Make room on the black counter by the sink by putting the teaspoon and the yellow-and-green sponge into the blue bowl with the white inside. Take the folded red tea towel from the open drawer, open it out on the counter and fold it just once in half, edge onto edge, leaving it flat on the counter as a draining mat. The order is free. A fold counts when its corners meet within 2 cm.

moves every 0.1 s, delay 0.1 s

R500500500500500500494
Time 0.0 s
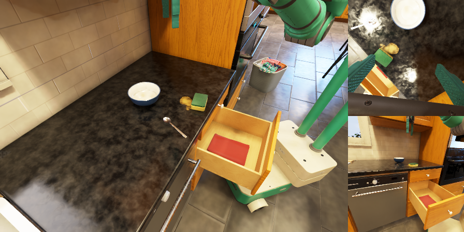C543 R492556439500600500474500597128e539510358

R500505495500496500500
R500513488500489500489
R500522479500480500500
R501531472500473500489
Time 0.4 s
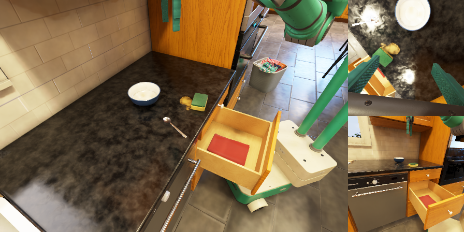C543 R492560435500600500463500593111e541511356

R501536467500469500500
R501537465500467500488
R501538465500466500500
R501538465500466500489
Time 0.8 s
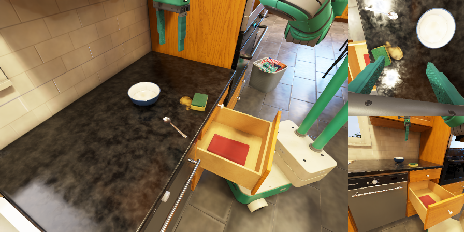C543 R493576421500600500424500565088e549514345

R501538464500466500500e520517476
R501538464500467500488
R500538465500467501500
R501537466500466501488
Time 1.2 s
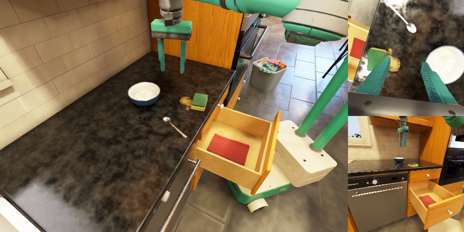C543 R493593405500600500402500519065e558521335

R501538465500466500500
R501538466500466500488
R501538468500466500500
R501537472499466500500
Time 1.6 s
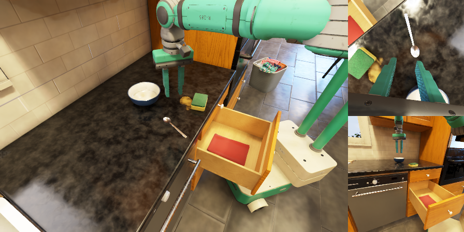C543 R494610390500600500406501467041e566526328

R500538477499474501500
R501540482500486501500
R501536488
R501527496
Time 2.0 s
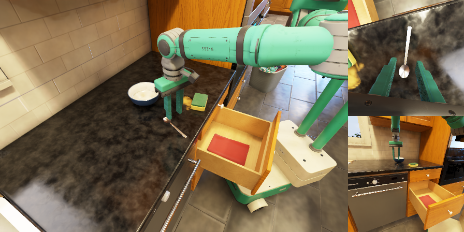C543 R494627381500600501421501439041e570534324

R500516498
R500506498
hold
hold
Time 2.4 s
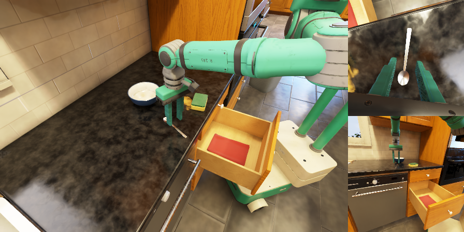C543 R494633380500600500421500439041e570538324

R499500500
R499500501
R500501500500499500496
R502508498500498500500
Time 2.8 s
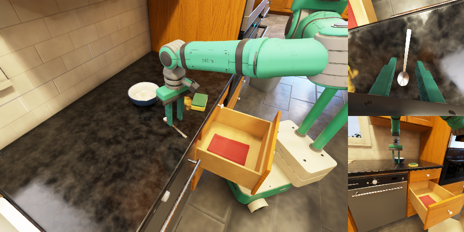C543 R495633380500600500421500439041e570538324

R504515495500497500495
R505517495500497500500
R504516495500497500500
R503513497
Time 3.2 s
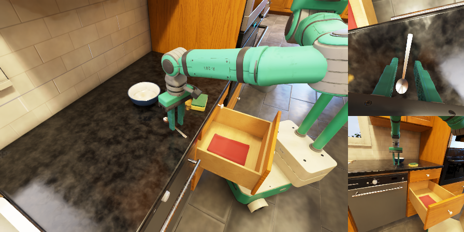C543 R496640378500600500424500435034e571541323

R501509499
R501505500
hold
R500500500
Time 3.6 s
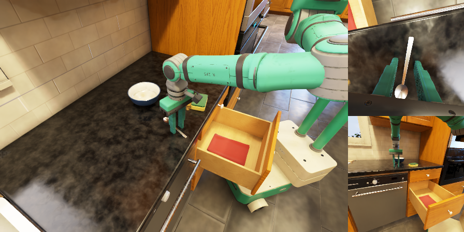C543 R497643378500600500424500435034e571544322

hold
hold
R500500500
hold
R501499500
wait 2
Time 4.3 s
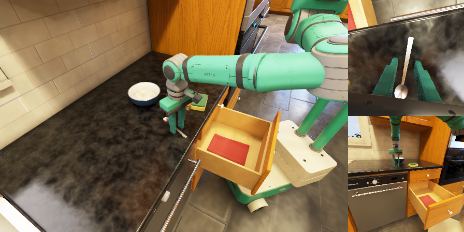C543 R497643378500600500424500435034e571543322

R500500500500500500466
hold
hold
hold
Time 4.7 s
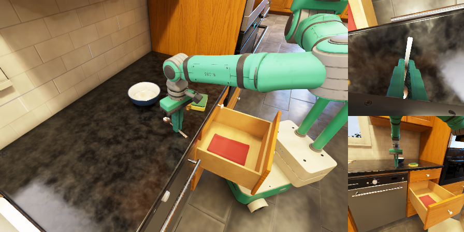C543 R497643377500600500424500435006e572543322

hold
R500494500
R500485501
R500472500
R499461500
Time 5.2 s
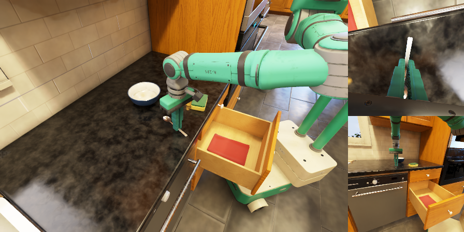C543 R497640378500600500424500435006e572541322

R497456504
R493456510499500499500
R487465518497500497500
R479478528494500495500
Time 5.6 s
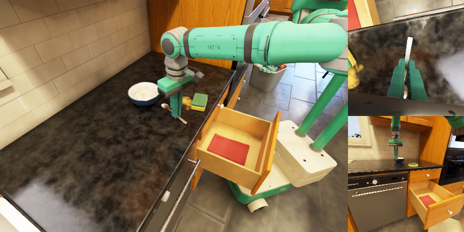C543 R496622379500600500424500435006e572531324

R474490534493500494500
R473497537492500494500
R473499537493500494500
R472499538493500495500
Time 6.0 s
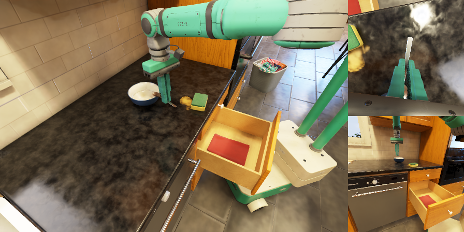C543 R485616393509599490424500434006e551525339

R472500536493500495500
R473500537493500495500
R474499536493500495500
R475499534493501495500
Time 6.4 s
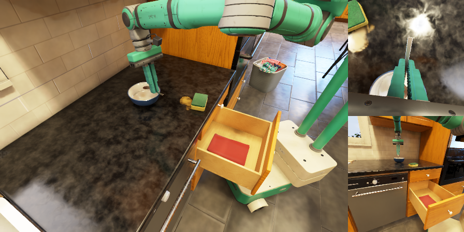C543 R473615409518596480425501434006e530527360

R479500528495501496500
R485500520496500498500
R491499511
R497500505499500500500
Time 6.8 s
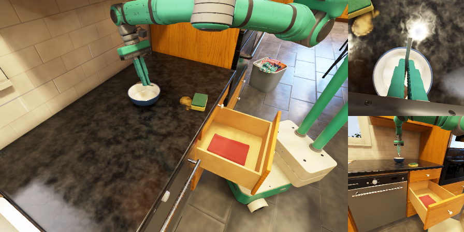C543 R463615422524593472425500434006e518531379

R500500500
hold
hold
hold
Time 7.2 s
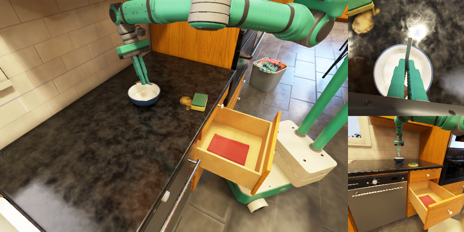C543 R463615423524593472425500434006e518531381

R500500500
R499500500
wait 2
R500501499
R500508499
R501516499
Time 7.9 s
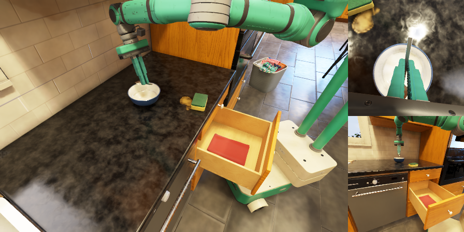C543 R462615423524593472425500434006e517531381

R502522500
R502524500
R501521500
R500517499
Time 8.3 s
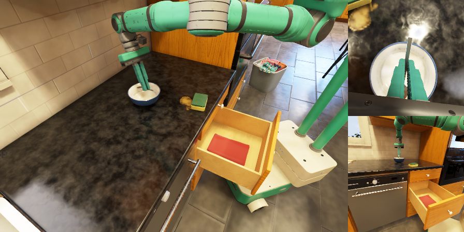C543 R463624422525593472425500434006e517536381

R500514499
R500512500500500500518
R500507501
hold
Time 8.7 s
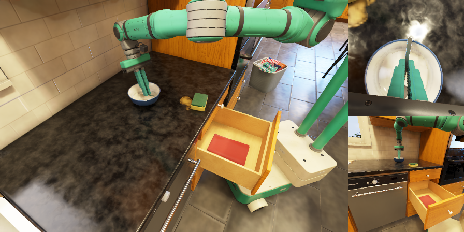C543 R463631422525593471425500434015e516540381

hold
hold
hold
R500488500
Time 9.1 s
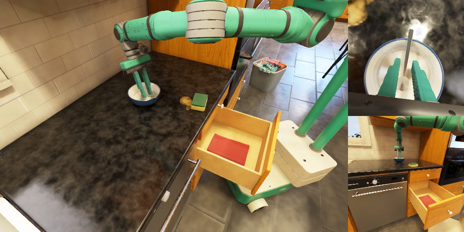C543 R463631422525593472425500434024e516540381

R502476499501501500507
R511467498502505501500
R523466497504510501516
R537477498507517501500
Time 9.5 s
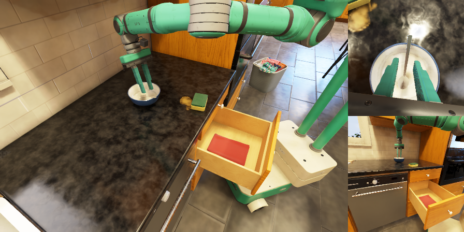C543 R465623422523593472422500437031e518534378

R547491496509523501515
R552498495510525501500
R553500496510524501514
R553500497510524500500
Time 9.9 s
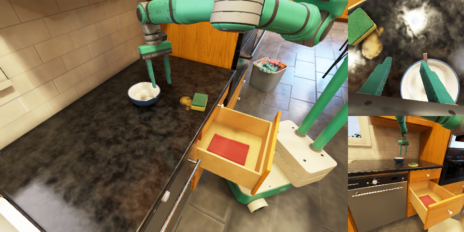C543 R484616421512597478407503465060e531526360

R553499497510524500514
R553500496510524501500
R552502497510525501512
R548510498509523500500
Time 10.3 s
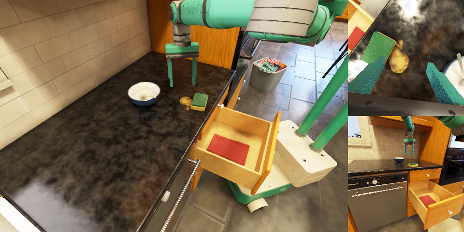C543 R507616419503599489400503501088e547525342

R541518498508519500500
R526522499505511500500e517525481
R511520500
R504512500
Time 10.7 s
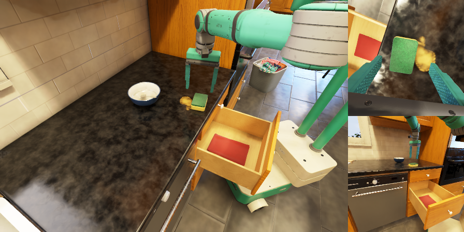C543 R524622419499600500404499529100e559534330

R501504500500500499500
hold
R500500500
R500501499500500500496
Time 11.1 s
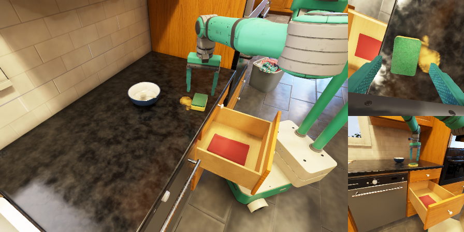C543 R525626419500600500404500529100e559536330

R500509498
R500518498500500500495
R500524499
R499527499500500500497
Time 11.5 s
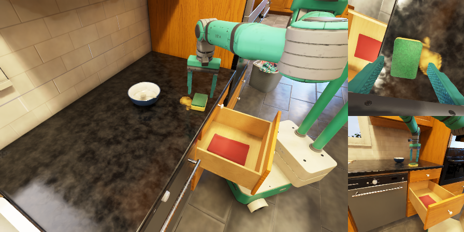C543 R525630418500600500404500529091e559539330

R500525499
R500518499
R500509500
R500503500
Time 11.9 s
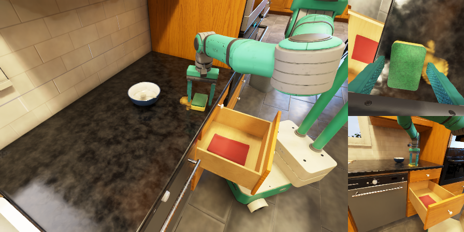C543 R525640418500600500404500529088e557546329

hold
hold
R500499500500500500497
hold
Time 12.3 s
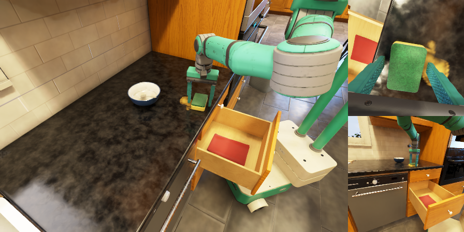C543 R525641418500600500404500529088e557547329

R500500500500501500497
hold
R500500500500500500497
hold
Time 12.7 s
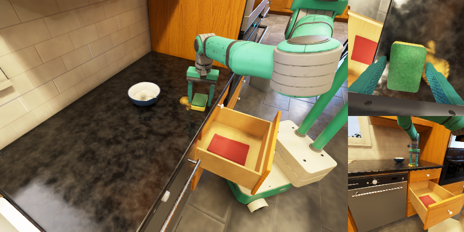C543 R525641418500600500405500530079e557547329

R500500500500500500497
hold
R500500500500500500497
hold
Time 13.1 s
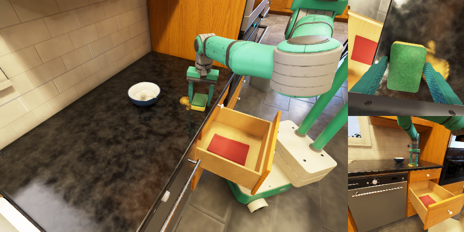C543 R525641418500600500405500530073e557547329

R500500500500500500497
hold
R500500500500500500497
hold
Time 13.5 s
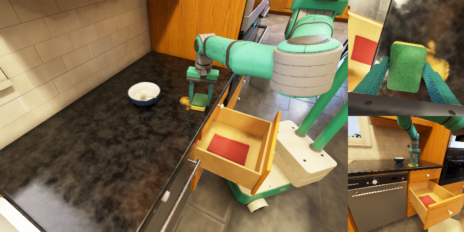C543 R525641418500600500405500530067e557547329

R500500500500500500497
hold
R500499500500500500497
hold
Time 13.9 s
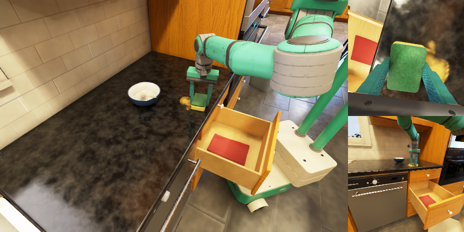C543 R525641418500600500405500530062e557547329

R500500500500500500497
hold
R500500500500500500497
hold
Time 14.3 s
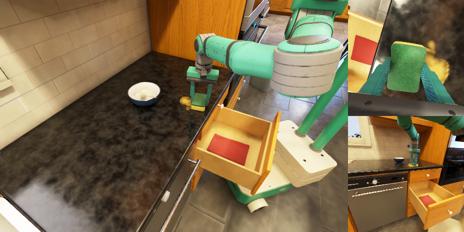C543 R525641418500600500405500530058e557547329

R500500500500500500497
hold
R500500500500500500497
hold
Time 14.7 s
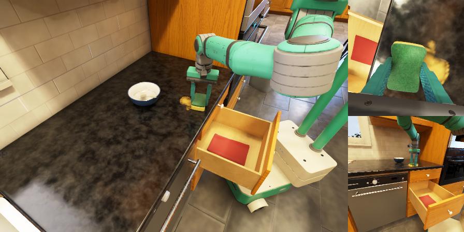C543 R525641418500600500405500530054e557547329

R500500500500500500497
hold
R500498500500500500497
R500489500
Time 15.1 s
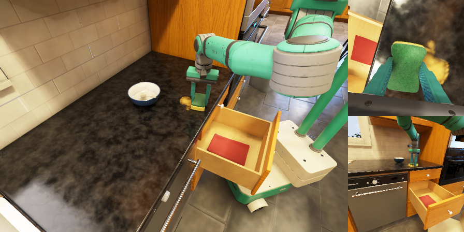C543 R525641418500600500405500530051e557547329

R501478500500500500497
R499465500
R496457501
R484457503500503500500
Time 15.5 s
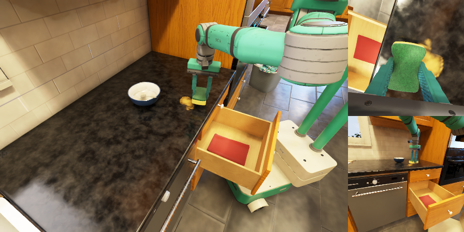C543 R525629418500600500405500530049e559540329

R471464505500506500500
R459479507500509499500
R453493508500512499500
R450500509500512500500
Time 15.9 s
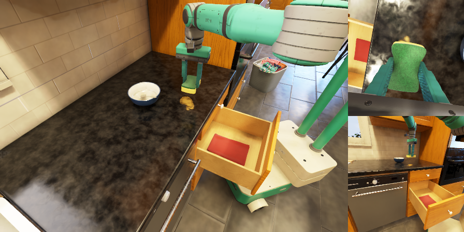C543 R511616420500600500408500540049e556532333

R449502509500512501500
R448502509500512501500
R448502508500512501500
R448502509500512501500
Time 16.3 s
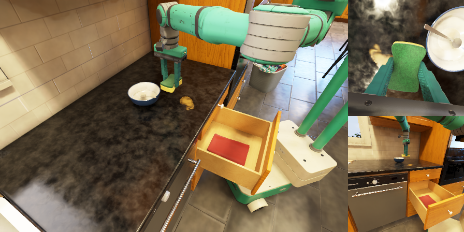C543 R489617424501600500417501556049e543535342

R449502509500512501500
R450502508500512501500
R454502507500511502500
R464502506499508502500
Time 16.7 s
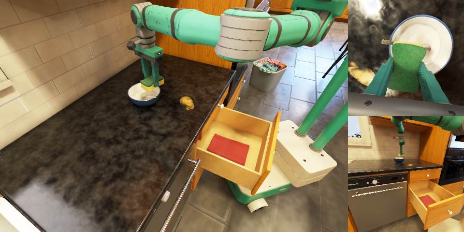C543 R467618427501600501429501570049e532539353

R475502504499506501500
R487501502
hold
hold
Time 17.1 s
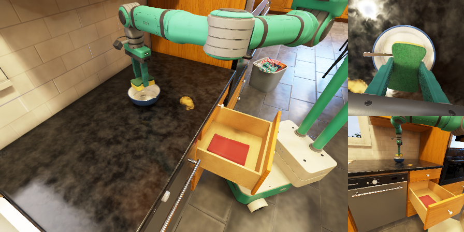C543 R458618428501600500434501575049e526541360

R500500500500500501500
R499501500
R499507499496500497500
R499515499492500493500
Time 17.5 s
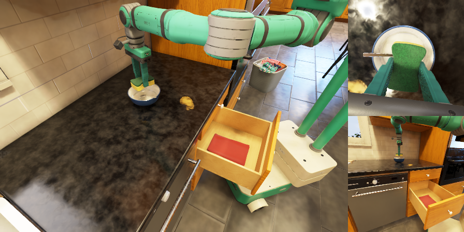C543 R458619428500600499434501575049e527541360

R499522501489500491500
R499524500488500490500
R500520500491500493500
R500516499
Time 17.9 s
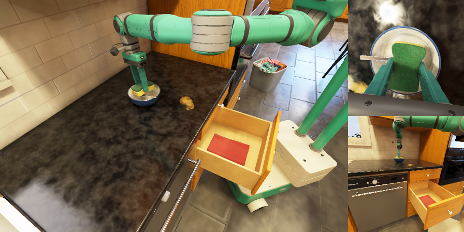C543 R457628428515598484436522574049e519544373

R500513499499500500500
R500512501499500500523
R500507500
R500502500500500500500
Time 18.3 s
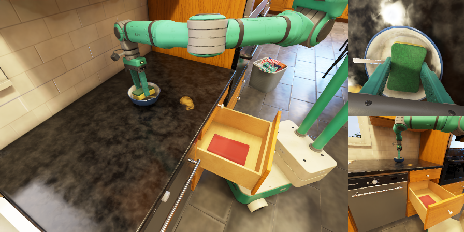C543 R458634428516597481436524573071e517547377

hold
hold
hold
R500491500
R500481499
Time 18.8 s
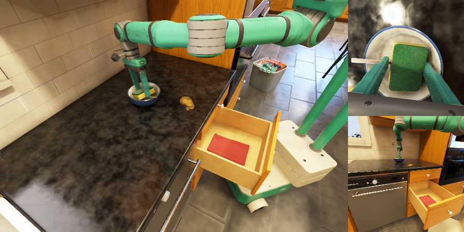C543 R458634428516597482436524573072e517548377

R499469497
R499463493500500500497
R498464482502498501500
R496470471504496502497
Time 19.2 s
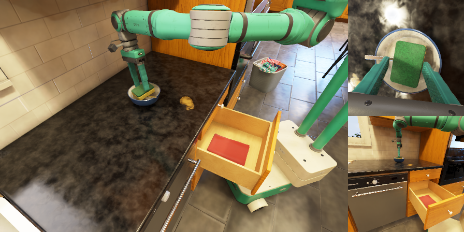C543 R457621426515597482436524573069e518541375

R495479462506495502500
R495486459506494502497
R494491456506494503500
R494492457505495503497
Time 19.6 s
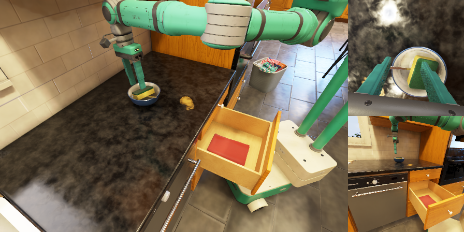C543 R456611411513599490430516570063e526536363

R495492458505495503500
R495492463505495503497
R496495471503496502500
R497497481502498501497
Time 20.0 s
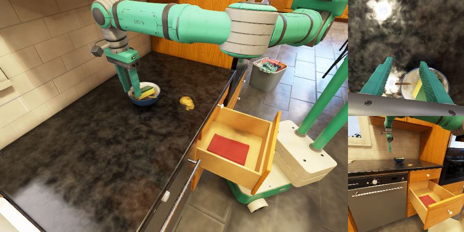C543 R454608393508600499424507565057e535537351

R499498491
R500499497500499500497
R500499501500500500500
hold
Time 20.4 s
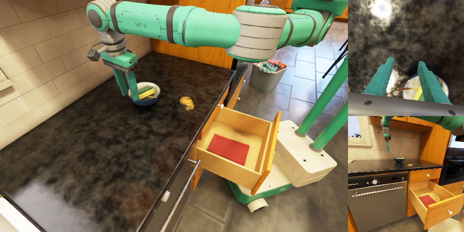C543 R453607388508600501423505563051e537537349

R500500500
hold
R500501501500499500500
R499501502501498501500
R499502505503497501500
R499503507505494502500e505500495
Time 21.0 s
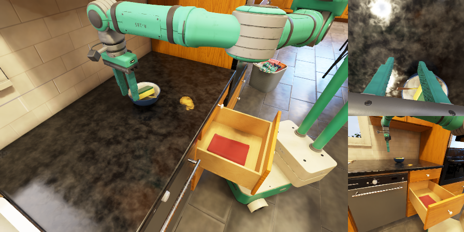C543 R453607388507600502422504562051e537537348

R499504510507492502500e507498493
R498504511509490503500e509498491
R497504514511488503500e510500489
R498503516512486503500e512500488
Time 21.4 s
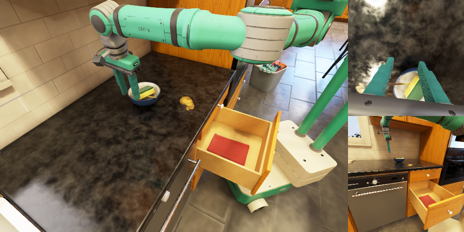C543 R452609392503599513415496553051e539537346

R497503518514483503500e514500487
R496500518516481502500e515500485
R495497518518478501500e517500485
R495495518520476500500e519500484
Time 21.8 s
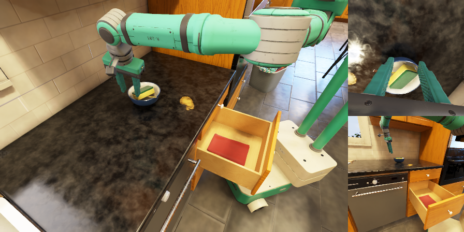C543 R451610400493595532405484528051e545536340

R493492516522474499500e521500483
R491488513524471498500e523500482
R490485508525469496500e524501482
R488483502526467494500e525501482
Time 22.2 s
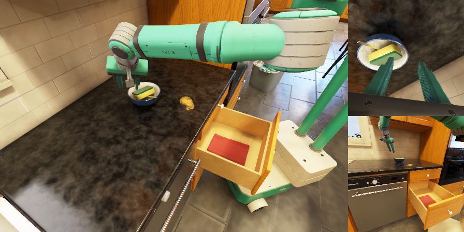C543 R447607407477581554403483483051e553536334

R486482495528466493500e527501483
R485481486529465493500e528501483
R485482477530463492500e529501483
R486485468531462490500e530501484
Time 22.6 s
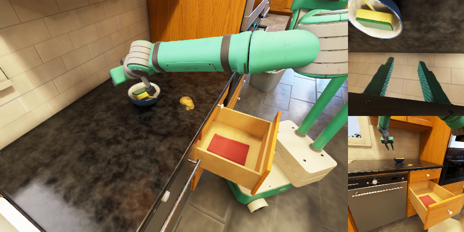C543 R442599405452560565424509435051e565535327

R487488458531462490500e530501486
R490493449531462490500
R495498441531462490500
R501504435530461491500
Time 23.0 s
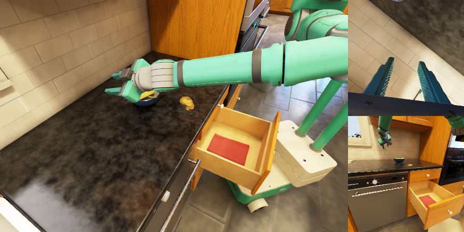C543 R437594387425541552474554420051e577535321

R508509431529461491500
R516515428528462492500
R524520427526463493500e528498493
R531524429524463493500
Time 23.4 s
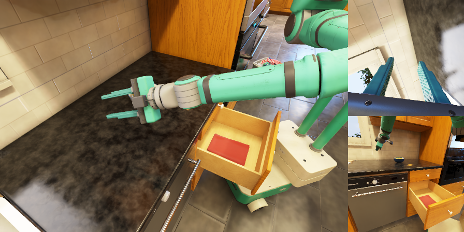C543 R440597357408535519523585452051e591535317

R537526433522464494500e524496496
R543528437520465495500e524497497
R548527443517467495500e522497498
R550527450515469495500e520496498
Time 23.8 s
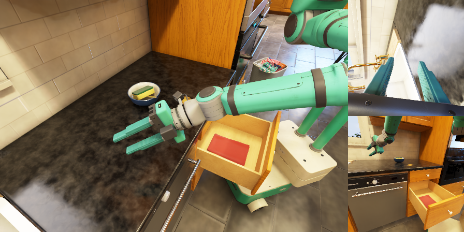C543 R457609327411543482543590503051e603535315

R550525456513472496500e517496499
R549523463511474497500e515496500
R547520470509477497500e513497500
R542517476507480497500e510497500
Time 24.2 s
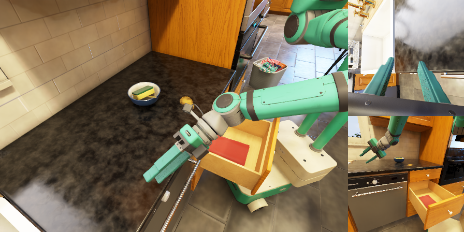C543 R480620308427554457538583540051e612534314

R536514481505483497500e508498500
R529511487504487498500e506498500
R522508491503490498500e504498500
R514505494501494499500e502498500
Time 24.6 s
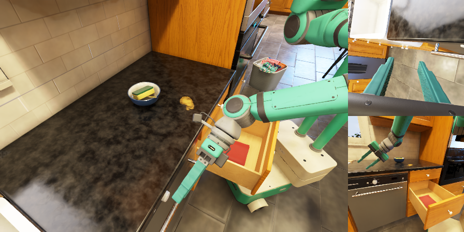C543 R497627299442560445527578557051e617534314

R506502497500497499500e500499500
R502500499e499499500
Re499499500
hold
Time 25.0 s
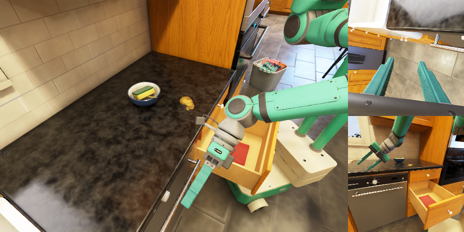C543 R501628298446562442525577559051e618533314

hold
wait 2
Re508513497
Re516528495
Re518536495
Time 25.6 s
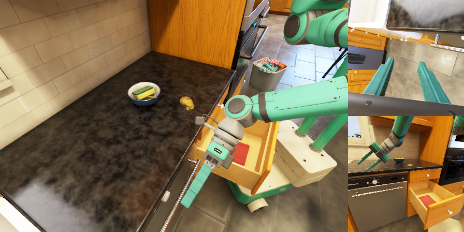C543 R501628298446562442525577559051e619535314

Re517538497
Re517539498
Re516540500
Re514541502
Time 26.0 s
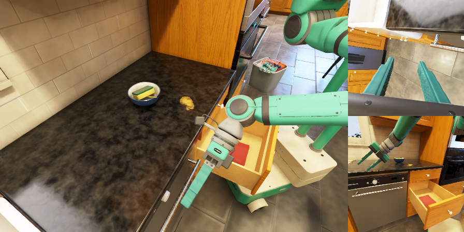C543 R501628298446562443525577559051e626551312

Re512542503
Re511543505
Re509543507
Re507543509
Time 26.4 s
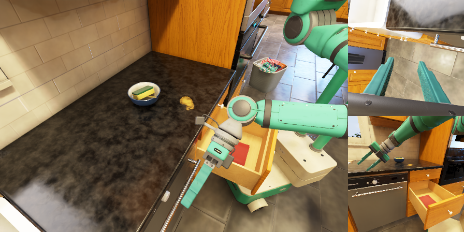C543 R501628298446562443525577559051e631569314

Re505543510
Re504542512
Re502542514
Re500542515
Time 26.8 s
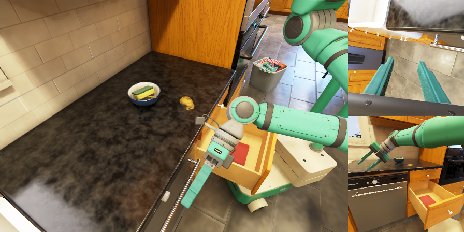C543 R501628298446562443525577559051e634587318

Re498541517
Re496540518
Re494539519
Re493538521
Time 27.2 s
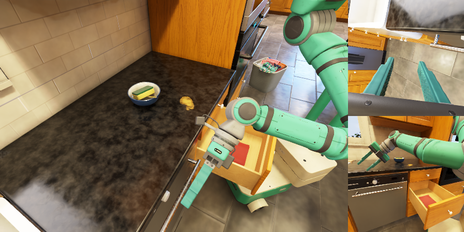C543 R501628298446562443525577559051e633605325

Re491536522
Re489534523
Re488533524
Re487531524
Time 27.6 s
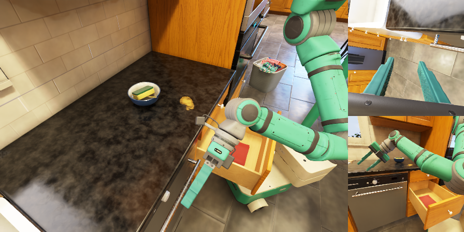C543 R501628298446562443525577559051e629621334

Re486529525
R500500500e489521518
hold
hold
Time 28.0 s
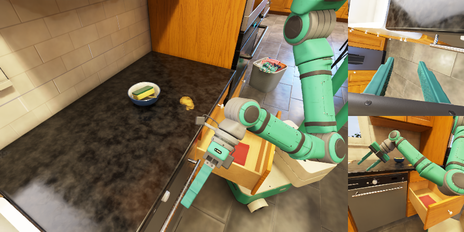C543 R501628298446562443525577559051e623632344

hold
Re496507507
Re488518518
Re482523525
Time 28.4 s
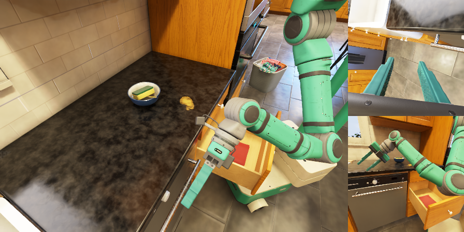C543 R501628298446562442525577559051e622634345

Re481523527
Re480521527
Re480518526
Re481516525
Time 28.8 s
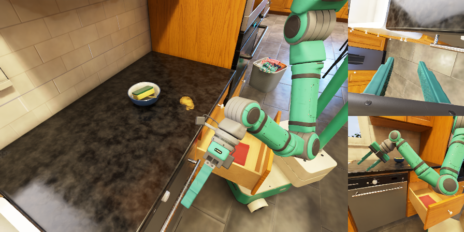C543 R501628298446562443525577559051e614643356

Re481514524
Re482512522
Re483510521
Re483509520
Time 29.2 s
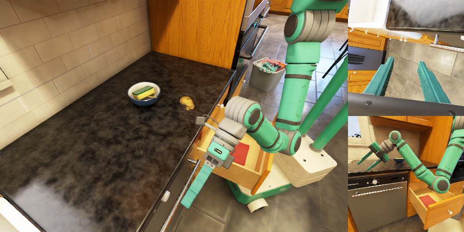C543 R501628298446562443525577559051e606649366

Re484507519
Re485506517
Re486505516
Re487504515
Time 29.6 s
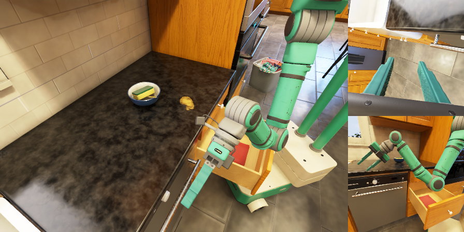C543 R501628298446562443525577559051e598652374

R500500500
hold
hold
hold
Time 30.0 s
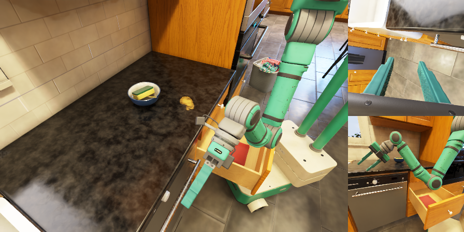C543 R501628298446562442525577559051e595654378

R509507502500495499500
R520515505501490498500
R530524509501485496500
R539530512501481494500
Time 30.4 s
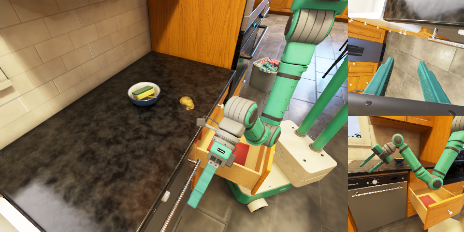C543 R507633299453563438520576562051e596655381

R543533513501479494500
R544534513501478494500
R545534515501478493500
R545534516501478493500
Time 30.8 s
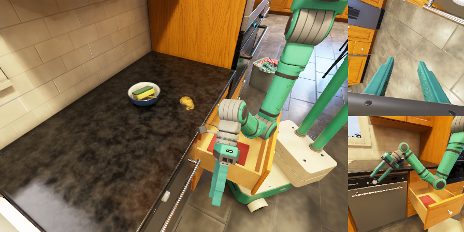C543 R525647305480567429506574567051e601661397

R545533518501477493500
R544532521501478493500
R542532525503482493500
R540531528505486493500
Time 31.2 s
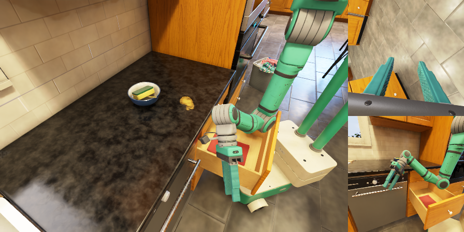C543 R545662314509569428492572568051e605664410

R537530531507494492500
R535529534510502492500
R533528537511504492500
R531526538511505492500
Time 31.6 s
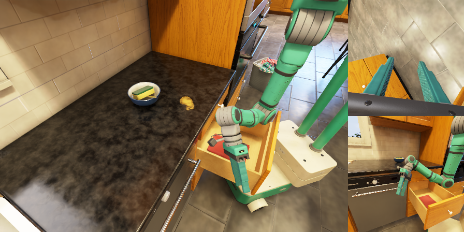C543 R561674328520575437495565576051e613665424

R530526540511505492500e517495540
R530525540511504493500
R530524541511504493500
R530525541511505492500
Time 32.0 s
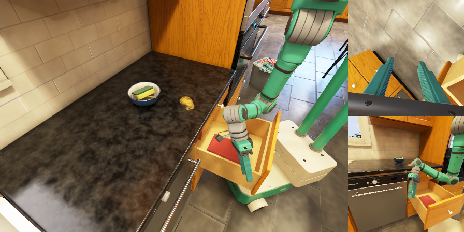C543 R574686346525582449508551586051e621662442

R530525540511505492500
R531524540511505493500
R531524541512505493500e519485532
R530524540512505492500e517485530
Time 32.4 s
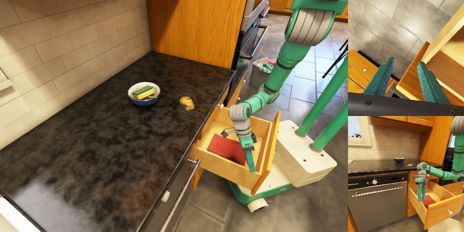C543 R587697364530587461520535592051e630657458

R530523540511505492500
R530524540511505493500
R528525541511505493500
R526526541511505492500
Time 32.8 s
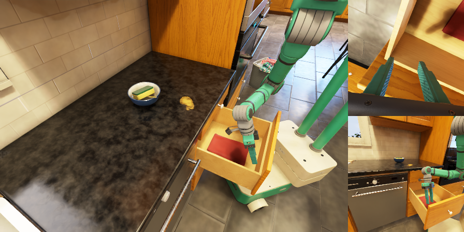C543 R600707382537589473530516594051e639650471

R522528542511505493500e514485518
R518531542511505496500e513485517
R512534541508506502500e520480519
R506536539506507508500e527475520
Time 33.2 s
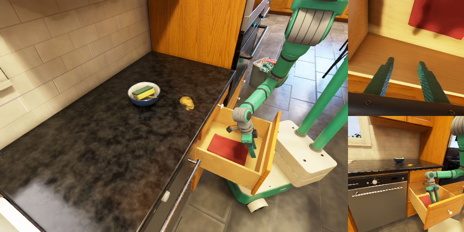C543 R608720401541590484539499592051e646643479

R500536537505507511500e527476516
R496535534504507511500e524480510
R496527527503505509500e518486506
R497518519503503506500
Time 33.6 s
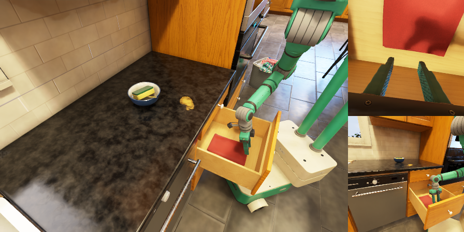C543 R608736417527595486548499588051e657634485

R498509509
R499503503500501501500
R499500500
hold
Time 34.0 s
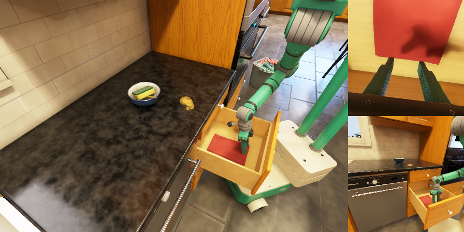C543 R608740420523597487550500586051e659632486

hold
hold
R498507500
R497514501
R496519501
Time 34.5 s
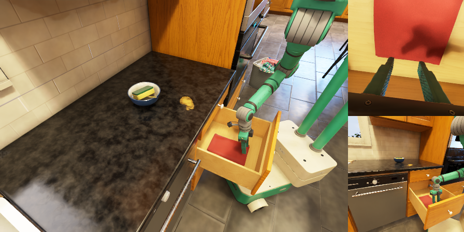C543 R607741420522597487550500586051e659632485

R495522501
R495519501e492507496
R497514502e494504499
R498507500
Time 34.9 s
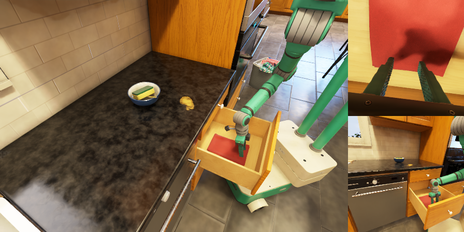C543 R605749420523596487550500586051e656636483

hold
R500500500
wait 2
R501502500
R500504500
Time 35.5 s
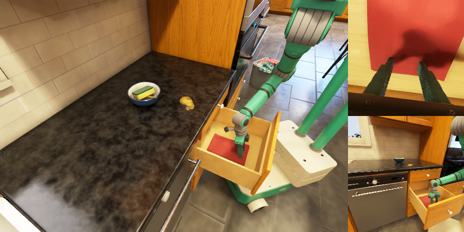C543 R605751421522597487550500586051e656636483

R500505500
R500505500
R500506500500500501497
R500500500500500500500
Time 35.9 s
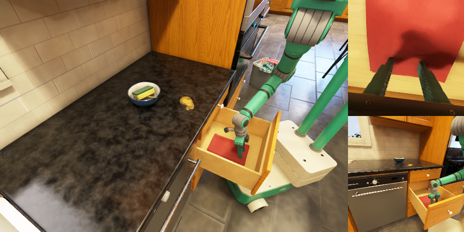C543 R605753420523597487550500586051e655637482

hold
hold
hold
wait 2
R501501500500500500490
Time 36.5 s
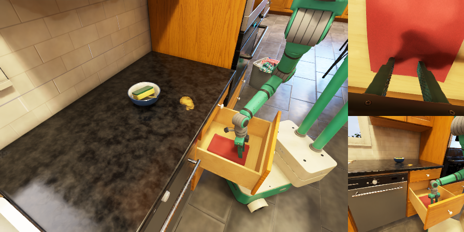C543 R605753420523597487550500586048e655637482

R501502500500500500490
R500502500500500500490
R500502500500500500490
R500502500500500500490
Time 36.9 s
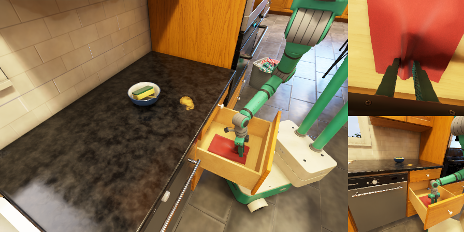C543 R605753420522597487550500587028e656637482

R501502500500500500490
R500502500500500500491
R500502501500500500491
R501502501500500500495
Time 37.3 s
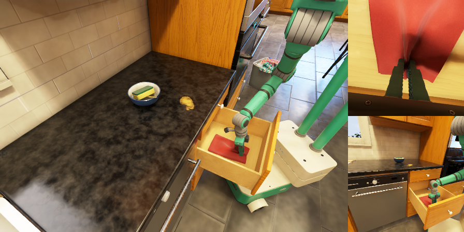C543 R605753420522597487550500587010e656637482

R501501500501500500495
R500495501
R499487502500500500500
R497480503
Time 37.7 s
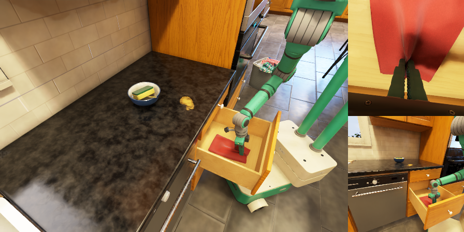C543 R605751421522597488550500587006e656637482

R496476501
R496475501500500500490e502493508
R496475502e501492509
R497479502
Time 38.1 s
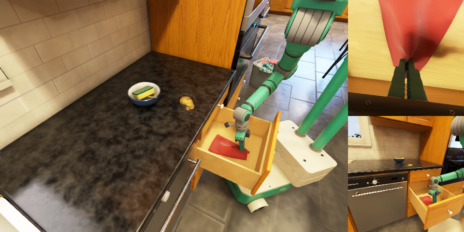C543 R603741421522597487550500587005e658634485

R498485502
R499492501
hold
hold
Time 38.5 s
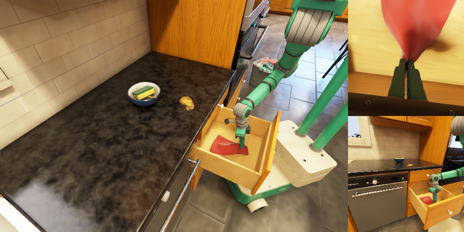C543 R602735422522597487550500586005e658632487

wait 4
R493493492499498502500
R486486484498496504500
R479478476497495505500
R474473469496494506500e484511497
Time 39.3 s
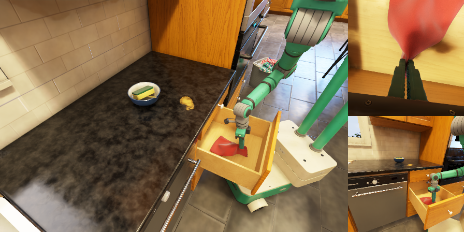C543 R599731417519597486547503588005e657633486

R471470466496493507500e480513496
R470469465495492508500e480514493
R470468465495492508500e479516490
R470469465495492508500e478517487
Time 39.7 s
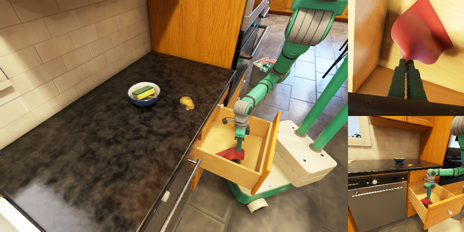C543 R586718402510598481536514592005e649639484

R470469465495493508500e476518485
R471468464495493508500
R470468464496492509500
R470469465496492509500
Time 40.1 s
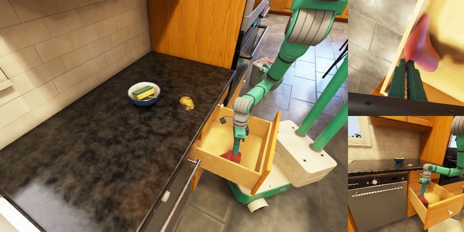C543 R573704386501597475523524594005e639647476

R470468465495492508500
R471468464495493508500e473518469
R471468464495493508500e473517466
R471468465495492508500e475516461
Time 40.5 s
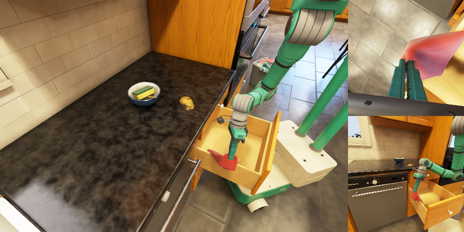C543 R561689371493594468509533594005e628656463

R471468464496492508500e476515457
R473467463496493509500
R475466463495493509500
R476465463495494508500
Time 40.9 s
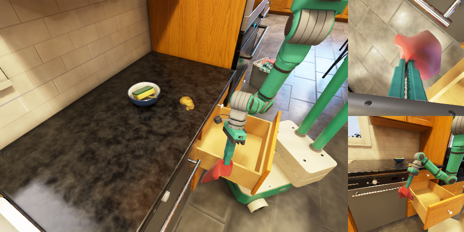C543 R549675354486591460494539592005e617662444

R477466465496504507500
R479467467495515506500
R481468468495522505500
R482468469495526504500
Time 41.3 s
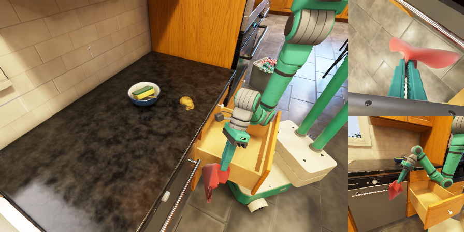C543 R539660339473586457500545589005e611665422

R483467469495527504500
R485467470495527504500
R486467470495527504500
R487466470495526504500
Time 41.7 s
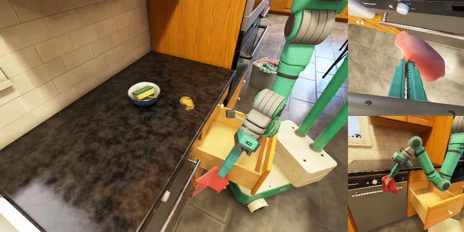C543 R532646326453581466533552579005e608662400

R487466470495526504500e503482444
R488467472495527504500
R489467475495527504500
R489466480495527505500
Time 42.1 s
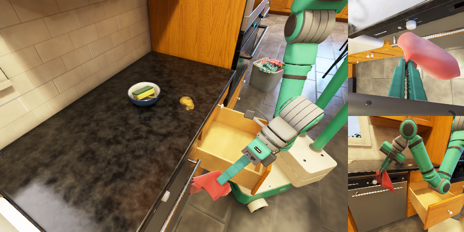C543 R527631313438577482558560556005e608654375

R489464486495527505500e508470451
R491463490496525504500e516466449
R493459494497518503500e520463452
R492455499498509503500e522461456
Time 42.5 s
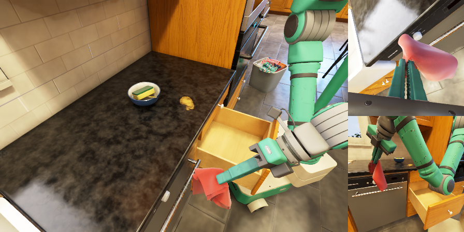C543 R523615307431572502570566527005e612641353

R492452506500501502500e523460461
R493451512501495501500e523458464
R494451519501493501500e523455467
R496453525502493501500e518455470
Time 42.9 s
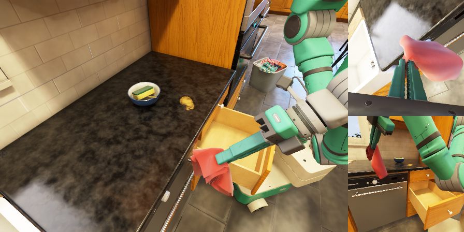C543 R520594310430571501569567527005e622623335

R496454528502493501500e514453473
R495455529502493501500e503455476
R496455529502493501500e500451477
R496455529502494501500e499446479
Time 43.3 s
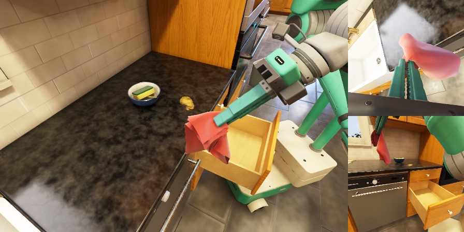C543 R518574322430571495565567536005e627602323

R496455529501494500500e492447482
R496458527501494501500e491448485
R497474517501496501500e497466492
Re500488498
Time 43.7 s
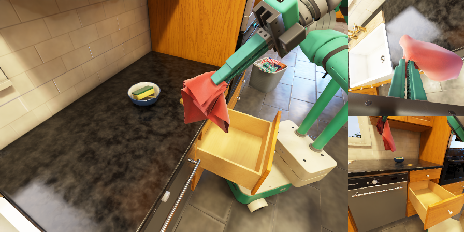C543 R516556334430571489561567543005e625579315

hold
hold
hold
R500497503500499500500
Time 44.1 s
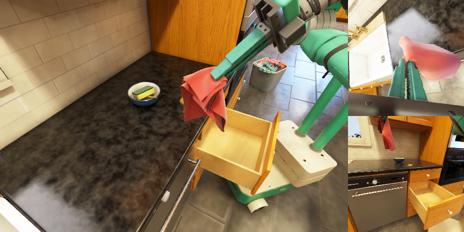C543 R516555334430571489561567543005e626576314

R498484516501497500500e493476496
R496471531501494500500e495446493
R495471542502492498500e488434495
R496479547503492497500e476440499
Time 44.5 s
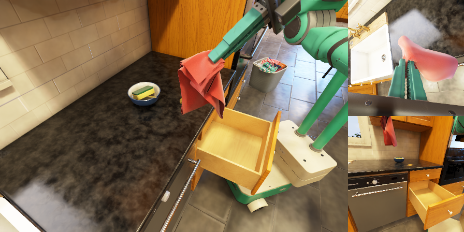C543 R515547344431571485558566548005e624564312

R496490551504493493500e468443503
R497500553505493490500e474434509
R497510552506494488500e473441512
R498516551506494489500e464458513
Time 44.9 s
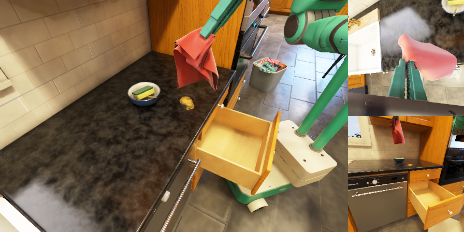C543 R513544366442579482558556559005e613536314

R498520551506495489500e458470514
R498522551506495490500e456474517
R498523550506494490500e455477519
R498522550506495490500e454480522
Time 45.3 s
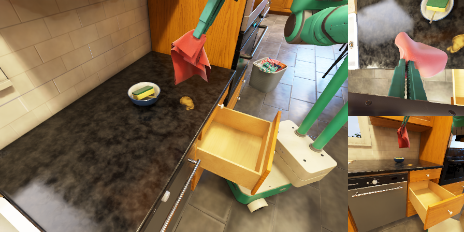C543 R512553388456589484560542568005e595519320

R498522550506495490500e448490523
R498522550506495490500e446496525
R498522551506495490500
R498521551505495490500
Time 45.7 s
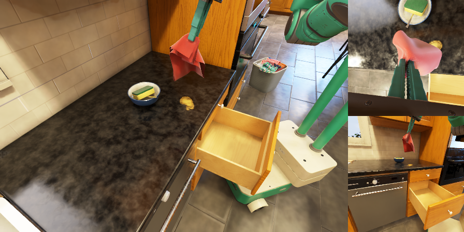C543 R510563410471595489559527576005e573513330

R498521550505494490500
R498521550506494490500e459500532
R498521551506495490500e461504532
R496521551506495491500e462508533
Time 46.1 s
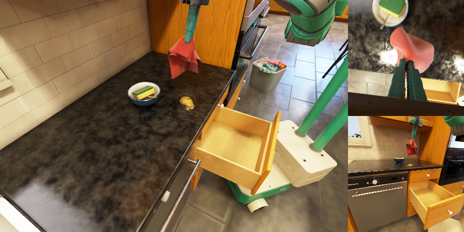C543 R509573433487599494555513582005e552512344

R489520547507495493500e466512530
R482518543507496497500
R473515537508498505500
R466513532509500512500
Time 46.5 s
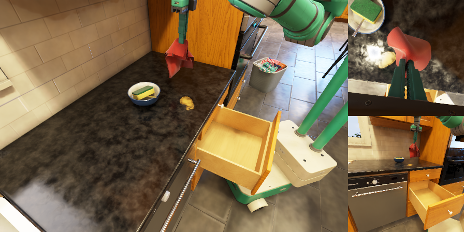C543 R503581453495600502550501586005e536516358

R461511527510500514500e492514502
R460511524509500514500e494514500
R472518515507500511500e496517496
R489525505505500507500e499519492
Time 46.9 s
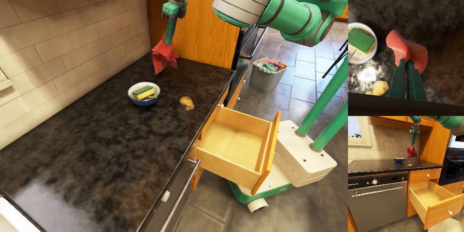C543 R487587464477596513550500587005e531522362

R509528493501500501500e503515488
R525528483497500496500e505511487
R532528480496500492500e505509489
R532529480495500490500e504509492
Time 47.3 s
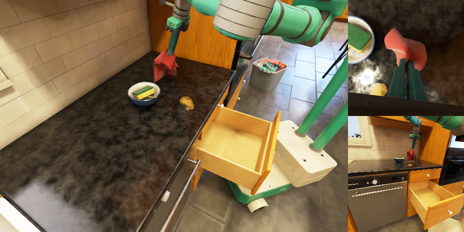C543 R493600460477597513550500587005e531528358

R532529481494500490500e502509494
R531530480494500490500e501510495
R530530481494500490500e500511496
R529530482494500490500e499512498
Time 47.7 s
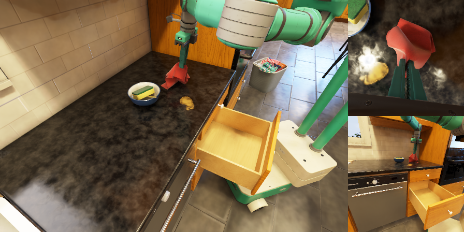C543 R507613452492600505550500587005e533532354

R528530483494500490500e498513499
R527529484494500490500e497514500
R527528485494500490500e496514501
R526527484494500490500e497514500
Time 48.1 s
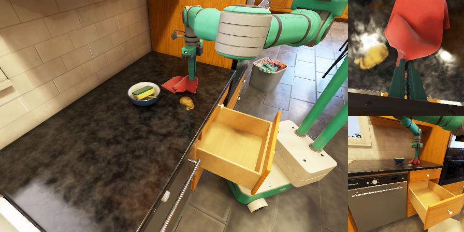C543 R519626445507600496550500586005e532538354

R524523485496500492500e500513498
R522519487497500494500
R522517487498500496500
R522515487498500496500
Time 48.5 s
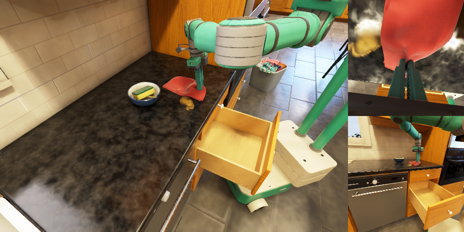C543 R530636439517598490550500586005e532544353

R519513488498500497500
R516511491498500497500
R510506494
R504503498
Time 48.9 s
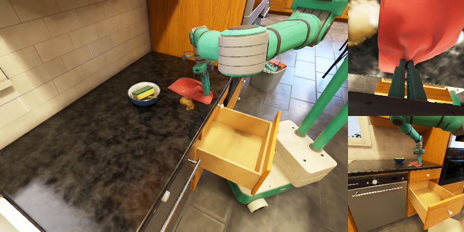C543 R538641434521597487550500586005e533547350

hold
hold
hold
R496494503502500502500
R490483506503500505500e505487496
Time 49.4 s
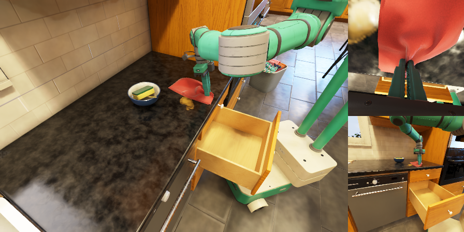C543 R538640434521597487550500586005e534547350

R484472510505500508500e507479495
R480465512506500510500e509477494
R478462513507499510500e511478493
R477462514507500510500
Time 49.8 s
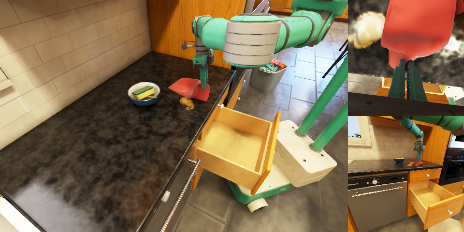C543 R532629438510599493551500586005e536539348

R476463514506500510500
R476464514506500510500
R474465516506500509500
R473465517506500509500e503485502
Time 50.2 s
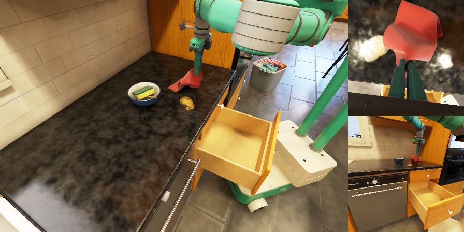C543 R521613444495600503550500586005e540532347

R473466517506500509500e503484503
R473466516506500509500
R471468517506500509500
R469470519506500510500
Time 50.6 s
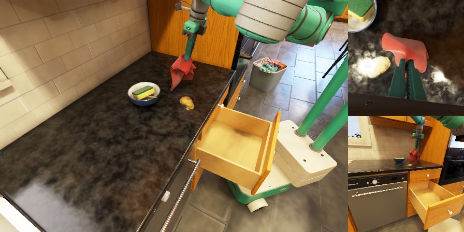C543 R509598451482598511550500586005e541525348

R466473520507500512500
R464477521508500513500e497499504
R462480523509500514500e496502504
R461482524509500515500
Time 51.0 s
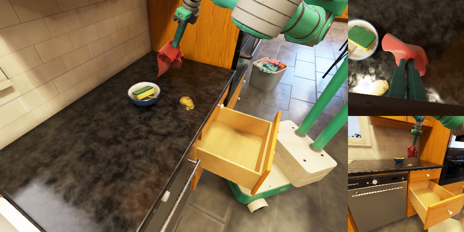C543 R495586459466592520551500586005e539524350

R460484523509499515500
R462485522508499514500
R470488519507500511500
R479492513505500508500e496507502
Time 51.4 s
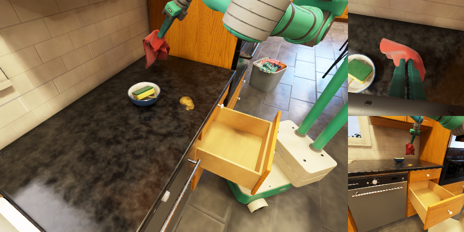C543 R477579469448580530550500587005e535527353

R489496507503500505500
hold
R500500500
R500500499
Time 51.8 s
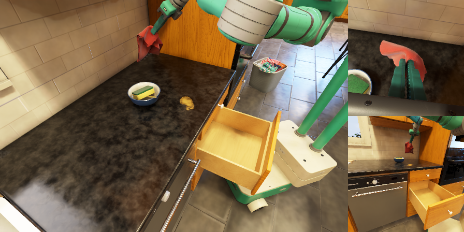C543 R471576473442574534550500587005e534529354

hold
hold
hold
hold
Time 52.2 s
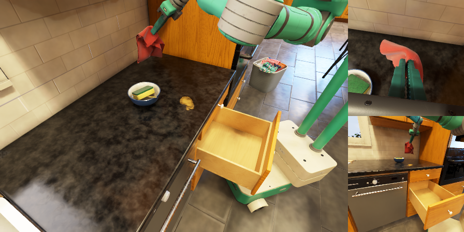C543 R471576473442574534550500587005e534529354

hold
hold
hold
hold
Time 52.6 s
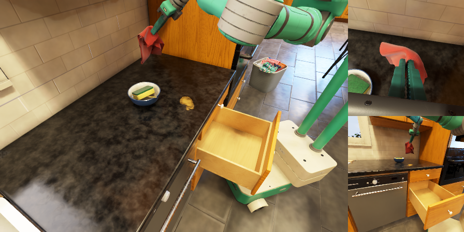C543 R472576473442574534550500587005e534529354

hold
hold
hold
hold
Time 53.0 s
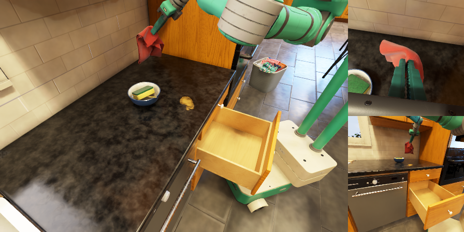C543 R472576473442574534550500587005e534529354

hold
hold
hold
hold
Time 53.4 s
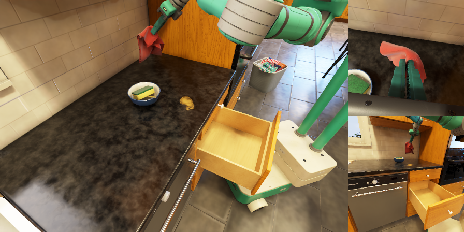C543 R472576473442574534550500587005e534529354

hold
hold
hold
hold
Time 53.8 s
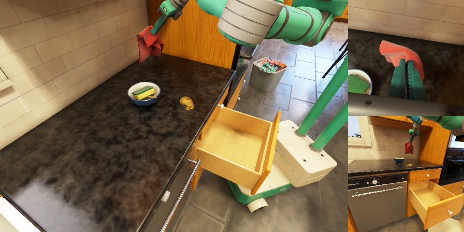C543 R472576473442574534550500587005e534529354

hold
hold
hold
hold
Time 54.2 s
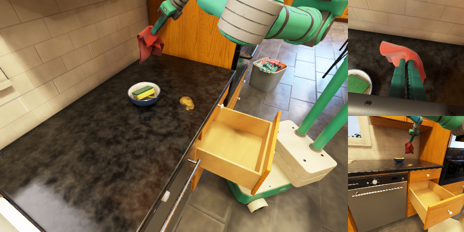C543 R472576473442574534550500587005e534529354

hold
hold
hold
hold
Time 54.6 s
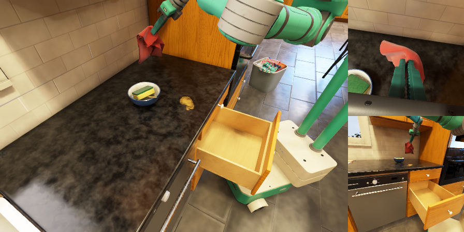C543 R472576473442574534550500587005e534529354

hold
hold
hold
hold
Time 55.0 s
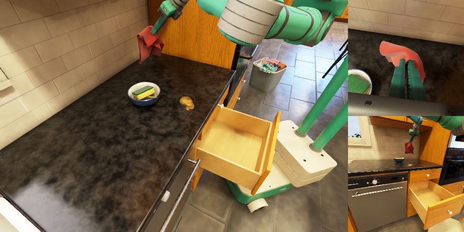C543 R472576473442574534550500587005e534529354

hold
hold
hold
R500511500
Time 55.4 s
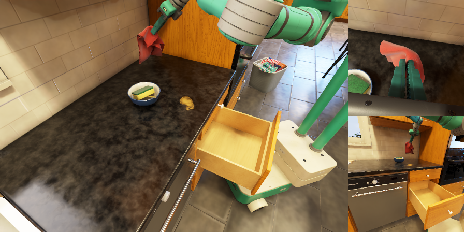C543 R472576473442574534550500587005e534529354

R501524500
R502533501500500499500e496518500
R503537500e495518500
R505539498499500498500e496521499
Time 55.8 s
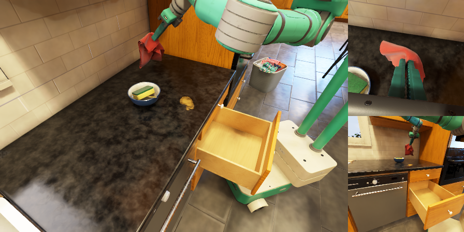C543 R472585473442575533550500587005e532535354

R508538496499500497500e498521497
R515534491497500495500e500512497
R522528486495500492500e502502497
R527522483494500489500e504495496
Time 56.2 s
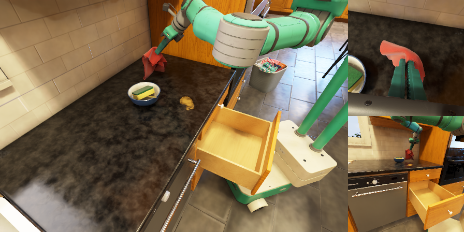C543 R476602471446578531550500587005e532543353

R529517481493500489500e505491495
R531514480493500489500e506490495
R532512479493500488500e506490495
R532510479493500487500e505490496
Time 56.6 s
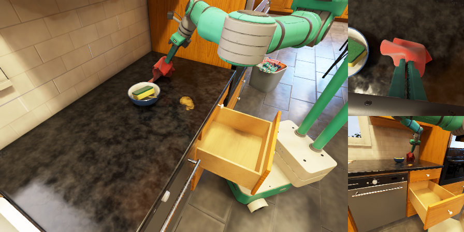C543 R489610463459588524550500586005e534540351

R532509479493500487500e504490497
R533509479492500487500e504490498
R533508478492500487500e503491499
R533506479492500487500e503492499
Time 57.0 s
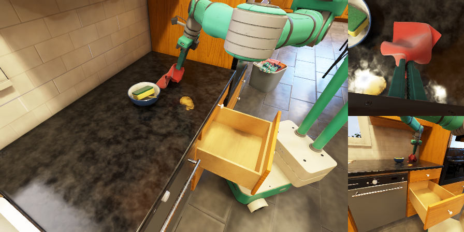C543 R503615454476596514550500586005e537536349

R533505478492500486500e502493500
R534504478491500485500
R533503478491500485500
R529502482492500486500
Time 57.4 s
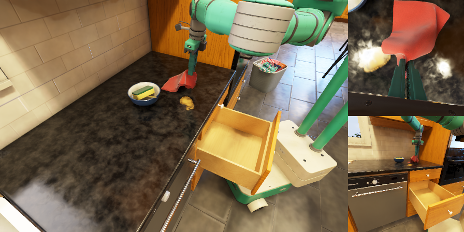C543 R518617444496600503550500586005e538533348

R522502486494500489500
R512501492496500494500
hold
hold
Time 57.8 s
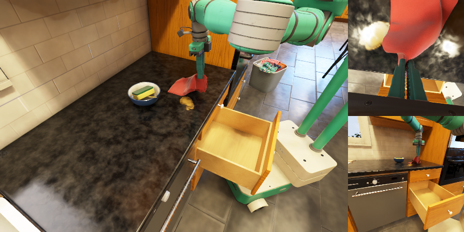C543 R528618438511599494550500586005e538532349

hold
hold
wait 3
R498504496500500499500
R495508491
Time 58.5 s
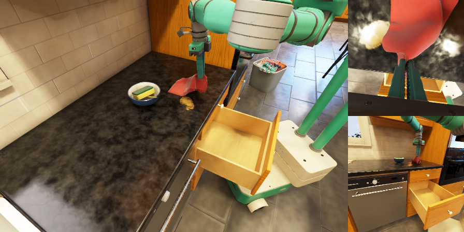C543 R528618438511599493550500586005e537532349

R495510489500499499500
R496510489499500499500e504503495
R498512494499500499500e500503499
R502513499499500499500
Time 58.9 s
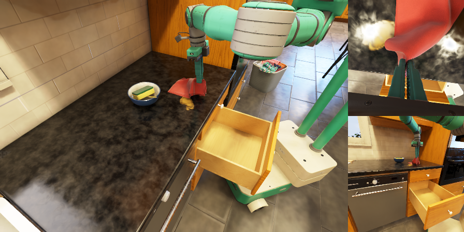C543 R526622434513599493550500586005e539535346

R505513502499500499500
R506513504499500499500
R506513505499500499500
R505511505500500499500
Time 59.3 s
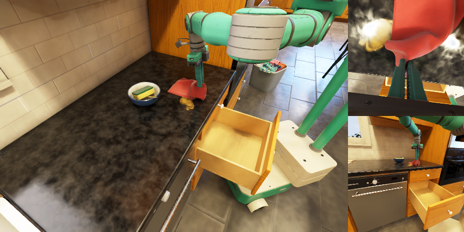C543 R528628435515599491550500586005e537538348

R504506503500500499500
hold
R500500500
hold
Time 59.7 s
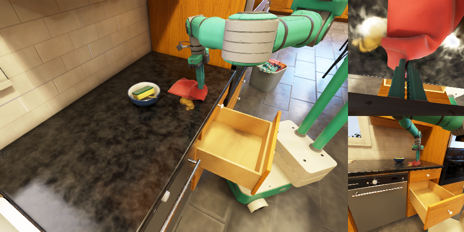C543 R529631436516598491550500586005e535540350

R499499500500500499500
R498492500501499495500
R496484499502499491500
R495480498502499489500
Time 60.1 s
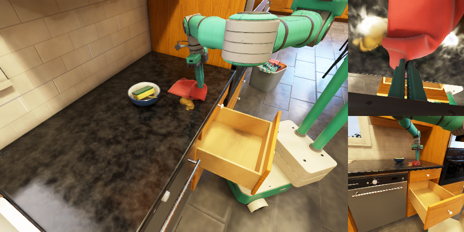C543 R528628436521597492550497587005e535540349

R496480498503499487500e501499499
R499484499507499483500
R502489499511498480500
R503492498512497479500
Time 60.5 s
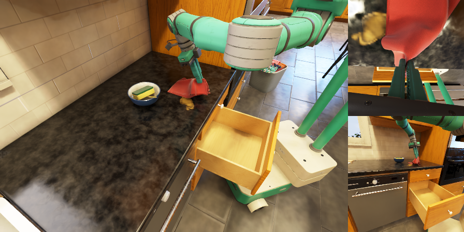C543 R527621435542591500546479586005e536542348

R503493498511497482500
R502496499506499489500
R501499500502500496500
hold
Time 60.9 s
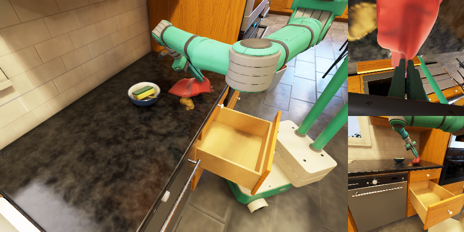C543 R528618435560579513537459583005e538553344

hold
hold
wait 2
R501506498
R502513497
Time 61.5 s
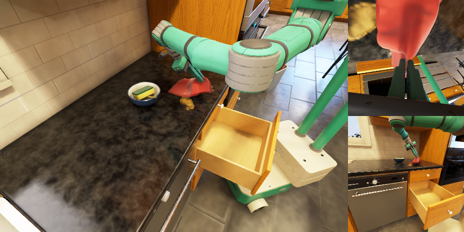C543 R528619434560579513537459583005e538554344

R503516496501499500500e504507496
R503516495
R503516495
R503516496501500500500
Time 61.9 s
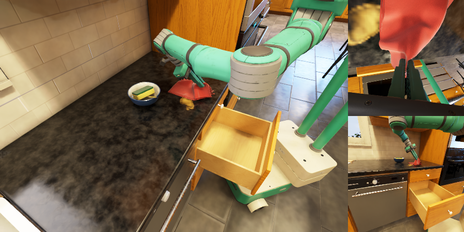C543 R530626432560579514536458583005e540557343

R503515496
R502513496501500501500
R502508498
hold
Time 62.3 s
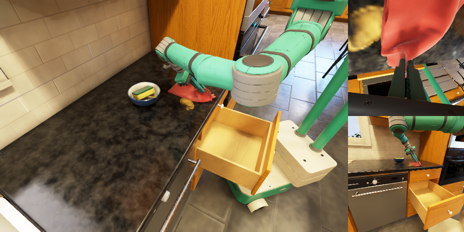C543 R531632431559579515536457583005e542561341

hold
hold
R504505499496501506500
R508510498492502512500
R510512499490502514500e497478502
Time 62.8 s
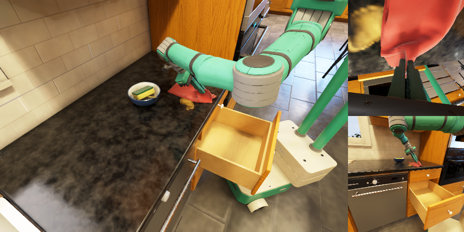C543 R532633431556582513538461584005e542561341

R509511500490502514500
R508510501491502514500
R506509502492501514500
R505508502493501513500
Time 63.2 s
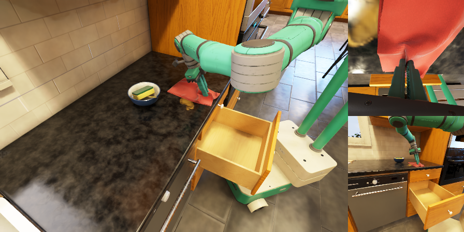C543 R536638431538593497547483587005e540552343

R505507502493502512520
R503505501495501507500
R501502501498500502540
R500500500500500500500
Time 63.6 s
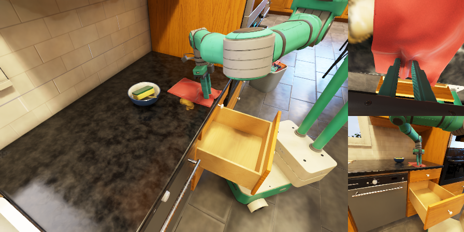C543 R538641431522597487550500587025e536548348

R501500500500500500506
R500500500
R499499500
R500494500
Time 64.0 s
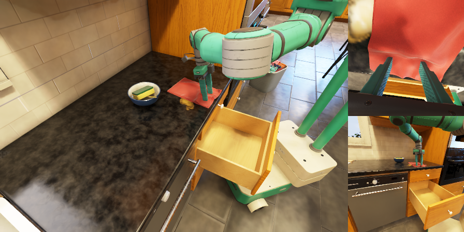C543 R538641431522597487550500587057e535548348

R501487500500500500490e502488499
R502476504500500500488e501481502
R503468510500500500478e498479506
R507470518e492482513
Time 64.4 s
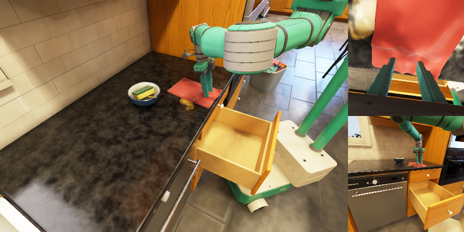C543 R538635432522597487550500587045e536543348

R510476521e489486517
R507487515
R503496505
hold
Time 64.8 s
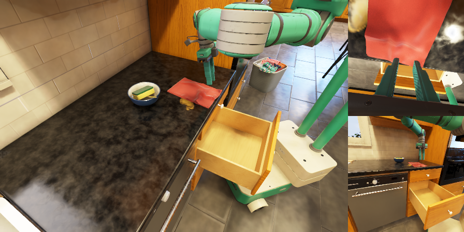C543 R541625439521597487550501587030e532537354

hold
R503502502500507498500
R507504503499515496497
R512507505498522495500
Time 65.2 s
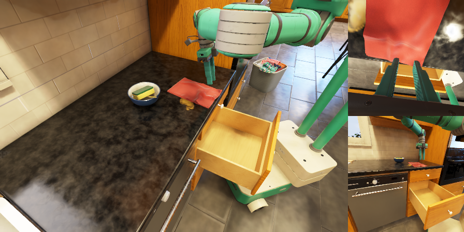C543 R542625440522596486553500584030e531538355

R515509507498528494500
R516510508497531492500e476509537
R515510507497532492500
R512509504497528493500
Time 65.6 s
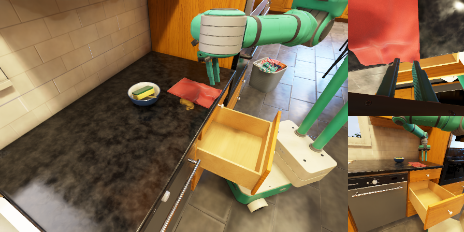C543 R548629443524594474582495557027e522542367

R510510501498522495497
R508513499499512497497
R507516497
R505516496
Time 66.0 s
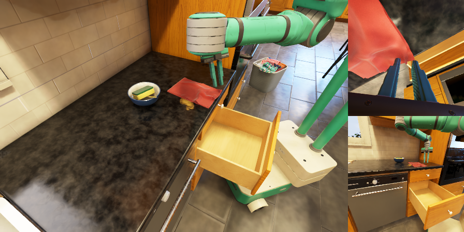C543 R553634443521591464595489528024e516547378

R504514495
R502508496
hold
hold
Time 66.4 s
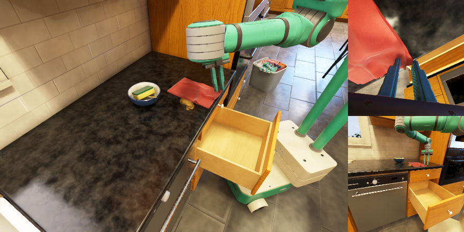C543 R554640442521591464595489528024e517552377

hold
R499500500500500500476
hold
hold
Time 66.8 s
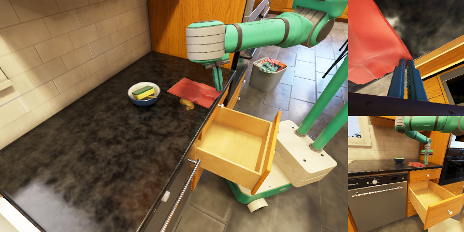C543 R554640442521591464595489528002e517552376

hold
R498495502
R494487504e500487503
R492483505
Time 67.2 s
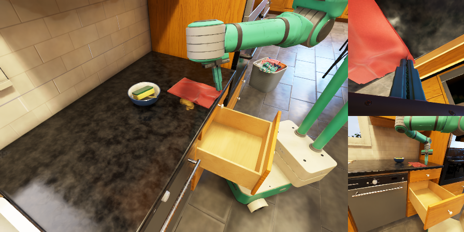C543 R554638442521591464595489528002e517551377

R492482505
R494486504
hold
R499499500
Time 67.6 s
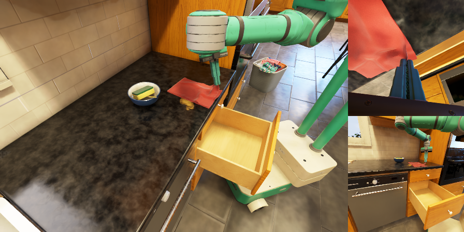C543 R551632444521591464595489528002e517545377

hold
hold
R491496506501504501500
R481492513503509502500
R471488520505513502500
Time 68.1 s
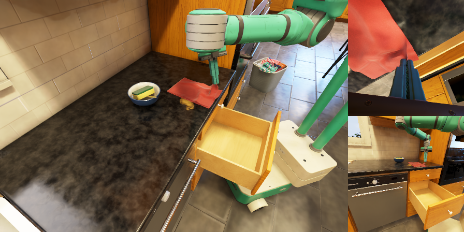C543 R548631446519591464597489524002e516545378

R464485525506515502500
R461484527505514502500e497490513
R461485527505512503500e496489514
R460485527505511503500e496492514
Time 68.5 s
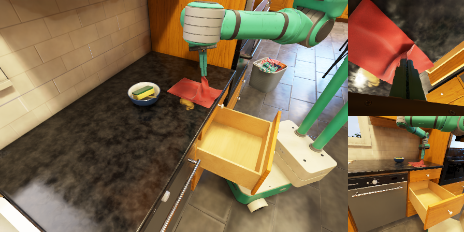C543 R532624456510594468600491503002e515542383

R460486527504511502500e496495514
R460489528504511502500e496497516
R459492527504511503500e496499516
R458494528505511503500e496501516
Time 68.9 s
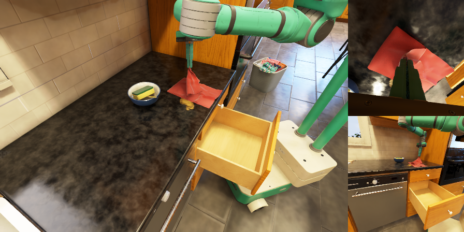C543 R514619468503596473599493486002e513539390

R458497528505511502500e496503517
R459500528504511502500e495505518
R459503528504510503500e495506519
R458505529505510503500e496507519
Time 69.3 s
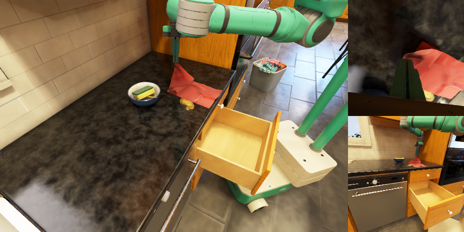C543 R496618480497598479595497470002e511541398

R458507528505511503500e496509519
R459511528505511503500e496511519
R460514527505511503500e497512519
R461516526505512503500e497514519
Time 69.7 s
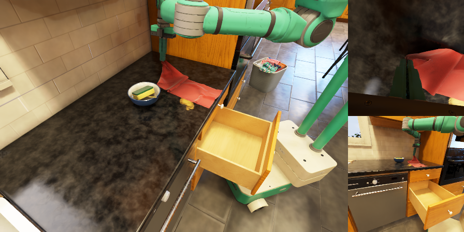C543 R477621492492599487589502455002e508544407

R463518525505512503500e498516517
R466520523506513503500e498517513
R470520521506515503500e499517508
R476518516506514503500e499515504
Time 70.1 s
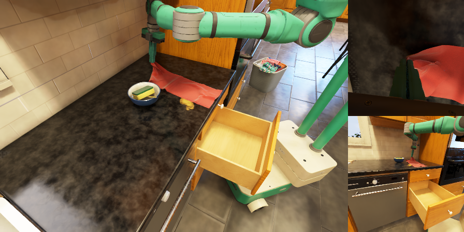C543 R462629502487599496579508439002e507551415

R483514512505510503500
R491508506503505502500
R497503502
hold
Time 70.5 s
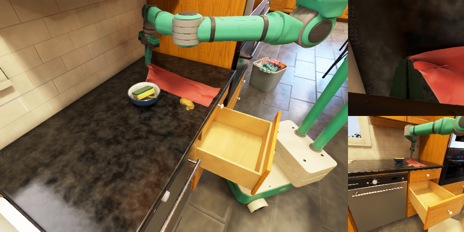C543 R455634507484599503570513430002e507556417

hold
R500502505493510500500
R499505511486519499500
R499505515482524499500
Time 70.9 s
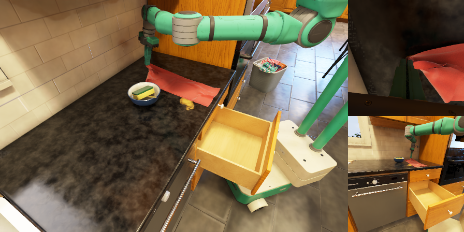C543 R455635508485599498563508423002e507556419

R498505515481526500500
R497508512485520501500e507497544
R498510508490512501513
R498506503495506500500
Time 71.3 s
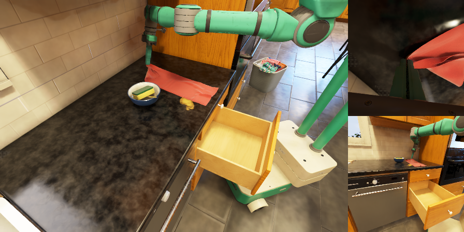C543 R454638514482596479535486407002e509555441

R500503501499502500500
hold
R501500501500500500504
R499500504500500500500
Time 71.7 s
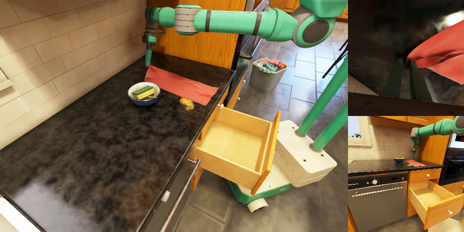C543 R454639514482596477532484407019e510555445

R498499508
R498495510
R499490510
R500478503
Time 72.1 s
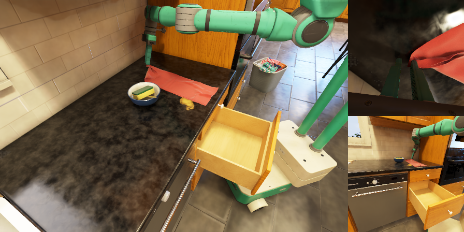C543 R453638518482596477532484407019e510556448

R503466496500500500508
R508462485e495474476
R514465477500500500503e494473467
R513474477e496480470
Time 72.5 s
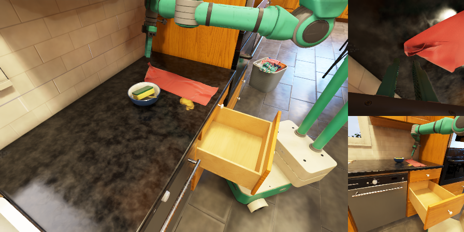C543 R456624514481596478532485407030e510548444

R510483484
R506492492
hold
hold
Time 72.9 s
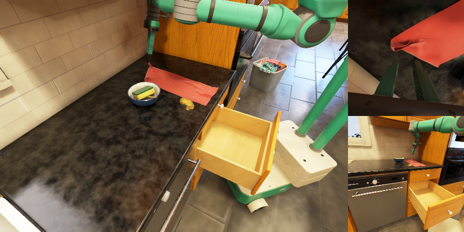C543 R460618508481596478532485407030e509542434

hold
R502503494502494499500
R504507488504487499497
R506512480507480498500
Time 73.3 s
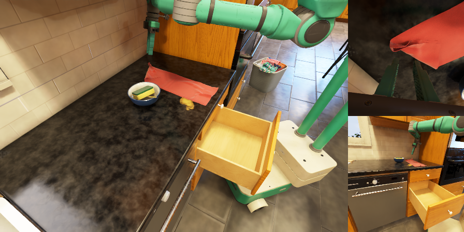C543 R460619507484596478538486409030e508543434

R509516476509475498500e496511465
R509518472510471497500e498512459
R510519474511470497495e499516457
R509519474511470497500e501519455
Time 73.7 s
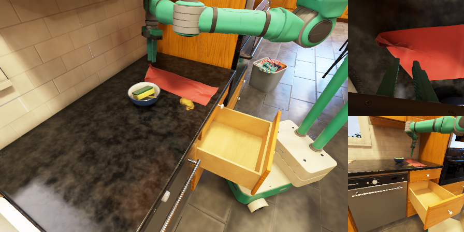C543 R464626496493599487571496429022e508547419

R509518476510472497500e503519458
R507520481507479497500e504518468
R505521489505487498500e503516480
R504519496502494499500e502512491
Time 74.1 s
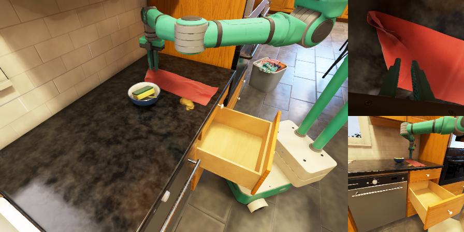C543 R467634487499600499591501459022e509555401

R500517495
R498510497
R498503497
R500500499500500500500
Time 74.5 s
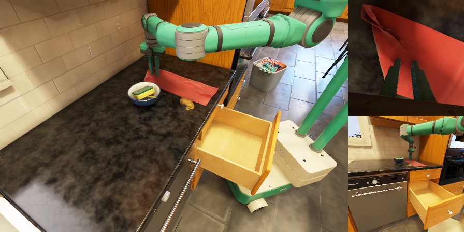C543 R467640486500600500592500462022e509560399

hold
hold
R501499502500500500500
R501500502
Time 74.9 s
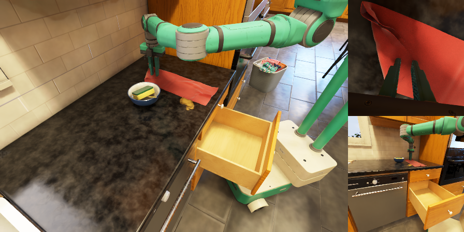C543 R467640485500600500593500463022e510560398

R500502501
R499503500
R500503500
R500503500
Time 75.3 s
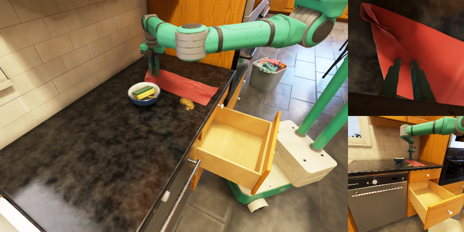C543 R467641486500600500593500462022e509560399

R500503500
R500503500
R500503500
hold
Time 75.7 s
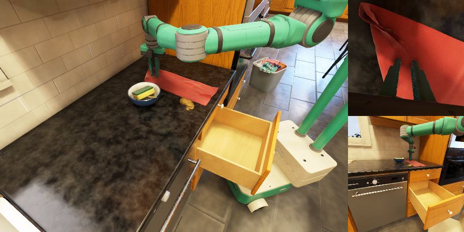C543 R467642486500600500593500463022e509561399

hold
R500500500
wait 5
R500501499500500500496
R500501499500500500492
hold
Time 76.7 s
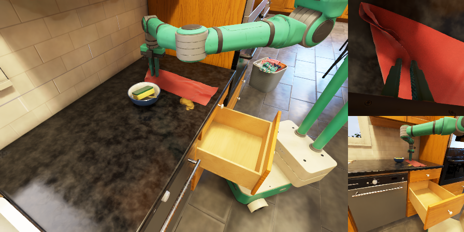C543 R468642486500600500593500463014e509561399

R500501500500500500493
R500501500500500500493
R500501500500500500495
hold
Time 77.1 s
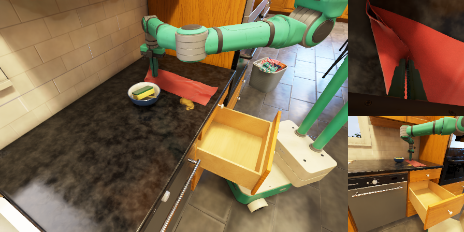C543 R468642486500600500593500463002e509561399

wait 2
R499500500
R498494500
R497488500
R497485500
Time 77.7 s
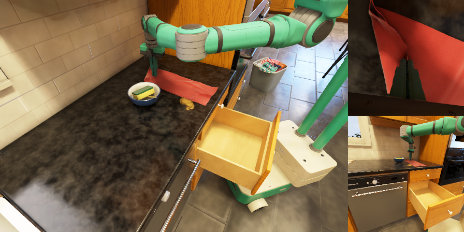C543 R467640486500600500593500463002e509561399

R498487500
R500493500
R500498500
hold
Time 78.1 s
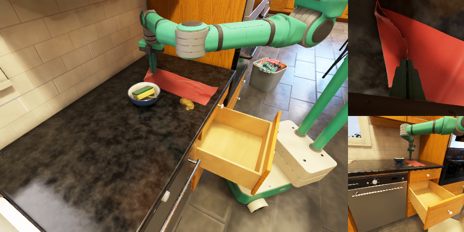C543 R466636485500600500593500463002e509558399

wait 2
R493493498502496498500
R486485497504491497500
R477479495506486496500
R471477495506484495500e499493502
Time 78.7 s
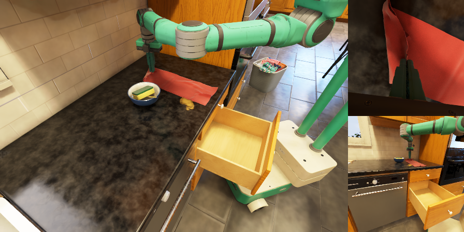C543 R463633485502600503595499469002e509558398

R464484493506483494500e499496507
R461494493507483495500e498504510
R463508493507483495500e499512510
R469518494506483495500
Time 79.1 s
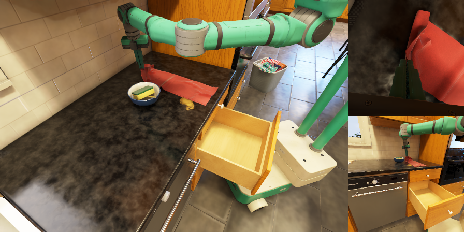C543 R449626482509599514599492493002e509558401

R481520497506484496500
R491516498505485497500
R497509499503491498500
hold
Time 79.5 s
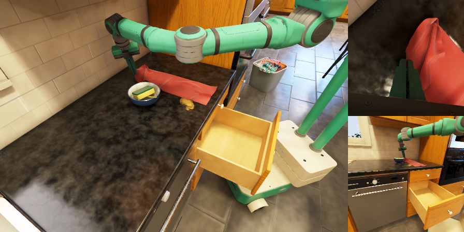C543 R440634480511596526598485516002e509565403

hold
R501500500500499500500
hold
R495503499
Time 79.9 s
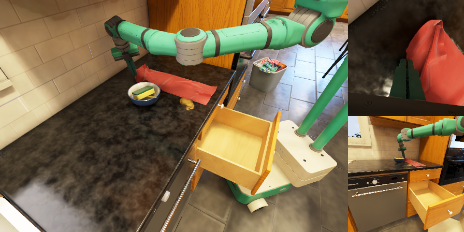C543 R439634480511596527597484518002e509566402

R486508497
R484511497
R487513497
R492511498500500501515
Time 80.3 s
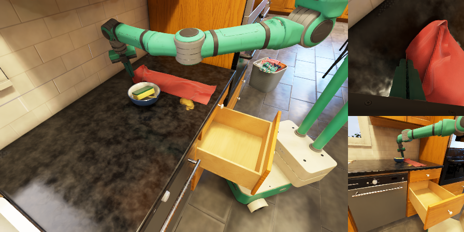C543 R435637479511595527597483518002e508567407

hold
hold
hold
R497499500
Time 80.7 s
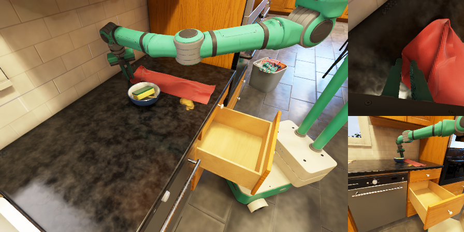C543 R433640478511596527597484518017e508568409

R493499499
R490497498500500500503
R489494497
R494484498
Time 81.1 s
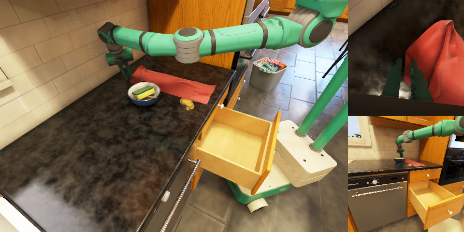C543 R430639478511596527597484518020e508568412

R501471498e499481494
R512463499500500500507
R524463499
R527469498500500500503
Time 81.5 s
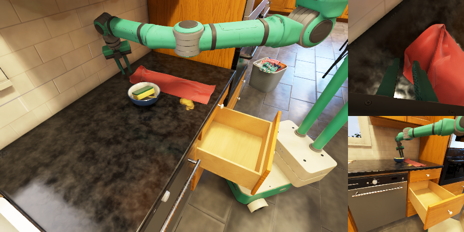C543 R431628477511596527597484518027e508561410

R523478498
R515488499
R506495500
hold
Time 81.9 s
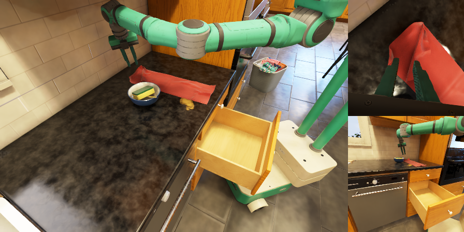C543 R441618477510596527597485519030e510558398

hold
hold
R500511503495499502494e499496507
R500523507489498504485
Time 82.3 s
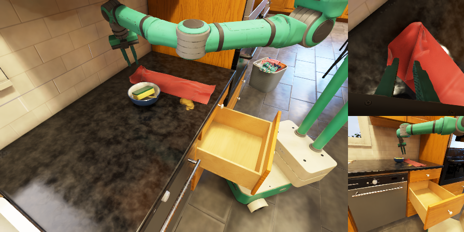C543 R441618477510596527597484518030e509558398

R501532511484497506500
R500537510482497507500
R498535507487498505500e497505526
R497529503493499503500e499507516
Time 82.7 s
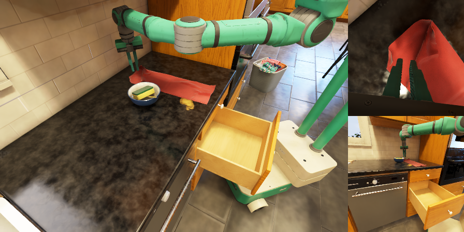C543 R441631481503600506597496524015e508558408

R493520498
R491512498499500501503
R489506498
R488502498500500500503
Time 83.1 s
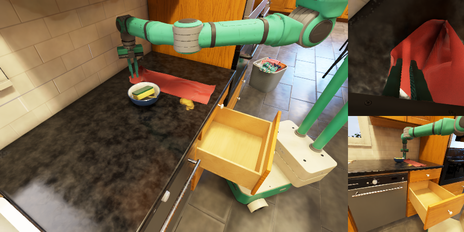C543 R438641481500600500597500525018e507561414

R487501497
R487501497500500500503
R487501497
R488501497
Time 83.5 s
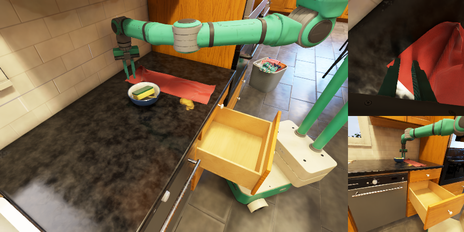C543 R433642480501600500597499525024e507562419

R493503498500500501500
R498505499
hold
R500501499
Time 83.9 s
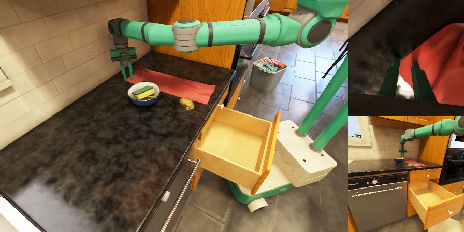C543 R430643479500600500597500525024e507563422

R500492499
R500482500
R500477501e499485499
R500479500
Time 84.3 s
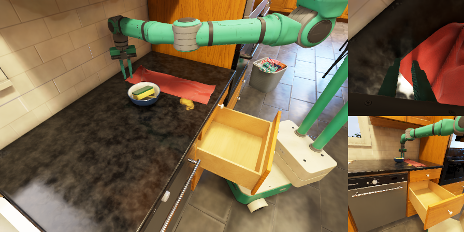C543 R430639479500600500597500525024e507561421

R500487500
hold
hold
hold
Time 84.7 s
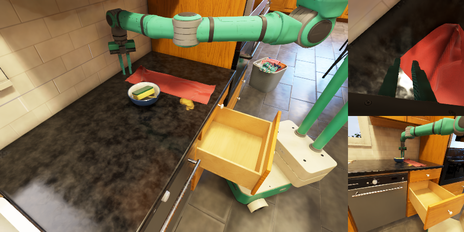C543 R429633479500600500597500525024e507557421

R508491500
R517483499500501500500
R531482498500508500500
R543490499500516499500e503490460
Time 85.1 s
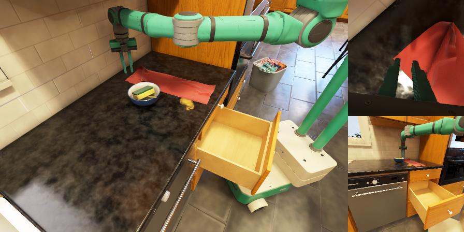C543 R433630478499600500597501525024e507555416

R548502499500524499500e504496461
R549515499500529499500e505505467
R542522499500526499500e505511474
R532524500500520499500e504513483
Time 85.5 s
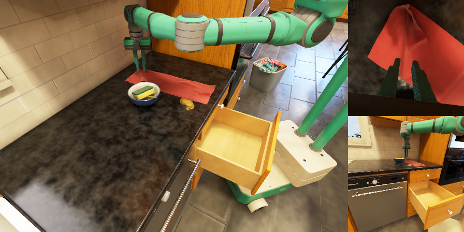C543 R452630478499600500600501492024e509554399

R521524501500512499500e502514492
R508522498e501512496
R501513499
R499504498
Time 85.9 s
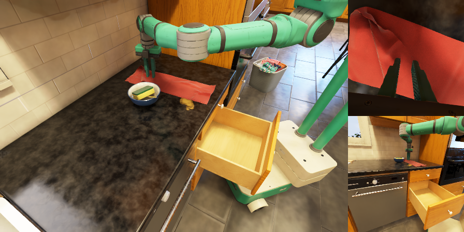C543 R462640479499600500596501473024e510559395

hold
hold
hold
hold
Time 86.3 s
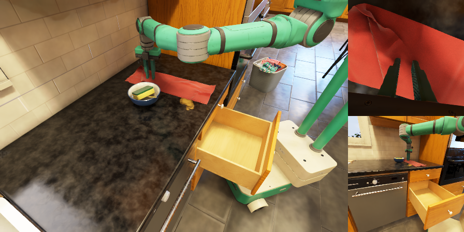C543 R462641478500600500596500473024e510560394

hold
R502500502
hold
hold
hold
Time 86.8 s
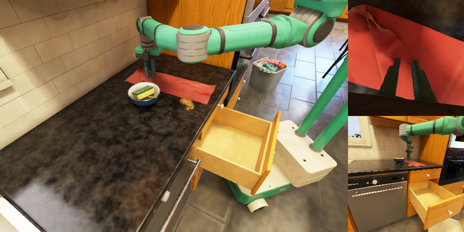C543 R462641478500600500596500473024e510560395

hold
R500502500
R500503500
R501503499
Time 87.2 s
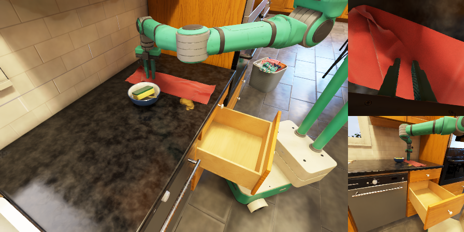C543 R462642479500600500596500473024e510560395

R500503500500500500497
R500504501
R500500500
R500500501
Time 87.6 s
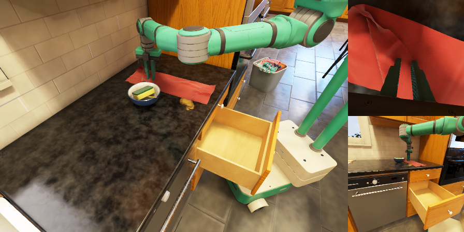C543 R462643478500600500596500473021e510561395

hold
hold
R501500500
R500500498
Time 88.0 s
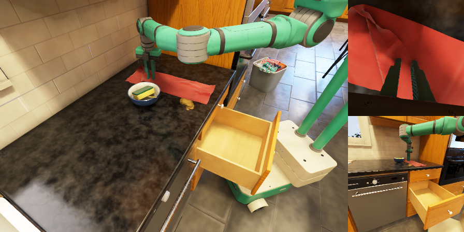C543 R462642479500600500596500473021e510561395

hold
R499500499500500500497
R499501500
R499501499500500499504
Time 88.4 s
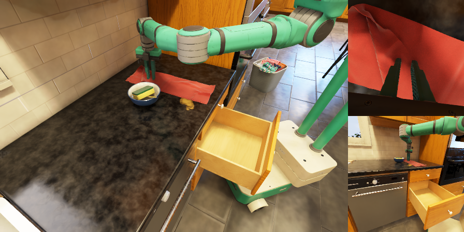C543 R462642478500600500596500473021e510561395

R500501500
R501501501500500500490
R501501501500500500493
R500501500500500500494
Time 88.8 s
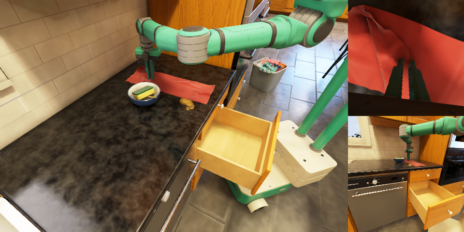C543 R462642478500600500596500473011e510561395

hold
hold
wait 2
R500496500
R501489502
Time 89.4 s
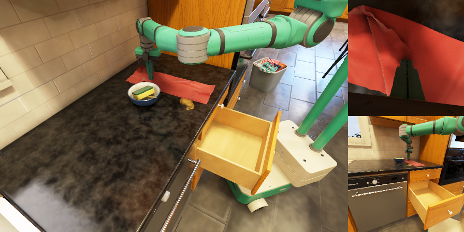C543 R462642478501600500596499473001e510561395

R501484503
R501484503
R501489501
hold
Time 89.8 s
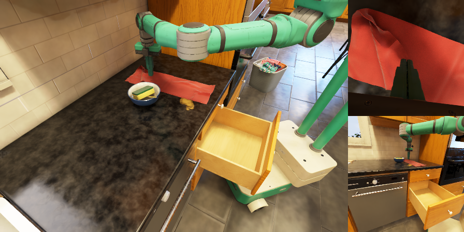C543 R463636479500600500596500473001e510559395

R500499500
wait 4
R499500499
hold
hold
R499500500500500500510
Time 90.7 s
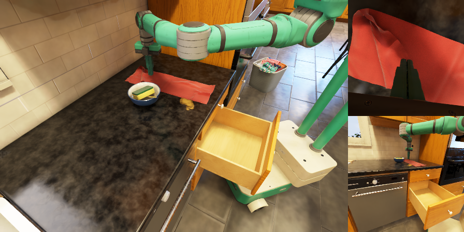C543 R463636479500600500596500473001e510558395

R498504499
R498509498500500500512e500502499
R498511497
R497510497
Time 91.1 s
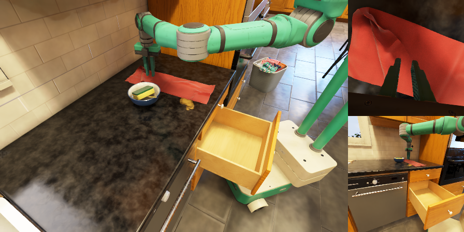C543 R462638479500600500596500473023e510559395

R498509498
R499507500
R499505500
R500504500500500500503
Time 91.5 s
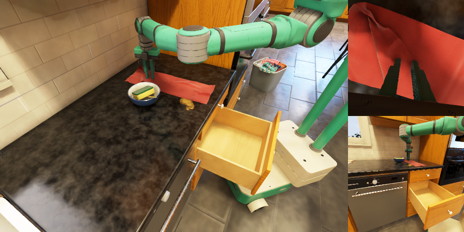C543 R461642478501600500596499473023e510561395

R500503500
hold
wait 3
R500502499500501500496
R500502499500501500492
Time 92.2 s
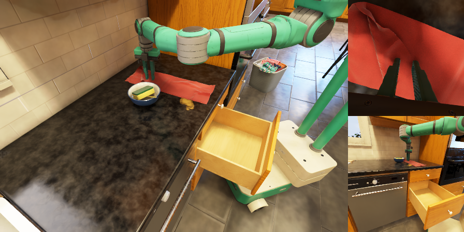C543 R461642478501600500596499473025e510562395

hold
R500502500500500500496
hold
R500502499500500500493
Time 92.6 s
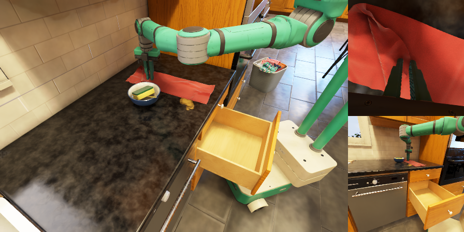C543 R461642478501600500596500473014e510562395

R500502500500500500493
R500502500500500500495
hold
R500502499
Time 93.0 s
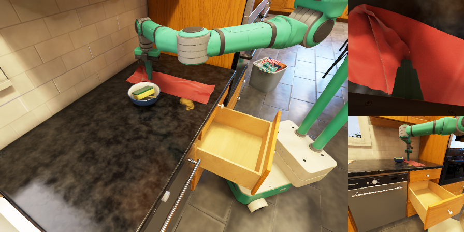C543 R461642478500600500596500473000e510562395

hold
R500500500
R501494501
R501487502
R501484502e499489500
R501486502e500489500
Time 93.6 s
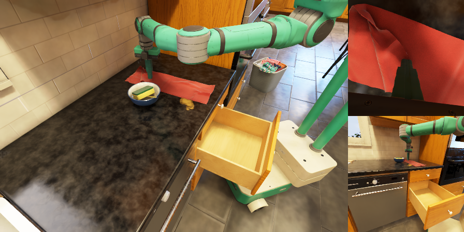C543 R461640478500600500596500473000e510560395

R501492501
hold
hold
hold
R497504499500499500510
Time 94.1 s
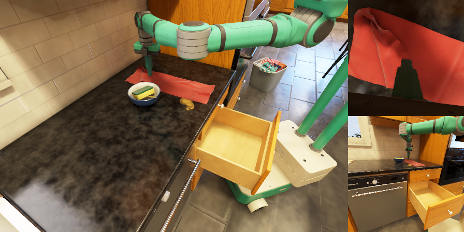C543 R462636478500600500596500473000e510558395

R495509498500499500519
R494511498
R494510498500500500504
R496509499
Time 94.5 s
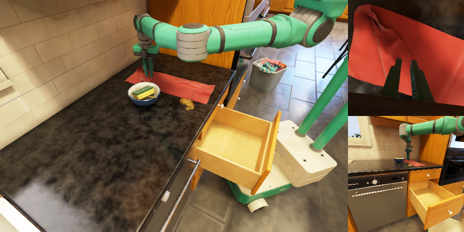C543 R460639478501600500596499473019e510560396

R497507499
R498505500
R499504500
R500503500
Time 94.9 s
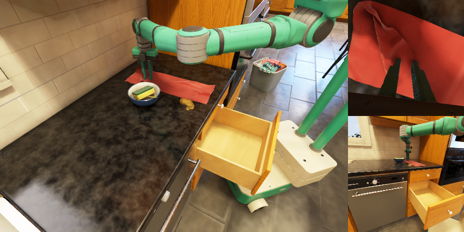C543 R458642477501600500596499473023e510562396

hold
hold
R500503499500500500497
R499503499500500499493
hold
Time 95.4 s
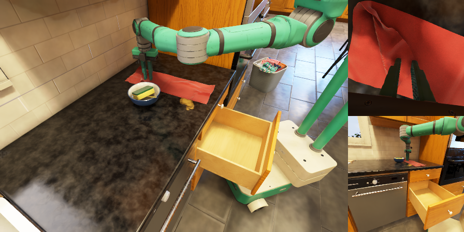C543 R458642477501600500596499473016e510562396

R500503500500500500496
hold
R500503499500500500494
R500503500500500500494
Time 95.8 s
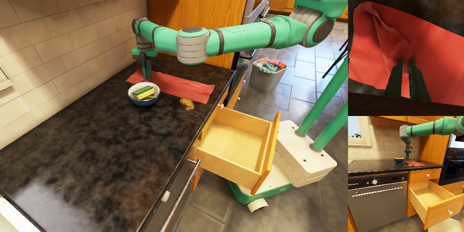C543 R458642477501600500596499473004e510562396

R501503500500500500495
hold
R500503499
R500503500
R500502500
R501495501
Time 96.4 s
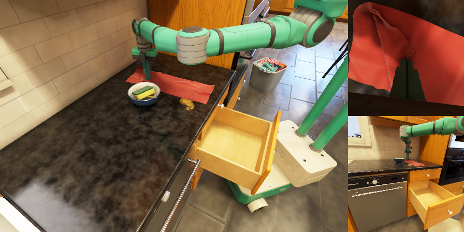C543 R458642477501600500596499473001e510562396

R502488502e499490501
R501485502
R501486502
R501491501
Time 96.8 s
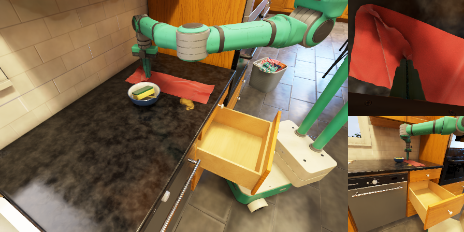C543 R459638478501600500596499473002e510559396

hold
hold
hold
hold
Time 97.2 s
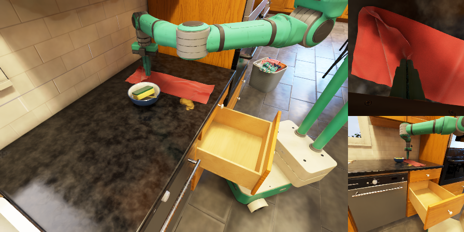C543 R459636478501600500596499473002e510558396

hold
hold
hold
hold
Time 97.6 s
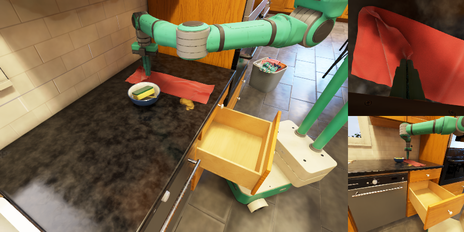C543 R459636478501600500596499473002e510558396

hold
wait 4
R502492504499492500500
R505484510499483499500
R508479516498475498500e497487515
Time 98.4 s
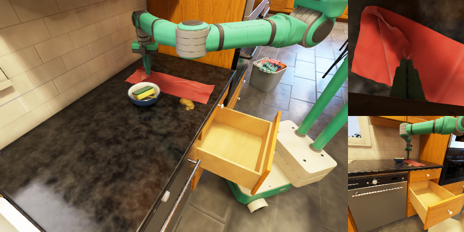C543 R459634480501600500598499482002e510557397

R510478520498470498500e497485519
R511478525498468498500e497486521
R511480527498467498500e497489524
R512484529498467498500e498491526
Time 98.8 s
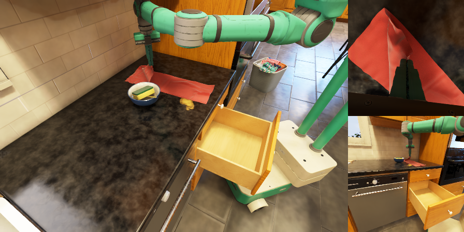C543 R464624489505600498596496527002e508552405

R511488531498467498500e498493527
R510493532498467498500e499496529
R509498533498467498500e500499530
R507502534498467498500e500501530
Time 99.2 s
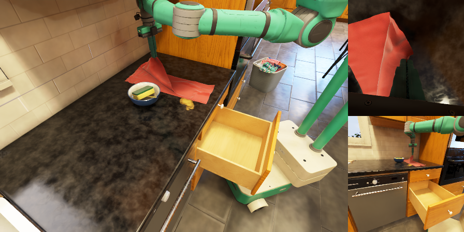C543 R468620503508600498571495570001e507548417

R505505534499467498500e501504531
R504510534499467498500e502506531
R503514534498467498500
R501516533498469499500
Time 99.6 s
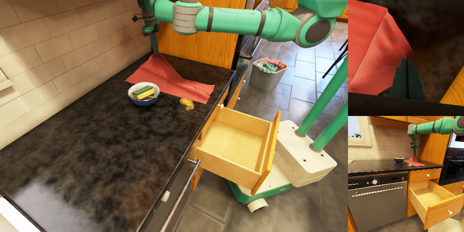C543 R470623518512599500528496596001e508550431

R498516530499472499500
R497518528499474499500
R496519526499477499500e507509529
R496516522499482500500
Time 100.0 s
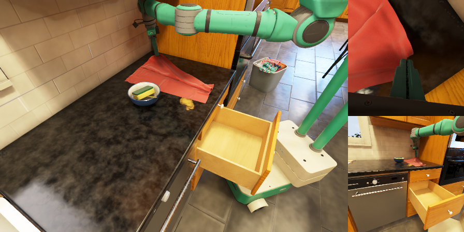C543 R469631531514599503486499599001e510555445

R496513516499487501500
R498508508500493500500
R499502502
hold
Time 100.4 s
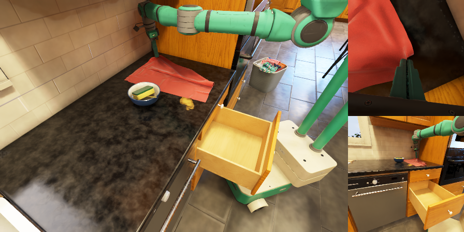C543 R468636537514599504470500595001e512558454

R500499500500500501500
hold
hold
hold
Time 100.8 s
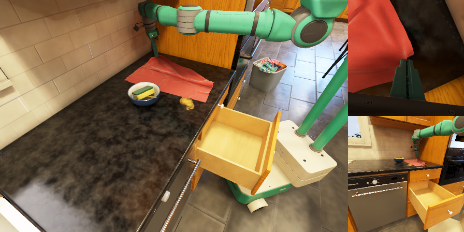C543 R468636537513599504470500595001e512558453

hold
R500500500
R500500501
R500503504
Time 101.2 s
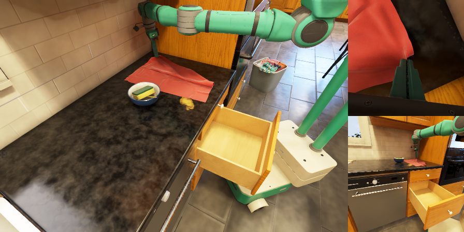C543 R468636536513599504470500595001e512558453

R499509508
R499513508
R500513506
R498511500500499500500
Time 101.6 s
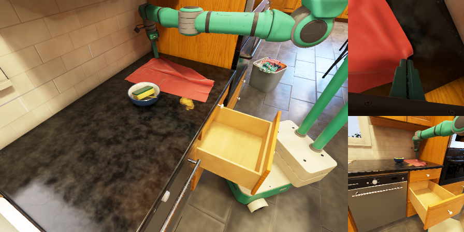C543 R468640540514599504470500595001e514560457

R499507499500499500513
R499504500
R499502500500500500511
hold
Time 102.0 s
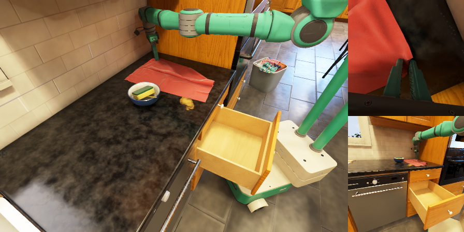C543 R467642540514599504469500595026e514562459

hold
R501501500
hold
R501495500
R501487500
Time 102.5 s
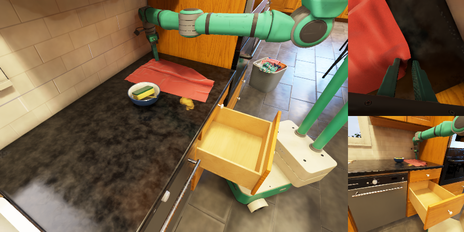C543 R467642540514599504469500595026e514562458

R501476498
R501466494500500500503e495478488
R503463488
R507466482
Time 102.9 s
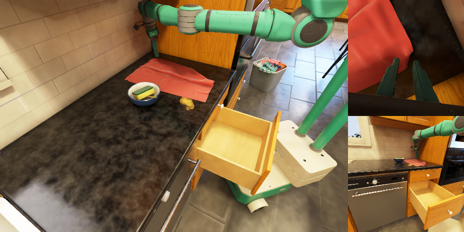C543 R468633538513599504469500595029e513557455

R507475481
R506483485
R504490492
hold
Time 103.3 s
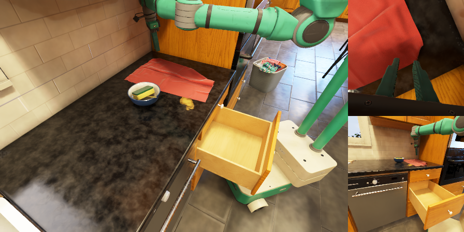C543 R470621531513599504469500595029e510550444

hold
hold
R502500498500501500503
R508500491500503500500
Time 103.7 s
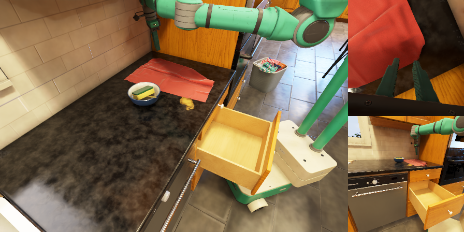C543 R471620531514599504469500595029e510550444

R516500483500506500504e495495474
R526500474500509500500e494494462
R534500466500512499500e495496455
R537500462500513499500e497498453
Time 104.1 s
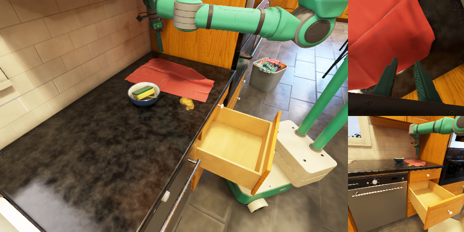C543 R478620524513599503478500598034e508548433

R538500461500514499505e499498455
R539500461500514499500e501498458
R538500461499514498503e503499460
R538500461499514498500e504499462
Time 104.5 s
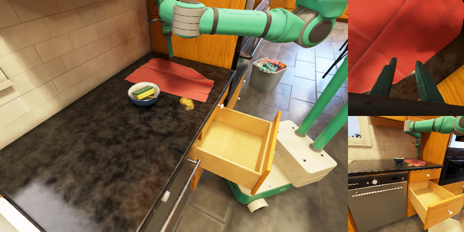C543 R495621507513599501498499600039e508547412

R538500461500514499503e505499463
R539500461500514499500e507499464
R539500461499514498503e508499467
R538500461499514498500e509500468
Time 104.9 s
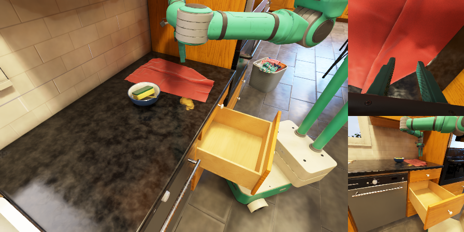C543 R512621490514599498519499598045e510546395

R538500461499514499503e510500468
R538502461499515499500e510501469
R538505463499514499500e511503471
R536513467500510499500e510508474
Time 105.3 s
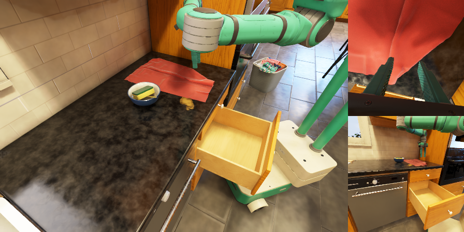C543 R529621474513599494540500592051e515546381

R533520472500507499500e508512479
R524521481
R515517489499501499500
R507509495
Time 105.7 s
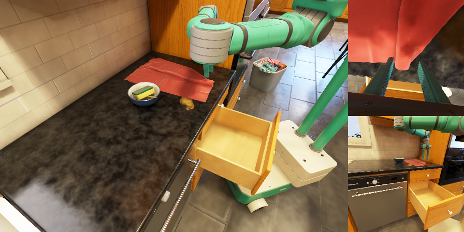C543 R543629462513599493550499587051e519551371

R502503498
hold
hold
R500505499
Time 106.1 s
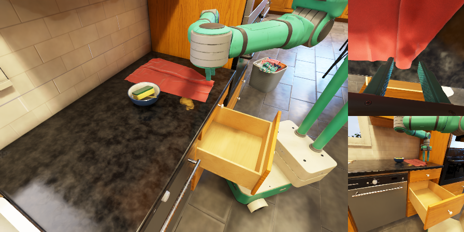C543 R545631461514599492550500586051e519552371

R499512498
R499516498
R499516498
R499514498
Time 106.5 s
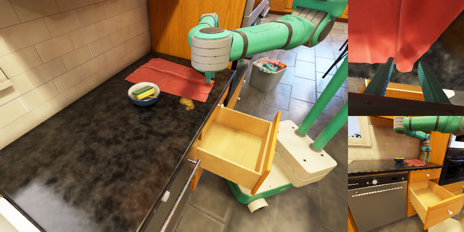C543 R545636460514599492550500586051e520555370

R500512498
R500507499
R500502499
hold
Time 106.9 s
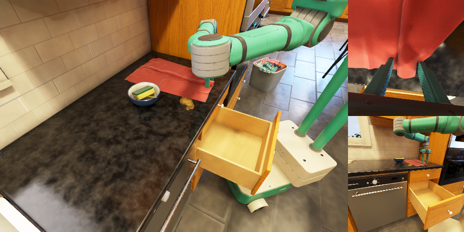C543 R544641459514599492550500587051e520559369

R500499500500500500460
R500500499500500500460
R499500499500500500463
hold
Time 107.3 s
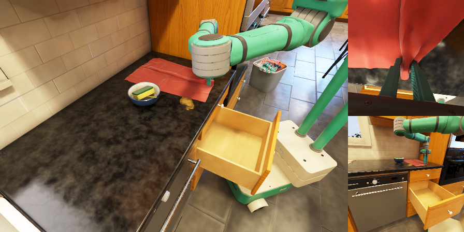C543 R545641459514599492551500586011e520559369

hold
hold
R500498500
R501489501e499490502
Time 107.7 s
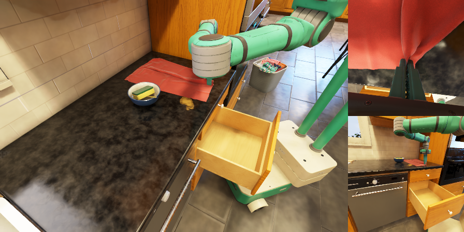C543 R544641459514599492550500586003e520559369

R501479503e498484503
R501472504e498481503
R501468505e499480504
R501467506e498479506
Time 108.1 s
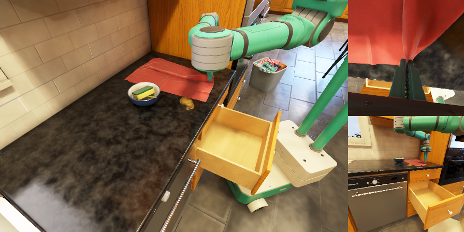C543 R545633460513599492550500586003e520553370

R501468507e498480507
R502473506e499483506
R502478505
R501488503
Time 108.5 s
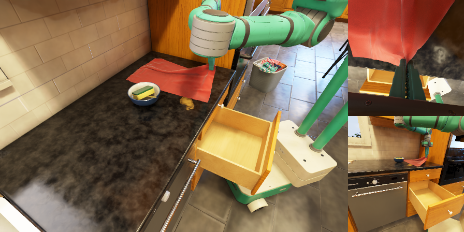C543 R545619463513599492551500586003e519544373

R500496501
hold
hold
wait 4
R499502499507499495500
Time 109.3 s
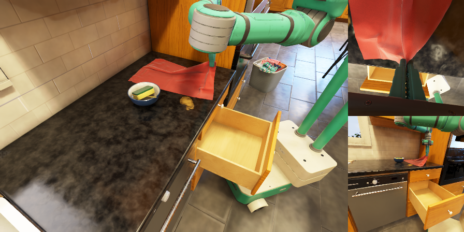C543 R545616463514599492551500586003e519542373

R497504497515498490500
R497505496519498487500
R497506496519498487500
R496507493517498489500
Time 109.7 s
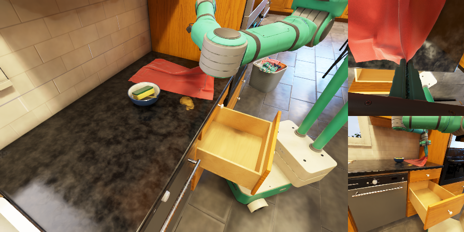C543 R545617462526596511547478585003e527556358

R495509490513499492500
R494512488506500495500
R492515485
R492517484e514507488
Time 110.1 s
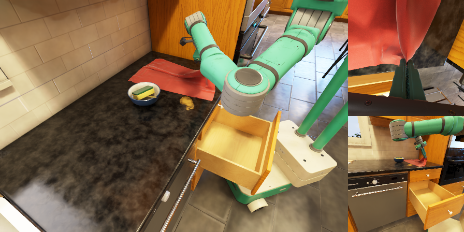C543 R543621458537588529542456579003e540573345

R493517482498500501500e512503489
R492518481492501505500e501490497
R491519480485502510500
R492517481483502511500
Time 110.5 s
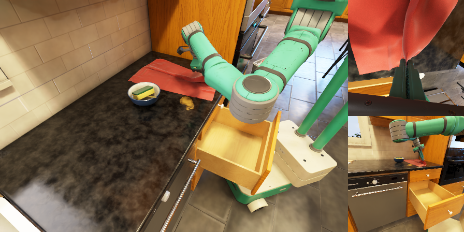C543 R539629450535590525543461581003e544574341

R494513484485501509500
R497507490491501505500
R499502497
hold
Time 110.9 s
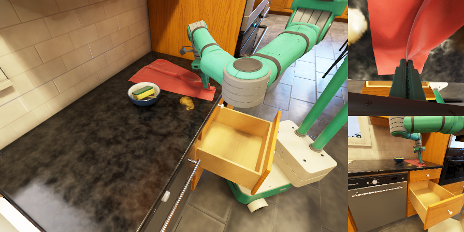C543 R537635444524597505548484586003e538565345

hold
R500503500
R500505500500500500523
hold
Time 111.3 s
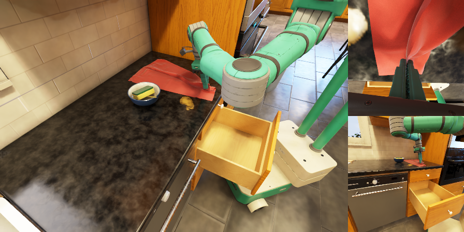C543 R537636444524597504549484586003e538566345

R499501500
hold
R500498500
R500489502
R499480504500501500500
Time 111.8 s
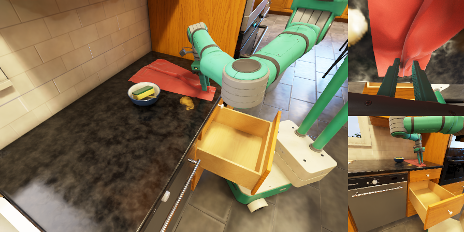C543 R537636444524597504549484586026e538566346

R499478509500506501503
R499481515501513503506
R499489524502524505500e476489529
R498497531502532507503e471492539
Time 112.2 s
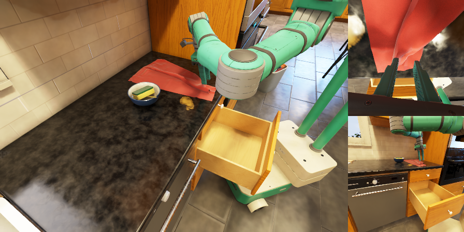C543 R536628448522597503557485581032e533561350

R498501534502535508500e471496543
R498502533502534508500e476498540
R498501526502527506500e483498531
R498501518502518504500e490499520
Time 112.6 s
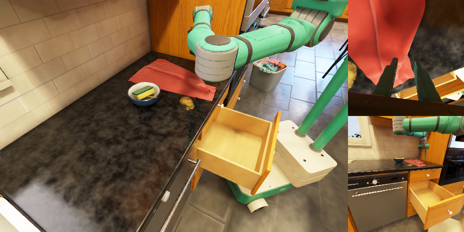C543 R535627462511599497590492542035e521558367

R499500509501509502500
R500500503
hold
hold
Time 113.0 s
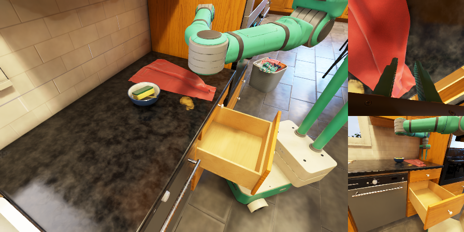C543 R535628467506600496597495525035e518558373

R499505500500500501500
R498511501500500501497
R498514501500501501500
R498514501
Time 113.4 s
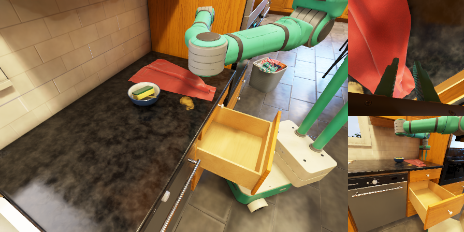C543 R534631467505600496597496525032e518559373

R498513501500500502500
R497513500499500502500
R498513501
R498513501500501501497
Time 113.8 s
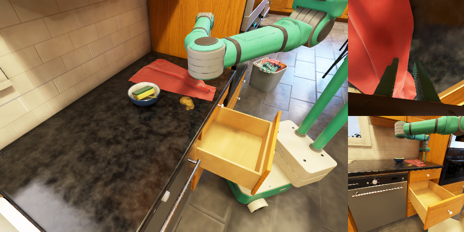C543 R533637467503600495597498525032e518563374

R498511501500501502500
R499509500
R499507500
R499505500
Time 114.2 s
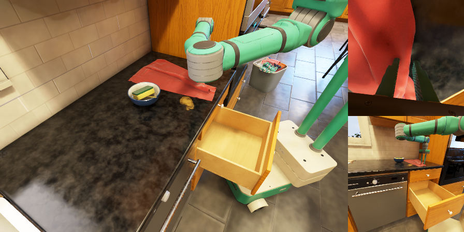C543 R533642467502600495597499524029e518566375

R500503500
hold
hold
R499501500
R497501500500500500494
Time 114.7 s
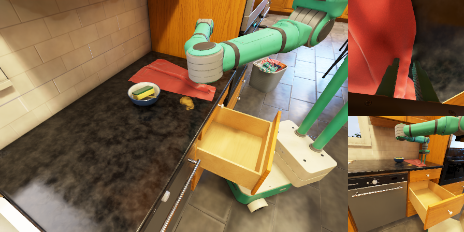C543 R532642467501600495597500524029e518567375

R496501499
R497501499500500500492
R496501499e501496498
R496501499500500500492
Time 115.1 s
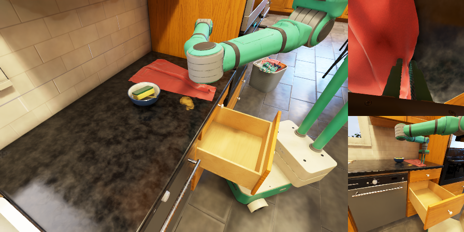C543 R531642467501600495597500524016e518566375

R496501499500500500492
R496501499500500500495
hold
R498501499
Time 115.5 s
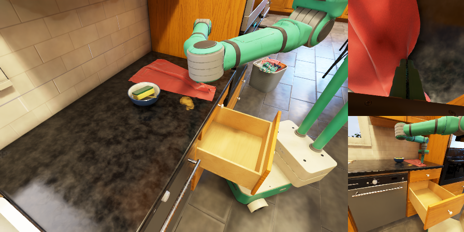C543 R530642467501600495597500524002e518565374

hold
R500499500501500499500
R502491500503500495500
R503481500505500491500
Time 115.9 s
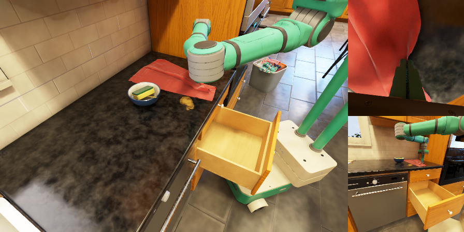C543 R529642467502600496597499524002e518565374

R504474501506500488500
R505472501506499485500
R508471501506499480500
R510471502506500476500
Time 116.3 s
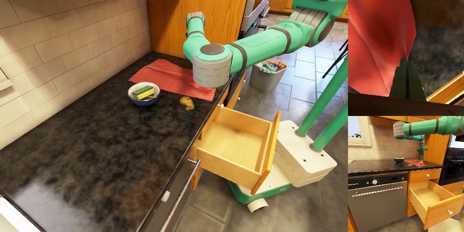C543 R531632467519598504595481523002e522566367

R510473503505500477500e502510498
R509477502504500481500e501508500
R506487501503500488500
R502496500
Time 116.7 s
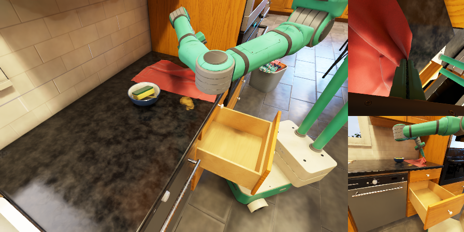C543 R535620468548587512584450521002e523570366

hold
hold
hold
hold
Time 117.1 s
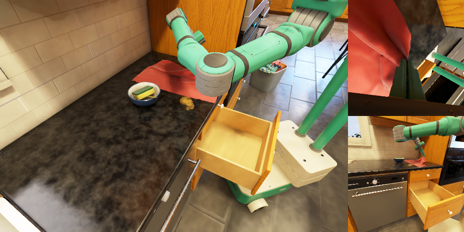C543 R536619468552585513582447520002e523571366

hold
hold
hold
hold
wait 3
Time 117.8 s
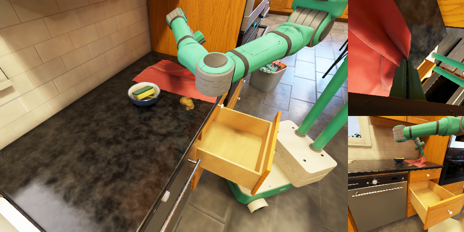C543 R536619468552585513582447520002e523571366

hold
hold
R494501493499495501500
R489503486499490502500
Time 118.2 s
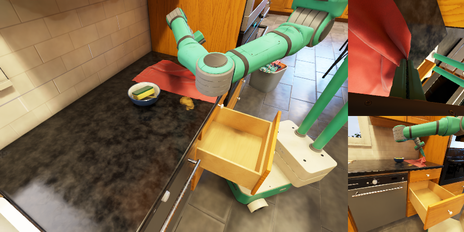C543 R535619468551585513582447521002e523571366

R485505480499486503500
R482506477498484504500
R481508476498483504500e523497469
R481510477498482504500e523498471
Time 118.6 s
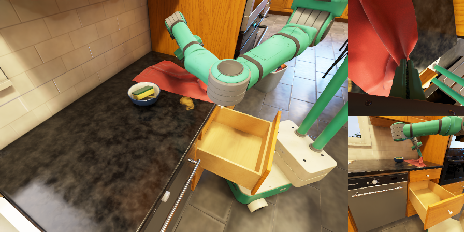C543 R528622459543587522578452540002e531571355

R482512478498482503500e523501473
R482514478497482503500
R482516479497482503500
R483516480497482504500
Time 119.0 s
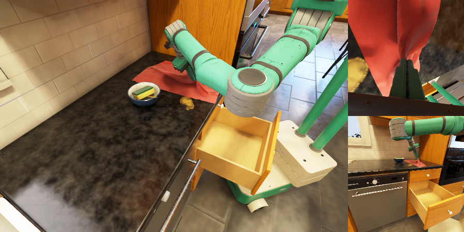C543 R520628449532590529566457562002e541572343

R484517480496484505500
R485517482494486505500
R487516485494489504500
R490512488495492503500e504495495
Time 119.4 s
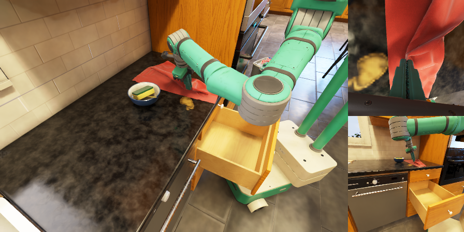C543 R514635440520594529552465578002e549573337

R494506494497495502500e502495497
R498502498
hold
hold
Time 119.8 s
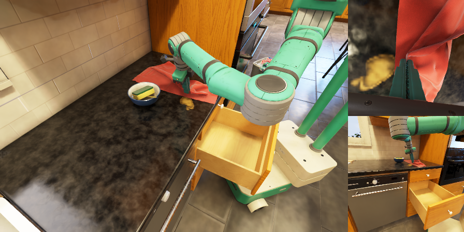C543 R512638438516595527548469582002e550572336

hold
hold
R500504500
R500507500500500500520
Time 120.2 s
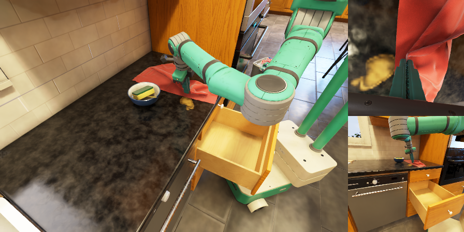C543 R512638438516595527548469582002e550572336

R500505500
hold
hold
R500499500
R499491499
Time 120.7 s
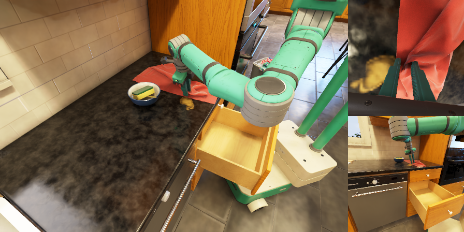C543 R512640438516595527548469582022e550573336

R499483499
R501477499
R505475499499501500500e498482498
R517481500493505502500e490473505
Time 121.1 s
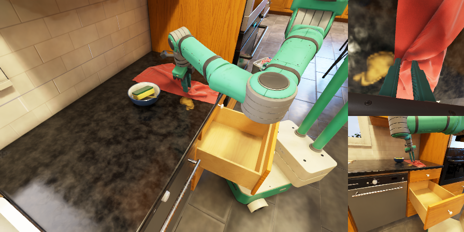C543 R512632437516595526548469582022e550570335

R529491501485510503503e478466516
R535497502482513504500e471466524
R535498502483512504500e471470528
R528499502487509503500e476478526
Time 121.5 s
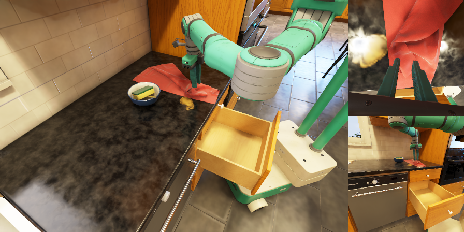C543 R525628438513599503561489578025e542556341

R518499501491506501500
R509500500495503500500
hold
hold
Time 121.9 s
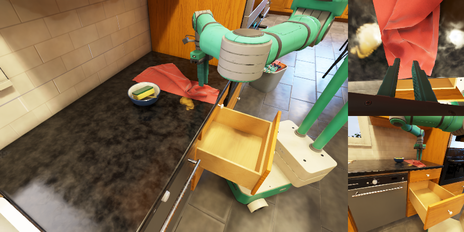C543 R531628439510599491567500574025e534549349

hold
hold
R500505501
R499511501500499500500
R498513501500498500500
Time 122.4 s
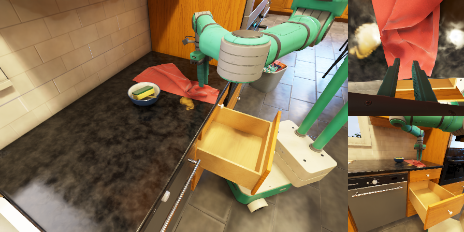C543 R532629439511599491567500574025e534550349

R498513501501497501500
R499513501
R499513500500498500497
R498513501500498500497
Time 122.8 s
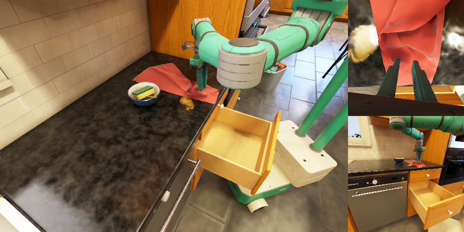C543 R531635439510599492564499576024e534554349

R498513501501498501500
R499511500
R499509500500499500500
R499507501
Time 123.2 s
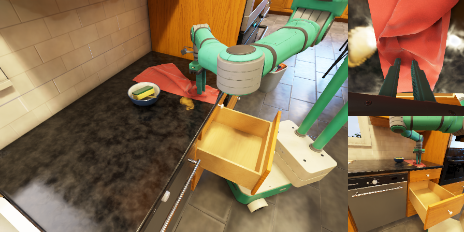C543 R530641439510599493562499578022e534559349

R500506501
hold
hold
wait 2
R501502499500500500497
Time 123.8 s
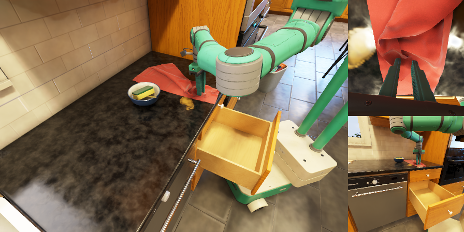C543 R530642440510599493562500578022e534560349

R501503499500500500504e501498499
hold
R500502500500500500496
hold
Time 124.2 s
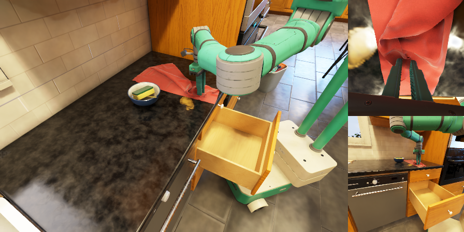C543 R530642439509599493562500579013e534559349

R501503500500500499494
R501502500500500499494
R501503500500500499495
hold
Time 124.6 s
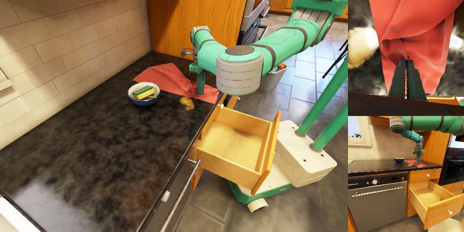C543 R530642440510599493562500579003e534559349

R501503499500500500500
hold
R500502500
R501496501
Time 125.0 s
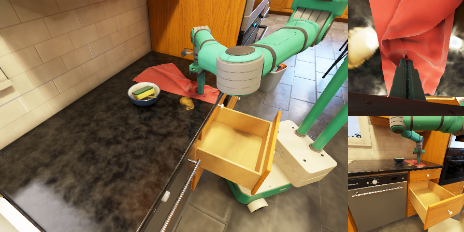C543 R530642440509599493562500579002e534559349

R501489502
R501486502
R501487502
R501492501
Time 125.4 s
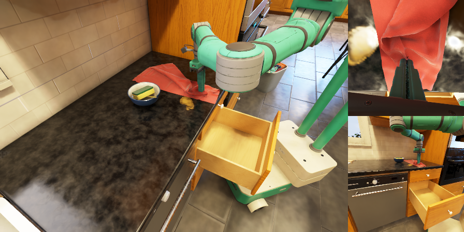C543 R530638440510599493562500579002e533557350

hold
hold
hold
R506493506500503499500
R512487512500505498500
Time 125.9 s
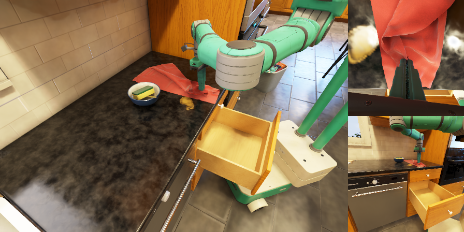C543 R531636440510599493562500579002e533556350

R516484517500507498500
R520485520501508498500e486491520
R523489523501510497500
R524493524501511497500
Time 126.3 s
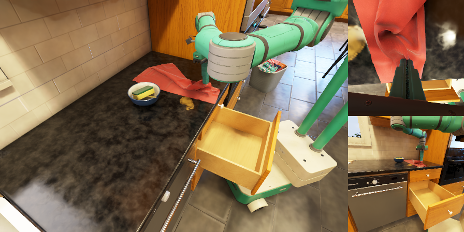C543 R537630448511599492569498572002e528553357

R524497524502511497500
R524500524502511497500
R524502524501511496500
R524504525501511497500
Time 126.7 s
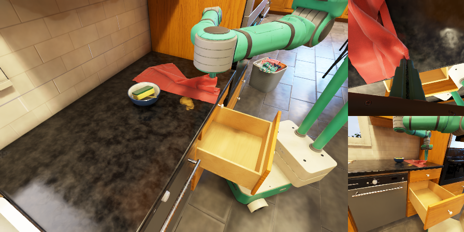C543 R548628458514599492580494559002e520554369

R524506524502510497500e486507533
R523508523502510497500
R522510523503510498500
R522510523503510498500
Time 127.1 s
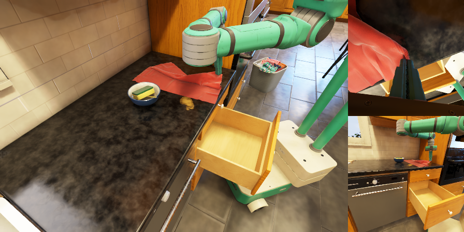C543 R558631469517598491588489546002e513557384

R520510521502508498500
R518510520502507499500
R515508517502506500500
R512506513501504499500
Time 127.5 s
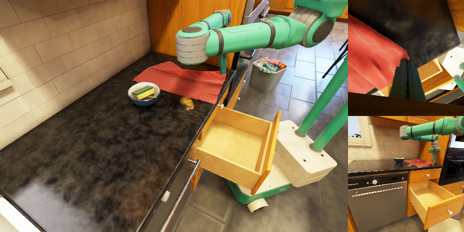C543 R567636479518598492593486533002e510563398

R507504508501502499500
hold
hold
hold
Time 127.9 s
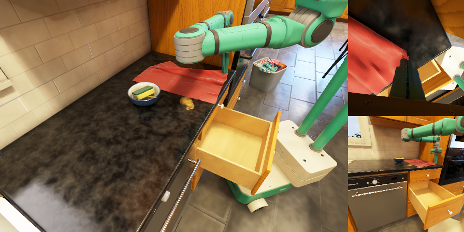C543 R570638482518598492594485530002e509565404

hold
R497502499499501502500
R494505498497501505500
R493507497497501506500
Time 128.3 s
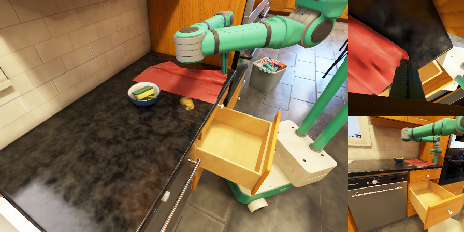C543 R569638482516598491595487529002e509565404

R493507497497500506500e498491512
R494506497497500505500
R495505499498501504500
R497505499
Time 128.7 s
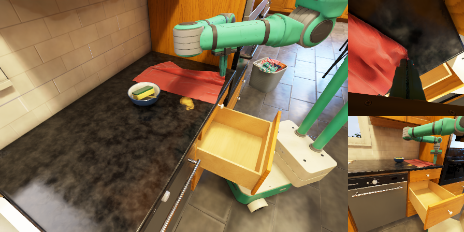C543 R566641481508599487596496529002e508562410

R499504499499500501512
hold
R500501500500500500511
hold
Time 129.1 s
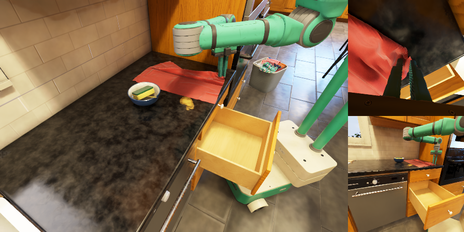C543 R566642481506599486596498529024e508562411

R500501500
hold
R500499499
R500491499
R499482499500499500497
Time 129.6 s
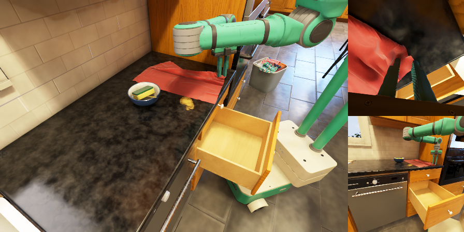C543 R566642480506599486596498529024e508562411

R496477492499496500500
R491477483499491499500
R485484471498485498500
R481491461497480498497e512490440
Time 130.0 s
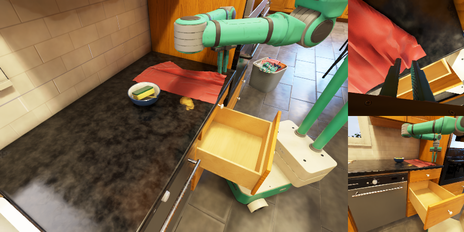C543 R563632475508599486592498538021e508556404

R479494456497477498500
R478495455497477498500
R478495456496477499500
R479496456496477499496
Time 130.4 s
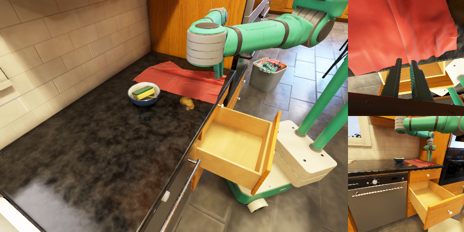C543 R554630456517598486574497567018e517553376

R480500455497479498500
R481504455497483499500e536496449
R485509457498490500500e534498458
R488513460e531502465
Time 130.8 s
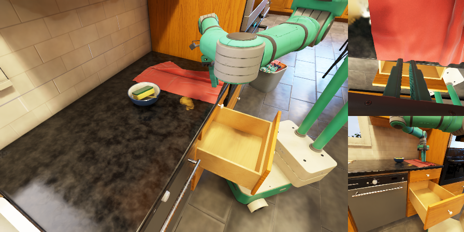C543 R546630436522597488551499586014e532552351

R492513469499500500500
R495509479
R497504490
R499501497
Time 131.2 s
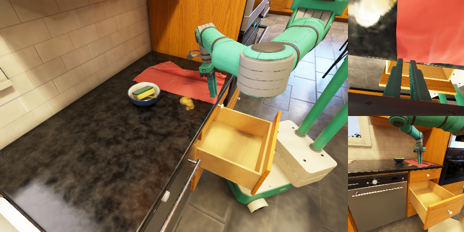C543 R543635424523597488550499586014e544553339

hold
hold
R500508502
R501516503
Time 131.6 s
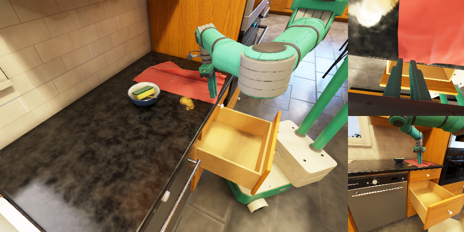C543 R543636424523597487551500586014e544553339

R502516503
R501511502
R499507499
R497505497
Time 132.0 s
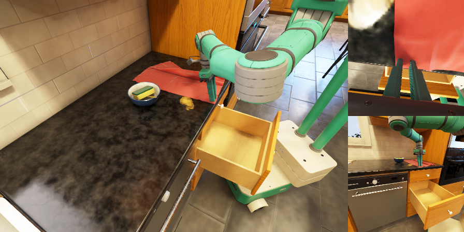C543 R544642425523597487551500586014e543558340

R495502494
R493502490
R492503489
R492503489
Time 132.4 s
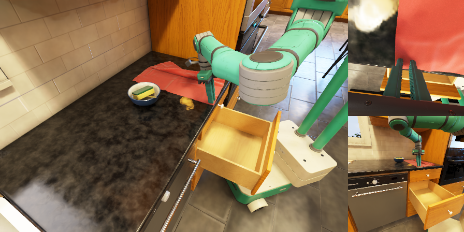C543 R541642422523597487551500586014e545558338

R491503489
R492502489
R492502489
R493502491
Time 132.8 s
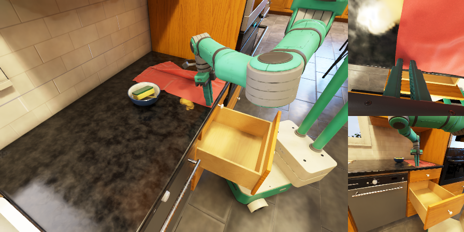C543 R538642418523597487551499586014e548557335

R496499494
R499495498e501493499
R499487503e497488502
R496479508
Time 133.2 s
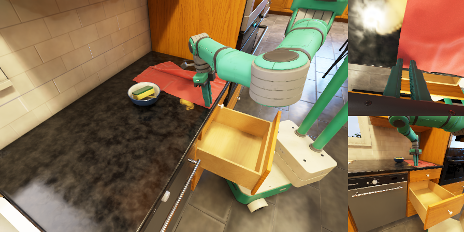C543 R536640416523597487551500586014e550556334

R489474516501503501500
R480473524502506502500
R470481531503509503500
R464489536505511504500e473497527
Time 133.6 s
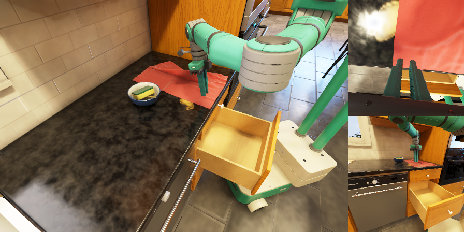C543 R530630424519597488556499583014e544550339

R461493538505513504500e474499528
R461493537505513505500e475500529
R461494538505513505500e478501528
R461494537505513505500e480502528
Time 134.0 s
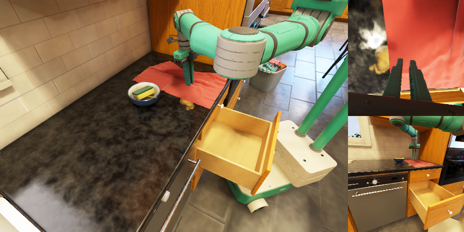C543 R513626440511599492571498571014e532549351

R459495536505513506500e482503527
R458495534505513506500e484503525
R457497532505512505500e485504525
R455499530504512504500e485504526
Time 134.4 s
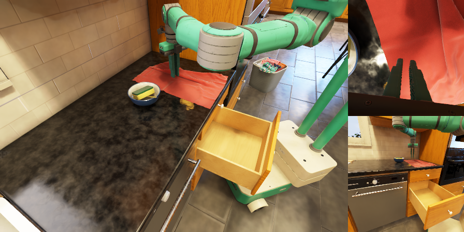C543 R494624455503600497584499555014e523550364

R453501527503511503500e485504530
R453503523501509502500e485504532
R452505520500509501500e486505533
R450507518500509501500e487505534
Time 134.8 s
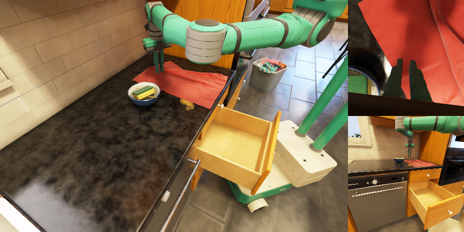C543 R474625467501600500591499541014e516552377

R450508515500509501500e489505535
R450509514500508501500e490506536
R453513513500507502500e491508537
R457517511500505502500e493510536
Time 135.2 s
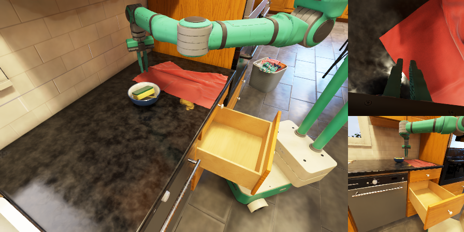C543 R452628474502600500596498529014e510554394

R467517508e496510528
R479514504e498508518
R489507501
R496503499
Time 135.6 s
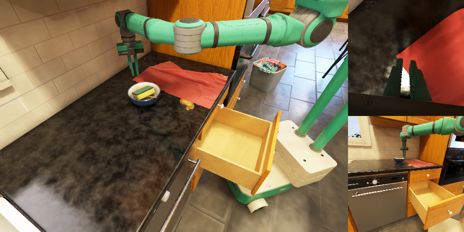C543 R440634477501600500597499526014e508558407

hold
hold
R500510500
R500519500
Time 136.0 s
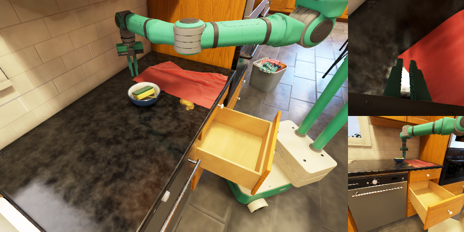C543 R440635476500600500597500526014e508559408

R500519500
R499513500
R497509499
R495505499
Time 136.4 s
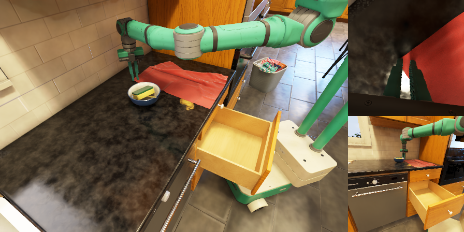C543 R440643476500600500597500526014e508563408

R492503497
R489503496
R487503495
R487503496e499498510
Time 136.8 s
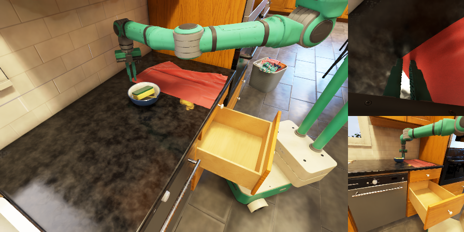C543 R436643475500600500597500526014e508564410

R488502496
R490501497
R494498498
R498493499
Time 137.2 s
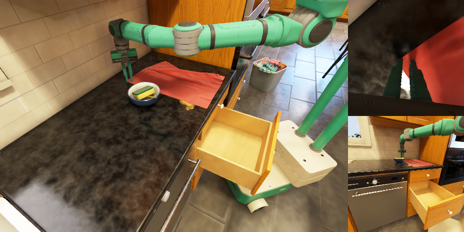C543 R431643474500600500597500526014e507563415

R500482500
R502472502
R511469512500495500500
R522472523500489500500e500483498
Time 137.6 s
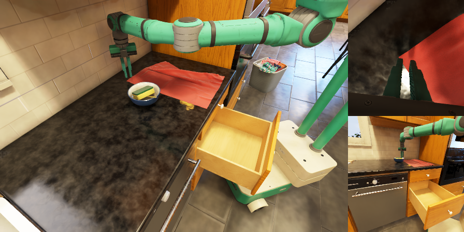C543 R432634475500600500596500527014e507560414

R531482531500486500500e500487500
R535492535500484499503e500493504
R536497538500483499500e500497508
R536496538500483499500e500498511
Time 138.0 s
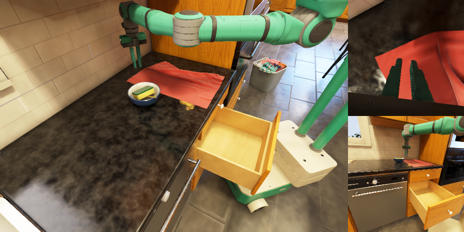C543 R445627489500600500588500548017e507554414

R537496538501483499500e500498513
R537497538501483499500e500498515
R536497537500484500500e500498518
R537497538500484500503e501499521
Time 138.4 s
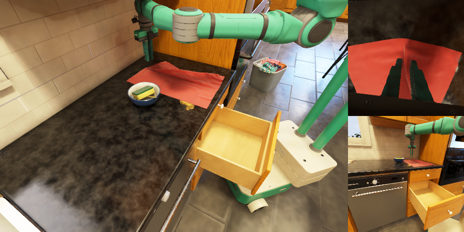C543 R461626506500600500573500569017e507553419

R535497536500484499500e501499522
R532497534500485499500e502498522
R526497526501488500500e502498517
R518498518501492500500
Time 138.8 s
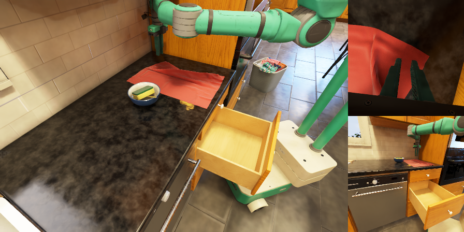C543 R476625522500600500555500583020e507552429

R508499508500496499500
R503500503500499499500
hold
hold
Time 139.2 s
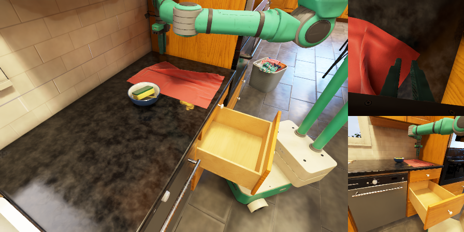C543 R479624525500600500550500586020e508552432

R501512501500500500497
R502524502500500500494
R502531503
R502532503e501515503
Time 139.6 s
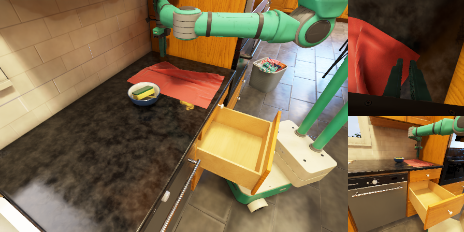C543 R480631526500600500550500586014e508556433

R502529502
R500520501
R499513500500499500500
R498507502500498500500
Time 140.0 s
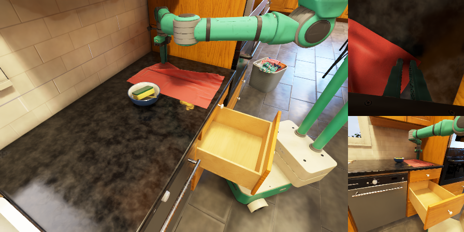C543 R480642526501600500550500586014e508562434

R495502507500496500500
R492502512500493500500
R492502514500492500500
R491502513500491501500
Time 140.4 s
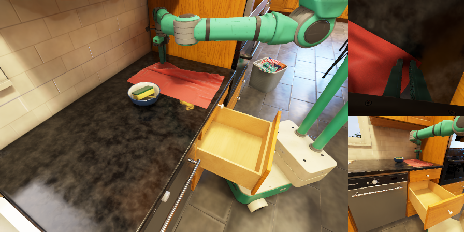C543 R478643530501600500543500590014e509563438

R490502512500491501500
R489502512500491500500e504498517
R489502512500491500500
R489502511500491501500
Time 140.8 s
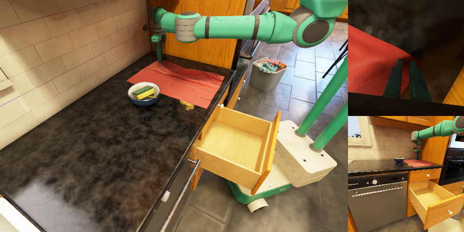C543 R473643535501600500531500595014e510563445

R489502511500491501500
R489502510500492500500
R492500507500495500500
R496496503500498500507
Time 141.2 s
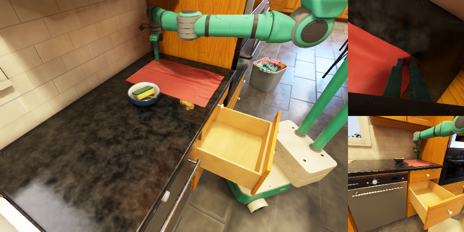C543 R469643539501600500519500598014e512563453

R499487501
R500480500500499501512
R500477499
R500478500
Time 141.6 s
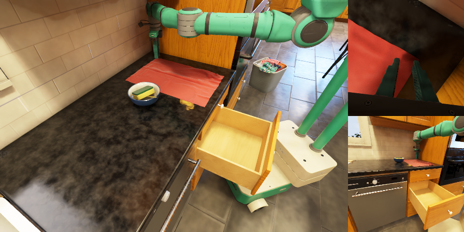C543 R468637540500600500518500598028e512561454

R500487500
R500496500
hold
hold
R500505501500493497500e501500504
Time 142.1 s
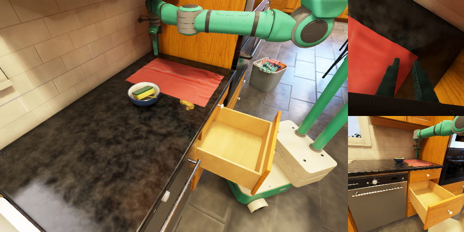C543 R468632540500600500517500598028e512558453

R501510502500486495500
R501512502500484495500
R501513502500484495500
R501513502501483495500
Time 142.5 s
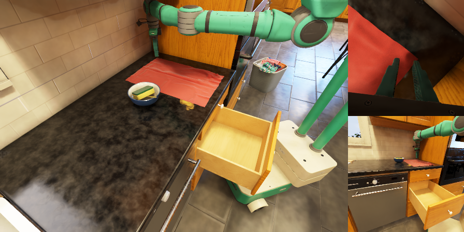C543 R468636540506600500501499600028e513560456

R501512502501484495500
R500510501500488496500
R500508502500492497500
R500506501
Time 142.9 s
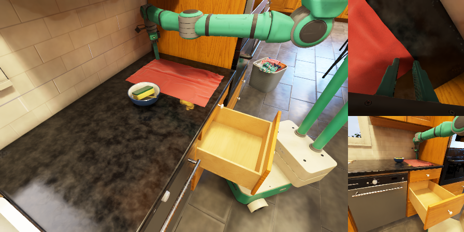C543 R469641541513599503478500598028e514564459

R500505500500499500500
R500503500
R500503500500500500497
hold
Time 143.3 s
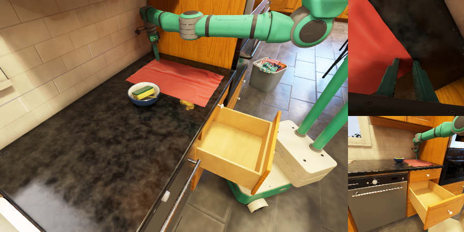C543 R469642542514599504475500597028e515566460

hold
hold
hold
R501502499500500500497
R501502499500500500494
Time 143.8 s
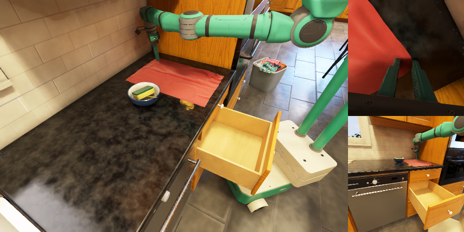C543 R469642542514599504474500597022e515566460

hold
R500502500500500500497
hold
R501502500500500500492
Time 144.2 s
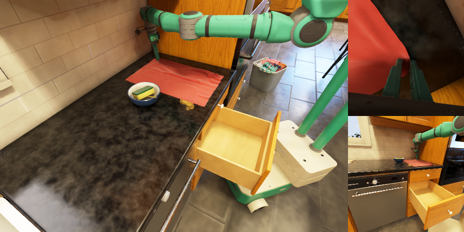C543 R469642541513599504474500597016e515566460

R500502500500500500492
R500502500500501500495
hold
hold
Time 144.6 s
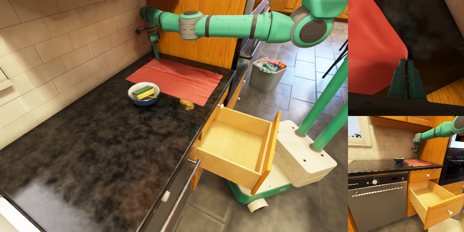C543 R469642541513599504475500597002e515566460

hold
R500501499
R499494497
R498487496
R498483496e497488495
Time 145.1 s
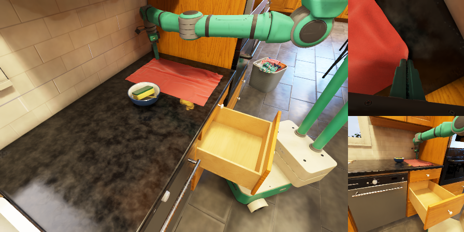C543 R468641541513599504475500597002e514565459

R499485496
R500490497
hold
hold
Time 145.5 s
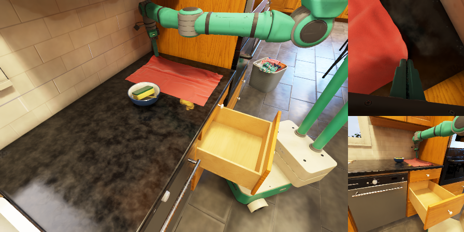C543 R468636539513599504475500597002e513561457

hold
R496491494501505501500
R492482487502512502500
R487473480503518502500
R485469476504523503500
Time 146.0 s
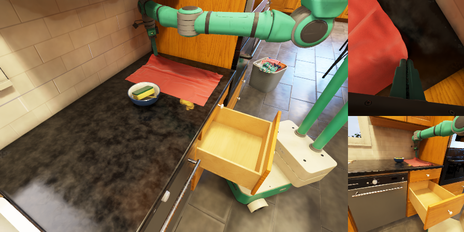C543 R466632537512599504483498599002e512559453

R483468471504523503500e492482470
R481471468503521503500e493482471
R479477465503521503500e495488471
R477482463504522503500e495492470
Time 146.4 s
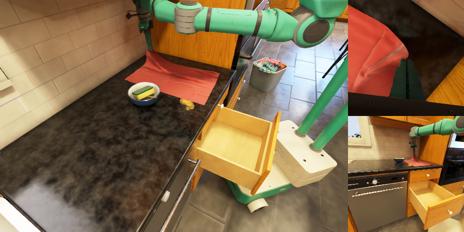C543 R459618524509599506517492598002e509552441

R477490461504522503500
R476498461503522503500
R476507461503523503500
R477514462504523504500
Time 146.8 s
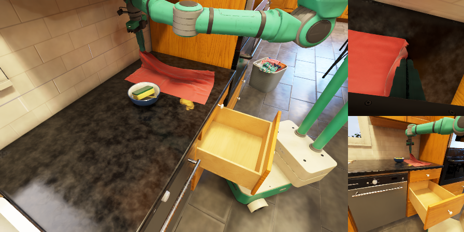C543 R449614507506599509549489587002e507551427

R478521465504521504500e499512474
R481526470503521504500e500513479
R485531475503523504500e501518483
R488531480504524504500e501520485
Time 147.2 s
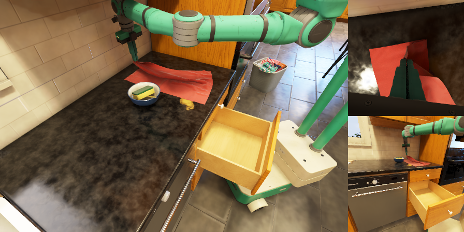C543 R440622492505599513575488565002e507556416

R491526487504520503500e501516490
R495520491502515503500
R498511496501508502500
R499503499
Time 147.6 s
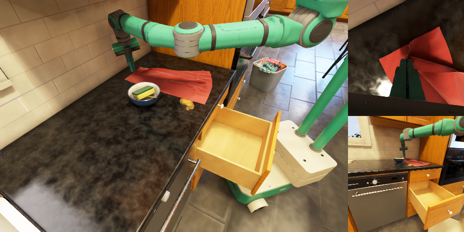C543 R436634485505599517592489539002e508564412

hold
hold
R494507498500501500500
R489514496500501500510
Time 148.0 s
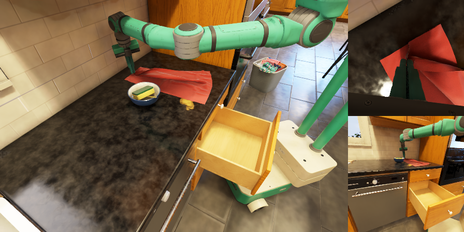C543 R436635485504598517592490537002e508564411

R492515497500500500507
R497510498500499500506
R498504499
R497500499
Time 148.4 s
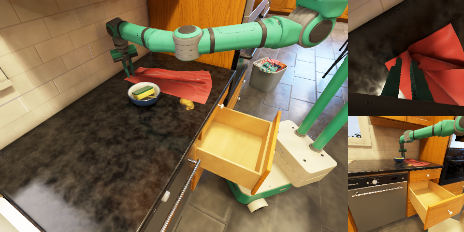C543 R433641484505598517592489537018e508567415

R493498497
R490497496500500500504
R491491497
R494484498
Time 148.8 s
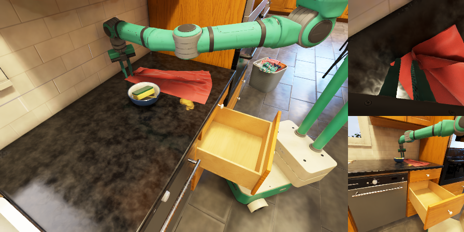C543 R430640482505598517592489537022e508567417

R499479499
R502480500
R501488500
R501496500500500500503
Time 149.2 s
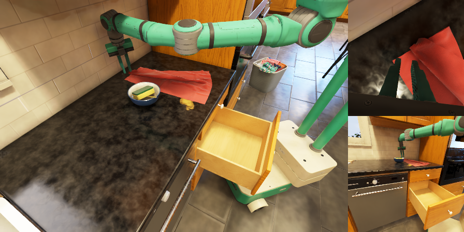C543 R429631482505598517592489537022e507563418

hold
hold
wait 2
R505492498e500493490
R512483496
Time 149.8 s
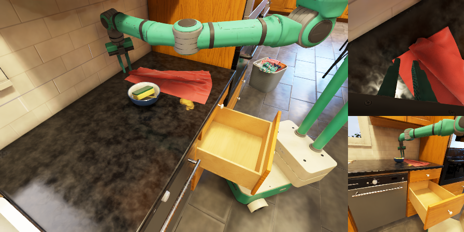C543 R429631482505598517592489537025e507562417

R524478495499499500500
R536480497497497500500
R544485499496495500500e505491465
R549492503496495500500e505492471
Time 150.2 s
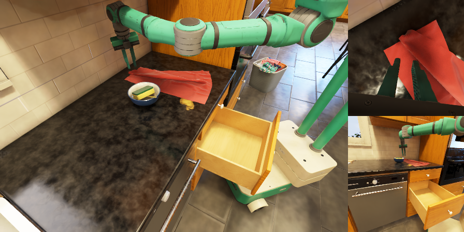C543 R439623481503599515592491539025e508558405

R551496504496495500500e504494477
R551496505496494499500e504494483
R550496505496494499500e503493488
R550497505496495499500e502493492
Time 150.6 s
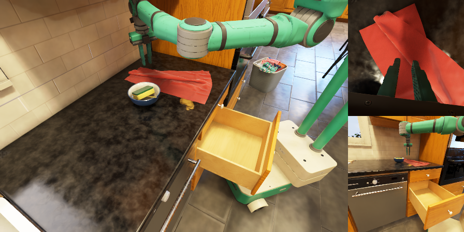C543 R461620482501600509588495547025e511555393

R551498504496494499500e502494495
R551499504496494500500e501495498
R551501504496495500500e500497499
R551503504498495499500e500499500
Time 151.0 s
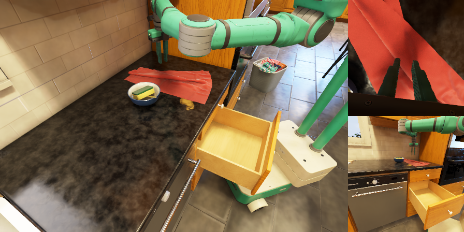C543 R483619484499600502583499555025e512552390

R550505504499495498500e500501499
R550507503500495498503e500503500
R550509504500495499500e499505501
R550510503500496499500e499506504
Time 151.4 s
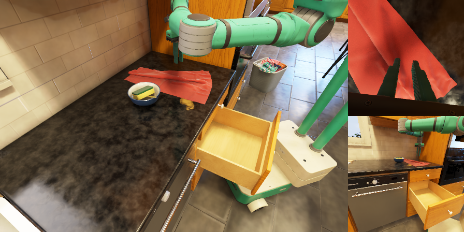C543 R505621486500600500579500561027e512552389

R550511503500496499500e498506507
R550510503500495499500e497506509
R548509503500496499500e497506512
R544509502500496499500e497506513
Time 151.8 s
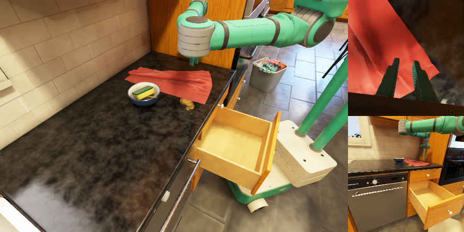C543 R527626488499600500574500567028e511554392

R534507501500497499500
R523504501500498499500
R511502501
R504501500
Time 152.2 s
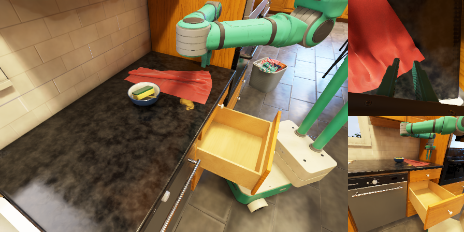C543 R542629489499600500571500570028e510556397

hold
hold
R501508507500502500500
R503517513500504500497
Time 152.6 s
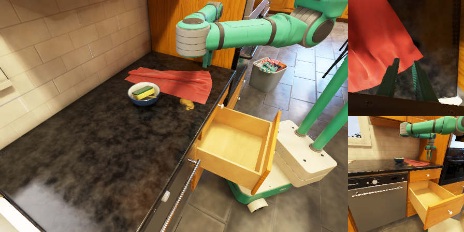C543 R543629489500600500571500570028e510556398

R503524513500504500500
R501526509
R501521504500501500500e500511504
R500513501e500505500
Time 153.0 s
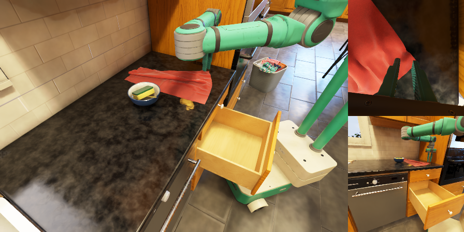C543 R544639494500600500574500567025e509563404

R500508500
R500506500
hold
hold
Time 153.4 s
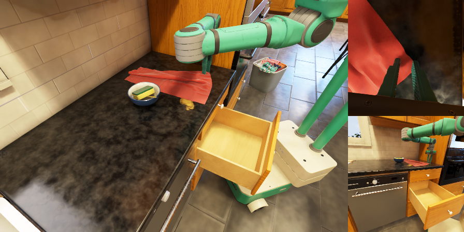C543 R544643494500600500575500567025e509565404

R501503499500500500497
R501503499500500500494
hold
R500503500500500500497
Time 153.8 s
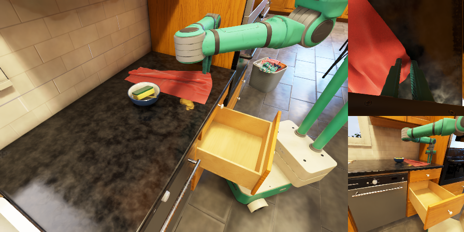C543 R544643494500600500575500567019e509565404

hold
R500503499500500500492
R500503499500500500492
R500503499500500500495
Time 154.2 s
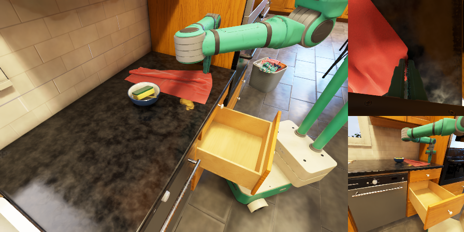C543 R544643494500600501575499567006e509565404

hold
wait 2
R499502499
R498495498
R498487496
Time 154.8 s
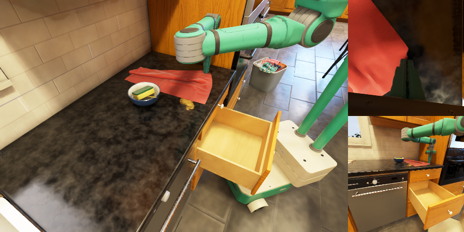C543 R544643494500600501575499567002e509565403

R498483496
R498485496
R499491498
hold
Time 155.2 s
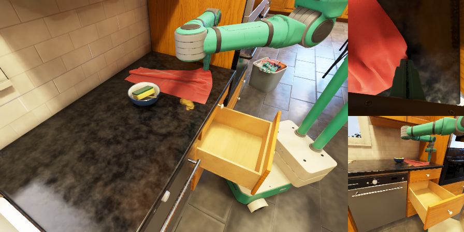C543 R543636492500600501575499567002e509562401

hold
hold
R498490493500496499500
R497480486500491498500e503487480
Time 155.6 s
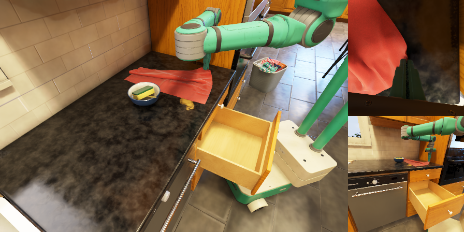C543 R543636492500600500574499567002e509561401

R495471480501486496500e506484469
R494466475501482495500e510484461
R493464469501482495500e514485455
R492467466501483495500e517487452
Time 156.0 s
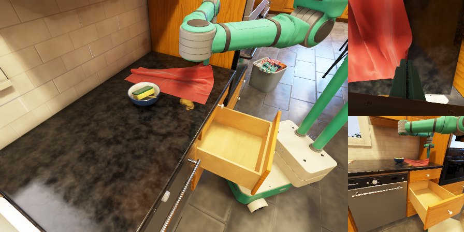C543 R541622482505600503557494582002e512555389

R491473462501483495500e522491449
R491480458501482494500e527495446
R490489456501481494500
R489497455501481495500
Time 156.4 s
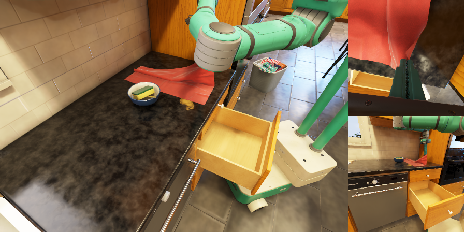C543 R537611465512599508532488594002e522551366

R490507455501481495500
R490516457501482495500
R491524462500483495500
R492530466500483496500
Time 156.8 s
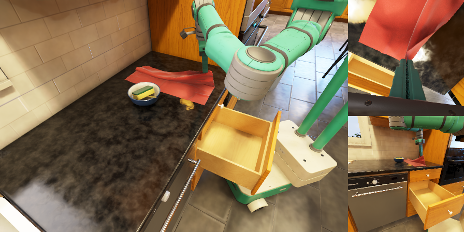C543 R533616446516598515504484599002e540558343

R494533473501482496500e534522474
R495532480501481496500
R496527487501484496500
R498521491501488497500
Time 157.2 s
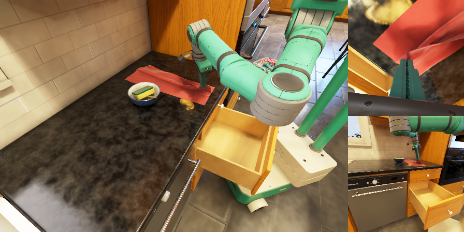C543 R531630435519596521476484596002e555568332

R499512495500493499500
hold
hold
hold
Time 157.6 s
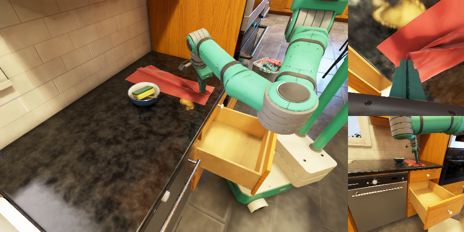C543 R531634433518596523468484593002e559573329

R496504492
R492509485
R493512486
R495513490500500500512
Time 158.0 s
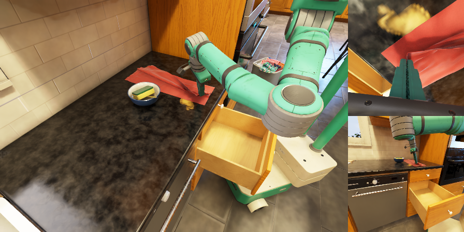C543 R529637429518595523468483593002e562574328

R497509494
hold
hold
R500499500499500500505
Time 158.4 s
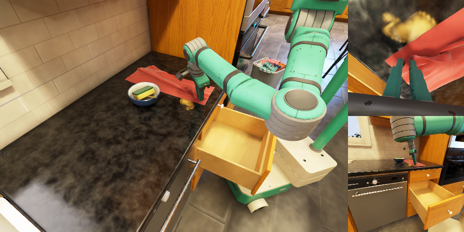C543 R528640427518595523468483593014e564576327

R501499497
R502499494
R503499490
R503497488500500500503
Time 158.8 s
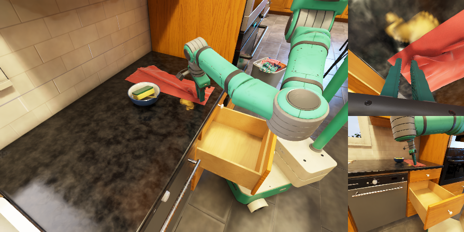C543 R528640425518596523468484593019e565576327

R501488492e507489494
R500479498
R500477501
R499480502
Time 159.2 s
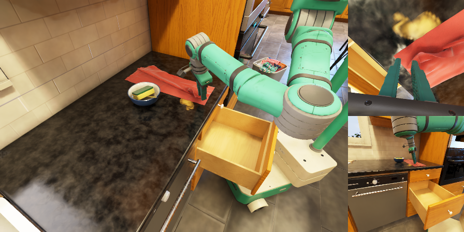C543 R529633422518596523468484593022e568572324

R499488501
R500497501500500500503
R500500500
hold
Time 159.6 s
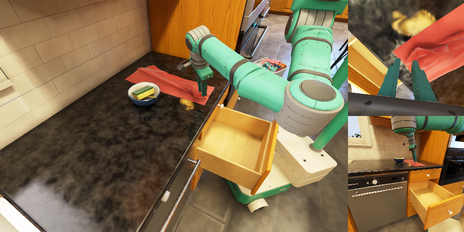C543 R529629423518596523468484593025e567569324

hold
hold
R499503509498504503500
R499506519494508506500
R498508530490513510500
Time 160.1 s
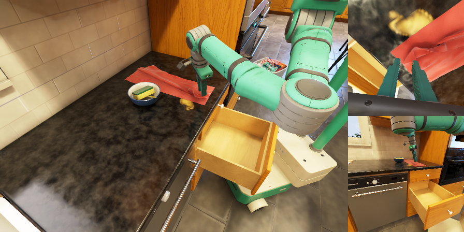C543 R529630426516597520472485595025e565568325

R498510535489516513500
R498514531491514511500e453488538
R498516521493510508500
R499518509496505505500
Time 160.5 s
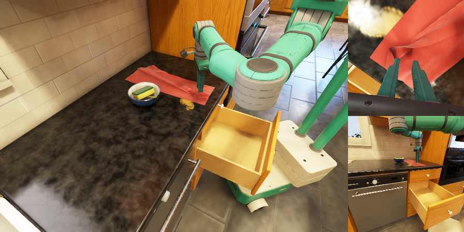C543 R527636438503600502494498600025e544563340

R501518500
R501511492
R501504487
R501501485500500500497
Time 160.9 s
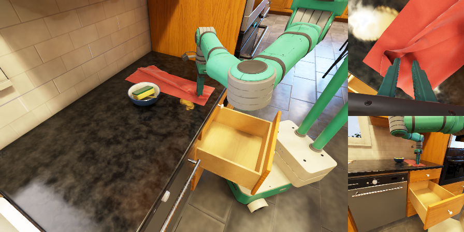C543 R528642438500600500497500600025e541566343

R501500486
R501500486
R501500485
R501500487
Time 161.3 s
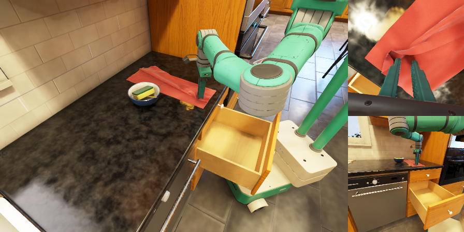C543 R528642431500600500497500600022e547565337

R500501489
R500503494
R500504498500500500503
R500503500500500500503
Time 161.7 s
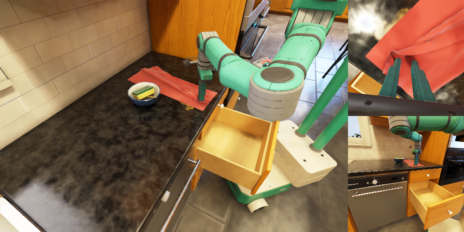C543 R528643428500600500497500600023e551565334

R501501500500500499497
R501496500e500494500
R500489500
R499482500
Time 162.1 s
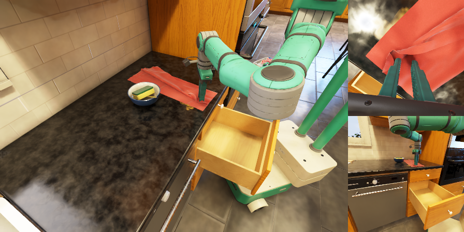C543 R529641427501600500497500600022e551565334

R500479500
R500481500
R500486500500500500503
R500493500
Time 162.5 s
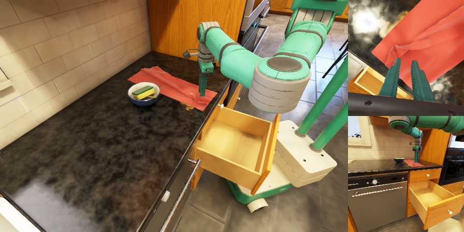C543 R528633427500600500497500600022e551559333

hold
hold
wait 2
R499504507498506500490
R498510512496511501488
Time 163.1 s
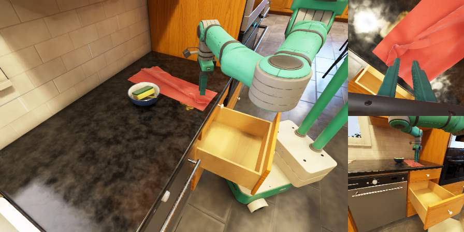C543 R528632427501600500497500600025e551558333

R498516511497509501500
R500520506499504500500e490508509
R500518504
R500512501500501500500
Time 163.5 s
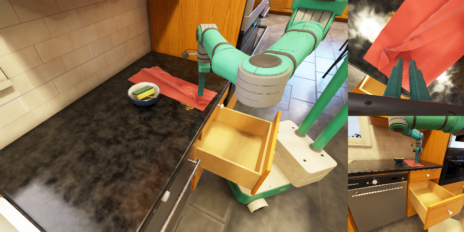C543 R528639432500600496509504600013e544560339

R500508500
R499506500500500500508
R499504498
R500503496500500500508
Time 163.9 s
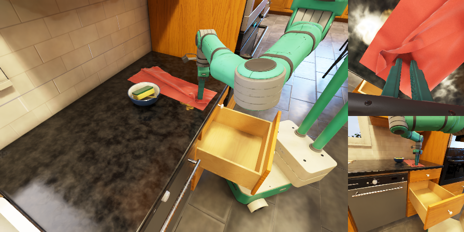C543 R528643432500600496509504599021e544563340

R500503495
R500502495499499500508
R500502494
R499502495499500500508
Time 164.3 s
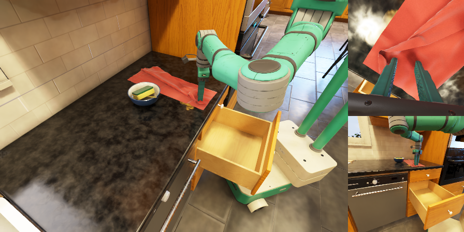C543 R528642430500600497509503600037e545563338

R499502494
R500503495499500500508
R500502494
R500502494499500500508
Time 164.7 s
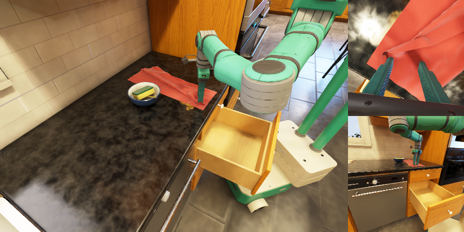C543 R527642429500600497509503600053e547563337

R500502494
R500502494499500500508
R499502494
R499502494499500500508
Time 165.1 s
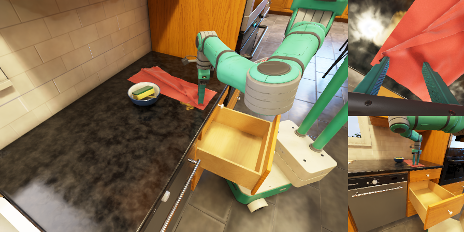C543 R527642426500600497509503600069e549563335

R499502494
R500502494499500500507
R500502494
R500502495
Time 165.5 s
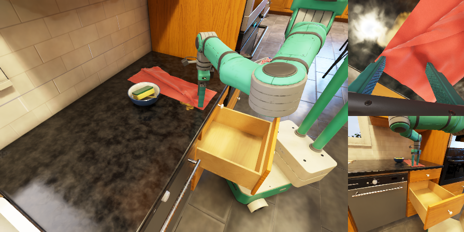C543 R527642424500600497509503600085e552563333

R500502496500500500500
R500503497501500500500
R500503498503499499500
R500503499503499499500
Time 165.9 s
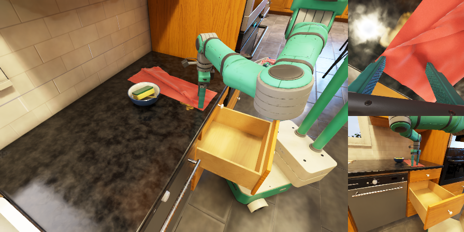C543 R527643423500600499510501600085e554563331

R500504499502500500500
R500503500
R500498500
R500492500
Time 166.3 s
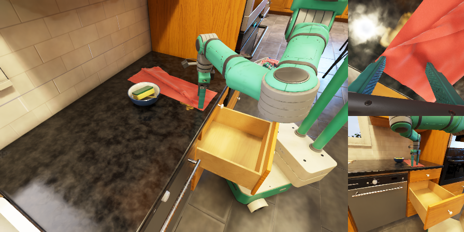C543 R527642423500600501509499600084e556564330

R500484499e500487499
R500479499499500500500
R500480500
R500485500499500500500
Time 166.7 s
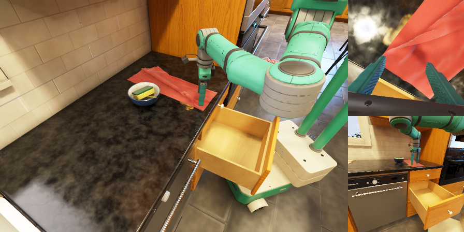C543 R527636423500600501509499600085e556559330

R500492500
hold
hold
hold
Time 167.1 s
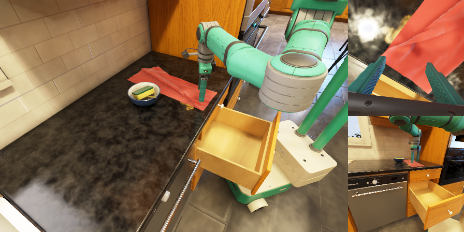C543 R527632423500600500509500600085e555556330

R497493506
R493485515500500500494
R486482525500501500500
R480483533500502499490
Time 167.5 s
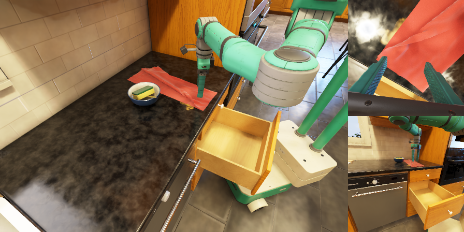C543 R525628427500600500509500600079e552554333

R475487539500503500500e461490536
R473492542500504500491e462492539
R472495542500504500500e465496540
R471496542500504500490e469498540
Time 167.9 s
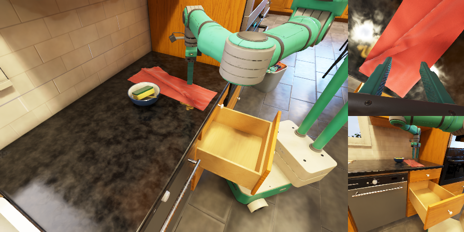C543 R513623444501600500514500599060e535550347

R471497542501504501500e472499540
R471498542501504501490e475500540
R471499541500504501500e477501541
R471501542500504501500e479502542
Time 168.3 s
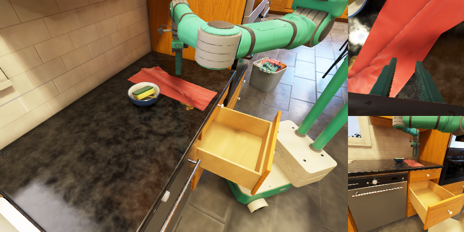C543 R500622463501600500520500598039e522550366

R472504542501504501500e482503542
R472506541501503501497e484505542
R471508541500503501500e486506543
R471510541500503501500e488507544
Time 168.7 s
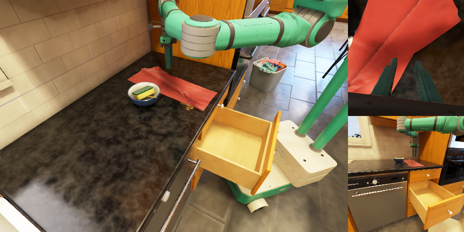C543 R488624481501600500525500597036e513551385

R472511541501503501500e490507544
R472512540501503501496e492508544
R473512538500503501500e494508544
R475511536500503501500e497507542
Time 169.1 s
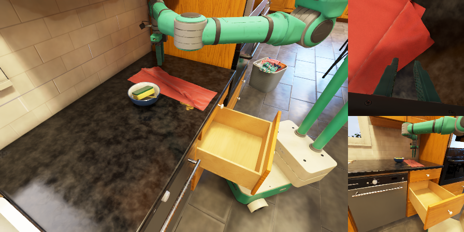C543 R475629499502600500530500595032e508554405

R480508528501502502500e499505532
R486506518501502502500e500503521
R493503508
R498501503
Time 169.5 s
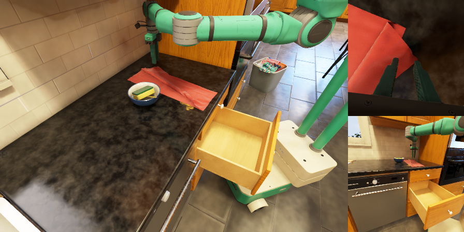C543 R468632510501600500533500594032e507556421

hold
hold
R500506499500499500497
R500511500500499500496
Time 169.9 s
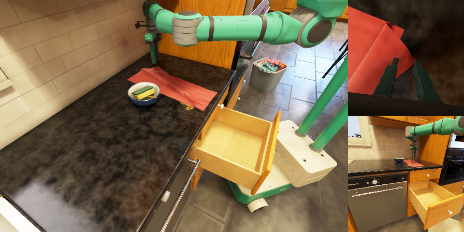C543 R468632510500600500533500594032e507557421

R500513501500499500500
R501513501500498500500
R501513501
R501513502500499500497
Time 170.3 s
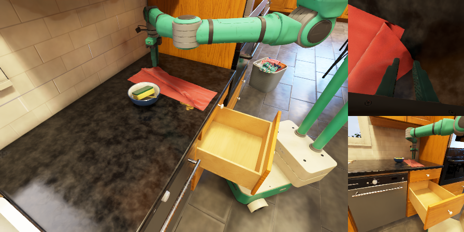C543 R468638510500600500531500595028e507560422

R500511501500499500500
R500509500
R500507500
R501505501
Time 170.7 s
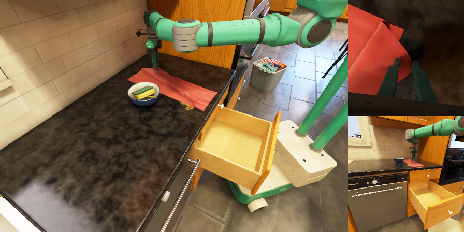C543 R468643510500600500530500595025e507563422

R501503500
hold
hold
R501503500500500500496
R501503500500500500493
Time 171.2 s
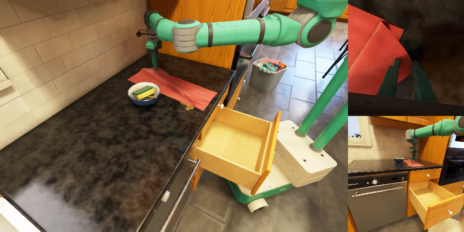C543 R468643510500600500530500595025e507564422

hold
R500503500500500500496
hold
R501503499500500500493
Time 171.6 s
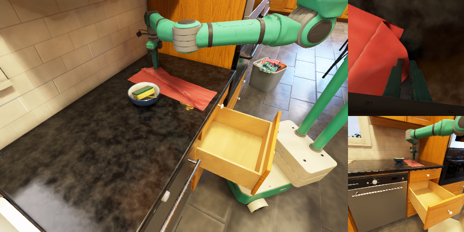C543 R468643511500600500530500595015e507564422

R501503499500500500493
R500503500500500500495
R500503500
hold
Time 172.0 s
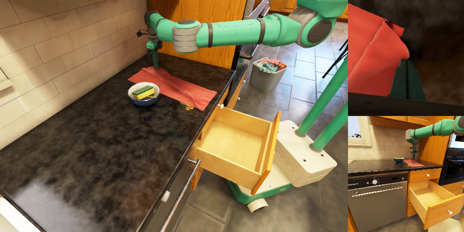C543 R468643511500600501530499595002e507564422

hold
R500502500e500497502
R499495498
R498488497
R498484497
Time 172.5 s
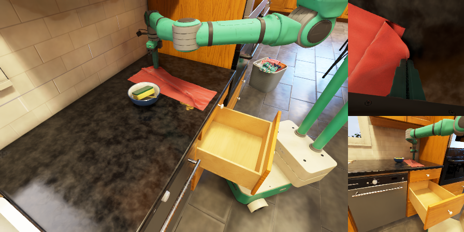C543 R468641510500600501530500595002e507562422

R498486498
R499491498
hold
hold
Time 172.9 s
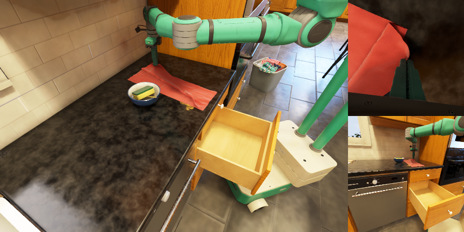C543 R467636509500600501530500595002e507560421

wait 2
R495492497500505500500
R491484493501511500500
R487477489502515500500e500487491
R484474487502519500500e500485490
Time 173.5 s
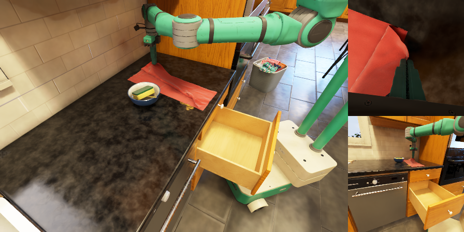C543 R465633508500600501537499593002e507558419

R481473485502521500500e500487490
R480477483502522500500e500491490
R477481480502523500500e501493490
R476487480503525500500e501496491
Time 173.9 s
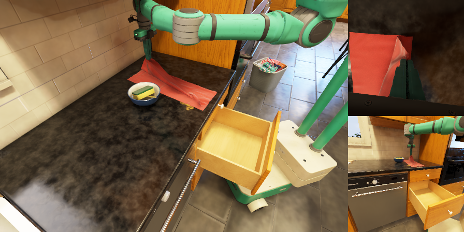C543 R458622501501600505564496577002e507553415

R475495478503525501500
R475502478502524501500
R476510479502523501500
R477517481502521501500
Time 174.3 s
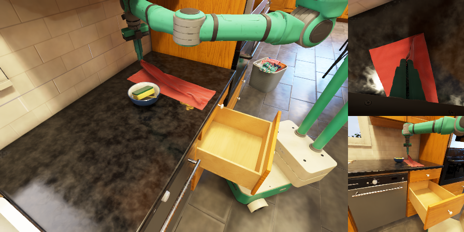C543 R447619491503600508587493548002e507553412

R480523484502520501500
R484526487502519501500
R488522490502515501500e500510504
R492517493501511501500e500506504
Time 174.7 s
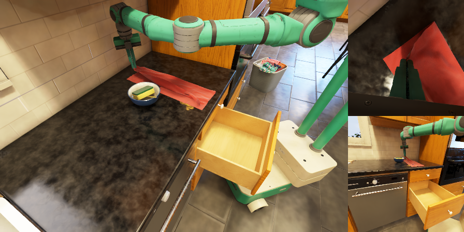C543 R438629484505599511598493519002e507560413

R495509497500506501500
hold
hold
hold
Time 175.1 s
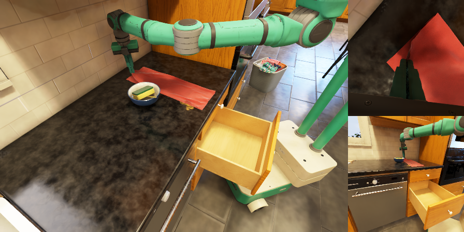C543 R436633482506599511599493509002e507561414

hold
R498509499
R497518498
R497519498
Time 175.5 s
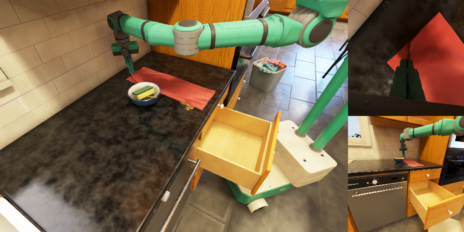C543 R435636482506599511599493509002e507562414

R498513499500500500516
hold
R499501500500500500503
R494499499
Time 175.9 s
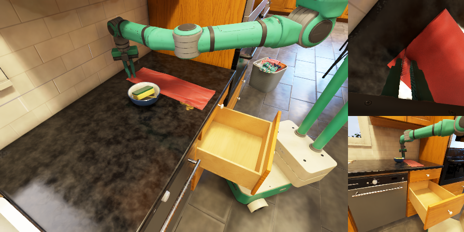C543 R435641481506599511599493509020e508566415

R490497499500500500503
R492489499
R496481499
R500478500
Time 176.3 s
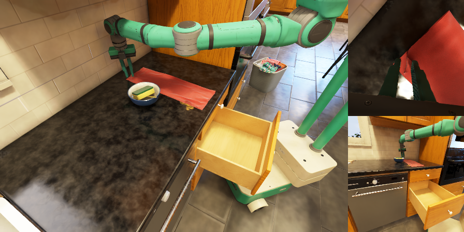C543 R432637481506599511599493509023e507565419

R502480500e499487495
R502488500e500490496
hold
hold
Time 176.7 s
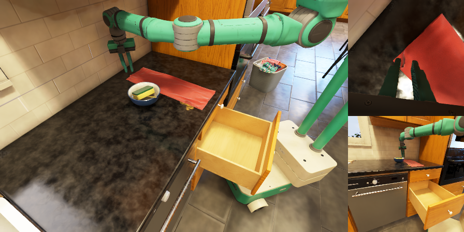C543 R432631481506599511599493509023e507560417

hold
R507504502496498504495
R513509504493495507491
R515516505493494507500
R512521504494495506500
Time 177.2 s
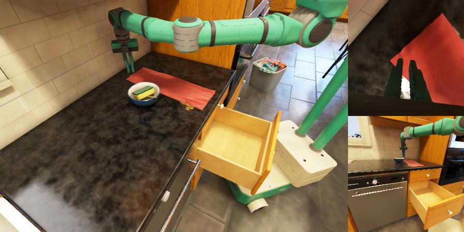C543 R435633482500600505599499513014e507560414

R507520502496498503500
R502515500
R500511500
R500508500500500500505
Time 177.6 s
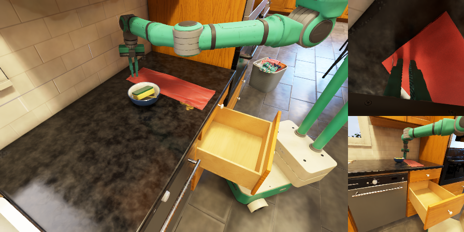C543 R438641483495600499598505517014e508563413

R499504500
R498502500500500500511
R497502499
R496502499500500500505
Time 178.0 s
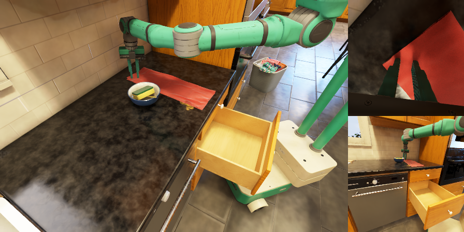C543 R438642483495600499598505517025e508564413

R496502499
R497502499500500500506
R496502499e500497501
R496502499500500501505
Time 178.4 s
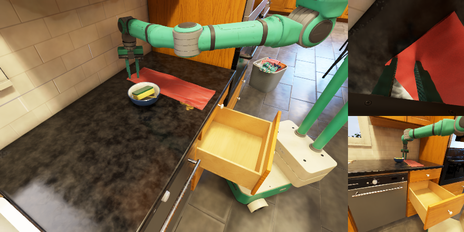C543 R437642483496600499598504517036e508564414

R496502499
R497502499500500500500
R498502500500500498500
R499502500500500497500
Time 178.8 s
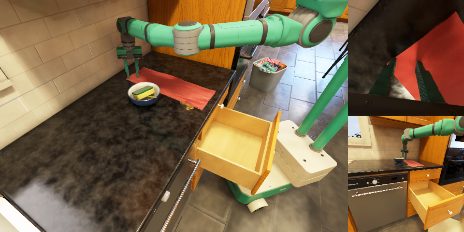C543 R435642482496600500598504517041e507563415

R500502500501500496500
R500502500501500496500
hold
R500502500500500499500
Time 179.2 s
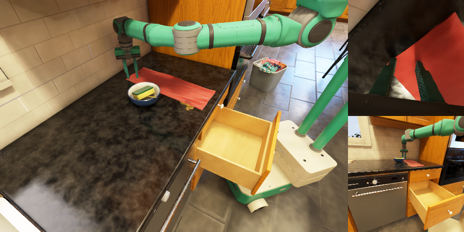C543 R435642482501600501599498517041e507564419

R500497500
R500490500
R500482499
R499478499500500501500
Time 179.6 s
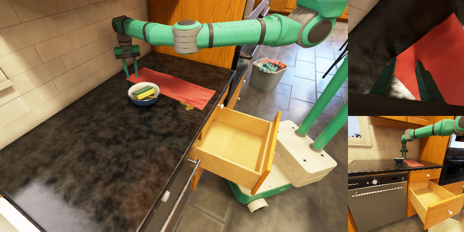C543 R435641483502600501598498517041e507563420

R500481500
R500486501500500501500
R500492500
hold
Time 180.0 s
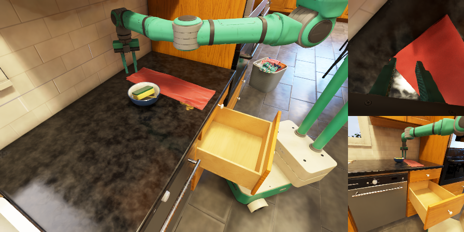C543 R435633482501600501599499517041e507559418

R500500500
hold
R501499500
R505492499e500492493
R512483498500500500505
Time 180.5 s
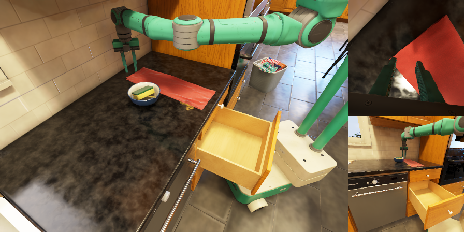C543 R435632482501600501599499517041e507559418

R524478498499497500500
R535479501500494500507
R543483503500492500500e503489471
R547487504500491499507e504490475
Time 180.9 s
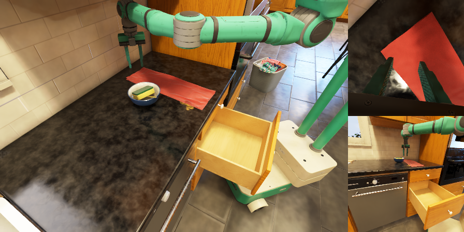C543 R445624482500600500598500522053e508554408

R549489506500490499500e503493479
R548489506500490499507e503494483
R548489507500490499500e503493486
R549489506500490498507e503493489
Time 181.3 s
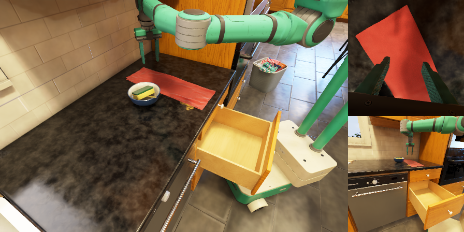C543 R466618485499600500594501535067e510550398

R549489506500490498500e502493491
R549489506500490499507e502493493
R549489507500491499500e502493496
R548489507500491498506e501492499
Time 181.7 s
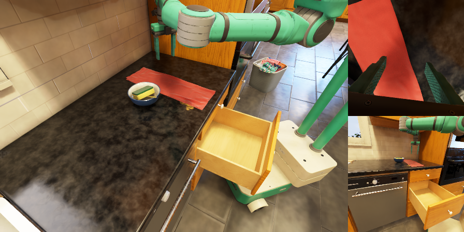C543 R487614488499600500587501549081e511547394

R546490506500491498500e501492501
R543491506500491499503e500492502
R533493505500493499500e500494503
R522495503500496499500e500496503
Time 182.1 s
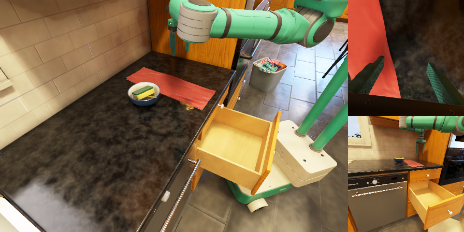C543 R507609491499600500579500561090e511543394

R511497502500498499500
R504499501
hold
hold
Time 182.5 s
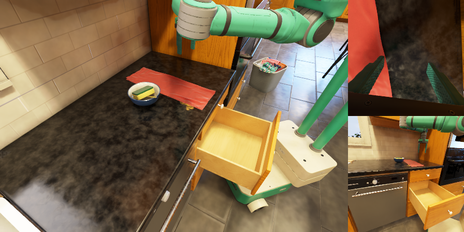C543 R513608492500600500577500564090e511541395

hold
hold
hold
hold
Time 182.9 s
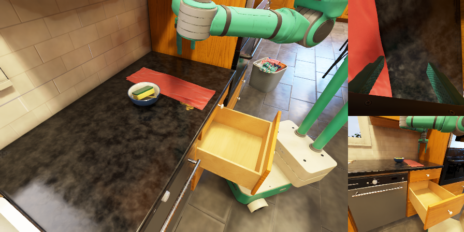C543 R513608492500600500577500564090e511541395

hold
hold
hold
hold
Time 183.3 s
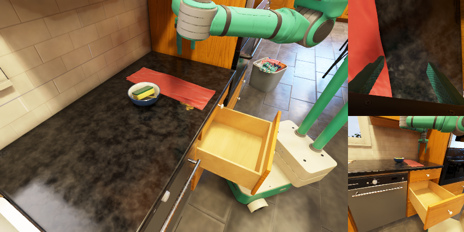C543 R513608492500600500577500564090e511541395

done
